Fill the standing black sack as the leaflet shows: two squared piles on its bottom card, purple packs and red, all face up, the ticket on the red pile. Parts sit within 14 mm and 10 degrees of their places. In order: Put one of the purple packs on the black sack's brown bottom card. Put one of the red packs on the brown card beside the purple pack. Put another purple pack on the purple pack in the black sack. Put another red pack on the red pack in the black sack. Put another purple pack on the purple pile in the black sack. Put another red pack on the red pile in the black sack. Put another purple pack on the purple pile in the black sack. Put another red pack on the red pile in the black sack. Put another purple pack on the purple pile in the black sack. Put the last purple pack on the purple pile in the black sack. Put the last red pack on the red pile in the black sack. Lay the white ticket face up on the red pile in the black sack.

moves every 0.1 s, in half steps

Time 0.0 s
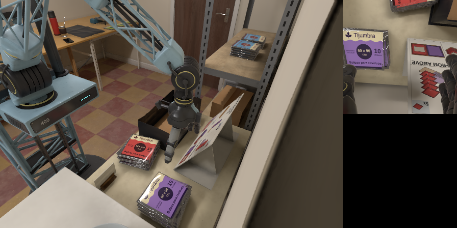C538 R512635378500600500550500587152t500408676i530590678m500590678r470590678e422494390

hold
Rt500498499i500503499m500503499r500503499
Rt500490494i500510495m500510495r500510495
Rt500480487i500519489m500519489r500519489
Rt500476483i500518489m500518489r500518489
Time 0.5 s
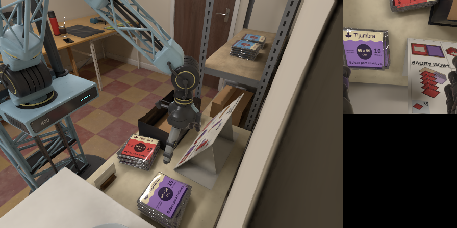C538 R512635378500600500550500587152t500396669i530603671m500603671r470603671e422494390

Rt500480484i500517488m500517488r500517488
Rt500489490i500512491m500512491r500512491
hold
Ri500504497m500504497r500504497
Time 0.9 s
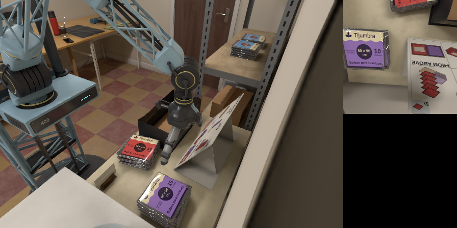C538 R512635378500600500550500587152t500382657i530618661m500618661r470618661e422494390

Rt500499500i500501499m500501499r500501499
R496502491500486500500t500504504i500496502m500496502r500496502
R489508479500466500500t500508507i500492504m500492504r500492504
R482512464500448500500t500511509i500490506m500490506r500490506
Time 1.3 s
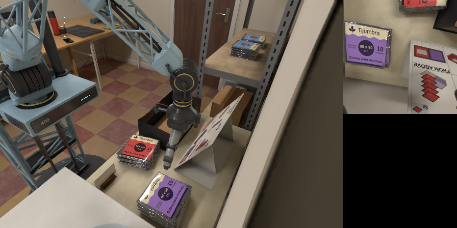C538 R511636375500600500534500594152t500386661i530612664m500612664r470612664e421494387

R480514459500438500500t500512509i500489507m500489507r500489507
R481516456500434500500t500512509i500489508m500489508r500489508
R480516454500434500500t500512508i500489508m500489508r500489508
R478518455500434500500t500510507i500489507m500489507r500489507
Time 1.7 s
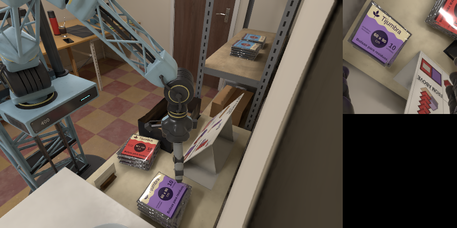C538 R507639365500600500485500599152t500399671i530600673m500600673r470600673e418496377

R478520455500434500500t500506503i500497501m500497501r500497501
R479522457500432500500t500501500i500499500m500499500r500499500
R479526457500432500500t500502501i500498502m500498502r500498502
R478534455499434498500t500505503i500499501m500499501r500499501
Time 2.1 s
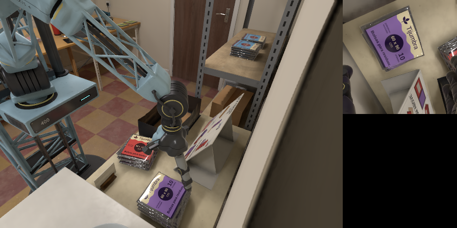C538 R503644357499600500443500582152t500402673i530597674m500597674r470597674e414501366

R478544455499434498500t500514507i500494503m500494503r500494503
R482550464500446500500t500500501i500499501m500499501r500499501
R488554477500464500500t500502500i500498501m500498501r500498501
R495540489500480500500t500495497i500501500m500501500r500501500
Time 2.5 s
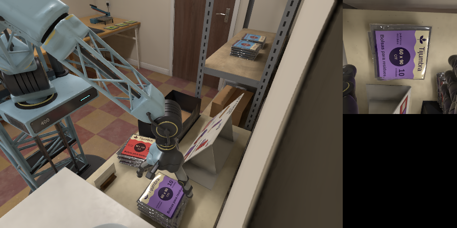C538 R499655349500600500415500552152t500408676i530593676m500593676r470593676e413508355

hold
R499502498
Ri500499500m500499500r500499500
Ri500499500m500499500r500499500
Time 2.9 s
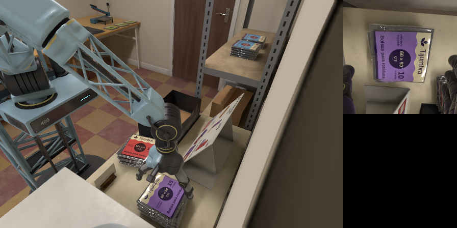C538 R499656348500600500414500551152t500405674i530593676m500593676r470593676e413509354

R498514501
R497536499
R497558497501502502500
R497568499
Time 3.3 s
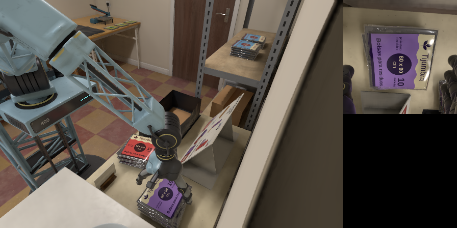C538 R498665348499600501414499552152t500404674i530593676m500593676r470593676e416513352

R498562501
R498546501
R498526501
hold
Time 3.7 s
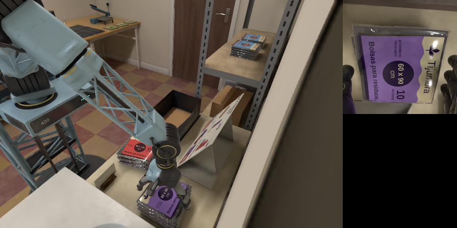C538 R498674348499600501414499552152t500404674i530593676m500593676r470593676e421518350

hold
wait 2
Rt500503502i500499501m500499501r500499501
R500500500t500506502i500496502m500496502r500496502
Rt500509502i500492502m500492502r500492502
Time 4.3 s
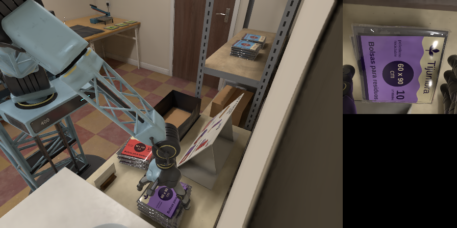C538 R498674348499600501414499552152t500406675i530592677m500592677r470592677e421518350

Rt500511501i500490501m500490501r500490501
Rt500504500i500489500m500489500r500489500
Rt500500501i500501500m500501500r500501500
Rt500505503i500502501m500502501r500502501
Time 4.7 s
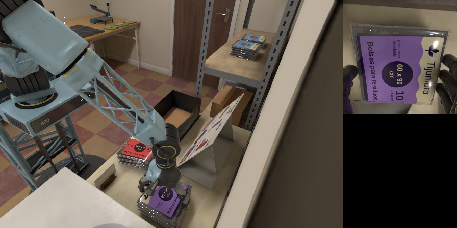C538 R498674348499600501414499552150t500410675i530583678m500583678r470583678e421518350

Rt500511505i500500502m500501502r500501502
R500498500i500496502m500496502r500496502
R500496500i500494502m500494502r500494502
R498488501t500508502
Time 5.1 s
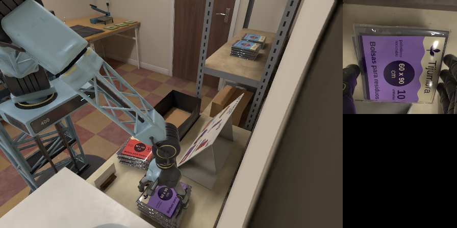C538 R498674348499600500414499552149t500414678i530586679m500586679r470586679e421518350

R498468501m500495501r500495501
R495446504
R485428520
R469426539
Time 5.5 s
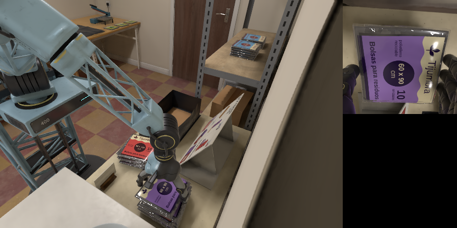C538 R497663350499600500414499552148t500414677i530585679m500585679r470585679e416511353

R452442560
R444464577
R445476585
R449480588
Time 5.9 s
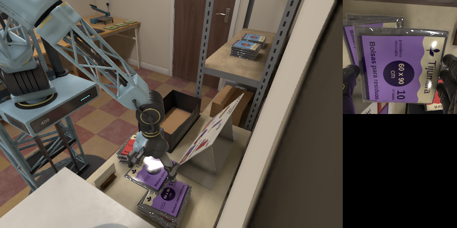C538 R485654365500600500415500552148t500414677i530585679m500585679r470585679e408499364

R452484590
R456486595
R464490598
R469492600
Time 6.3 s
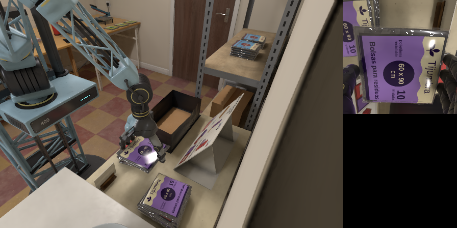C538 R476651385500600500415500552148t500414677i530585679m500585679r470585679e405491376

R474496601500500500500
R479496596
R483498581
R489500559
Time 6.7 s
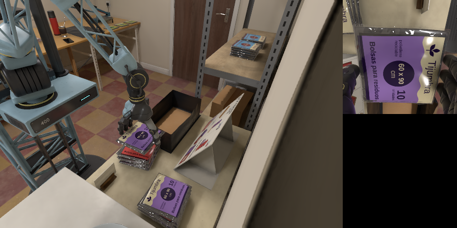C538 R471650405500600499415501552148t500414677i530585679m500585679r470585679e407486387

R494500531
hold
hold
hold
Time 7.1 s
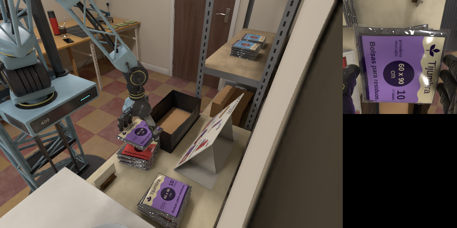C538 R470651409500600500415500552148t500414677i530585679m500585679r470585679e407486389

R520500531
R540498563
R554498585
R558498593
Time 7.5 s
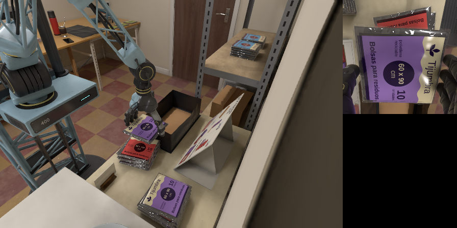C538 R477650421500600500415500552148t500414677i530585679m500585679r470585679e414488392

R558498595
R561500596502500499500
R561498596
R558498595
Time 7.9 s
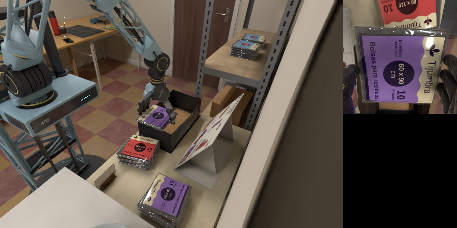C538 R490650441499600500415499552148t500414677i530585679m500585679r470585679e427494400

R559498596
R558498595
R560498594
R560498594501502497500
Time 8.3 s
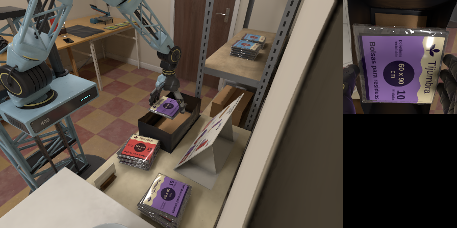C538 R503650462499600500415499552148t500414677i530585679m500585679r470585679e439500409

R559498596
R557502591
R547520573500500500500
R534538553
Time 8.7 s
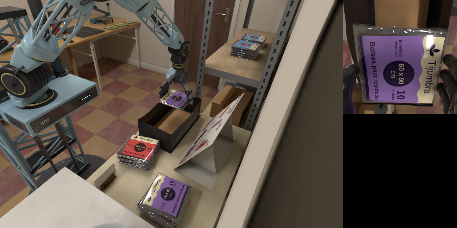C538 R515652481499600500415499553148t500414677i530585679m500585679r470585679e450509419

R516546528
R505546511
R503544501
R503546503
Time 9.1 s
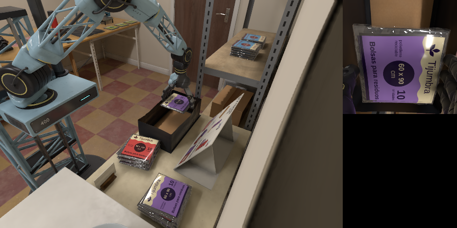C538 R517662485499600500415499553148t500414677i530585679m500585679r470585679e457516423

R502544506
R499542503
R500542500
R501544502
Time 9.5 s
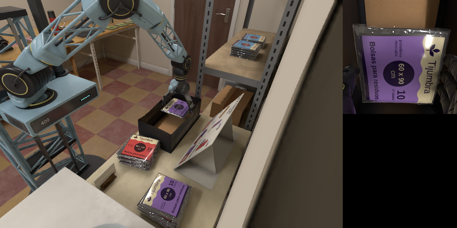C538 R518672485499600500415500553148t500414677i530585679m500585679r470585679e461522425

R500544504
R499544503
R500542500
R501540502
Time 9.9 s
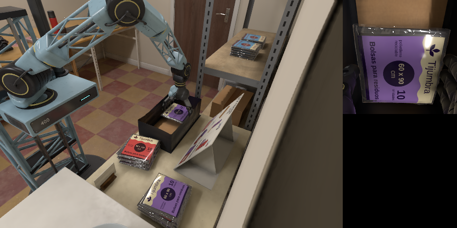C538 R518682486499600500415499553148t500414677i530585679m500585679r470585679e465528428

R500534500
R500526500
R500512500
hold
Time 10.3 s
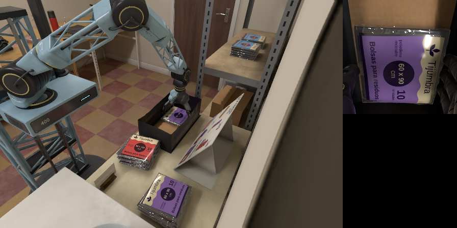C538 R518688486499600500415500553148t500414677i530585679m500585679r470585679e467531429

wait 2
Rt500507502i500496501m500497501r500497501
Rt500502500i500499500m500499500r500499500
Rt500499500i500501500m500501500r500501500
hold
Ri500501500m500501500r500501500
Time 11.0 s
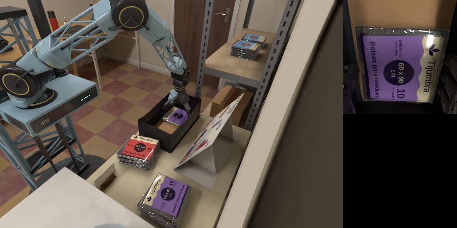C538 R518688486500600500415500553151t500412677i530586679m500586678r470586678e467531429

Rt500497500i500503500m500502500r500502500
Rt500496500i500504500m500504500r500504500
Rt500496500
R500498500t500498500i500501500m500502500r500502500
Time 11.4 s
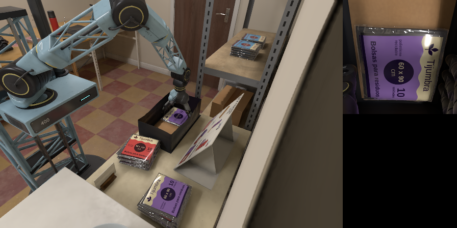C538 R518688486500600500415500553152t500407676i530591679m500590678r470590678e467531429

R500488500t500499500
R500474500t500500499i500500499
R500466500
R500468500
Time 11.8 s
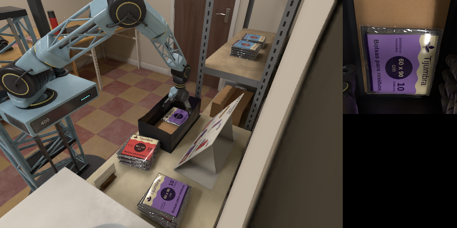C538 R518682486500600500415500553152t500408676i530590678m500591678r470591678e465528428

R499480498i500501500
R499494498
hold
hold
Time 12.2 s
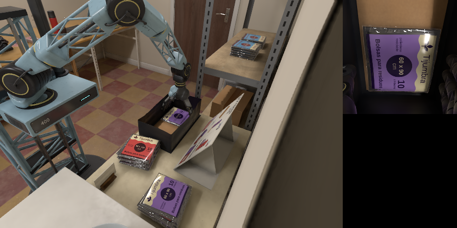C538 R518681486500600500415500553152t500408676i530591678m500591678r470591678e464527427

R500480500
R500462500
R500452500
R500452500
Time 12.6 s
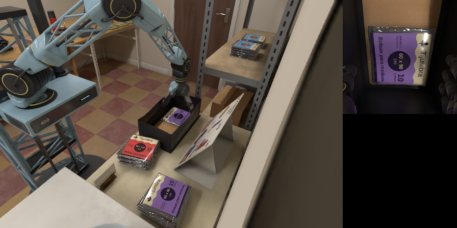C538 R518673486500600500415500553152t500408676i530591678m500591678r470591678e462523426

R499454498
R499454498
R500454500
R499450498
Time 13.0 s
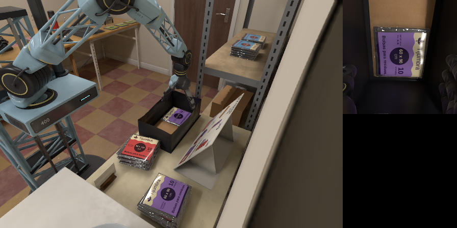C538 R518664486500600500415500553152t500408676i530591678m500591678r470591678e458518424

R493438488500498500500
R483430475
R464448446500496500500
R445476419500492500500
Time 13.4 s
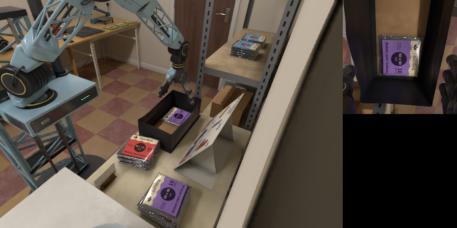C538 R514651480500600500414500552152t500408676i530591678m500591678r470591678e449508419

R435494406500490500500
R435500404501492502500
R435504406499492503500
R435504404499492503500
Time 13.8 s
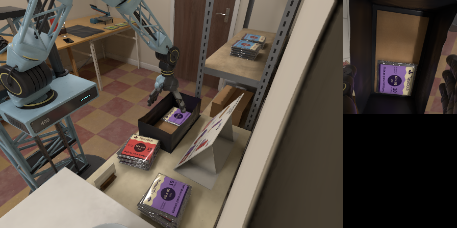C538 R499651457501600500411500545152t500408676i530591678m500591678r470591678e437499407

R433504405501492502500
R435504404500492500500
R435504406498490501500
R435504406499492503500
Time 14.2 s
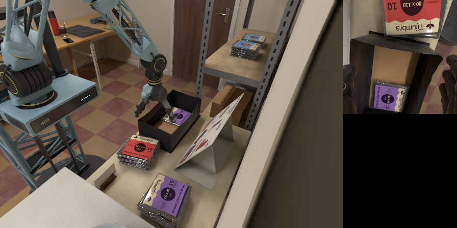C538 R484652437501600500408501539152t500408676i530591678m500591678r470591678e425493397

R435504406499492503500
R435506404499492503500
R437516410500492500500
R442530416500492500500e473496473
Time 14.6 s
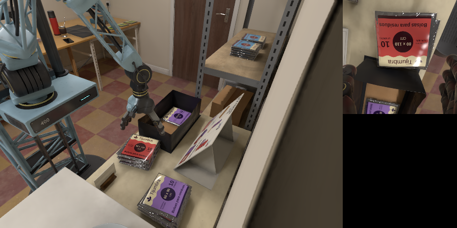C538 R471655417501600501406500533152t500408676i530591678m500591678r470591678e414489388

R460550443
R479558472
R493540490
R497514497498500501500
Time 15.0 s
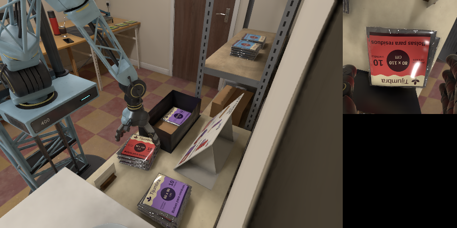C538 R467664411500600501405500532152t500408676i530591678m500591678r470591678e418493385

hold
hold
R503528501t500498499i500501499m500501499r500501499
R502556504501502502500t500497498i500503498m500503498r500503498
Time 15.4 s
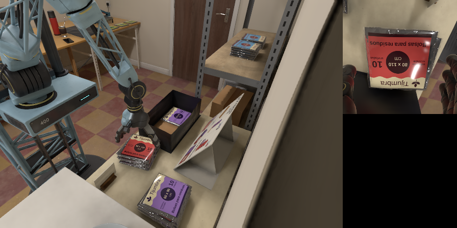C538 R467668411500600500405500532152t500407675i530591678m500591678r470591678e420494386

R502564504
R500548500t500498499i500502499m500502499r500502499
R498524501
R500508500
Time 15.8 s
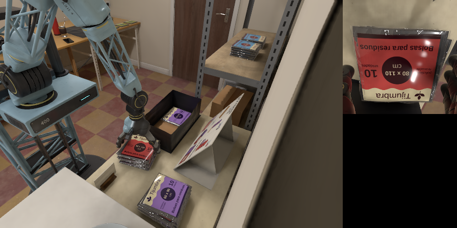C538 R467677411499600501405499532152t500404674i530594676m500594676r470594677e430500387

hold
hold
hold
Rt500506502i500498501m500498501r500498501
Rt500509502i500495502m500494502r500494502
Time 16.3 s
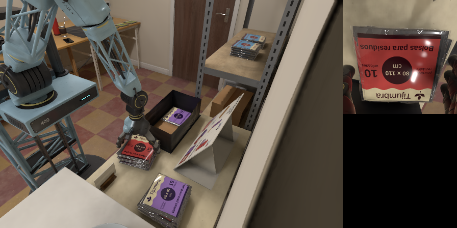C538 R467677411499600500405499532152t500407675i530593677m500593677r470593677e431500388

Rt500512502i500492502m500491502r500491502
Rt500505501i500490501m500489501r500489501
Rt500497500i500490500m500496500r500496500
Rt500503502i500501500m500501500r500501500
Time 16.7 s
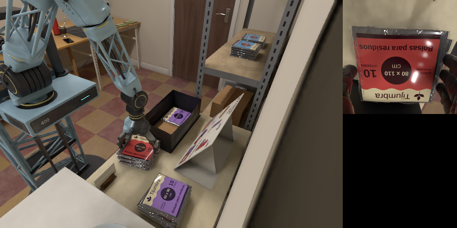C538 R467677411499600500405499532152t500409675i530583678m500584678r470584678e431500388

Rt500510504i500502501m500501501r500501501
Rt500515505m500497502r500497502
R500500500t500511503i500495502
R500496500i500493502m500493502r500494502
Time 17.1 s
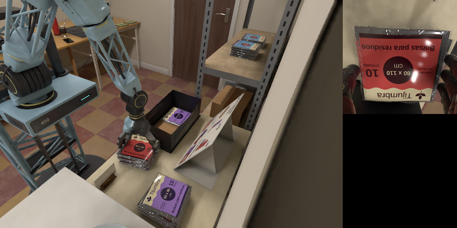C538 R467676411499600500405499532150t500414677i530587678m500587678r470587678e430500388

R499486498
R498460494
R495434493i500495502m500495502
R494410492e414446507
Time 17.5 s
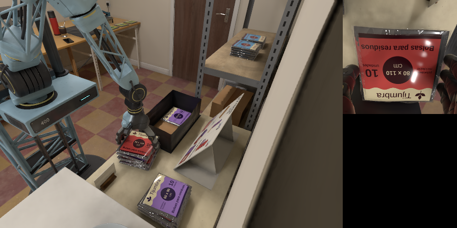C538 R466666410500600500405499532150t500413677i530586678m500586678r470586678e422495386

R497402497e408444520
R518420527500504500500
R544450557500510500500
R563480580501512502500
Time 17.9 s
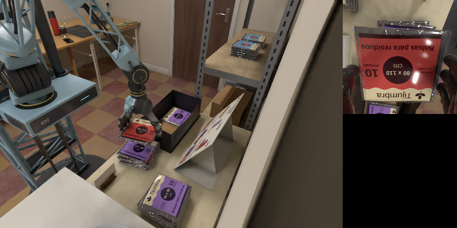C538 R472652418500600500407500537150t500413677i530586679m500586679r470586678e410487392

R567500589501512502500
R567510589500512500500
R567510591501512497500
R568510591501512497500
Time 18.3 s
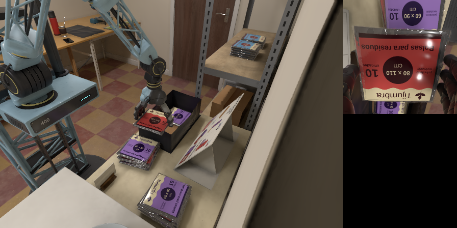C538 R487654437500600500411500545150t500413677i530586679m500586679r470586678e424492399

R566510587502512499500
R559508577500512500500
R548506564499510498500
R528502540
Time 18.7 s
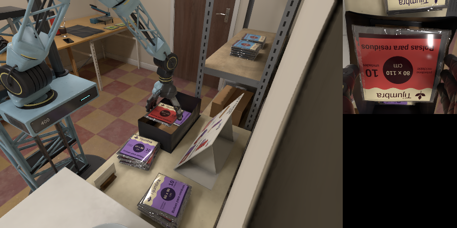C538 R498656453499600500415500553150t500413677i530586679m500586679r470586678e436498407

hold
hold
hold
R499516498
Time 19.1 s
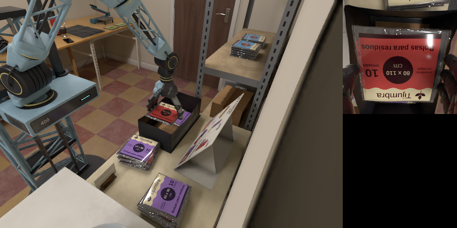C538 R499656453500600500415500552150t500413677i530586679m500586679r470586678e437499408

R498536496
R498546496500502500500
R497544497
R497542497500500500500
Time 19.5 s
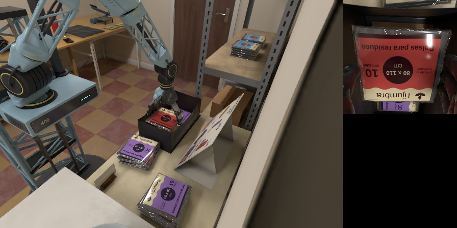C538 R498666452500600500415500553150t500413677i530586679m500586679r470586678e443503409

R497544497
R497544499
R497544499
R497544497
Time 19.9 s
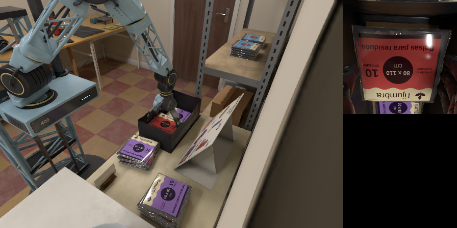C538 R498676452499600500415500553150t500413677i530586679m500586679r470586678e449509411

R497544499
R497542499
R497540499
R497534499
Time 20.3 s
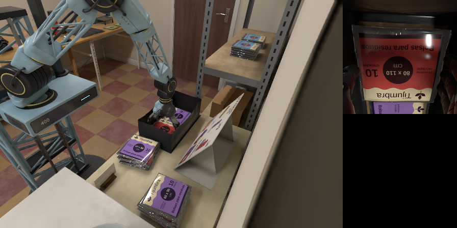C538 R497685452499600500415499553150t500413677i530586679m500586679r470586678e454514413

R499524498
R500512500
hold
R498498501498500501500
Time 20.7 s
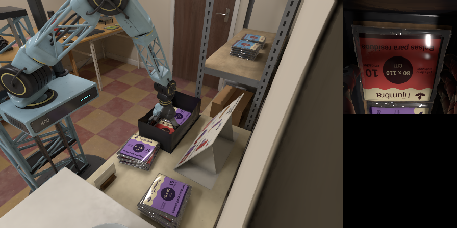C538 R497688452499600500415500553150t500413677i530586679m500586679r470586678e456517415

hold
hold
hold
R500500500
Rt500505502i500498501m500498501r500498501
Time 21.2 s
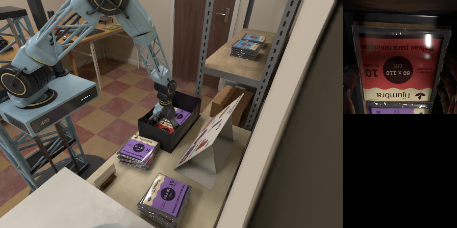C538 R497688452499600499415500553150t500413677i530586679m500586679r470586678e456517415

Rt500498501i500502500m500502500r500502500
Rt500495499i500505499m500505499r500505499
Rt500493498
Rm500503499r500503499
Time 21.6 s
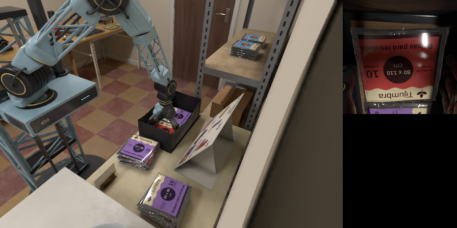C538 R497688452499600499415500553152t500408676i530591678m500591678r470591678e456517415

Rm500501500r500501500
Rt500499500
R500496500
R502482499
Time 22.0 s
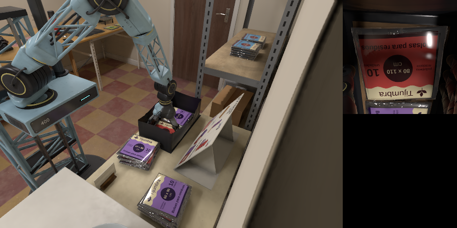C538 R497687452499600499415500553152t500406675i530591678m500592678r470592678e456516415

R501466497
R499458498
R500456500
R502456499
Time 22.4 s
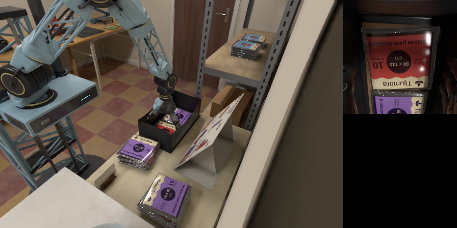C538 R498678452499600499415500553152t500406675i530592678m500592678r470592678e451511413

R499456498
R500456500
R500458500
R502456499
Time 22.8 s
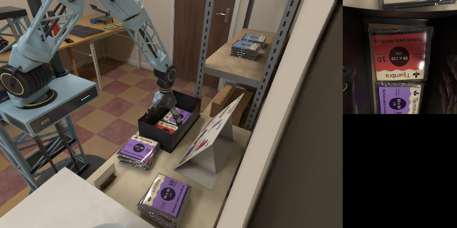C538 R498669452499600499415500553152t500406675i530592678m500592678r470592678e446506410

R501456497
R500454500
R498452494
R490440478502500499500
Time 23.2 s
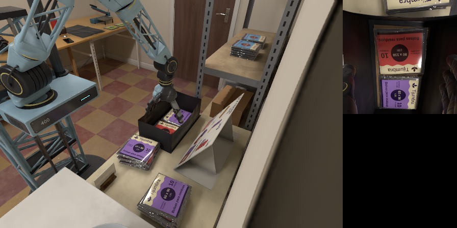C538 R498660451499600499415500553152t500406675i530592678m500592678r470592678e439501408

R479436457
R464456431e435460469
R456484412
R453502402
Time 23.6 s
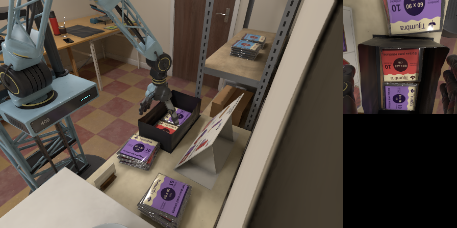C538 R490651435500600500415500553152t500406675i530592678m500592678r470592678e426492401

R453504401500500500500
R451504401
R451504401
R454504400
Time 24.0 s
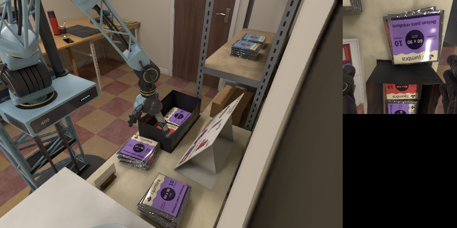C538 R480651414501600500415500553152t500406675i530592678m500592678r470592678e416489392

R461506399
R468508396498498501500
R480510393
R493512392501498502500
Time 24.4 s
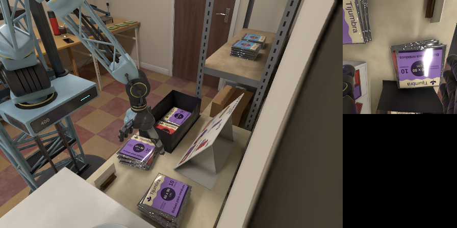C538 R474653391500600500414500551152t500406675i530592678m500592678r470592678e408489382

R504514394501496502500
R520518395498496501500
R533520401497494499500
R548522405497494499500
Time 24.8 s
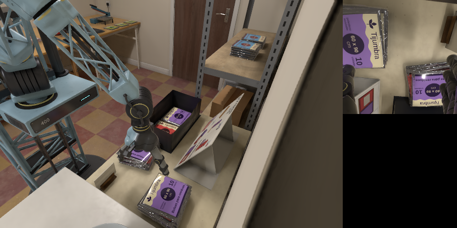C538 R479657369500600501412500548152t500406675i530592678m500592678r470592678e407496368

R558524412499494498500
R568524421499492498500
R571524428497492499500
R564520442497494499500
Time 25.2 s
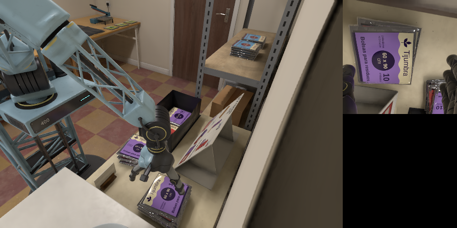C538 R493663352500600501410499543152t500406675i530592678m500592678r470592678e413508356

R550514459
R526506480
hold
hold
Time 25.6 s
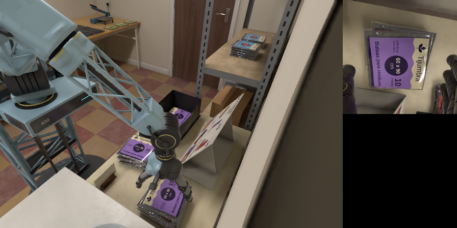C538 R498664348500600500409500542152t500406675i530592678m500592678r470592678e416513352

hold
R506518504500500500500t500499499i500501499m500501499r500501499
R511536506501500502500i500502499r500502499e530520500
R512548508e536528498
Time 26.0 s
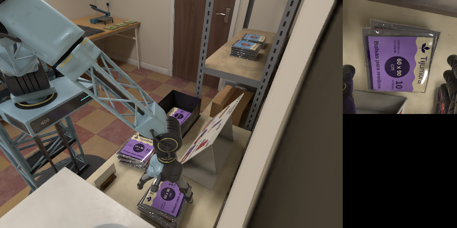C538 R500669349499600501409499542152t500405675i530593677m500593677r470593677e419515352

R509548507t500499499m500501499
R503542503
R501530502
R501514502
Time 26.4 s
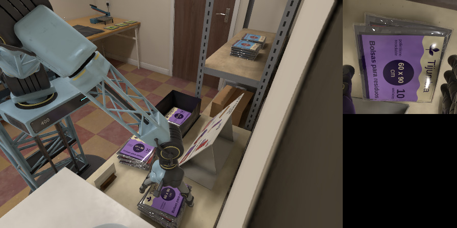C538 R500677350499600501409499542152t500405674i530593677m500593676r470594677e424520351

R498504501
hold
hold
Rt500506502i500498501r500496501
Rt500509502i500494501m500496502r500493501
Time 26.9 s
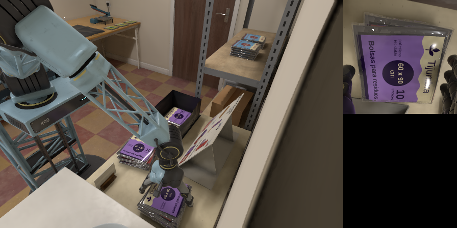C538 R500677350499600500409499542152t500407675i530592677m500593676r470591677e425520351

Rt500512502i500491501m500493502r500490501
Rt500505500i500490500m500490501
Rt500497500i500498500m500490500r500500501
Rt500499501i500498501m500501500r500499501
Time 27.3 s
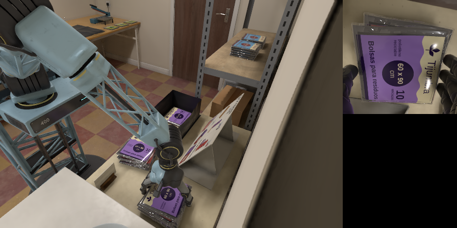C538 R500677350499600500409499542150t500410675i530585677m500583678r470586678e425520351

Rt500505503i500498502m500502501r500497501
Rt500510503i500495502m500498502r500494501
Rt500512503i500493501m500494502r500494501
R500494500t500511503i500493501r500494501
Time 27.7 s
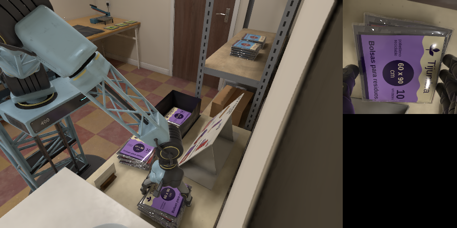C538 R500677350499600500409499542148t500413676i530584678m500584679r470584678e425520351

R500484500
R498460501m500497501r500494502
R492438506i500494502
R474428525
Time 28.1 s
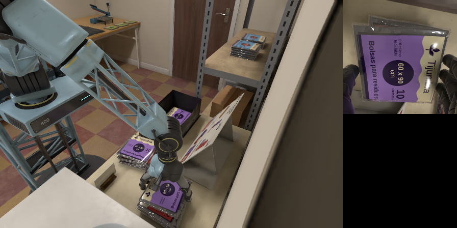C538 R499667351500600500409500542148t500413676i530584678m500584679r470583678e421515353

R450432546
R432448564
R426468576
R431480587
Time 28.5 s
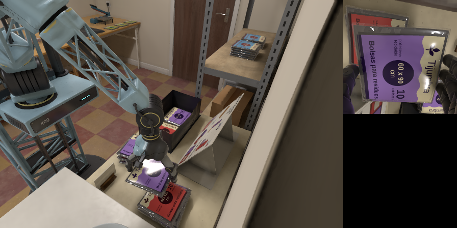C538 R485658365500600500409500542148t500413676i530584678m500584679r470584678e411501362

R440482593501502502500
R453482603
R468484608
R487488610503502501500
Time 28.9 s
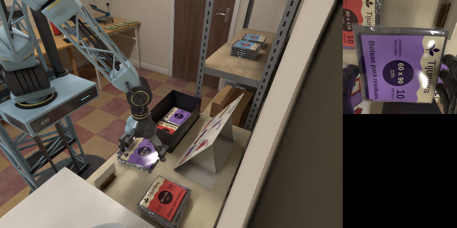C538 R476654387500600500410500544148t500413676i530584678m500584679r470584678e408492375

R501492613
R516496613501502502500
R528498610501502502500
R542498606502502499500
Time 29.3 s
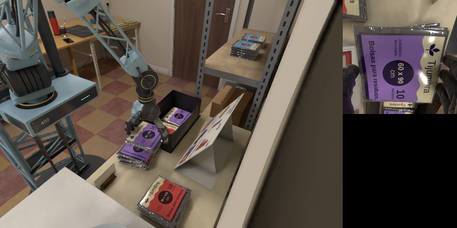C538 R480654411499600500411500545148t500413676i530584678m500584679r470584678e415490387

R547500604502504499500
R551502602
R553502601500502500500
R554502599500502500500e553520551
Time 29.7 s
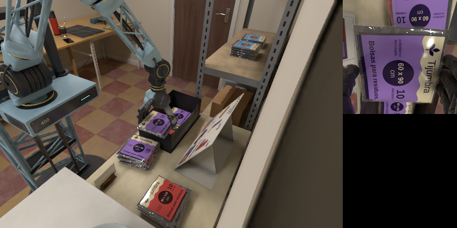C538 R491654433499600500412499548148t500413676i530584678m500584679r470584678e426494396

R552502600502504499500
R553502601
R552500600501502497500
R553500601499502498500
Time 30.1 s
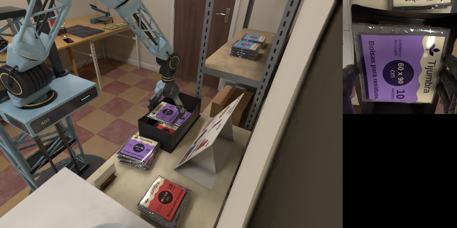C538 R502655455499600500413500550148t500413676i530584678m500584679r470584678e437499407

R553502601500504500500
R552502600
R553502597501502497500
R547500589501502497500
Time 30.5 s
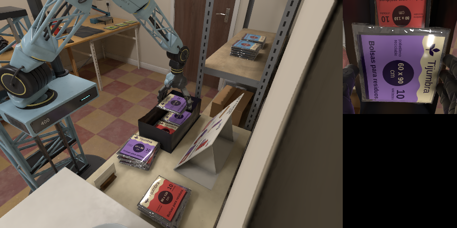C538 R513655476499600500414499552148t500413676i530584678m500584679r470584678e448507418

R539502575
R524500544501502497500
hold
hold
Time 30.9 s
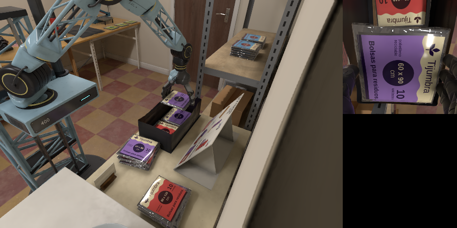C538 R517656484500600500415500553148t500413676i530584678m500584679r470584678e452511425

hold
Rt500509503i500493502r500493502
hold
R500508500
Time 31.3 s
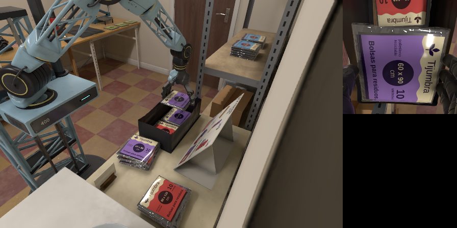C538 R517656484500600500415500553148t500412676i530584678m500584679r470583679e452511424

R501524502
R502538504
R502542506
R502540506
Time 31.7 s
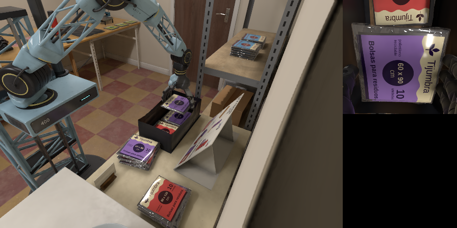C538 R517664485500600500415500553148t500412676i530583678m500584679r470583679e456515426

R502540504500500500500t500511503i500494502m500496501r500494501
R502540504
R502540504
R501542502
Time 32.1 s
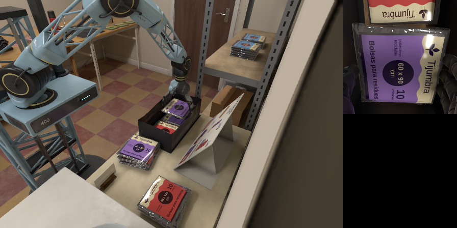C538 R518673486500600500415500553148t500413676i530584678m500584679r470583678e460520428

R502540499
R501540502
R501538502
R500536500
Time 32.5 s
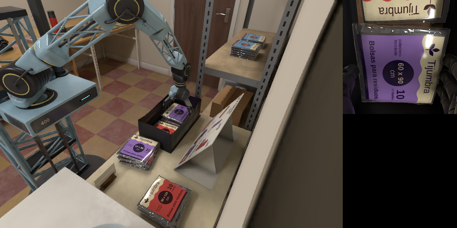C538 R518682486500600500415500553148t500413676i530584678m500584679r470583678e464526430

R500528500
R500516500
R500506500
hold
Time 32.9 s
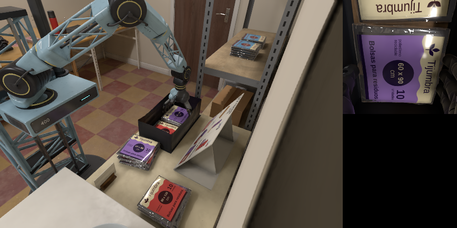C538 R518685486500600500415500553148t500413676i530584678m500584679r470583678e465529431

hold
Rt500508502i500495501m500497501r500495501
Rt500503501i500498501m500499501r500498501
Rt500499500i500501500m500501500r500501500
hold
Rt500499500i500501500m500501500r500501500
Ri500501500r500501500
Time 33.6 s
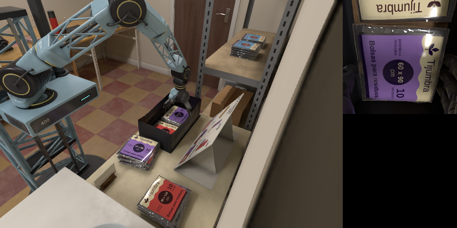C538 R518685486500600500415500553152t500411676i530586678m500586679r470585678e465528431

Rt500497500i500503500m500503500r500503500
Rt500496500i500504500m500503500r500504500
Rt500497500i500504500m500503500r500504500
hold
R500498500m500501499
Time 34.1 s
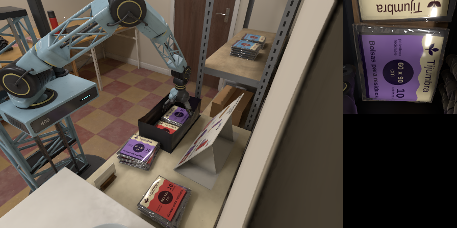C538 R518685486500600500415500553152t500407676i530591678m500590679r470590678e465528431

R500484500
R500466500
R497456499m500501500
R498454501
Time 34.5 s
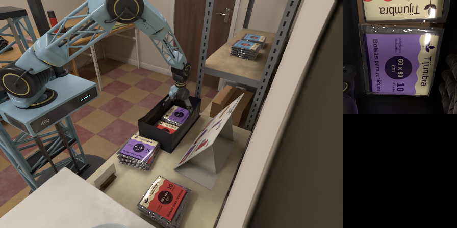C538 R518679486500600500415500553152t500407676i530591678m500590678r470590678e463525430

R498454501
R500454500
R500452500
R500454500
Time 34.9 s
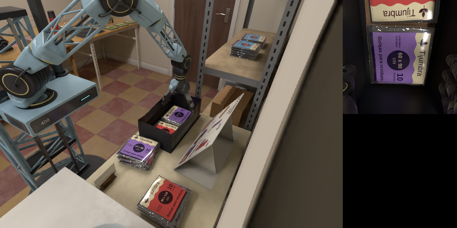C538 R518669487500600500415500553152t500407676i530591678m500591678r470590678e459519428

R497454499
R497452499
R493440490
R487432475
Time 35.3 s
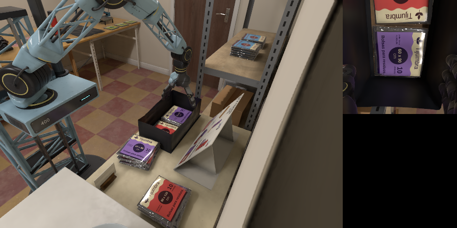C538 R518658486500600500415500553152t500407676i530591678m500591678r470590678e454513425

R472446445
R457470416
R448490400
R446498399
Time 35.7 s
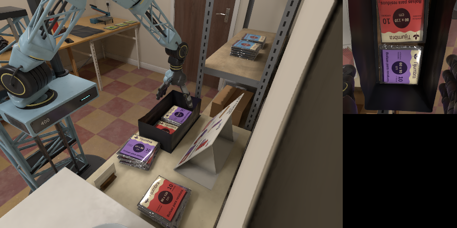C538 R510650470501600500415500553152t500407676i530591678m500591678r470590678e443503416

R447502399
R447504399
R447504397
R447502399
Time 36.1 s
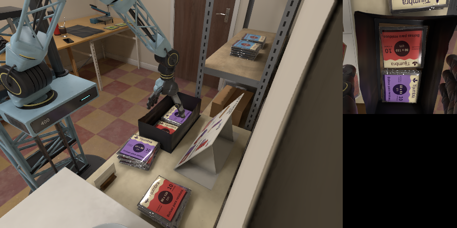C538 R498651448501600501415500553152t500407676i530591678m500591678r470590678e432496405

R447502399
R446502399
R446502399
R447502399e452480469
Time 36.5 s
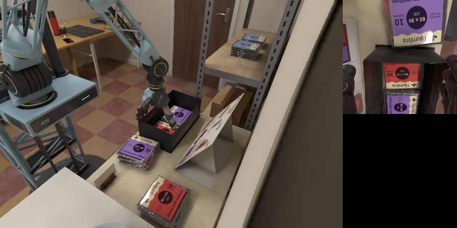C538 R487651426501600501415500553152t500407676i530591678m500591678r470590678e421491395

R449504398e453484468
R453504396
R462506392
R472510390
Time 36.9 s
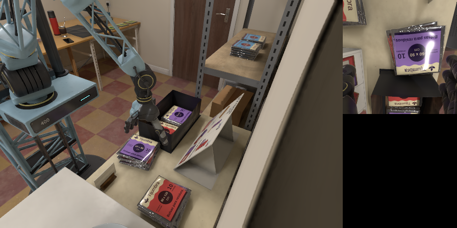C538 R477652404500600501415500553152t500407676i530591678m500591678r470590678e411489387

R487514390498500501500
R500518389
R516522391
R531526395
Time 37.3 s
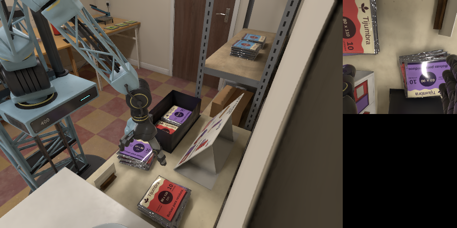C538 R477656380500600501415500552152t500407676i530591678m500591678r470590678e409493374

R547528401498498501500
R559528409
R571530417
R576532424
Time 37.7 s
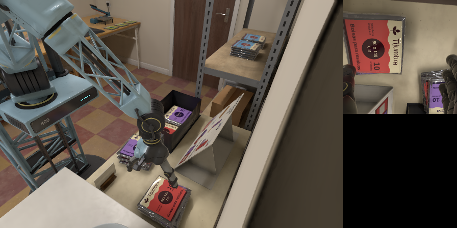C538 R489662360499600501414499551152t500407676i530591678m500591678r470590678e414505360

R567528438
R553520455
R531510476
hold
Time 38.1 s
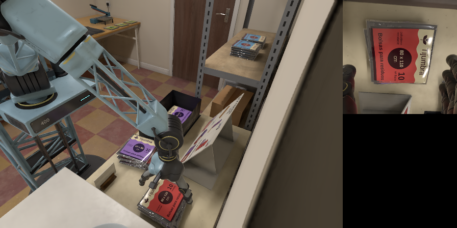C538 R500667350499600501414499552152t500407676i530591678m500591678r470590678e420514354

hold
hold
hold
hold
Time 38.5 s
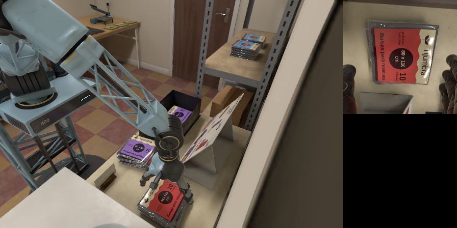C538 R500667350500600500414500552152t500407676i530591678m500591678r470590678e421514354

R495516498t500498498i500503498m500503498r500503498
R489534494
R488548492i500502499r500503499
R489548494
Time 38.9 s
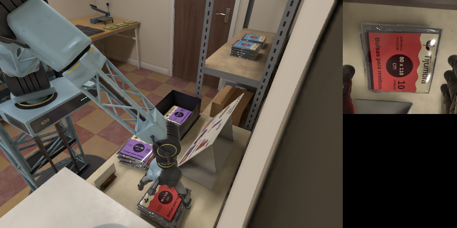C538 R498675348500600500414500552152t500405674i530593676m500593676r470594676e422517352

R494542496501500502500t500499500
R497530499
R500516500
hold
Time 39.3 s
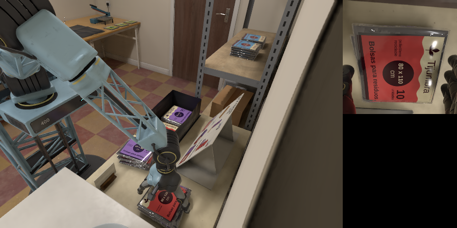C538 R498680348499600501414499552152t500404674i530593677m500594676r470594676e425521351

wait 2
Rt500504502i500496502m500498502r500496502
Rt500508502i500493502m500494502r500492502
Rt500511501i500490501m500491501r500490501
Rt500509500i500489500m500489500r500489500
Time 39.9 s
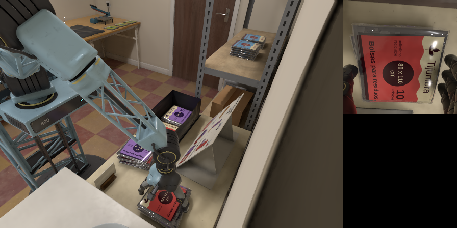C538 R498680348499600500414499552152t500412676i530586679m500587678r470586678e425521351

Rt500498500i500499500m500495500r500496500
Rt500501502i500500501m500500501r500500501
Rt500507503i500499501m500500501r500499501
Rt500513504i500495502m500496502r500496502
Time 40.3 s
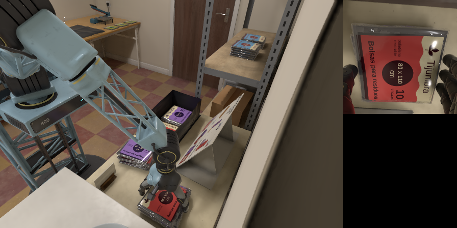C538 R498680348499600500414499552150t500411676i530585678m500585678r470584678e425521351

R500498500i500494502m500495502r500494502
R500492500m500494502r500493502
R500478500
R498454501i500494501
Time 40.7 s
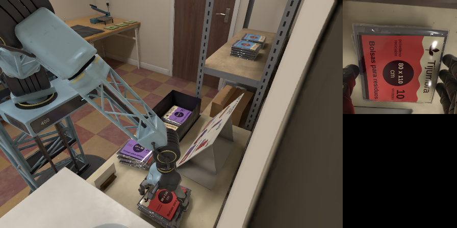C538 R498678348499600500414499551148t500413677i530584679m500584679r470584678e424520351

R487434510
R468422527
R450430546
R436450563
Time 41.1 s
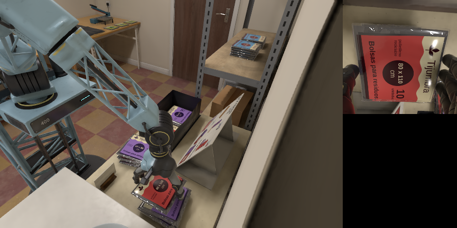C538 R492664354499600500414499552148t500413676i530584678m500584679r470583679e415508357

R432468575
R435474582
R445476589
R456478595
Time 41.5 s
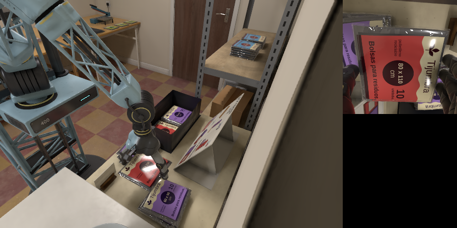C538 R478658371500600500414500552148t500413677i530584678m500584679r470583678e408496369

R470480602e497464563
R484484605
R499488607502500499500
R513492606
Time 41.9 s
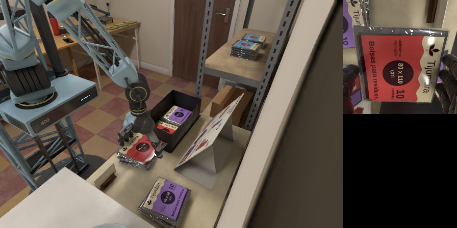C538 R474654393500600500414500552148t500413677i530584678m500584679r470583678e409490382

R524496605
R534500603501500502500
R541502600
R547500598
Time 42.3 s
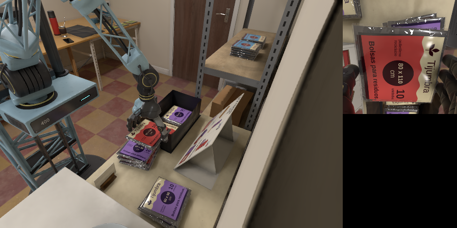C538 R480654415499600500415500552148t500413677i530584678m500584679r470583678e418490391

R548502597
R548502597
R550502596501500497500
R548502597
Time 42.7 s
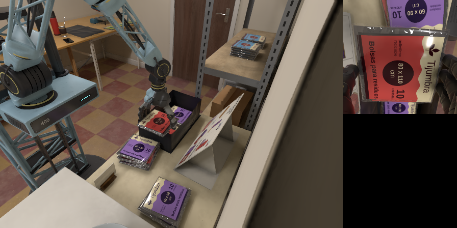C538 R491655436499600500415500552148t500413677i530584678m500584679r470583678e429495400

R543502590
R538502577
R527502552
R512500523
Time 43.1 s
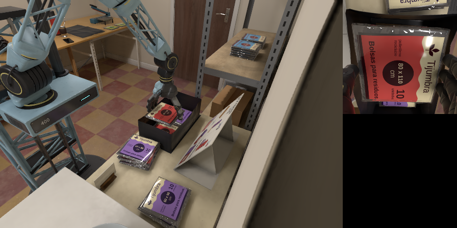C538 R499656453500600500415500552148t500413677i530584678m500584679r470583678e437499408

hold
Ri500493502m500495501r500494501
hold
hold
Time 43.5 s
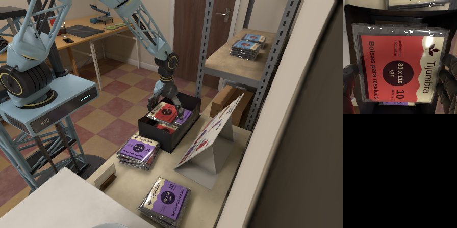C538 R499656453500600500415500552148t500413676i530584678m500583679r470583678e437499408

R499516498
R498532496500502500500
R497542497
R495540498
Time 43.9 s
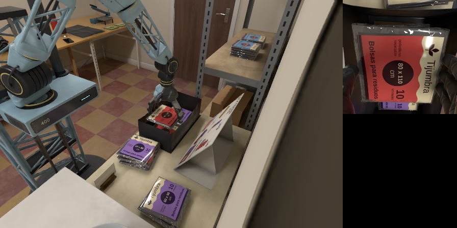C538 R499661453500600500415500553148t500412676i530583678m500583678r470583678e441502409

R497540497
R497540497t500511503i500495502
R497542497
R497540497e523520514
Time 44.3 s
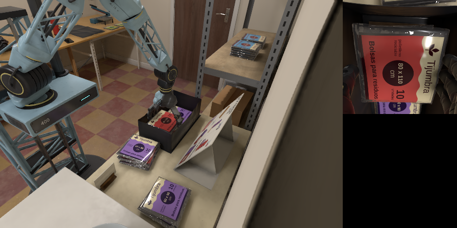C538 R498671452500600500415500553148t500413676i530584679m500584678r470583678e446507410

R497540499e523522514
R497540497e523522512
R497540499e523522512
R497538497e523522512
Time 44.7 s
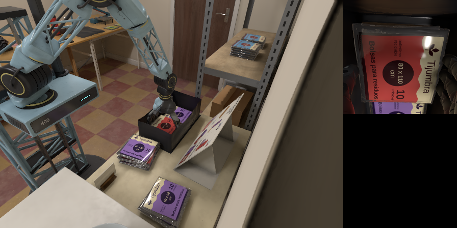C538 R498680452500600500415500553148t500413676i530584679m500584678r470583678e451512413

R497530499e518518512
R497522499e513514510
R500510500e507508506
Re502502504
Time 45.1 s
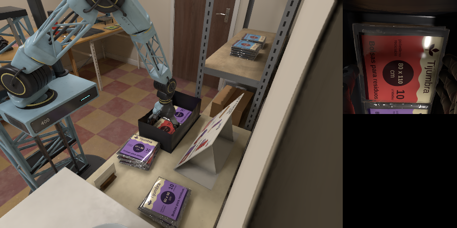C538 R497685452500600500415500553148t500413676i530584679m500584678r470583678e455515414

hold
hold
R500500500t500506502i500497501m500497501r500497501
Rt500499500i500500501m500500501r500500501
Ri500501500m500501500r500501500
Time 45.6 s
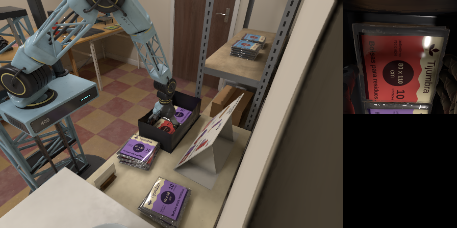C538 R497685452500600500415500553149t500412676i530585679m500584678r470584678e455515415

hold
Rt500500501i500501500m500501500r500501500
Rt500499500i500502500m500502500r500502500
Rt500496500i500504500m500504500r500504500
hold
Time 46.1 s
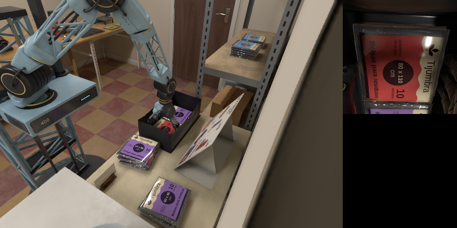C538 R497685452500600500415500553152t500408676i530589679m500588678r470588678e454515415

Ri500502500m500503500r500504500
Rr500502500
R500490500i500501500
R500474500
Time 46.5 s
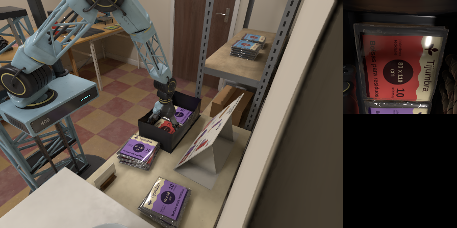C538 R497684452500600500415500553152t500407676i530591678m500591678r470591678e454514414

R499460498
R499454498
R500454500501500502500
R503454501
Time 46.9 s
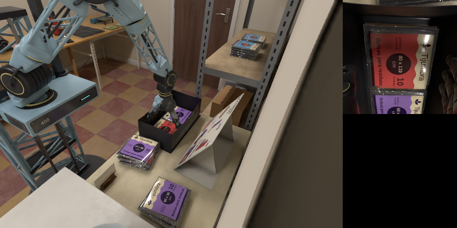C538 R497674452500600500415500553152t500407676i530591678m500591678r470591678e449509411

R501454497i500500499
R500454500
R499454498
R500454500
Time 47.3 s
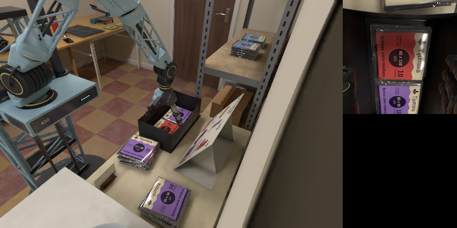C538 R498664451500600500415500553152t500407676i530591678m500591678r470591678e442503409

R495446493
R488432483500498500500
R469438459500496500500
R448464431500494500500
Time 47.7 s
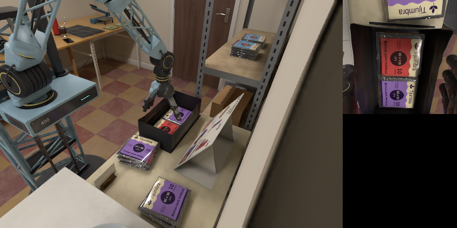C538 R493651445500600500414500551152t500407676i530591678m500591678r470591678e431495405

R435492415500492500500
R430504408500490500500
R430506408501492502500e444476467
R430506408499492503500e446480471
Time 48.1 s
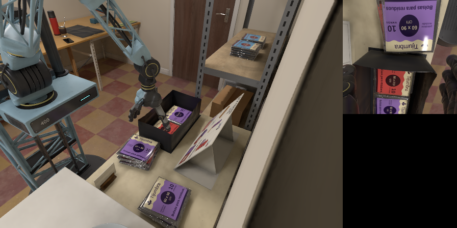C538 R478652426500600501411500545152t500407676i530591678m500591678r470591678e418489397

R434520413498492501500e462490468
R441544423498494501500e490506467
R458562444501496502500e522520475
R480568474e548530490
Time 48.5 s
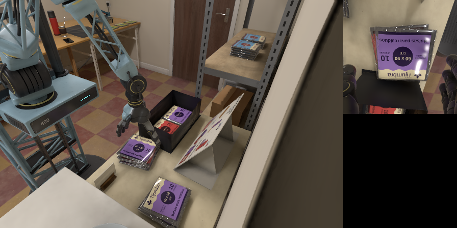C538 R467662411500600501409500541152t500407676i530591678m500591678r470591678e415490390

R494552492498498501500e546524502
R497524499
hold
R500498500
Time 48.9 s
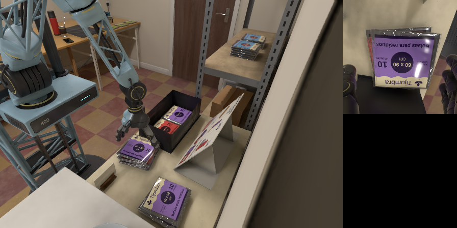C538 R467667411500600500409500541152t500407676i530591678m500591678r470591678e421493390

hold
hold
R496516506500502500500t500499499i500501500m500501499r500501500
R491536510t500498498i500503499m500503498r500503499
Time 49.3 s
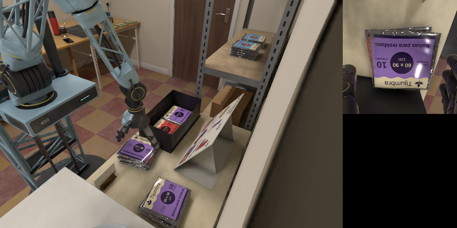C538 R467669412500600500409500541152t500407676i530592677m500591678r470592678e423494391

R490548513
R491548510501500502500
R495540504
R500532500
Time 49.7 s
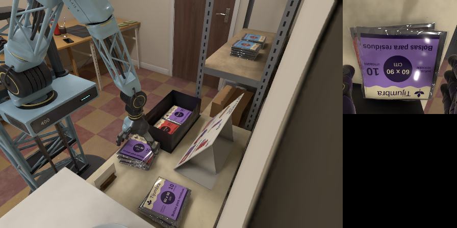C538 R465679413499600501409499542152t500405674i530593677m500593676r470593677e433499394

R498516501
hold
R500498500
hold
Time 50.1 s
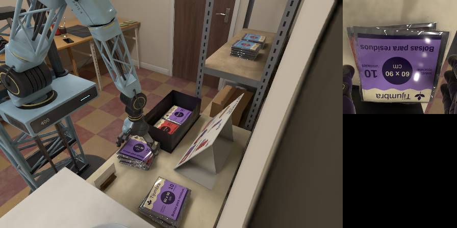C538 R465680413499600501409499541152t500405674i530593677m500593676r470594677e435501395

Rt500505502i500497501m500499501r500495501
Rt500509501i500494501m500495501r500492501
Rt500511502i500491502m500492502r500490501
Rt500506500i500490500m500490501r500495500
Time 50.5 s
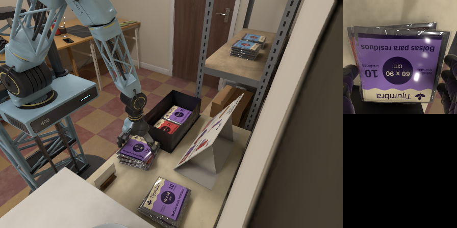C538 R465680413499600501409499542152t500412676i530587678m500588678r470586678e435501395

Rt500498500i500499500m500494500r500501500
Rt500502502m500500501r500498501
Rt500508503i500499501m500501501r500496501
Rt500513504i500495502m500498502r500493502
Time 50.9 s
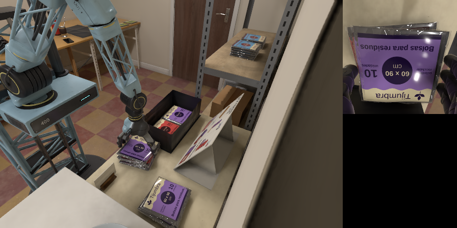C538 R465680413499600500409499542151t500412676i530586678m500587678r470585678e435501396

Ri500494502m500494502
R500494500i500493502r500493502
R499484498
R496458495i500494502
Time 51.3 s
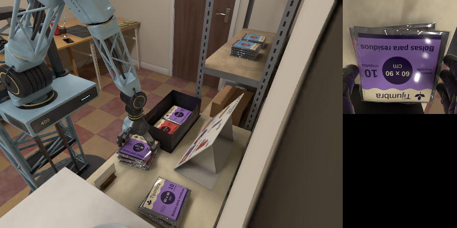C538 R465678413499600500409499542150t500412676i530585678m500586679r470585678e433500395

R495430493
R493406490e407440497
R498396494e401434523
R515406520500502500500e423450533
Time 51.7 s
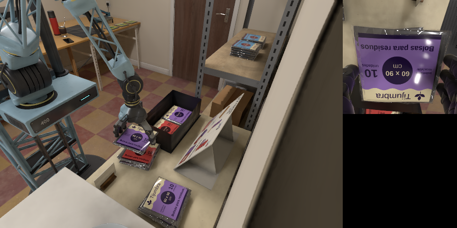C538 R465658412499600500409499542150t500412676i530586678m500586679r470585678e415488395

R535428546
R554462570500504500500
R566490587500504500500
R568506592503504501500
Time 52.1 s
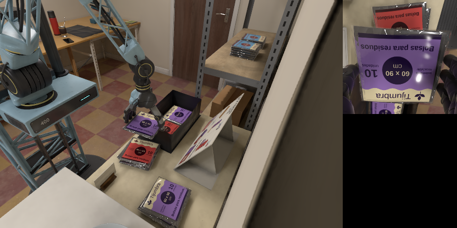C538 R476651428499600500410500544150t500412676i530586678m500586679r470585678e414486402

R568508592502504499500
R568506591502504499500
R568504592499504498500
R568506591499504498500
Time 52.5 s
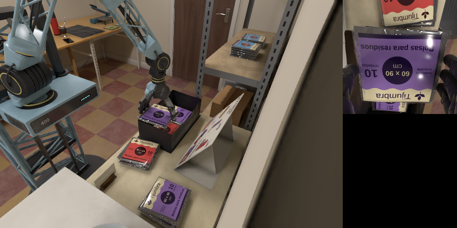C538 R491653448499600500412499547150t500412676i530586678m500586679r470585678e428492409

R566506591501504497500
R566504591502504499500e553532547
R568504591502504499500
R568506591499504498500
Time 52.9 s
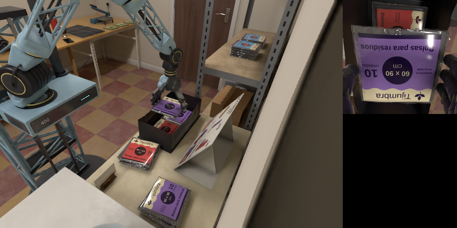C538 R505654468499600500414499550150t500412676i530586678m500586679r470585678e440500419

R565506590499504498500
R559504581501504497500
R549504568
R530502539501502497500
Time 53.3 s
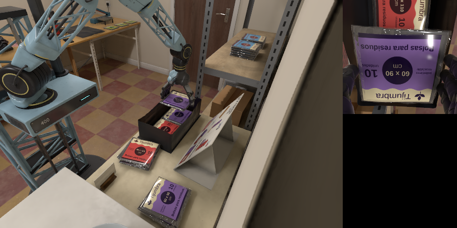C538 R517656484499600500415499552150t500412676i530586678m500586679r470585678e450508428

hold
hold
hold
Rr500492502
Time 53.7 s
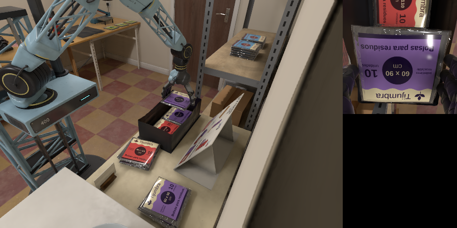C538 R517656484500600500415500553150t500412676i530586678m500586679r470585678e450509429

hold
R500508500
R502524504
R502538506498500501500
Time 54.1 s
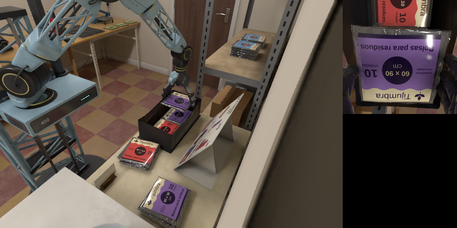C538 R518659485500600500415500553150t500412676i530585678m500585679r470585678e452510430

R502542506
R502544506
R502544504501498502500
R503544501
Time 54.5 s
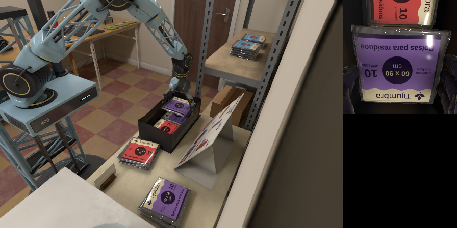C538 R518669486499600500415499552150t500412676i530585678m500585679r470585678e457517432

R503542501500500500500
R501542502
R502542504
R503538501
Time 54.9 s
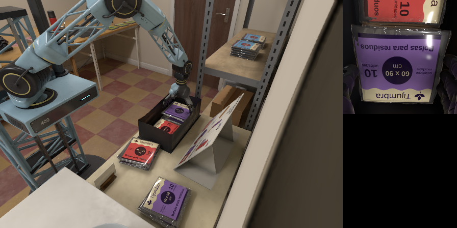C538 R519679486499600499415499552150t500412676i530585678m500585679r470585678e461523434

R502528499
R500516500
hold
R498502501
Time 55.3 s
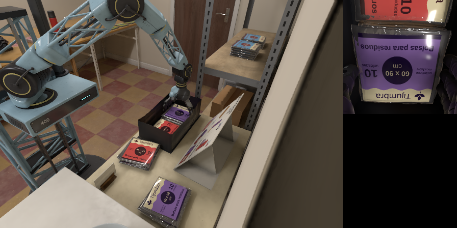C538 R519682486499600499415499552150t500412676i530585678m500585679r470585678e463525435

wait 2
Rt500506502i500497501m500497501r500497501
Rt500499500i500500501m500500501r500500501
Ri500501500m500501500r500501500
hold
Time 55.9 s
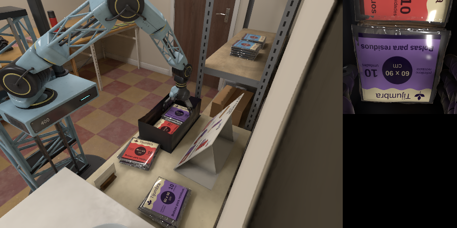C538 R519682486499600499415499552152t500411676i530586678m500586679r470586678e463525435

Rt500500501i500501500m500501500r500501500
Rt500499500i500502500m500502500
Rt500496500i500504500m500504499r500504500
hold
Rr500504499
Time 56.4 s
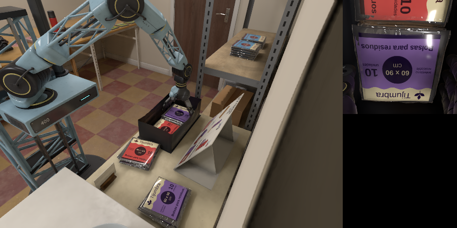C538 R519682486499600499415499552152t500406676i530591678m500590678r470590678e463525435

Ri500501500r500502500
R499490498m500501500r500501500
R499474498
R500460500
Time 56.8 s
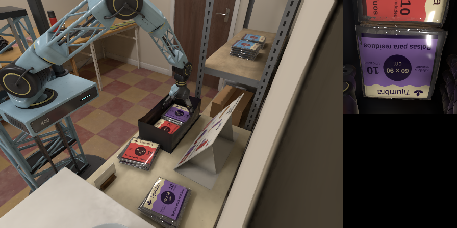C538 R519678486499600499415499552152t500406676i530592678m500591678r470592678e462524435

R500456500
R500454500
R498454501
R498452501
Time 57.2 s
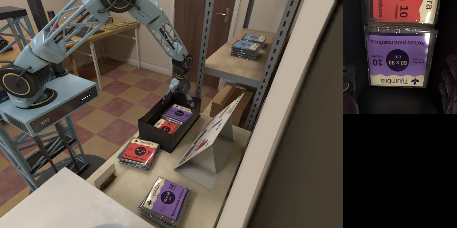C538 R519668486499600500415500552152t500406676i530592678m500591678r470592678e458518433

R498454501
R499450498
R498444496
R485440480500498500500
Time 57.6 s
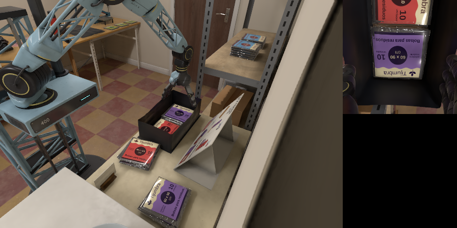C538 R518657486499600500415500552152t500406676i530592678m500591678r470592678e453512430

R464444452502496499500
R447460427502494499500e441442458
R437484414500492500500e442450457
R433500411500492500500
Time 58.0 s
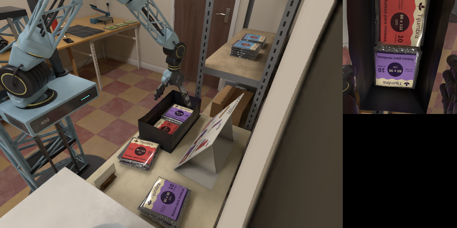C538 R507651470501600500412500548152t500406676i530592678m500591678r470592678e441501422

R432504408501492502500
R431502406499492503500
R432504408498492501500
R432504409500492500500
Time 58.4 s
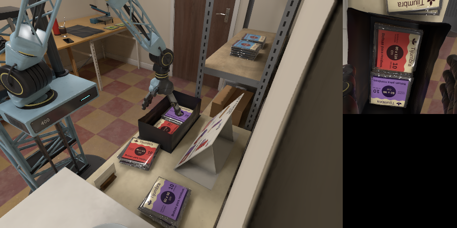C538 R492651450501600500409501542152t500406676i530592678m500591678r470592678e430493412

R432504408501492502500
R434504407499492503500
R434504409499492503500
R432504409498492501500
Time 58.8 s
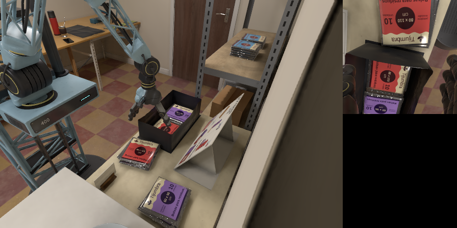C538 R478652430500600500407500537152t500406676i530592678m500591678r470592678e419488403

R432508408498492501500
R439528420500492500500
R453558437501494502500
R472576460499496503500
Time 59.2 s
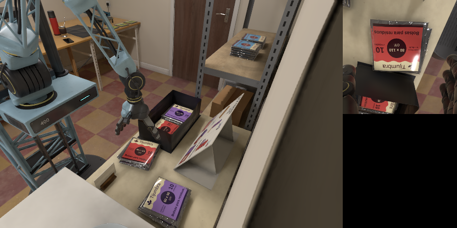C538 R466661414500600501405500532152t500406676i530592678m500591678r470592678e415488395

R488576483e569536509
R497554497
R501524502
hold
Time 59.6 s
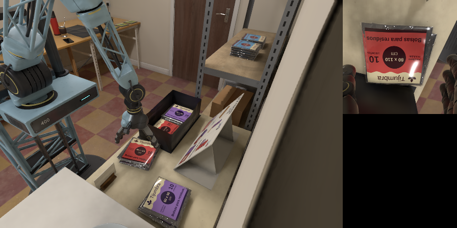C538 R465670413500600500405500531152t500406676i530592678m500591678r470592678e425494396

hold
hold
R504518494t500498499i500502499m500502499r500502499
R508536488500502500500
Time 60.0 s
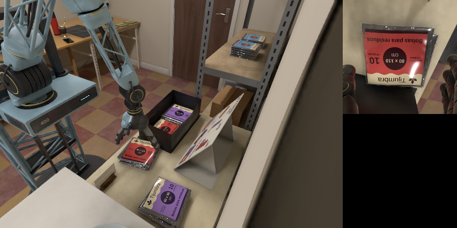C538 R466673412500600500405500531152t500406675i530593678m500592678r470593677e427494396

R508548488
R505548491t500499499m500501499
R502540495500500500500i500500499
R501530497
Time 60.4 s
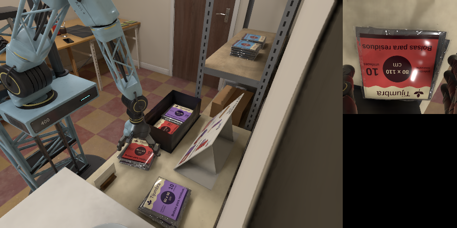C538 R467682411499600501405499532152t500405675i530593677m500593677r470594677e436501397

R500516500
hold
hold
hold
Rt500505502i500498502m500497502r500495502
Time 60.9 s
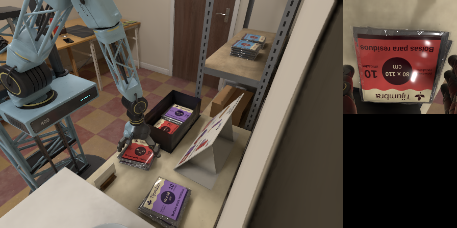C538 R467684411499600500405499532152t500404674i530593676m500593676r470594677e439503398

Rt500508502i500494502m500494502r500491502
Rt500511501i500491501m500490501r500489501
Rt500508500i500489500m500489500r500490500
Rt500499500i500501500m500501500r500501500
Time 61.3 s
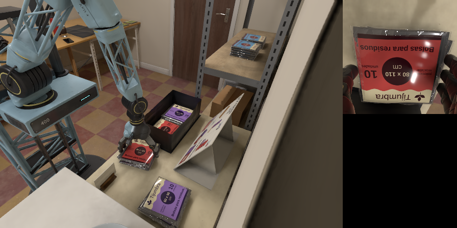C538 R467684411499600500405499532150t500411675i530585678m500585678r470584678e439503398

Rt500504503i500502501m500502501r500500501
Rt500510505i500500502m500500502r500498502
Rt500511504i500495502m500496502r500495502
R500496500i500494502m500494502r500494502
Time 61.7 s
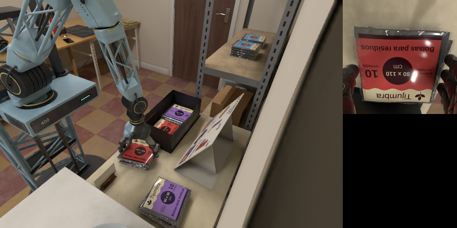C538 R467683411500600500405500532151t500413677i530587679m500587679r470586678e438502399

R500492500r500493502
R499476498
R496452495
R494424492i500496501m500496501e426452480
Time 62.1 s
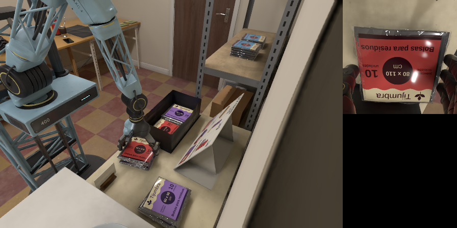C538 R467678411500600500405500532150t500413677i530586679m500586679r470585678e433499396

R493406490e406440490
R498398496
R504398505501502502500
R520418526501506502500
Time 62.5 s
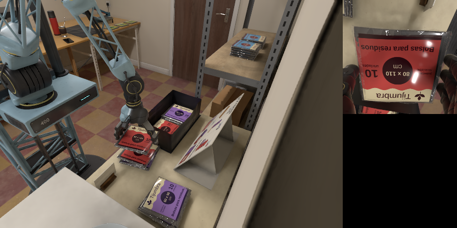C538 R466657410500600500405500533150t500413677i530586679m500586679r470585678e412486395

R542456558501510502500
R562488578500512500500
R567504584502512499500
R563508586502512499500
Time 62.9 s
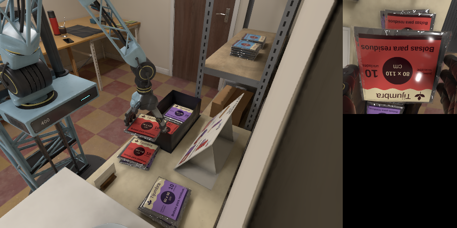C538 R478652424499600500409500540150t500413677i530586679m500586679r470585678e417487401

R563510586500512500500
R565510585500512500500
R564510583501512497500e555526546
R559508577501510497500e547524547
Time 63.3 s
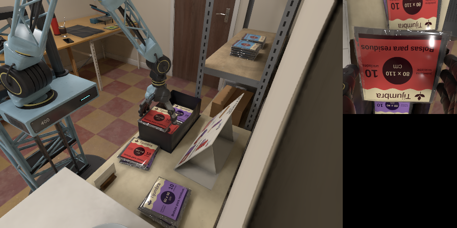C538 R491654443499600500413499549150t500413677i530586679m500586679r470585678e430493410

R552506569499508498500e539524540
R535504546499506498500e526518526
R515500520e511506510
hold
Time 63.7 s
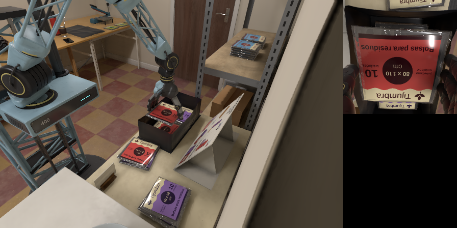C538 R499656453500600499415500553150t500413677i530586679m500586679r470585678e436497416

hold
R499498498502500499500
hold
hold
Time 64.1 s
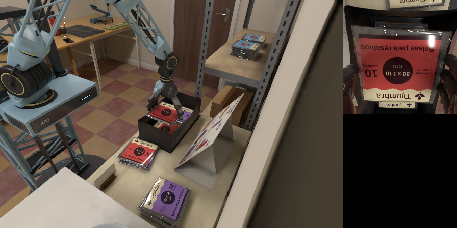C538 R499655453500600500415500553150t500413677i530586679m500586679r470585678e436497415

R499518498
R498536496
R498544494
R497542497
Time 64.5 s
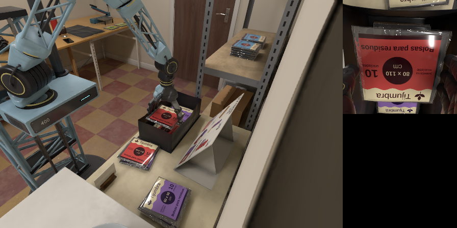C538 R499662452500600500415500553150t500413677i530586679m500586679r470585678e440500415

R495542498
R497542497
R497542497
R497542497
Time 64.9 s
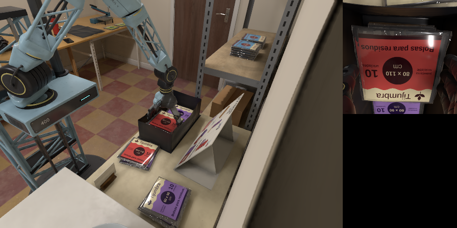C538 R498671452500600500415500553150t500413677i530586679m500586679r470585678e445505417

R495542498
R497538497
R497532497
R500524500
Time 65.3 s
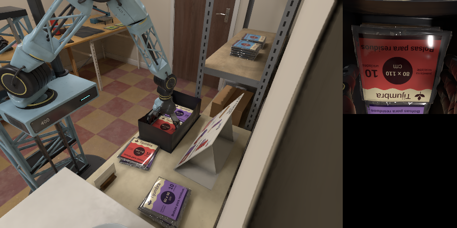C538 R497680451500600500415500553150t500413677i530586679m500586679r470585678e450510419

R500512500
hold
R498498501
hold
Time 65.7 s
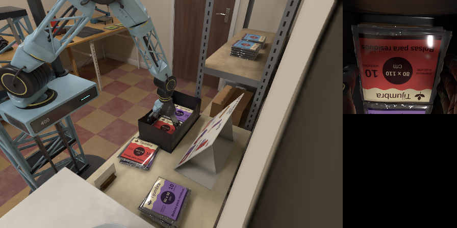C538 R497682451500600500415500553150t500413677i530586679m500586679r470585678e452511420

R500500500t500507502i500497501m500497501r500496501
Rt500502500i500499500m500499500r500499500
Rt500499500i500501500m500501500r500501500
hold
Ri500501500m500501500r500501500
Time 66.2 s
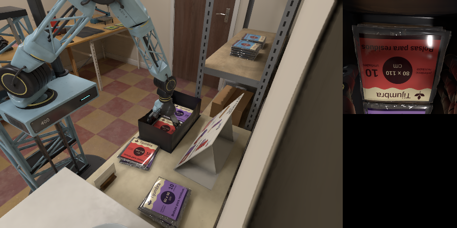C538 R497682451500600500415500553152t500411676i530587678m500587678r470587678e452511420

Rt500499500i500501500m500501500r500501500
Rt500497500i500503500m500503500r500503501
Ri500502500
Ri500501500m500502500r500502500
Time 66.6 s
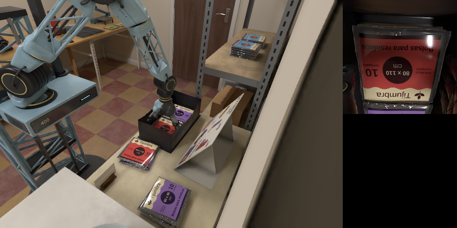C538 R497682451500600500415500553152t500408676i530590678m500590678r470590679e452511420

Rt500499499i500501499r500501499
R500496500t500499499m500501499
R500484500
R499468498
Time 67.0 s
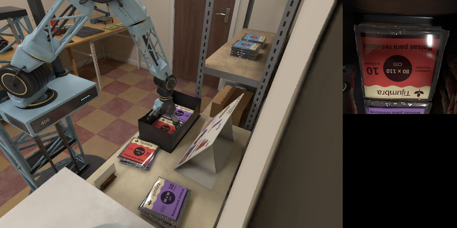C538 R498679452500600500415500553152t500407676i530591677m500591678r470591678e451510419

R499460498
R501458497
R502456499e471474499
R499456498498500501500e471474499
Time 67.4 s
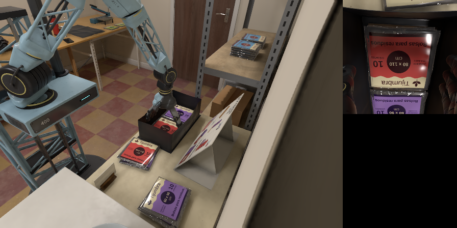C538 R498670451500600500415500553152t500407675i530591677m500592677r470591678e445504418

R500456500e473476494
R502456499
R502452499
R498448494
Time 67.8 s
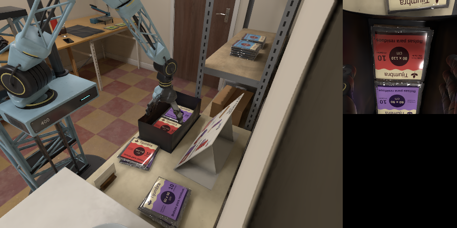C538 R498660451500600499415501553152t500407675i530591677m500592677r470591678e439499416

R486442473
R473442448
R463462424
R454488409
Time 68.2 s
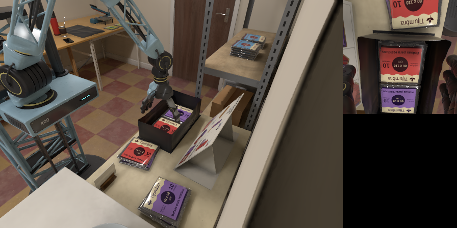C538 R492650439501600499415501553152t500407675i530591677m500592677r470591678e427491410

R453502402
R453504401
R451504401
R452504403
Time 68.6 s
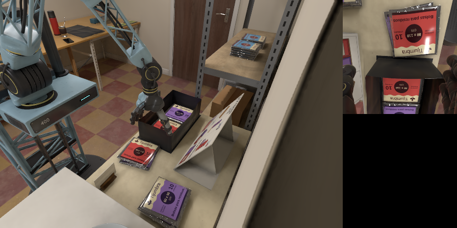C538 R481651417500600500415500553152t500407675i530591677m500592677r470591678e418488400

R455504402
R461508399
R473512396500498500500e477504458
R481514395
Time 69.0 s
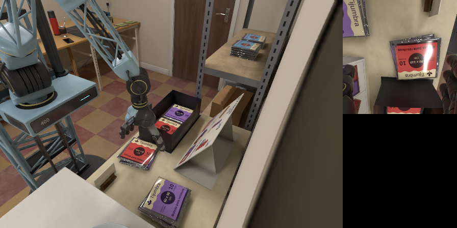C538 R474653395501600500414500552152t500407675i530591677m500592677r470591678e411487391

R493518394500498500500
R507522395498496501500
R524528398498496501500
R535530404498494501500
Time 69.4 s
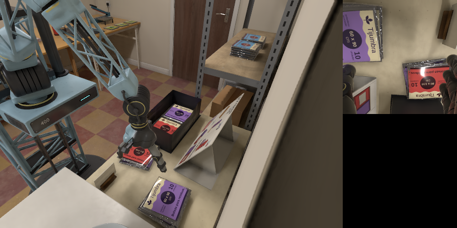C538 R477658373500600501413500549152t500407675i530591677m500592677r470591678e411492377

R548534409498494501500
R557536414498494501500
R567536423499494498500
R568536429499494498500
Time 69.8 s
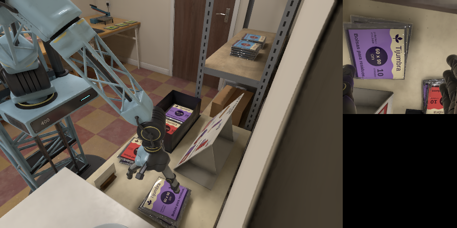C538 R490666356499600501411499545152t500407675i530591677m500592677r470591678e417504364

R560530443497494499500e539548470
R550524459497494499500e531536482
R529512481
hold
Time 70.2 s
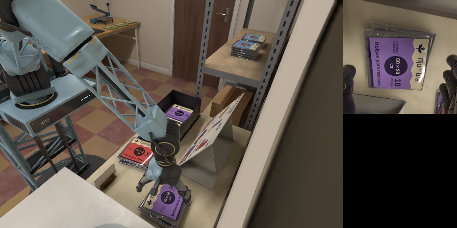C538 R498671348499600501409499542152t500407675i530591677m500592677r470591678e423513358

hold
hold
hold
hold
R506516504t500498499i500502499m500502499r500502499
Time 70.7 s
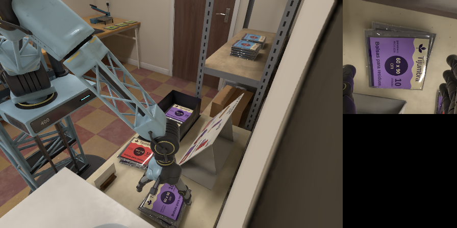C538 R498670348500600500409500542152t500407675i530591677m500592677r470591678e424513358

R511536506500502500500
R511550506t500498499
R509550505
R504540505500500500500
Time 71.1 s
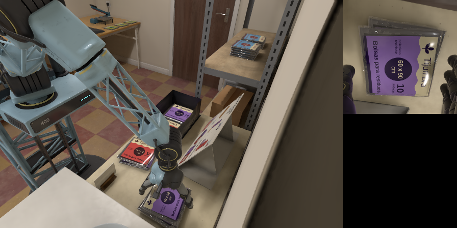C538 R500679349499600500410499543152t500405675i530593676m500593677r470593677e429519357

R501532502
R500516500
hold
hold
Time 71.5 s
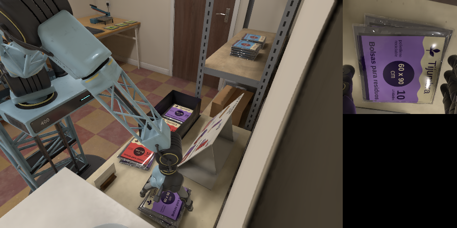C538 R500684350499600500410499543152t500405674i530593676m500593676r470593677e432522356

hold
Rt500503501m500498501r500498501
Rt500506502i500496502m500495502r500495502
Rt500509501i500493501m500492501r500491501
Rt500510501i500490502m500490501r500489501
Rt500504500i500489500r500494500
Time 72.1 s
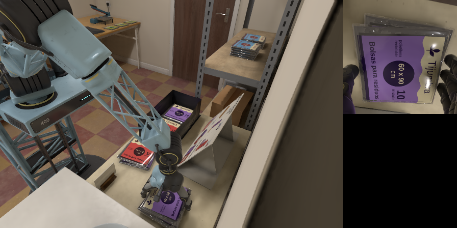C538 R500684350499600500410499543149t500413676i530586678m500585678r470585678e432522356

Rt500499500i500500501m500499500r500500501
Rt500504503i500501501m500499501r500499501
Rt500510504i500499501m500498501r500497501
Rt500512504i500494501m500496501r500494501
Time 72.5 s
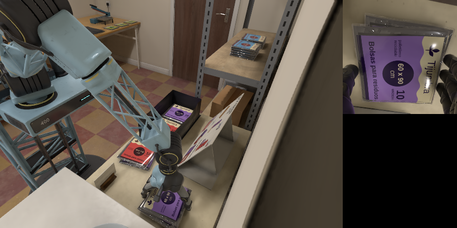C538 R501684350499600500410499543150t500412676i530585679m500585678r470584679e432522356

R500494500
R498484501m500495502
R498460501
R493436505r500494502
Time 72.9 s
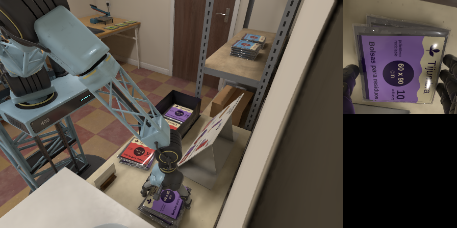C538 R500680350499600500410499543148t500413677i530584678m500584678r470584678e430519357

R473422523
R450424546
R433438562
R427454573
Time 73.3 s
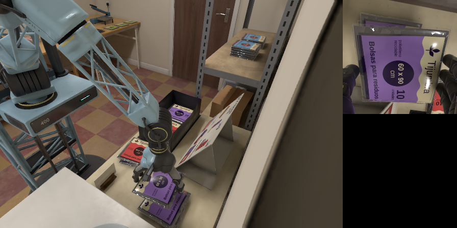C538 R491664358500600500410500543148t500413677i530584678m500584679r470584678e419505364

R432466584
R439468592e471448563
R452470601
R465474606501502502500
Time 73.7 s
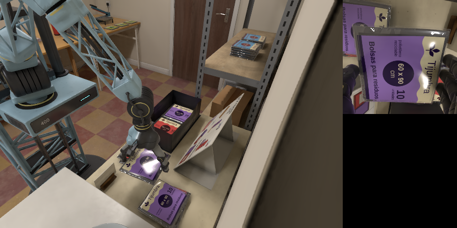C538 R478657377500600500410500543148t500413677i530584678m500584679r470584678e412493378

R482480610
R499484614503502501500
R516488613503502501500
R527492613501504502500
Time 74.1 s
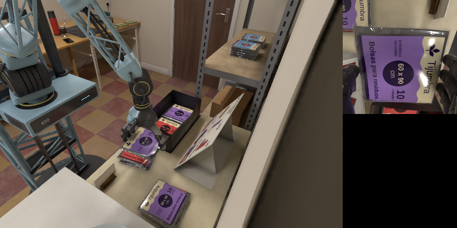C538 R477654401500600500411500545148t500413677i530584678m500584679r470584678e413488391

R541496609
R548500606502502499500
R553502601502502499500
R553502601502504499500e551518548
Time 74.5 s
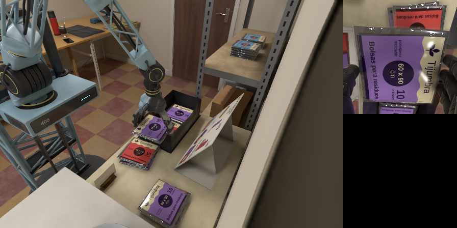C538 R486654424499600500412500547148t500413677i530584678m500584679r470584678e423491400

R553502603e550520550
R553502601500502500500i500494502e549522548
R554502601502502499500e547526547
R555502603502504499500e545526548
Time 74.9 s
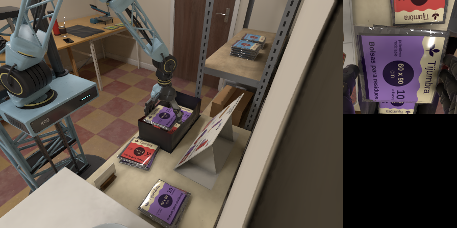C538 R498654446499600500413499549148t500413677i530584678m500584679r470584678e433495412

R553500601e545528548
R553502601499502498500
R553502601501502497500
R552502600501504497500
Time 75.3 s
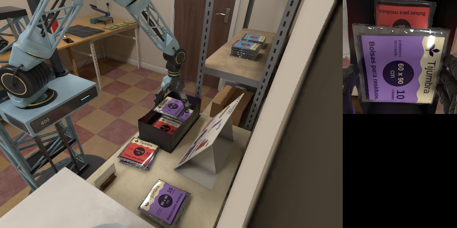C538 R509655469499600500414499551148t500413677i530584678m500584679r470584678e443502423

R547500589
R540500577
R524500544
R508500514
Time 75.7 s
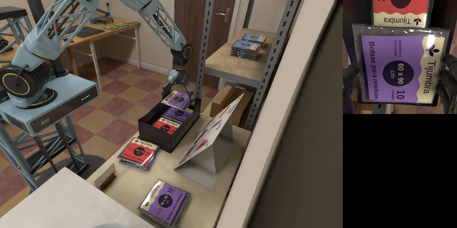C538 R517656484499600500415500552148t500413677i530584678m500584679r470584678e450508431

R500498500502502499500
R499498498
hold
hold
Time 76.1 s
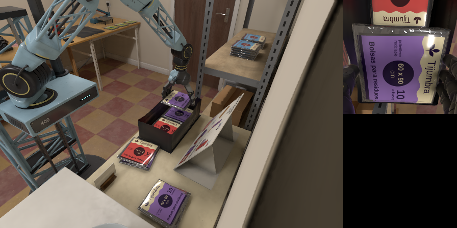C538 R517656484500600500415500553148t500413677i530584678m500584679r470584678e450508431

hold
R501514502
R502530504
R502540504
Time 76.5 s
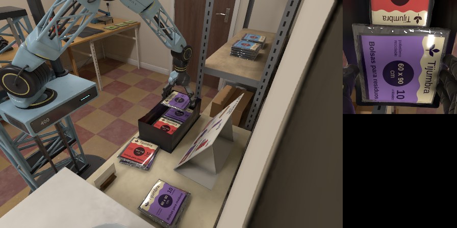C538 R517659485500600500415499553148t500413677i530584678m500584679r470584678e452510432

R502538504
R502536504
R502538504
R503538503
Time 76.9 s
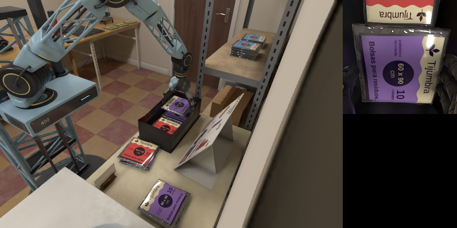C538 R518667486500600500415499553148t500413677i530584678m500584679r470584678e456515433

R503538501
R501536502
R501534502
R501528502
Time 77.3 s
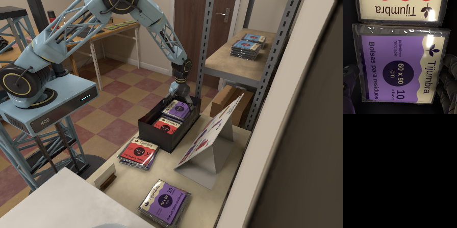C538 R518676486500600500415499553148t500413677i530584678m500584679r470584678e460520435

R500520500
R500510500
hold
hold
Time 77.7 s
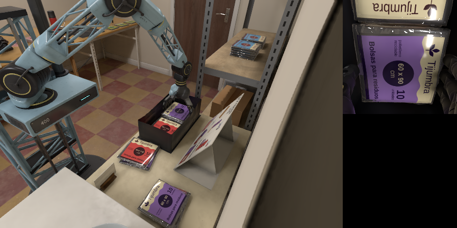C538 R519679486500600500415500553148t500413677i530584678m500584679r470584678e461522436

hold
Rt500505502i500498501m500497501r500497501
R500500500t500499500i500500501m500500501r500500501
Ri500501500m500501500r500501500
Rm500501500
Rt500500501i500501500m500501500r500501500
Rt500499500i500501500m500502500r500502500
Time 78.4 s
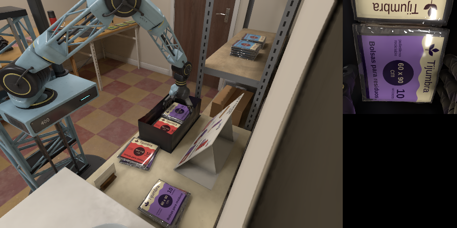C538 R519679486500600500415500553152t500411677i530586679m500586679r470586678e461522436

Rt500496500i500504500m500504500r500504500
hold
Rt500498500i500503500r500503500
Rm500501500
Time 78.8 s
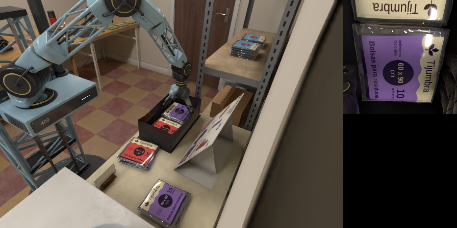C538 R519679486500600500415500553152t500407676i530590678m500590679r470590678e461522436

R499490498
R499474498
R498462501
R498458501
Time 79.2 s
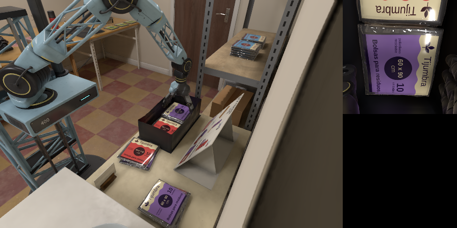C538 R519673486500600500415500553152t500407676i530591678m500591678r470591678e459519435

R500456500498500501500
R497454499
R498454501
R499454498
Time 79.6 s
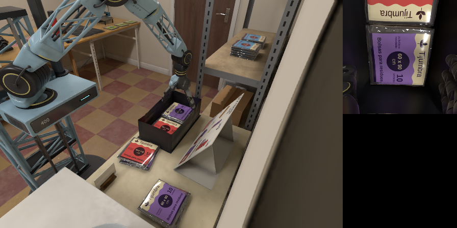C538 R518663486500600500415500553152t500407676i530591678m500591678r470591678e455514434

R494446492
R484432479500498500500
R467440453e448448470
R451466427500496500500e447450462
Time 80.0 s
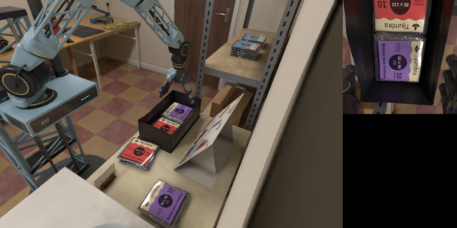C538 R513651479501600500414501552152t500407676i530591678m500591678r470591678e446505429

R440492412501496502500
R439500409501496502500
R436504408501496502500
R436504408498496501500
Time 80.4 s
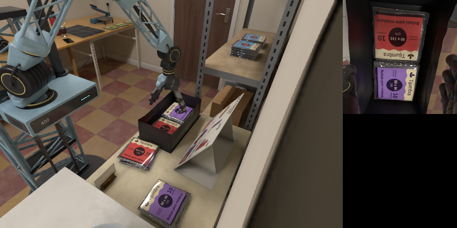C538 R500651460500600500413500549152t500407676i530591678m500591678r470591678e436496419

R436504408498496501500
R437502410501496502500
R438504407501496502500
R438504407498494501500
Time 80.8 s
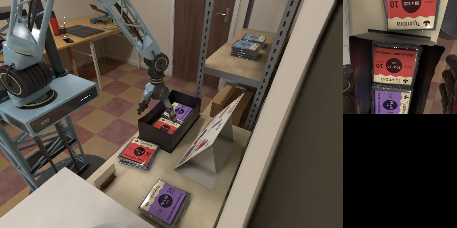C538 R489652442501600501411500546152t500407676i530591678m500591678r470591678e426490409

R437504410498494501500
R437502410
R436508408501496502500e457484471
R438518411e468490470
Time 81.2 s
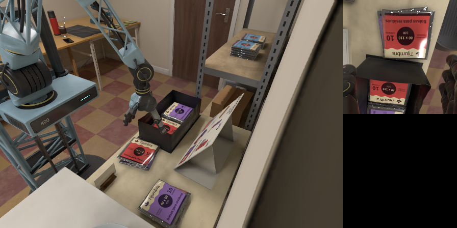C538 R473653420500600501409500542152t500407676i530591678m500591678r470591678e415486402

R451542427498496501500e500508470
R468574451e547530478
R485588476e574544494
R495580493e576544510
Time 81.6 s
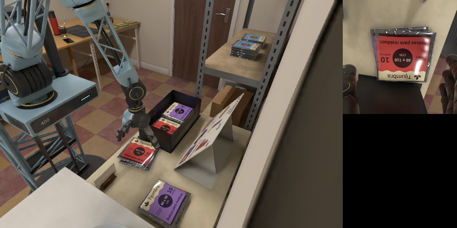C538 R467669411500600501409500541152t500407676i530590678m500591678r470591678e422491396

R498554501e555530516
Re526512515
R500504500
hold
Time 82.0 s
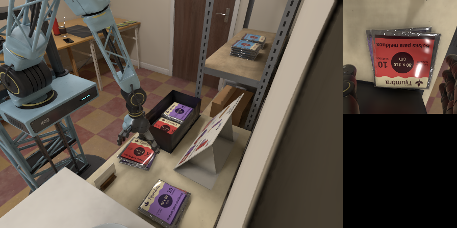C538 R467674411500600500409500541152t500407676i530591678m500591678r470591678e429495398

hold
R496516506t500497498i500503498m500503498r500503498
R491534510501502502500
R492548512
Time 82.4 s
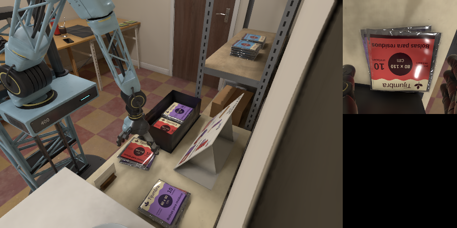C538 R466679412499600500409499542152t500405675i530593677m500593677r470593677e433498400

R492550508
R495542504
R499530503
R500516500
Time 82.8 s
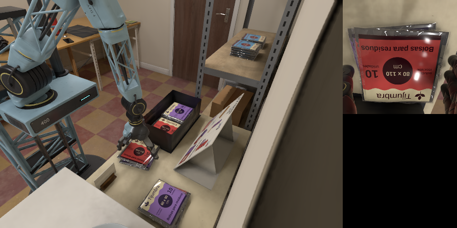C538 R465686413499600500409499542152t500404674i530593676m500594677r470594676e442504404

hold
hold
Rt500504501i500498501m500498501r500498501
Rt500508502i500495502m500494502r500495502
Rt500510501i500492501m500491501r500492501
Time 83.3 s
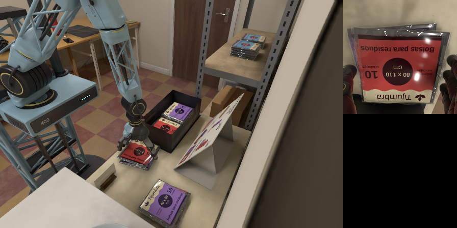C538 R465687413499600500409499542152t500410676i530590678m500590678r470590678e443504405

Rt500509500i500490501m500489501r500490501
Rt500501500m500498500
Rt500502502i500500501m500500501r500501501
Rt500508505i500500502m500499502r500500502
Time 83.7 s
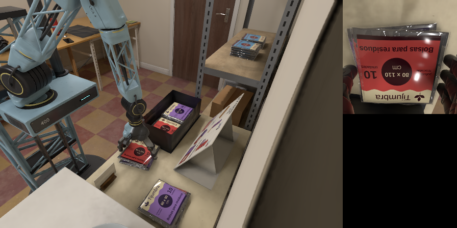C538 R465687413499600500409499542152t500411676i530586678m500586678r470586678e443504405

Rt500513505i500498502m500496502r500498502
Rt500511504r500495502
R498496501i500496502m500494502
R498486501
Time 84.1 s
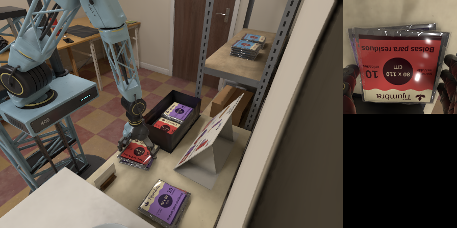C538 R465686413499600500409499542150t500413677i530587679m500586679r470587679e442504406

R497460497i500495501
R497434493e431452467
R494408492e409438476
R495396493e393432485
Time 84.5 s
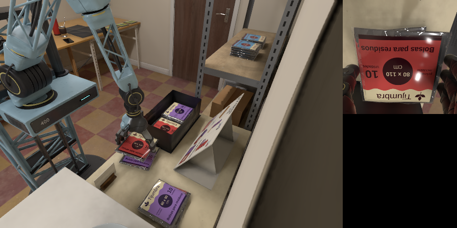C538 R464671412500600500409500542150t500413677i530586678m500586679r470586679e429494401

R498390496e389438491
R506398504e400448500
R529426531501504502500
R553460562501506502500
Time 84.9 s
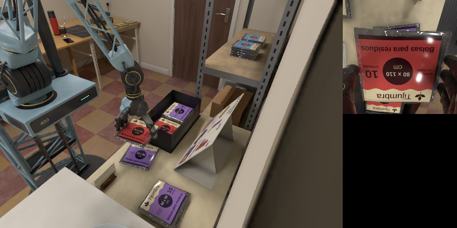C538 R468652416499600500410500544150t500413677i530586678m500586679r470586679e410484402

R569490579500506500500
R571504583502506499500
R571508583502506499500
R571510583500508500500
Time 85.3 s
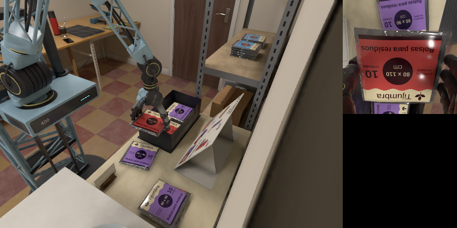C538 R483653434499600500412499548150t500413677i530586678m500586679r470586679e420488408

R571510585499506498500
R569510584501506497500
R560508572501506497500e545526539
R549506557e535522535
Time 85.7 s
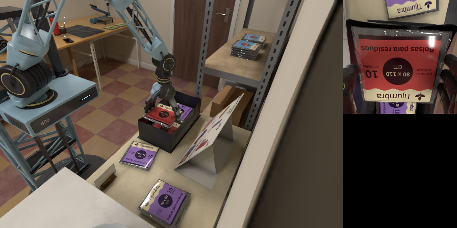C538 R497655450499600500415500552150t500413677i530586678m500586679r470586679e433494416

R528502534501502497500
hold
hold
R499498498t500508502r500495501
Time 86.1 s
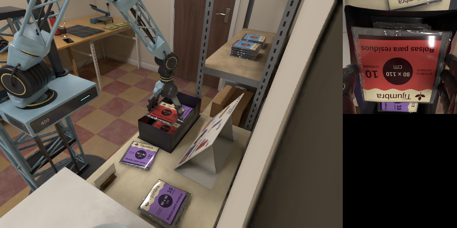C538 R499656453500600500415500553150t500413677i530586678m500586679r470586679e435496419

R500502500
R499516498
R498534494
R498546494
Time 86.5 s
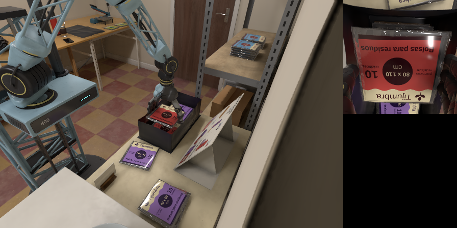C538 R499661452500600500415500553150t500413677i530586678m500586679r470586679e437498419

R496546495500502500500
R494544496t500510503i500495502
R494544496
R494546496
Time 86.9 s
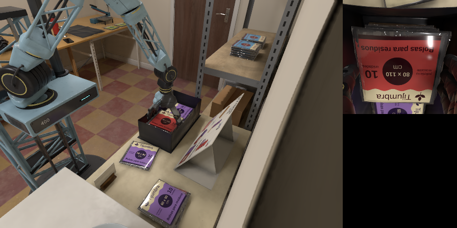C538 R498671452500600500415500553150t500413677i530586679m500586679r470586678e444503420

R496544495
R497536499
R498526501
R497512499
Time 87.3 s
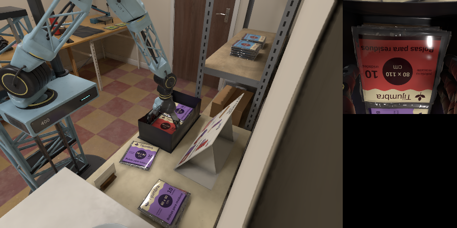C538 R497678451500600500415500553150t500413677i530586679m500586679r470586678e449508422

hold
R500498500
hold
R500500500t500507502i500496501m500496501r500496501
Rt500502500i500499500m500499500r500499500
Rt500499500i500501500m500501500r500501500
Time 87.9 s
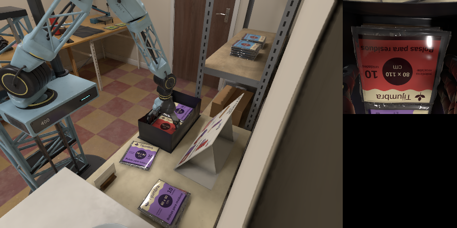C538 R497679451500600500415500553151t500412676i530586678m500586678r470586678e449508422

hold
Ri500501500m500501500r500501500
Rt500499500i500501500m500501500r500501500
Rt500497500i500503499m500503499r500503500
Ri500502500m500502500
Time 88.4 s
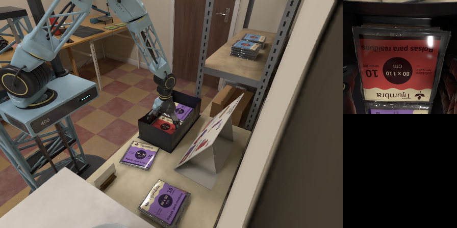C538 R497678451500600500415500553152t500409676i530589678m500589678r470590678e449508422

Rt500497500i500502500m500502500r500502500
hold
R500498500i500501500m500501500
R500484500t500500499
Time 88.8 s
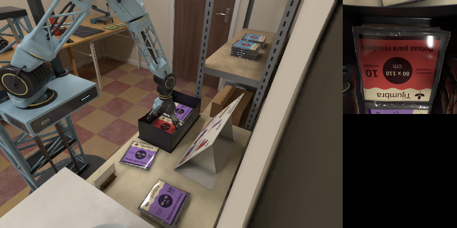C538 R497678451500600500415500553152t500407676i530591678m500591678r470591678e449508422

R500468500
R499458498
R501456497
R502456499t500499500
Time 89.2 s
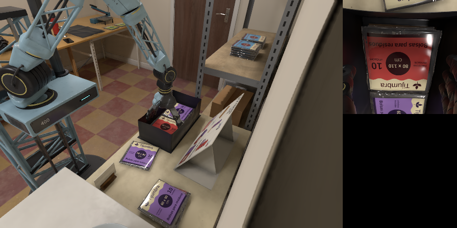C538 R498669451501600500415500553152t500407675i530591678m500591678r470591678e444503420

R502456499
R502456499
R498454496
R489442485500498500500e454464489
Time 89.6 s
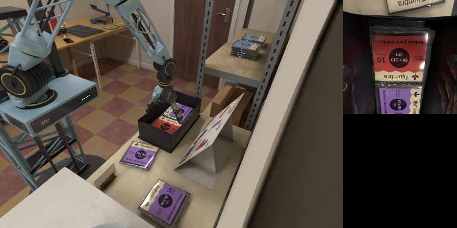C538 R497659450500600500415500553152t500406675i530591678m500591678r470591678e437498418

R475434474501494502500r500501500
R456452449501490502500
R439482429501486502500
R429500417500486500500
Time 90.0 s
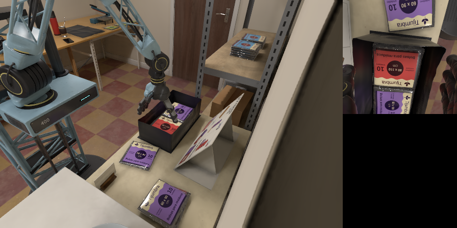C538 R487651438500600500411500546152t500406675i530591678m500591678r470592678e425490412

R428504418498486501500
R429506417498486501500
R430512419501486502500
R434528424501486502500
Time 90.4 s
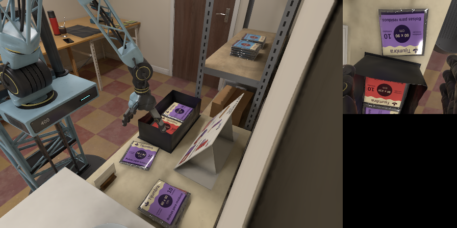C538 R472653421501600501407500536152t500406675i530591678m500591678r470592678e415485404

R443548433498488501500
R465576459498492501500e550528489
R484594483e583546505
R497588497e589550518
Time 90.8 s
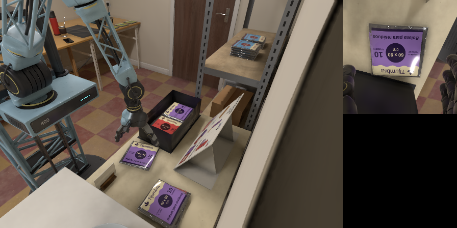C538 R465670413500600501405500531152t500406675i530591678m500591678r470592678e423491399

R500568500e571540524
R500536500e540522522
Re514508513
hold
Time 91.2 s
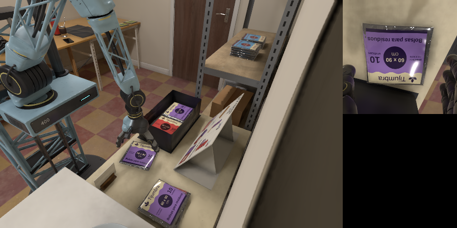C538 R465677413500600500405500531152t500406675i530591678m500591678r470592678e433497402

hold
R504518494t500499499i500501499m500501499r500500499
R506536489501502502500t500498499i500502499m500502499r500501499
R508548488
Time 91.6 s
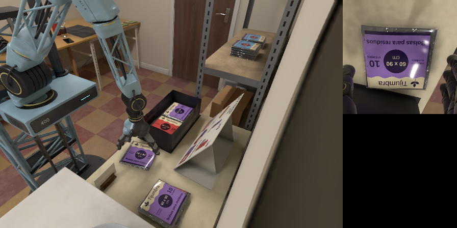C538 R466682412499600500405499532152t500405675i530592677m500592677r470592677e436500402

R507548491r500502499
R503540497i500501499m500501499
R501530497
R499516498
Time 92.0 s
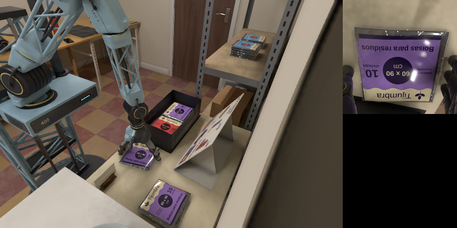C538 R467690411499600500405499532152t500404674i530593677m500593677r470594677e445507404

R500504500
hold
hold
Rt500504502i500499501m500499501r500497502
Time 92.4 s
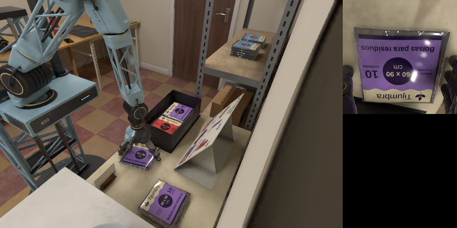C538 R467690411499600500405499532152t500404674i530594676m500594676r470594677e446507405

Rt500507502i500495502m500495502r500494502
Rt500510501i500492501m500492501r500491501
Rt500510500i500489501m500489501r500489500
Rt500503500i500493500m500493500r500497500
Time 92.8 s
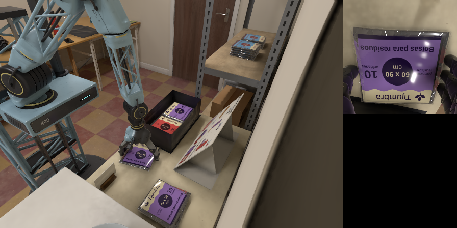C538 R467690411499600500405499532150t500411675i530585678m500585678r470585677e446507405

Rt500501502i500500501m500500501r500500501
Rt500506504i500500502m500500502r500499502
Rt500512505i500497502m500497502r500496502
Ri500494502m500494502r500495502
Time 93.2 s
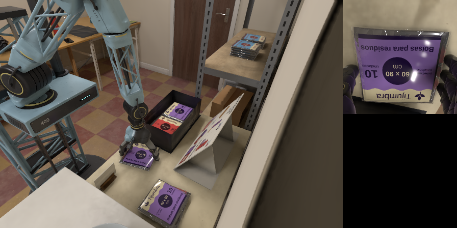C538 R467690411499600500405499532150t500412677i530586679m500586679r470586679e445507405

R500494500t500509503
R499484498
R497458497r500495501
R496430495e431448471
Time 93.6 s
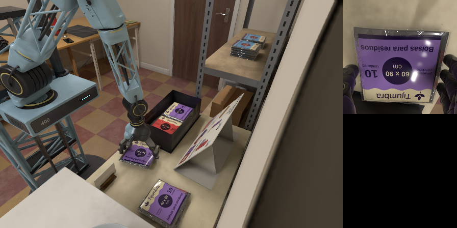C538 R467684410499600500405499532150t500412677i530585679m500585679r470585679e441504403

R494404492e407434471
R496392491e391432471
R497388493e386436478
R500394500
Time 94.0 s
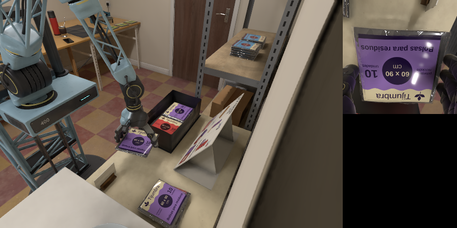C538 R466661409500600500405500532150t500412677i530585679m500585679r470585678e419489398

R519416529501502502500
R543444560501506502500
R559474581501508502500
R563496590502508499500
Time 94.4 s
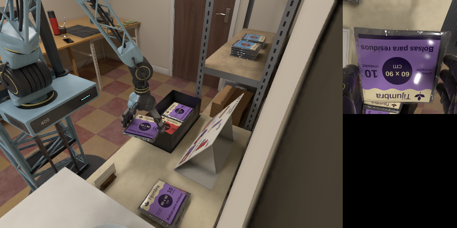C538 R475651422499600500407499537150t500412677i530585679m500585679r470585678e413485403

R564506592502508499500
R564508592502506499500
R564506592500506500500
R564504592499508498500e552526549
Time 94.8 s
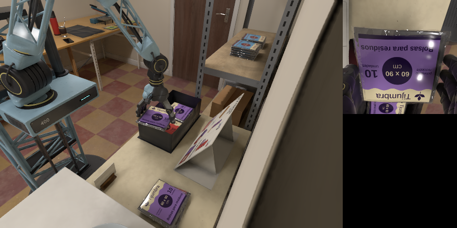C538 R489653442499600500409499542150t500412677i530585679m500585679r470585678e425490410

R564506592501508497500e550526550
R564506592501508497500
R563504590502508499500
R564504592502508499500
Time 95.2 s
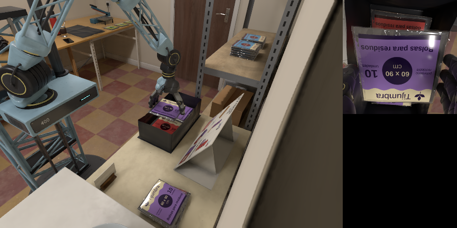C538 R502654462499600500412499548150t500412677i530585679m500585679r470585678e437497420

R563506590499506498500
R560506589499506498500
R555504583501506497500
R547504569501506497500
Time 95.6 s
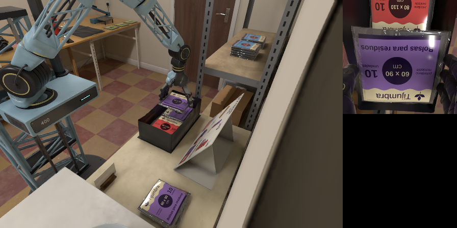C538 R515655481499600500414499552150t500412677i530585679m500585679r470585678e446505431

R528502540
hold
hold
hold
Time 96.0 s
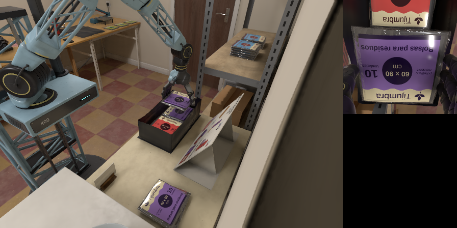C538 R517656484500600500415500552150t500412677i530585679m500585679r470585678e449508434

R500498500
hold
R500506500
R501524502
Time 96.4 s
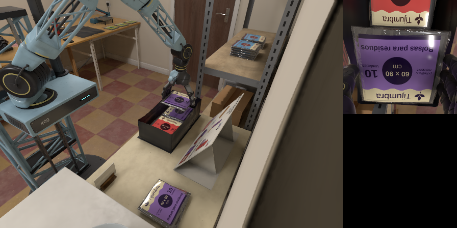C538 R517657484500600500415500552150t500412677i530585679m500585679r470585678e449508434

R502538504
R502540504498502501500
R502540504e517522523
R502540506e516520521
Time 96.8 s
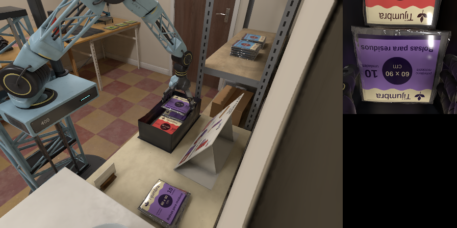C538 R518666485499600499415500553150t500412677i530585679m500585679r470585678e453513437

R502540504e517522514
R503536501e517522510
R502532504e515520509
R502526504e512516508
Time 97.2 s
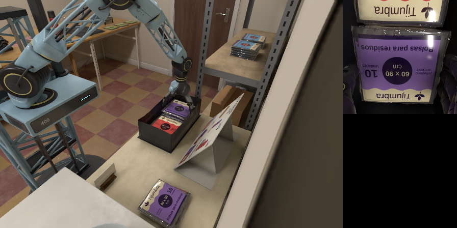C538 R518674486499600499415500553150t500412677i530585679m500585679r470585678e457518439

R502516499499500498500e509510505
R499506498e503504501
hold
hold
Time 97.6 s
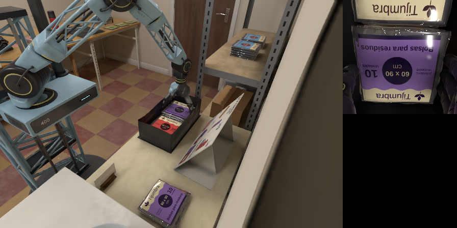C538 R519675486500600499415501553150t500412677i530585679m500585679r470585678e458519440

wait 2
Rt500507502i500496501m500497501r500497501
Rt500502500i500499500m500499500r500499500
Rt500499500i500501500m500501500r500501500
hold
Ri500501500m500501500r500501500
Rt500499500i500501500m500501500r500501500
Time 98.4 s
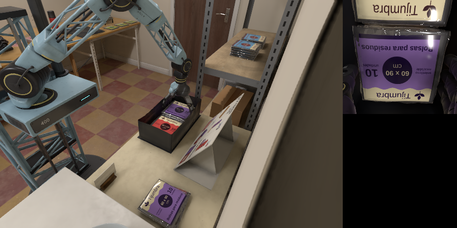C538 R519675486500600499415501553152t500410677i530587678m500587678r470587678e458519440

Rt500497500i500503500m500503500r500503500
hold
Ri500502500m500502500r500503500
Rt500499500i500501500m500501500
R500498500t500499499i500501499m500501499
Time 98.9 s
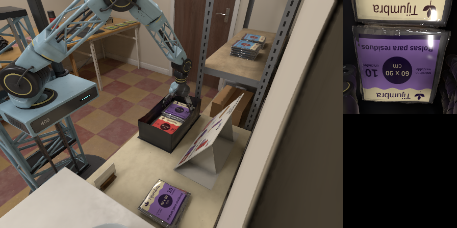C538 R518675486500600499415501553152t500407676i530590678m500590678r470591678e458519440

R500484500
R499466498
R497456499i500501500m500501500
R498452501
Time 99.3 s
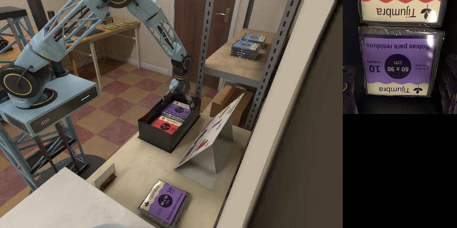C538 R518669486500600499415501553152t500406676i530591677m500591677r470591678e455515439

R499454503
R497450499
R493440488
R486430473503500501500
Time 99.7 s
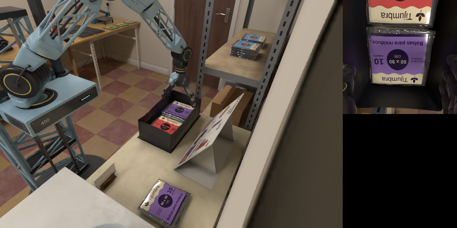C538 R518658485500600499415501553152t500406675i530592678m500592678r470591678e450509436

R471446443
R456472414
R448492400e453460453
R447498397
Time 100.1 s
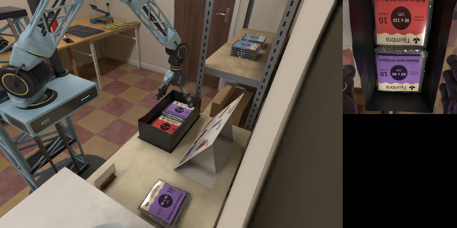C538 R510651469500600500415500553152t500406675i530592678m500592678r470591678e440499426

R447502397
R447502397
R445502397
R445502397
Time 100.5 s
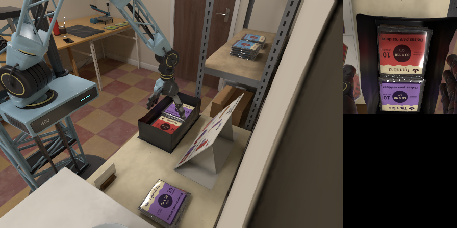C538 R498651447500600500415500553152t500406675i530592678m500592678r470591678e430493415

R447504397
R447504397
R447502399
R446502399
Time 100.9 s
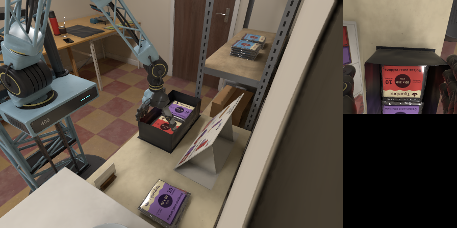C538 R487652425500600500415500553152t500406675i530592678m500592678r470591678e421489405

R449504398e461486465
R454506394e467490464
R464510391
R472514390
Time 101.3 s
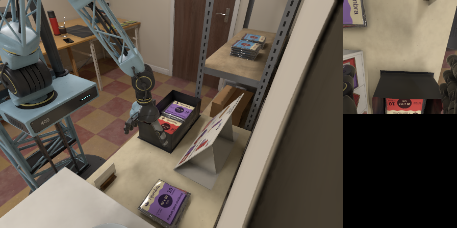C538 R477653402500600501415500553152t500406675i530592678m500592678r470591678e414487396

R487520388498498501500
R503526390
R519532394
R534536396
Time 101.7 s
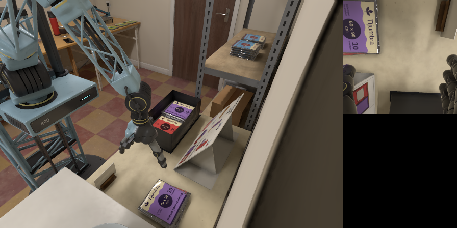C538 R477658379500600501415500552152t500406675i530592678m500592678r470591678e414492382

R547538403
R560542413
R571544422
R574544429499498498500e549562457
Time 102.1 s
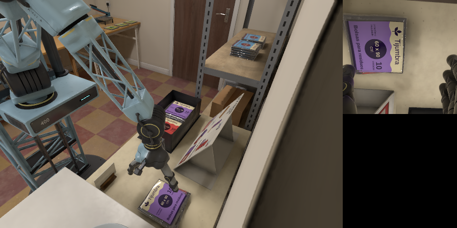C538 R490667359499600501415499552152t500406675i530592678m500592678r470591678e422505368

R566536441e543554468
R553528455e532544478
R530516478e518524490
Re507506501
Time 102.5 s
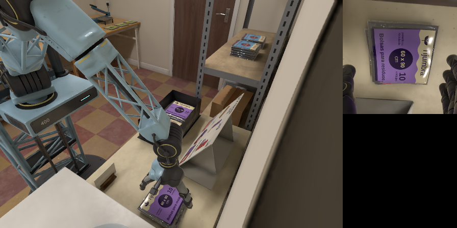C538 R500674349499600501414499551152t500406675i530592678m500592678r470591678e429515362

hold
R500498500
hold
hold
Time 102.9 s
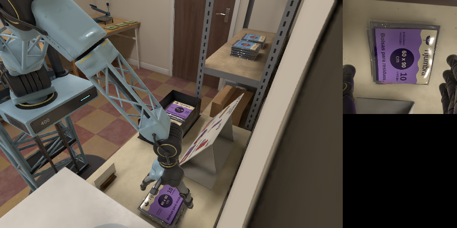C538 R501674349500600500414500551152t500406675i530592678m500592678r470591678e429514362

R495516498t500498499i500502499m500502499r500502499
R489534494
R485548491501502502500
R489550494r500501499
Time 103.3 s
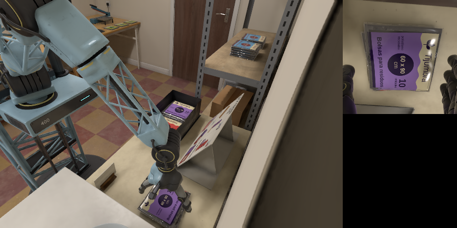C538 R499680348500600501414499552152t500405675i530593677m500593677r470593677e431518360

R495542498
R498532501
R500516500
hold
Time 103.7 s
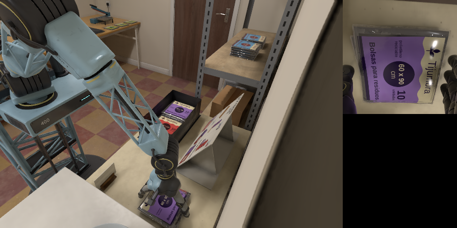C538 R498687348499600501415499552152t500404674i530593677m500593677r470593677e434522359

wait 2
Rt500505501i500495501m500495501r500497501
Rt500509501i500492501m500492501r500493501
Rt500511501i500490501m500489501r500490501
Rt500505500i500494500m500494500
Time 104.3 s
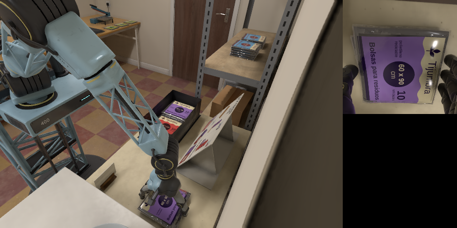C538 R498687348499600501415499552150t500412676i530585678m500585678r470586678e434522359

Rt500499500i500499500m500500501r500494500
Rt500503502i500499501m500499501r500499501
Rt500509504i500497502m500496502r500499502
Rt500513505i500494502m500494502r500497502
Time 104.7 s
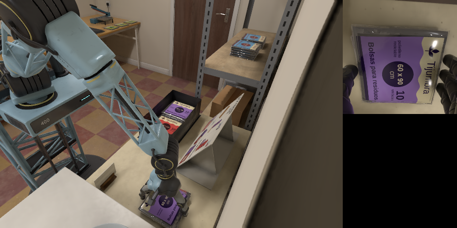C538 R498687348499600501415499552149t500412676i530584678m500584679r470584678e434522359

R500498500t500511504
R498494501m500494501r500495501
R498478501t500510503
R498452501
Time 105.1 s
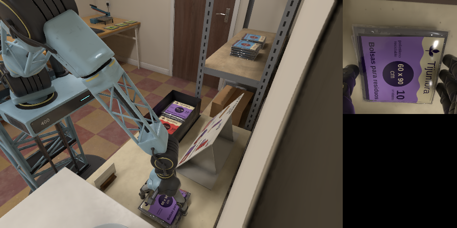C538 R498685348499600501415499552148t500413677i530584678m500584678r470584678e433521359

R489430509
R470418526
R451424543
R437440560
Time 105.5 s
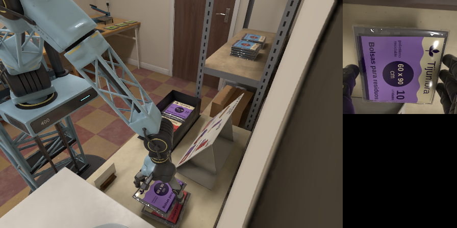C538 R492670353500600500415500552148t500413677i530584678m500584678r470584678e423508365

R432454571
R436460578
R445462585
R455466593e476454565
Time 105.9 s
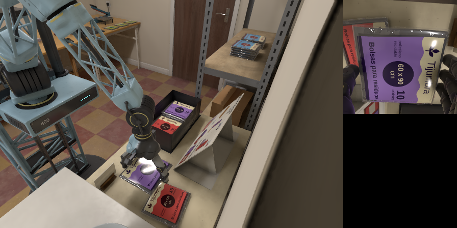C538 R479660369500600500415500552148t500413677i530584678m500584678r470584678e414495376

R469470600
R482474606
R498480606
R513484606
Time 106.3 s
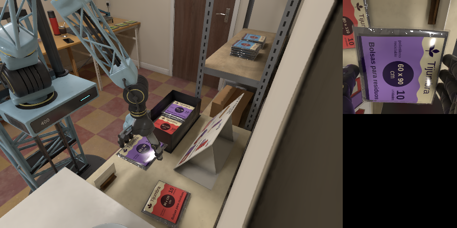C538 R474655391500600500415500552148t500413677i530584678m500584678r470584678e412488390

R526490606
R536494604
R544498601
R547502598
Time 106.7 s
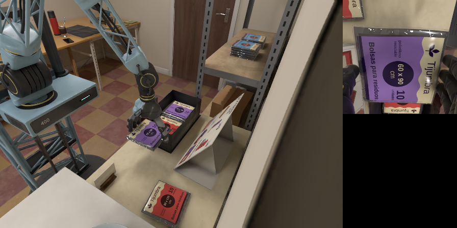C538 R481653414499600500415499552148t500413677i530584678m500584678r470584678e418488400

R550502596
R552502595e544516546
R553502597e546518550
R551502598m500493502e542520547
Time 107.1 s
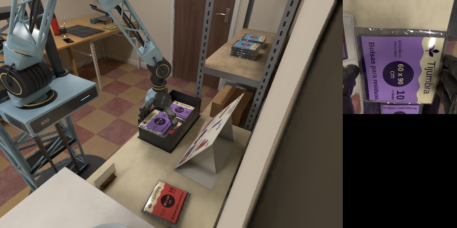C538 R492654435499600500415499552148t500413677i530584678m500584678r470584678e428492410

R550502596e541522543
R550500596e541524543
R551500598e541526545
R553502597501502497500e540528546
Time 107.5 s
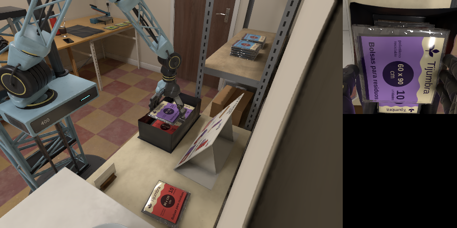C538 R503655456499600500415499552147t500413677i530584678m500584678r470584678e437497420

R550502596
R550502596
R548500590
R542502582
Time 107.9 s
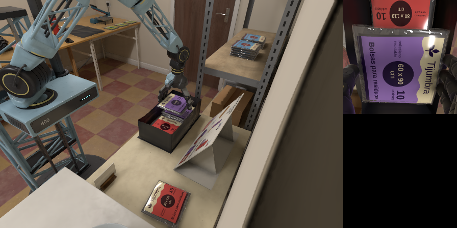C538 R513655476499600500415499553147t500413677i530584678m500584678r470584678e446504430

R529500557
R513498525
R502498504
Rt500509502
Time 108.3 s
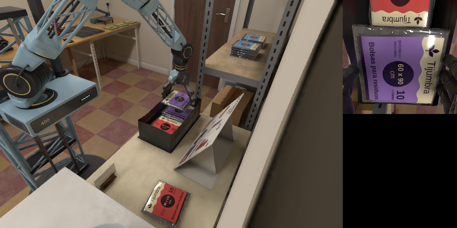C538 R517656484499600500415499553147t500413677i530584678m500584678r470584678e449508434

hold
R502508499
R501524502
R502538504
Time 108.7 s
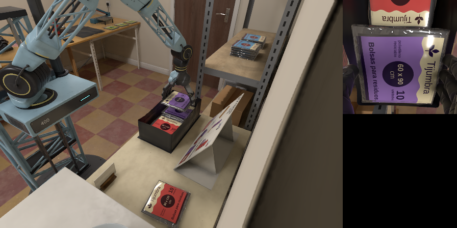C538 R517658484500600500415499553148t500412676i530584678m500583678r470584678e450509434

R502542504
R502542506499500498500
R505542507
R502536506
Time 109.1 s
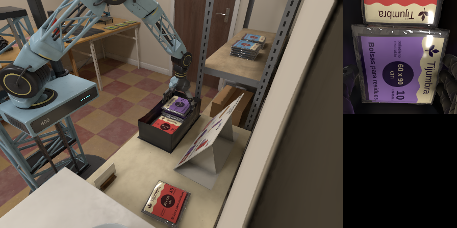C538 R518668485500600500415500553148t500412676i530584678m500583678r470584678e454514437

R503528501
R500518500
hold
hold
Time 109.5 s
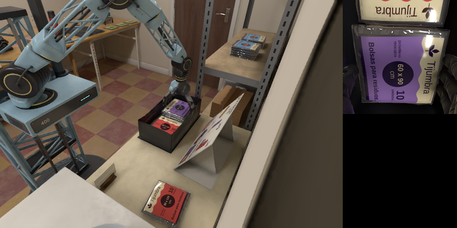C538 R519672486500600500415500553148t500412676i530584678m500583678r470584678e457517438

hold
hold
R500500500t500507502i500497501m500494502r500497501
Rt500502501i500499501m500498501r500499501
Rt500499500i500501500m500501500r500501500
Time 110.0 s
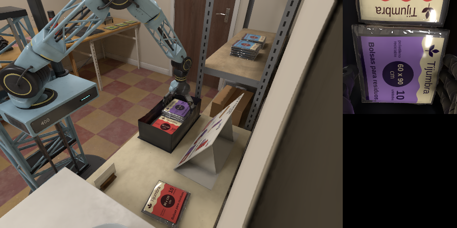C538 R519672486500600500415500553149t500412676i530584679m500584678r470584678e457517438

hold
Ri500501500m500501500r500501500
Rt500499500m500501500r500502500
Rt500497500i500503500m500503500r500503500
Rt500496500i500505500m500505500r500505500
hold
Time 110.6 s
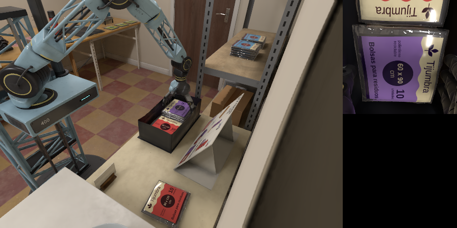C538 R519672486500600500415500553152t500408675i530588678m500588678r470589678e456517438

hold
R500496500m500501500
R500482500
R498468501
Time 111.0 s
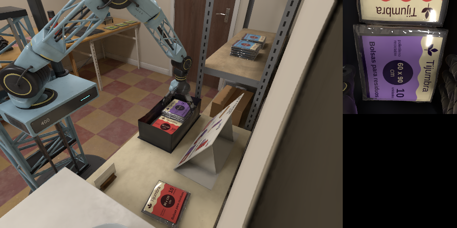C538 R519671486501600500415500553152t500406675i530591678m500591678r470591678e456516438

R497458499t500501500
R499454498
R499448498
R495444493
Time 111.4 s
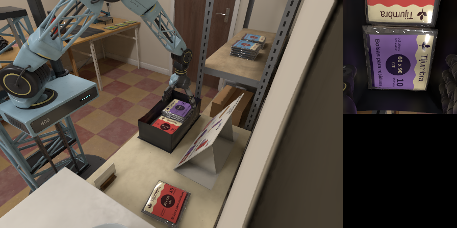C538 R518661486501600500415500553152t500407676i530590678m500591678r470591678e451511436

R482442469e461458480
R466446436
R456466412
R450490404
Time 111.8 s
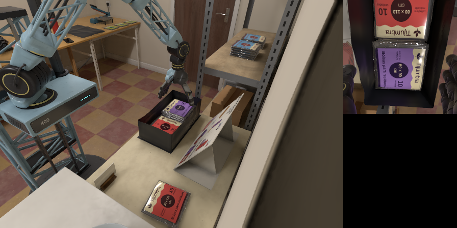C538 R512650474501600500415501553152t500407676i530590678m500591678r470591678e441500428

R446504401
R446504401499500503500
R448502400
R448502400
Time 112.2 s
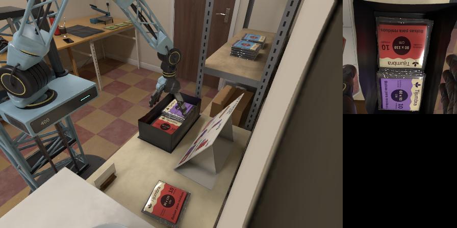C538 R501651453501600500415500553152t500407676i530590678m500591678r470591678e433494418

R448502400
R447502399e457478462
R446502401e458480464
R446502401e457482462
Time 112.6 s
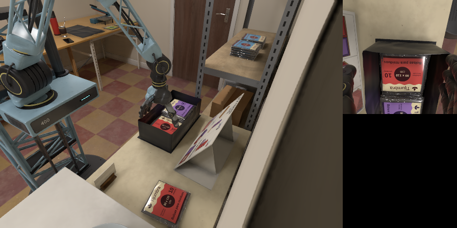C538 R491651434500600500415500553152t500407676i530590678m500591678r470591678e423489408

R448502400e459484461
R450502400e461486460
R452504399e465490459
R456508397
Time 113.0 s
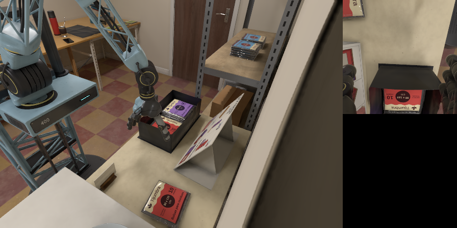C538 R479652409500600500415500553152t500407676i530590678m500591678r470591678e415486399

R466512395498498501500
R477516392
R493524392500498500500
R504530394500496500500
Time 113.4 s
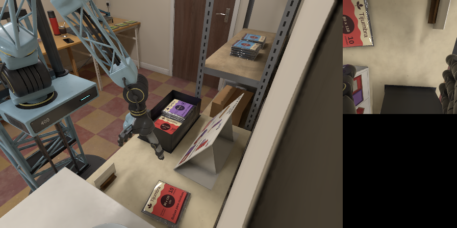C538 R474656386500600501414500551152t500407676i530590678m500591678r470591678e411489387

R519536398498494501500
R534540402498494501500
R548546410498494501500
R556548417499494498500e545558448
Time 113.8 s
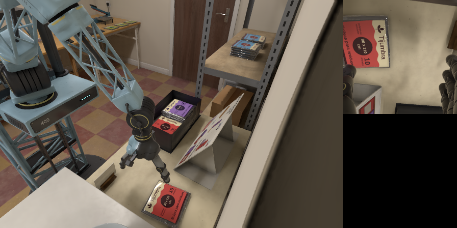C538 R481664365499600501412499547152t500407676i530590678m500591678r470591678e417499372

R566550426499494498500e547562453
R569550433497494499500e542568445
R562544443497494499500e530564443
R549532457e522550460
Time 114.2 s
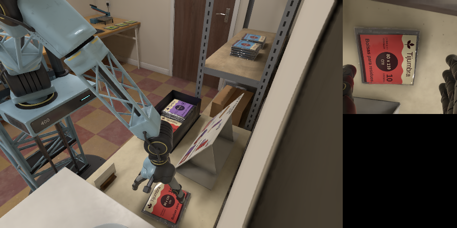C538 R494675350499600501410499543152t500407676i530590678m500591678r470591678e425513359

R528516479
hold
R501498502
hold
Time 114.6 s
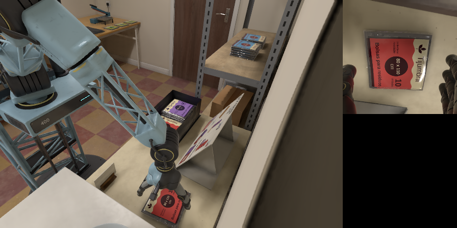C538 R498677348500600500409500542152t500407676i530590678m500591678r470591678e427517357

hold
hold
R506516504t500497498i500503498m500502498r500503498
R511536506
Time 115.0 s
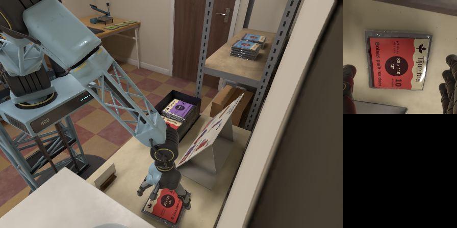C538 R498678348500600500409500543152t500407675i530591678m500591678r470591678e428517357

R514548507501500502500t500497499
R509548507
R505542502m500501500
R501532502
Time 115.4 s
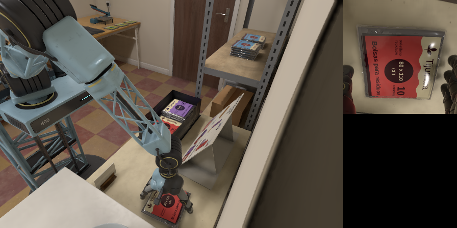C538 R501688349499600501409499543152t500404674i530593676m500593676r470594676e434525356

R500516500
hold
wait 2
Rt500505502i500497502m500497502r500497502
Rt500509502i500493502m500493502r500493502
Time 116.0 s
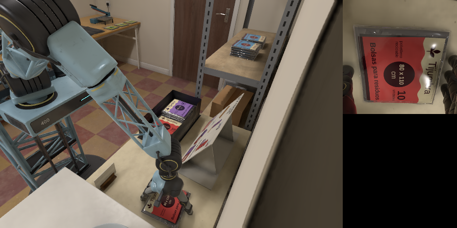C538 R501690349499600500409499543152t500405674i530593677m500593677r470593677e435526355

Rt500512501i500490501m500490501r500490501
Ri500489500m500489500r500489500
Rt500500499i500501500m500496500r500496500
Rt500502502i500500501m500501501r500501501
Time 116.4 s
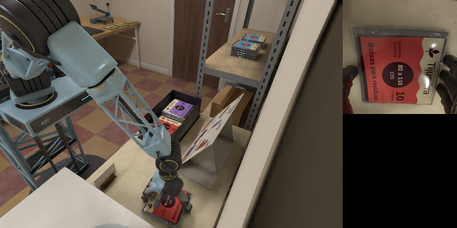C538 R501690349499600500409499543149t500411674i530584678m500584677r470583677e435526355

Rt500508505i500499502m500500502r500500502
Rt500512505i500494502m500496502r500496502
R498498501t500510504
R498494501t500509502i500494501m500494501r500495501
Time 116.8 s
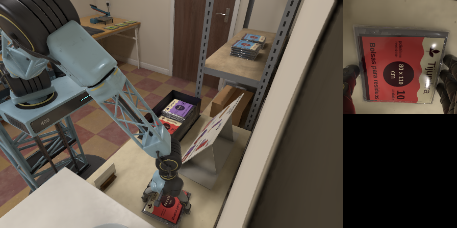C538 R501690349500600500409499543148t500413677i530585679m500585679r470585679e435526356

R498476501
R498452501
R489432509m500496502
R472418525
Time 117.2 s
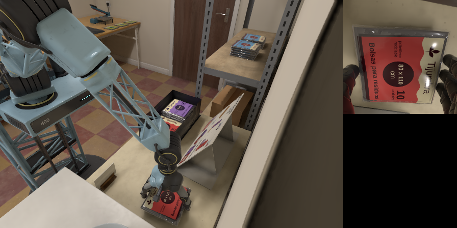C538 R499681350500600500409499542148t500413676i530584678m500584678r470584679e430519357

R453420542
R437434556
R432450569
R432454575
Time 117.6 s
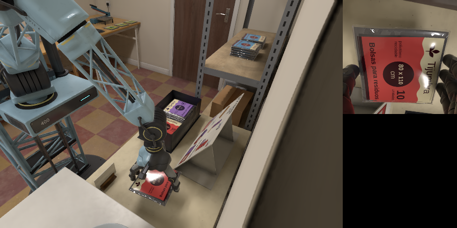C538 R487667361500600500409500543148t500413676i530584678m500585679r470584678e419504366

R442456582501502502500
R451460589e473450564
R463466596
R475470604501502502500
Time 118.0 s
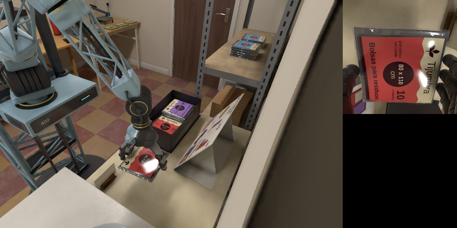C538 R477659377500600500410500543148t500413676i530584678m500585679r470584678e412492380

R490476607501504502500
R505482607503504501500
R518488608503504501500
R530492605
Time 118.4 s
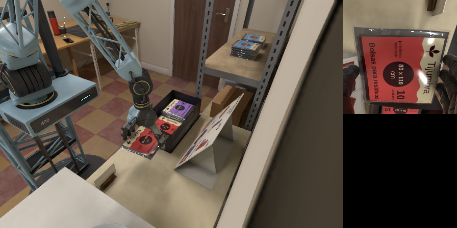C538 R476654403500600500411500547148t500413676i530584678m500585679r470584678e414488392

R540498603500502500500
R546502600500504500500
R547502599502504499500
R549502599502504499500e547516547
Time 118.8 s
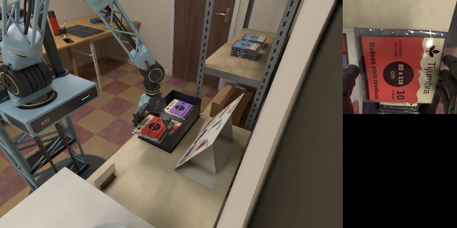C538 R486654425500600500413500549148t500413676i530584678m500585679r470584678e423490402

R549502599502504499500
R550504600502504499500
R543504590500504500500
R538502577499504498500
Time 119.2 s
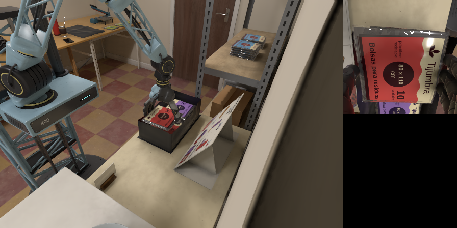C538 R496655446499600500414499552148t500413676i530584678m500585679r470584678e433495412

R526500554
R510498524
R502498504502500499500
hold
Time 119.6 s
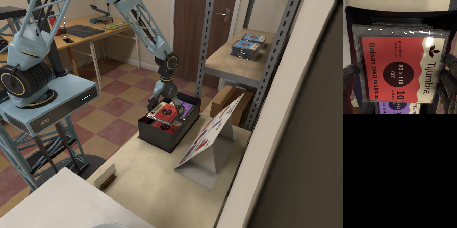C538 R499655453500600500415500553148t500413676i530584678m500585679r470584678e436496416

hold
R498516496
R498532494
R498540494t500508503i500494502m500496501r500495502
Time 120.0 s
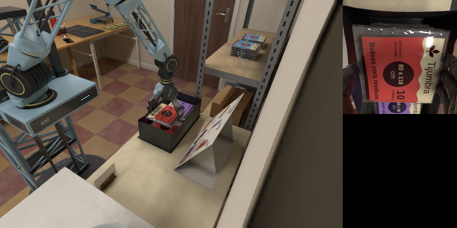C538 R499659452500600500415500553148t500413676i530584678m500585679r470584678e438498416

R496538495502500499500
R493538494
R495538493
R494538496
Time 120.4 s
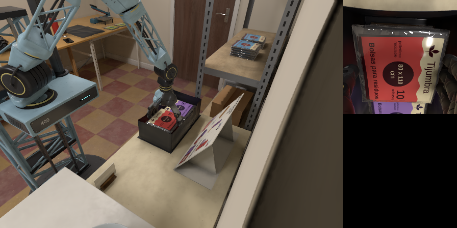C538 R498668451500600501415500553148t500413677i530584679m500584679r470584679e443502416

R494536496
R497530497t500510503i500496501m500496501r500496501
R498522501
R500510500
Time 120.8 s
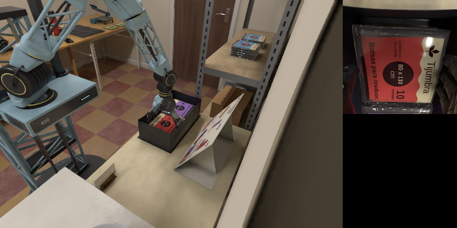C538 R497675451500600501415500553148t500413677i530584679m500584679r470584679e447506418

hold
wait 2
R500500500t500509502i500496501r500496501
Rt500503502i500500501m500500501r500501501
Rt500496500i500503501m500505500r500505500
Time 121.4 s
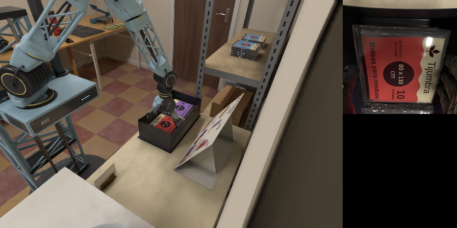C538 R497675451500600501415500553150t500413677i530586678m500586679r470586679e447506418

Rt500495499i500506499m500505499r500505499
Rt500494498i500505499m500505499r500504499
Ri500503499m500502499
R499490498t500498500i500501500
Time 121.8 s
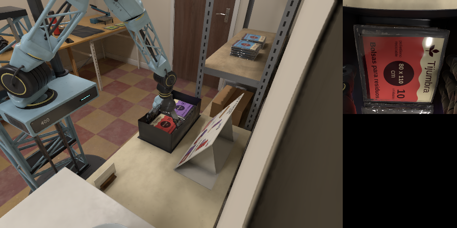C538 R497675451500600501415500553152t500407675i530591678m500591678r470591678e447506418

R499474498
R500460500
R502454499t500501500
R502454499
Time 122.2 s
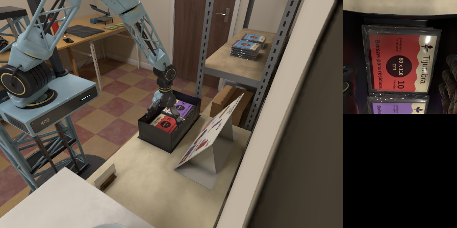C538 R498666451500600501415500553152t500407676i530591678m500590678r470591678e443502416

R501456497
R500466500
R500484500e488490503
hold
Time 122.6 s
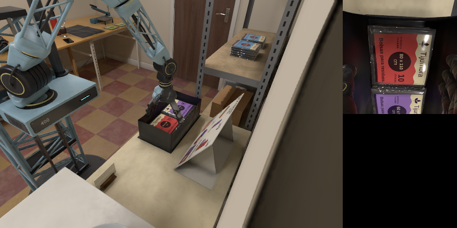C538 R498661451500600501415500553152t500407676i530591678m500591678r470591678e438498415

hold
hold
R500498500
R500492500e500494500
R500484500e500484500
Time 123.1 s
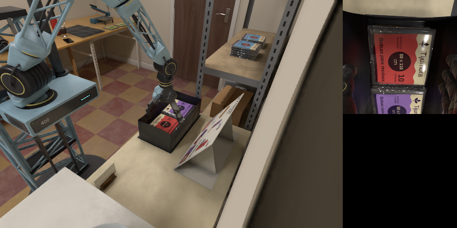C538 R498660451500600501415500553152t500407676i530591678m500591678r470591678e438498415

R500476500e501476502
R500472500e501470502
R500464500e502464499
R499456498e499458498
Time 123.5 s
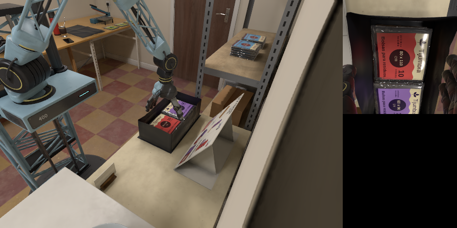C538 R498654451500600501415500553152t500407676i530591678m500591678r470591678e438492415

R499450498e496454500
R500448500e493454499
R500454500e497458499
R500460500e500460500
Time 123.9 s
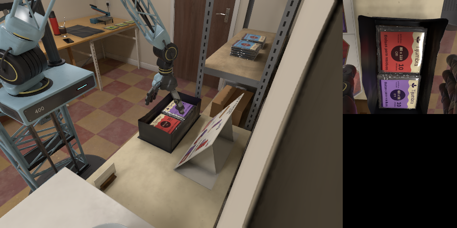C538 R498643451500600501415500553152t500407676i530591678m500591678r470591678e437482415

R500460500e502460499
R500458500e500458500
R499458498e500458500
R499456498e500458500
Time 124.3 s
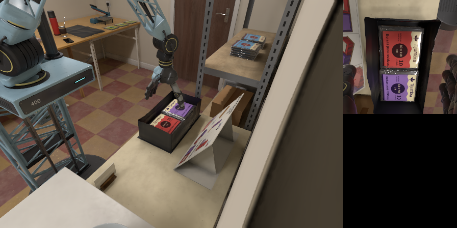C538 R498634451500600501415500553152t500407676i530591678m500591678r470591678e437473415

R500458500e500458500
R498458501e500458500
R500460500e500460500
R500460500e500460500
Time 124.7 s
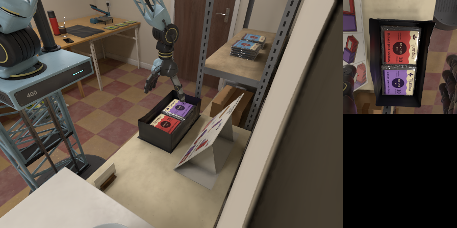C538 R498625451500600501415500553152t500407676i530591678m500591678r470591678e437464415

R500460500e502460499
R499456498e500458500
R499458498e500458500
R500460500e500460500
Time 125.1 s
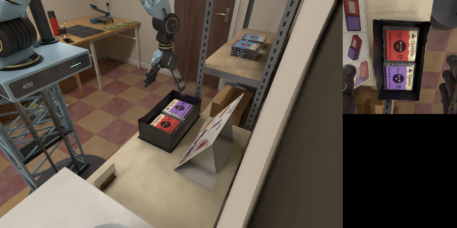C538 R498616450500600501415500553152t500407676i530591678m500591678r470591678e437455415

R500462500e502462499
R500460500e502460499
R498458501e500458500
R500458500e501458502
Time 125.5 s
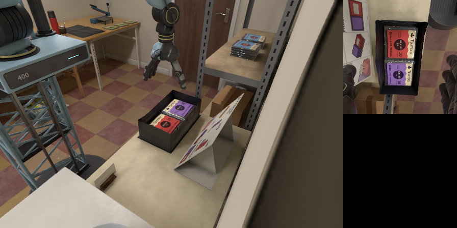C538 R498608451500600501415500553152t500407676i530591678m500591678r470591678e437446415

R500458500e501458502
R500458500e500458500
R499458498e500458500
R499456498e499456498
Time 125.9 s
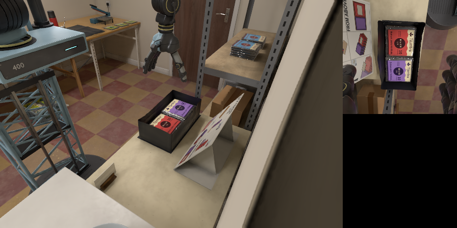C538 R498599451500600501415500553152t500407676i530591678m500591678r470591678e437437415

R500456500e500458500
R500458500e500458500
R500460500e500460500
R500458500e500460500
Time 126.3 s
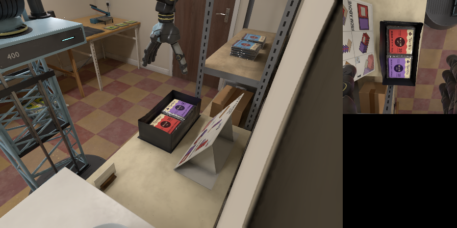C538 R498590451500600501415500553152t500407676i530591678m500591678r470591678e437428415

R500460500e500460500
R500460500e502460499
R497464499e504460500
R499468498e508462503
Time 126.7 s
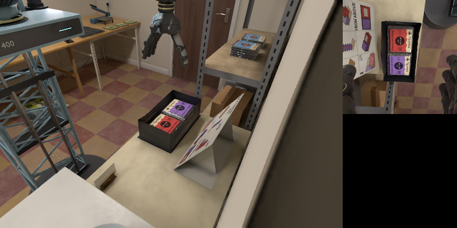C538 R498581451500600501415500553152t500407676i530591678m500591678r470591678e437419415

R500474500e505470502
R500482500e503480501
R498490501
hold
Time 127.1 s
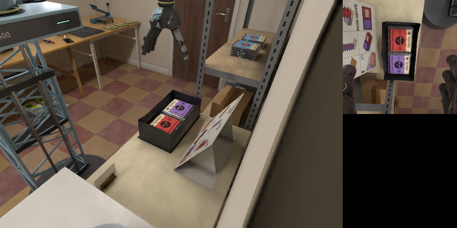C538 R498577450500600501415500553152t500407676i530591678m500591678r470591678e438415415

hold
hold
R485522485506512498500t500502500i500498500m500498500r500498500
R468548466508526494500t500505500i500495500m500494500r500495500
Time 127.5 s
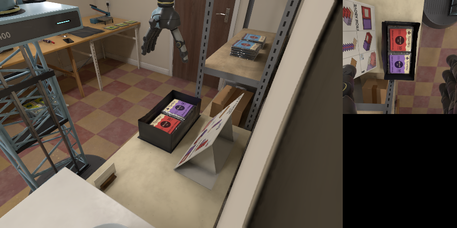C538 R497579450501600502417499556152t500408676i530590678m500590678r470590678e438415415

R455568452511536491500t500508500i500492500m500491500r500492500
R449576448512542488500t500510500i500490500m500495500r500491500
R447582447513544486500t500504500i500496500m500495500r500496500
R447582449511542484500t500502500i500496500m500496500r500496500
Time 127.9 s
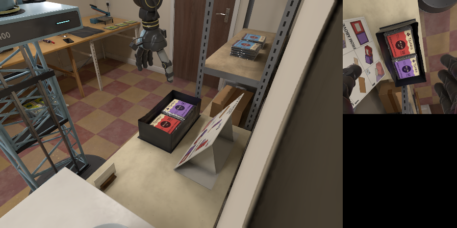C538 R487595439510599509437499578140t500418676i530580678m500581678r470580678e442418414

R445582448511542484500t500501500
R445580448508544483500t500502500e559556536
R446582447505544482500t500499500i500501500m500499500r500501500
R447580447504542483500t500503501i500498500m500497501r500498500
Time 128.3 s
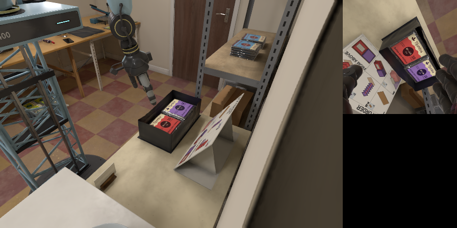C538 R476613428525596510465499594136t500418676i530578678m500578678r470578678e454430420

R448578451504540483500t500502500i500499500m500499500r500499500
R451574452501540482500t500503500m500499500
R454570454499538483500t500501499m500501499
R456566458498534486500m500501500e559618475
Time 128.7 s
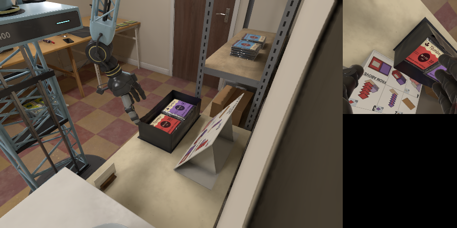C538 R466629418538592503494499600132t500421676i530577679m500576678r470577678e470453418

R457564460498532486500
R457562460498530486500
R455560461497530484500
R452558460495528485500
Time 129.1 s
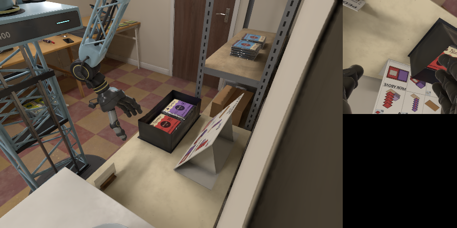C538 R457642409547588492517500599133t500421676i530577679m500577678r470577678e479479410

R450558456495526485500e519638453
R449556452495526485500e508636444
R445554449495524485500e499638448
R442552451493522483500e492640451
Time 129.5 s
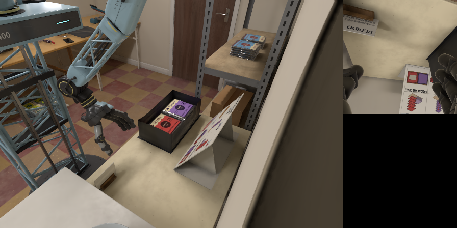C538 R446653398554582480535499594133t500421676i530577679m500577678r470577678e482507399

R441552449491520484500e481640451
R437550445491520484500e472634445
R439546446491518484500
R448540455492514486500
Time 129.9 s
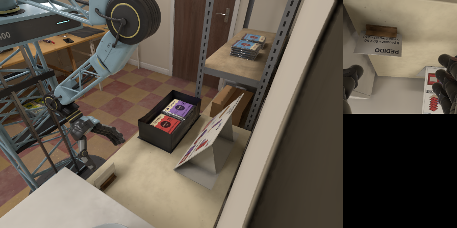C538 R434663387559574467549500587133t500421676i530577679m500577678r470577678e476534388

R462528468494510492500
R483512486
R497504497499502498500
hold
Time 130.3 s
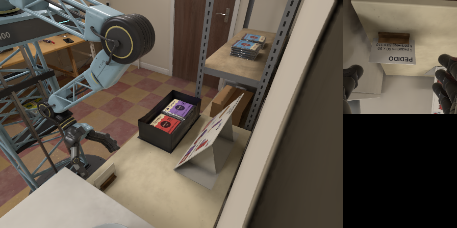C538 R429667382560571463552500585133t500421676i530577679m500577678r470577678e473543385

hold
R501504493t500503500i500498500m500498500r500498500
R502510488t500505500i500496500m500496500r500496500
R503514486t500504500m500496500
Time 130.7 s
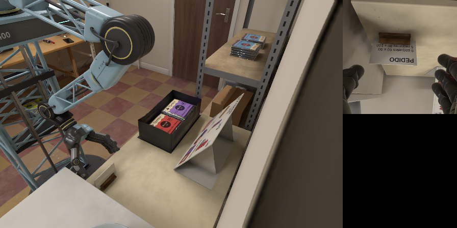C538 R429668381560571463553500585129t500423676i530575678m500575678r470575678e473544385

R503514488500498500500t500501501i500501500m500499500r500501500
R503514488t500504501i500499500m500498500r500499500
R503514488t500501500m500499500
R505514487t500501500i500499500r500499500
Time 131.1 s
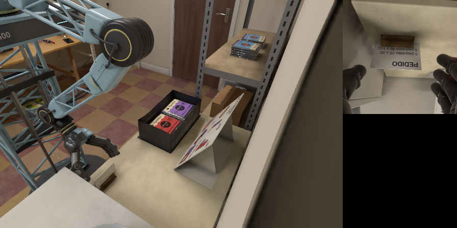C538 R430671379561571464552500586124t500426677i530573678m500573678r470574678e472545384

R507516486502500499500t500505500i500497500m500496500r500497500
R508516488t500499500i500501500m500500499r500501500
R509518490t500503500i500498500m500498500r500498500e497502493
R511518491t500497499i500500499m500502500r500500499e495504493
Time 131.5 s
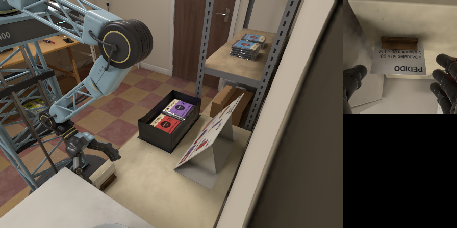C538 R432675376561571464552499586121t500427677i530573678m500571678r470573678e471546383

R511518491e498502496
Ri500501500m500501500r500501500
Rt500499500
R500500500
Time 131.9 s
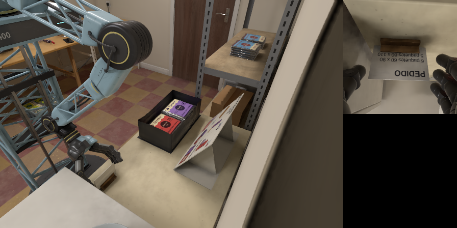C538 R433677375561571464552499586124t500425676i530573678m500572678r470573678e471546383

hold
Rt500503500i500498500m500498500r500498500
Rt500506500i500495500m500495500r500495500
Rt500509500i500492500m500492500r500492500
Rt500510500i500490500m500490500r500490500
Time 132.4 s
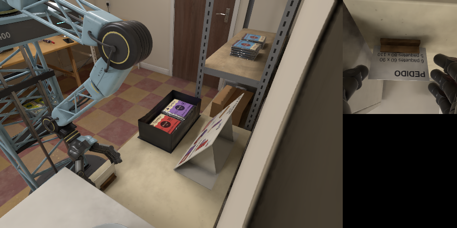C538 R433677375561571464552499586111t500432676i530567678m500566678r470567678e471546383

Rt500508500i500495500m500495500r500495500
Rt500504500i500495500m500499500r500495500
Rt500495500i500499500m500498500r500499500
Rt500498500i500498500m500495500r500498500
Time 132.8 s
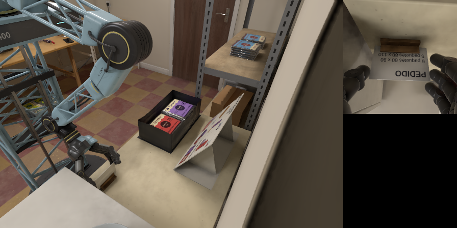C538 R433677375561571464552499586109t500432676i530562678m500565678r470562678e471546383

Rm500496500
Rt500504500i500496500m500494500r500496500
Rt500505500i500496500r500496500
R500498500i500496500r500496500
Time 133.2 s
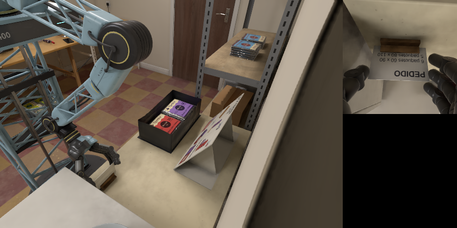C538 R433677375561571464552499586106t500433676i530558678m500563677r470558678e471546383

R500490500t500505500i500497500m500494500r500497500
R500484500m500493501
R500480500
R502476504
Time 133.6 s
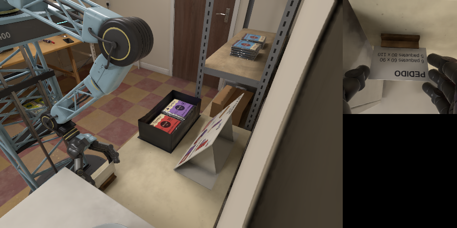C538 R433674375561571464552499586106t500433675i530556678m500563678r470556678e472544383

R507466512
R515454524
R524442535503500507500e522420515
R530436544508500514500e528384520
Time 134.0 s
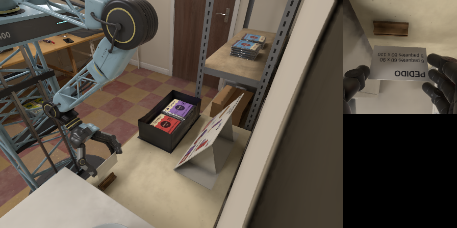C538 R437663381558574465552499585106t500433675i530556678m500563678r470556678e475533385

R532436545512500517500e535370555
R532444545512498519500
R533448547513500520500e531364611
R538456547514500522500e524364640
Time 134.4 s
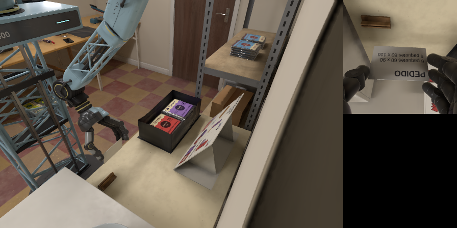C538 R443652390548584473551498586106t500433675i530556678m500563678r470556678e482507400

R548462556515500524500e509358642
R556470559516502526500e490364622
R563484560516502528500e478378586
R572494565517500530500e471392545
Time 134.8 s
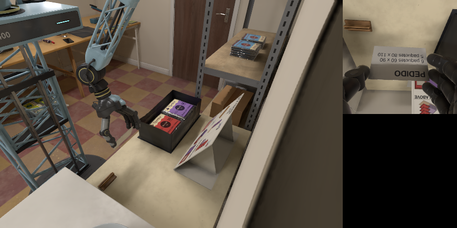C538 R455647404531593483552498585106t500433675i530556678m500563678r470556678e481480425

R578500569517500530500e472410516
R581502572517500530500e476430504
R585502575518502531500
R590504577521502532500
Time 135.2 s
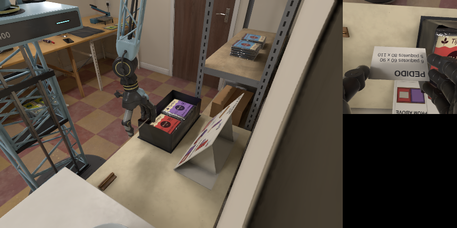C538 R472648420510599494553500585106t500433675i530556678m500563678r470556678e476465428

R590504577521500532500
R589504575520500531500
R589504575522500530500
R590506577522500532500
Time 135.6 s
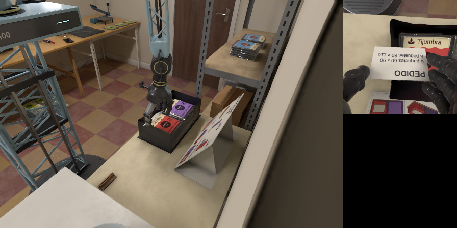C538 R489649437487599508553500585106t500433675i530556678m500563678r470556678e476466424

R584506568519502529500
R572506560517502525500e518556486
R548504545513500516500
R521502519
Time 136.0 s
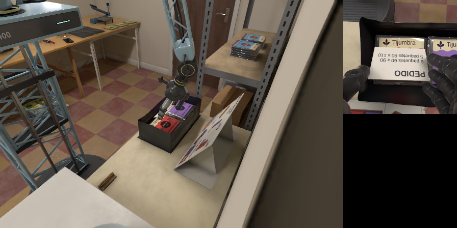C538 R502650449472594517553500585106t500433675i530556678m500563678r470556678e480476422

hold
hold
hold
hold
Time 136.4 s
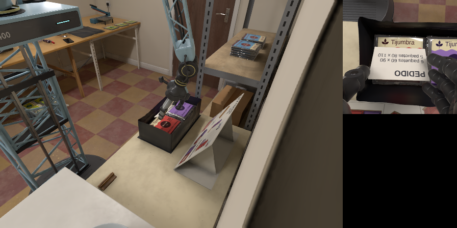C538 R502650448472594518553499585106t500433675i530556678m500563678r470556678e480477421

R499530498
R499560498500502500500
R500578500
R500576500
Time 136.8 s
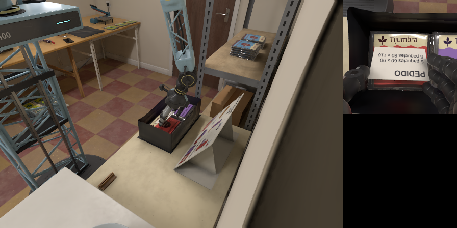C538 R502662448472594518554500584106t500433675i530556678m500563678r470556678e482487421

R498558501502500499500
R500536500
R499516498
hold
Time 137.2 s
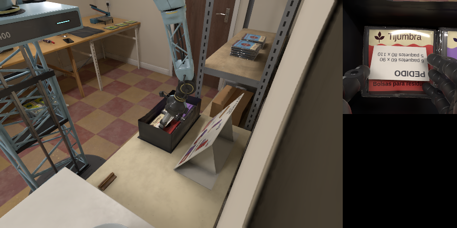C538 R502669448472594519554499584106t500433675i530556678m500563678r470556678e484495420

hold
hold
Rt500503501m500495500
Rt500501500m500498500
Rt500499500m500501500
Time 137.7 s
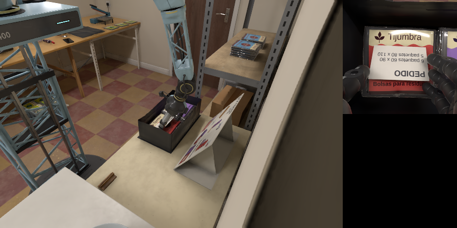C538 R502669448472594519554499584108t500432675i530556678m500564678r470556678e484495420

Ri500501500r500501500
Rt500499500i500502500m500501500r500502500
Rt500499500m500501500
Rt500497500i500504500m500503500r500504500
Rt500494500i500509500m500506500r500509500
Rt500492500i500513500m500509500r500513500
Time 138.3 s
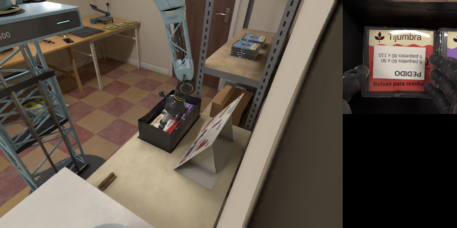C538 R502669448472594519554499584114t500430676i530561678m500567678r470561678e484495420

Rt500493500i500513500m500509500r500513500
Rt500496500i500508500m500505500r500508500
Rt500499500m500501500
Rm500499500
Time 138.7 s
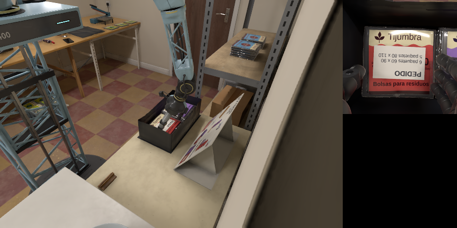C538 R502669448472594519554499584127t500424676i530573678m500575678r470573678e484495420

hold
R500498500
R502484499
R502466499
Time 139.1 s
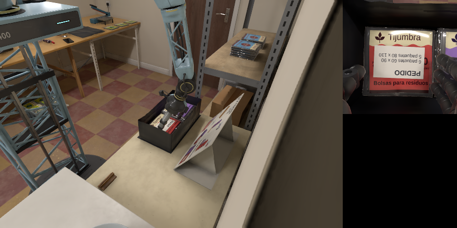C538 R502667448472594519554499584127t500424676i530573678m500574678r470573678e483494420

R505438496
R507412495
R510394493
R508390494e474406505
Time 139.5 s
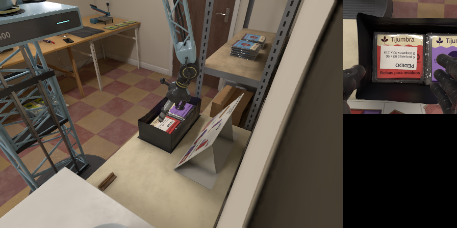C538 R504648447473594519554498584127t500424676i530573678m500574678r470573678e480478419

R508402494e475418507
R507422497e477438503
R504456498e487468501
Re496490502
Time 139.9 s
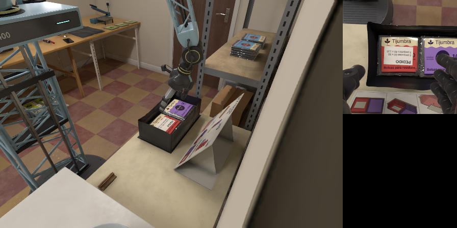C538 R505634446473594519554499584127t500424676i530573678m500574678r470573678e475464420

R500500500
hold
hold
hold
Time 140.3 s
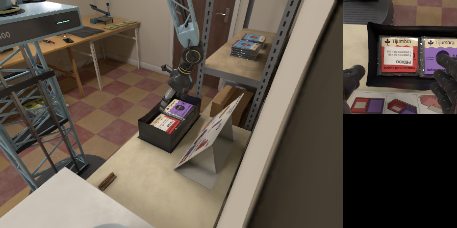C538 R505634446472594519554499584127t500424676i530573678m500574678r470573678e475465420

hold
hold
hold
hold
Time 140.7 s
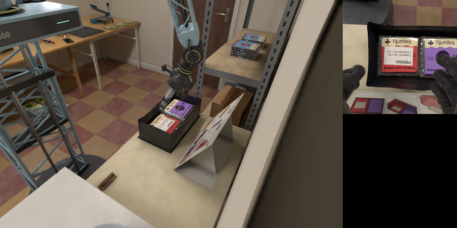C538 R505634446472594519554499584127t500424676i530573678m500574678r470573678e475465420

hold
hold
hold
hold
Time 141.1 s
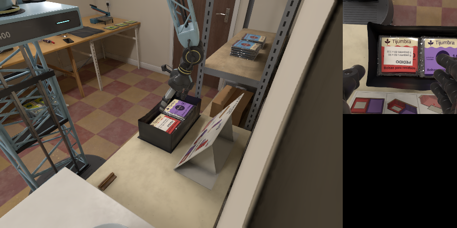C538 R505634446472594519554499584127t500424676i530573678m500574678r470573678e475465420

done
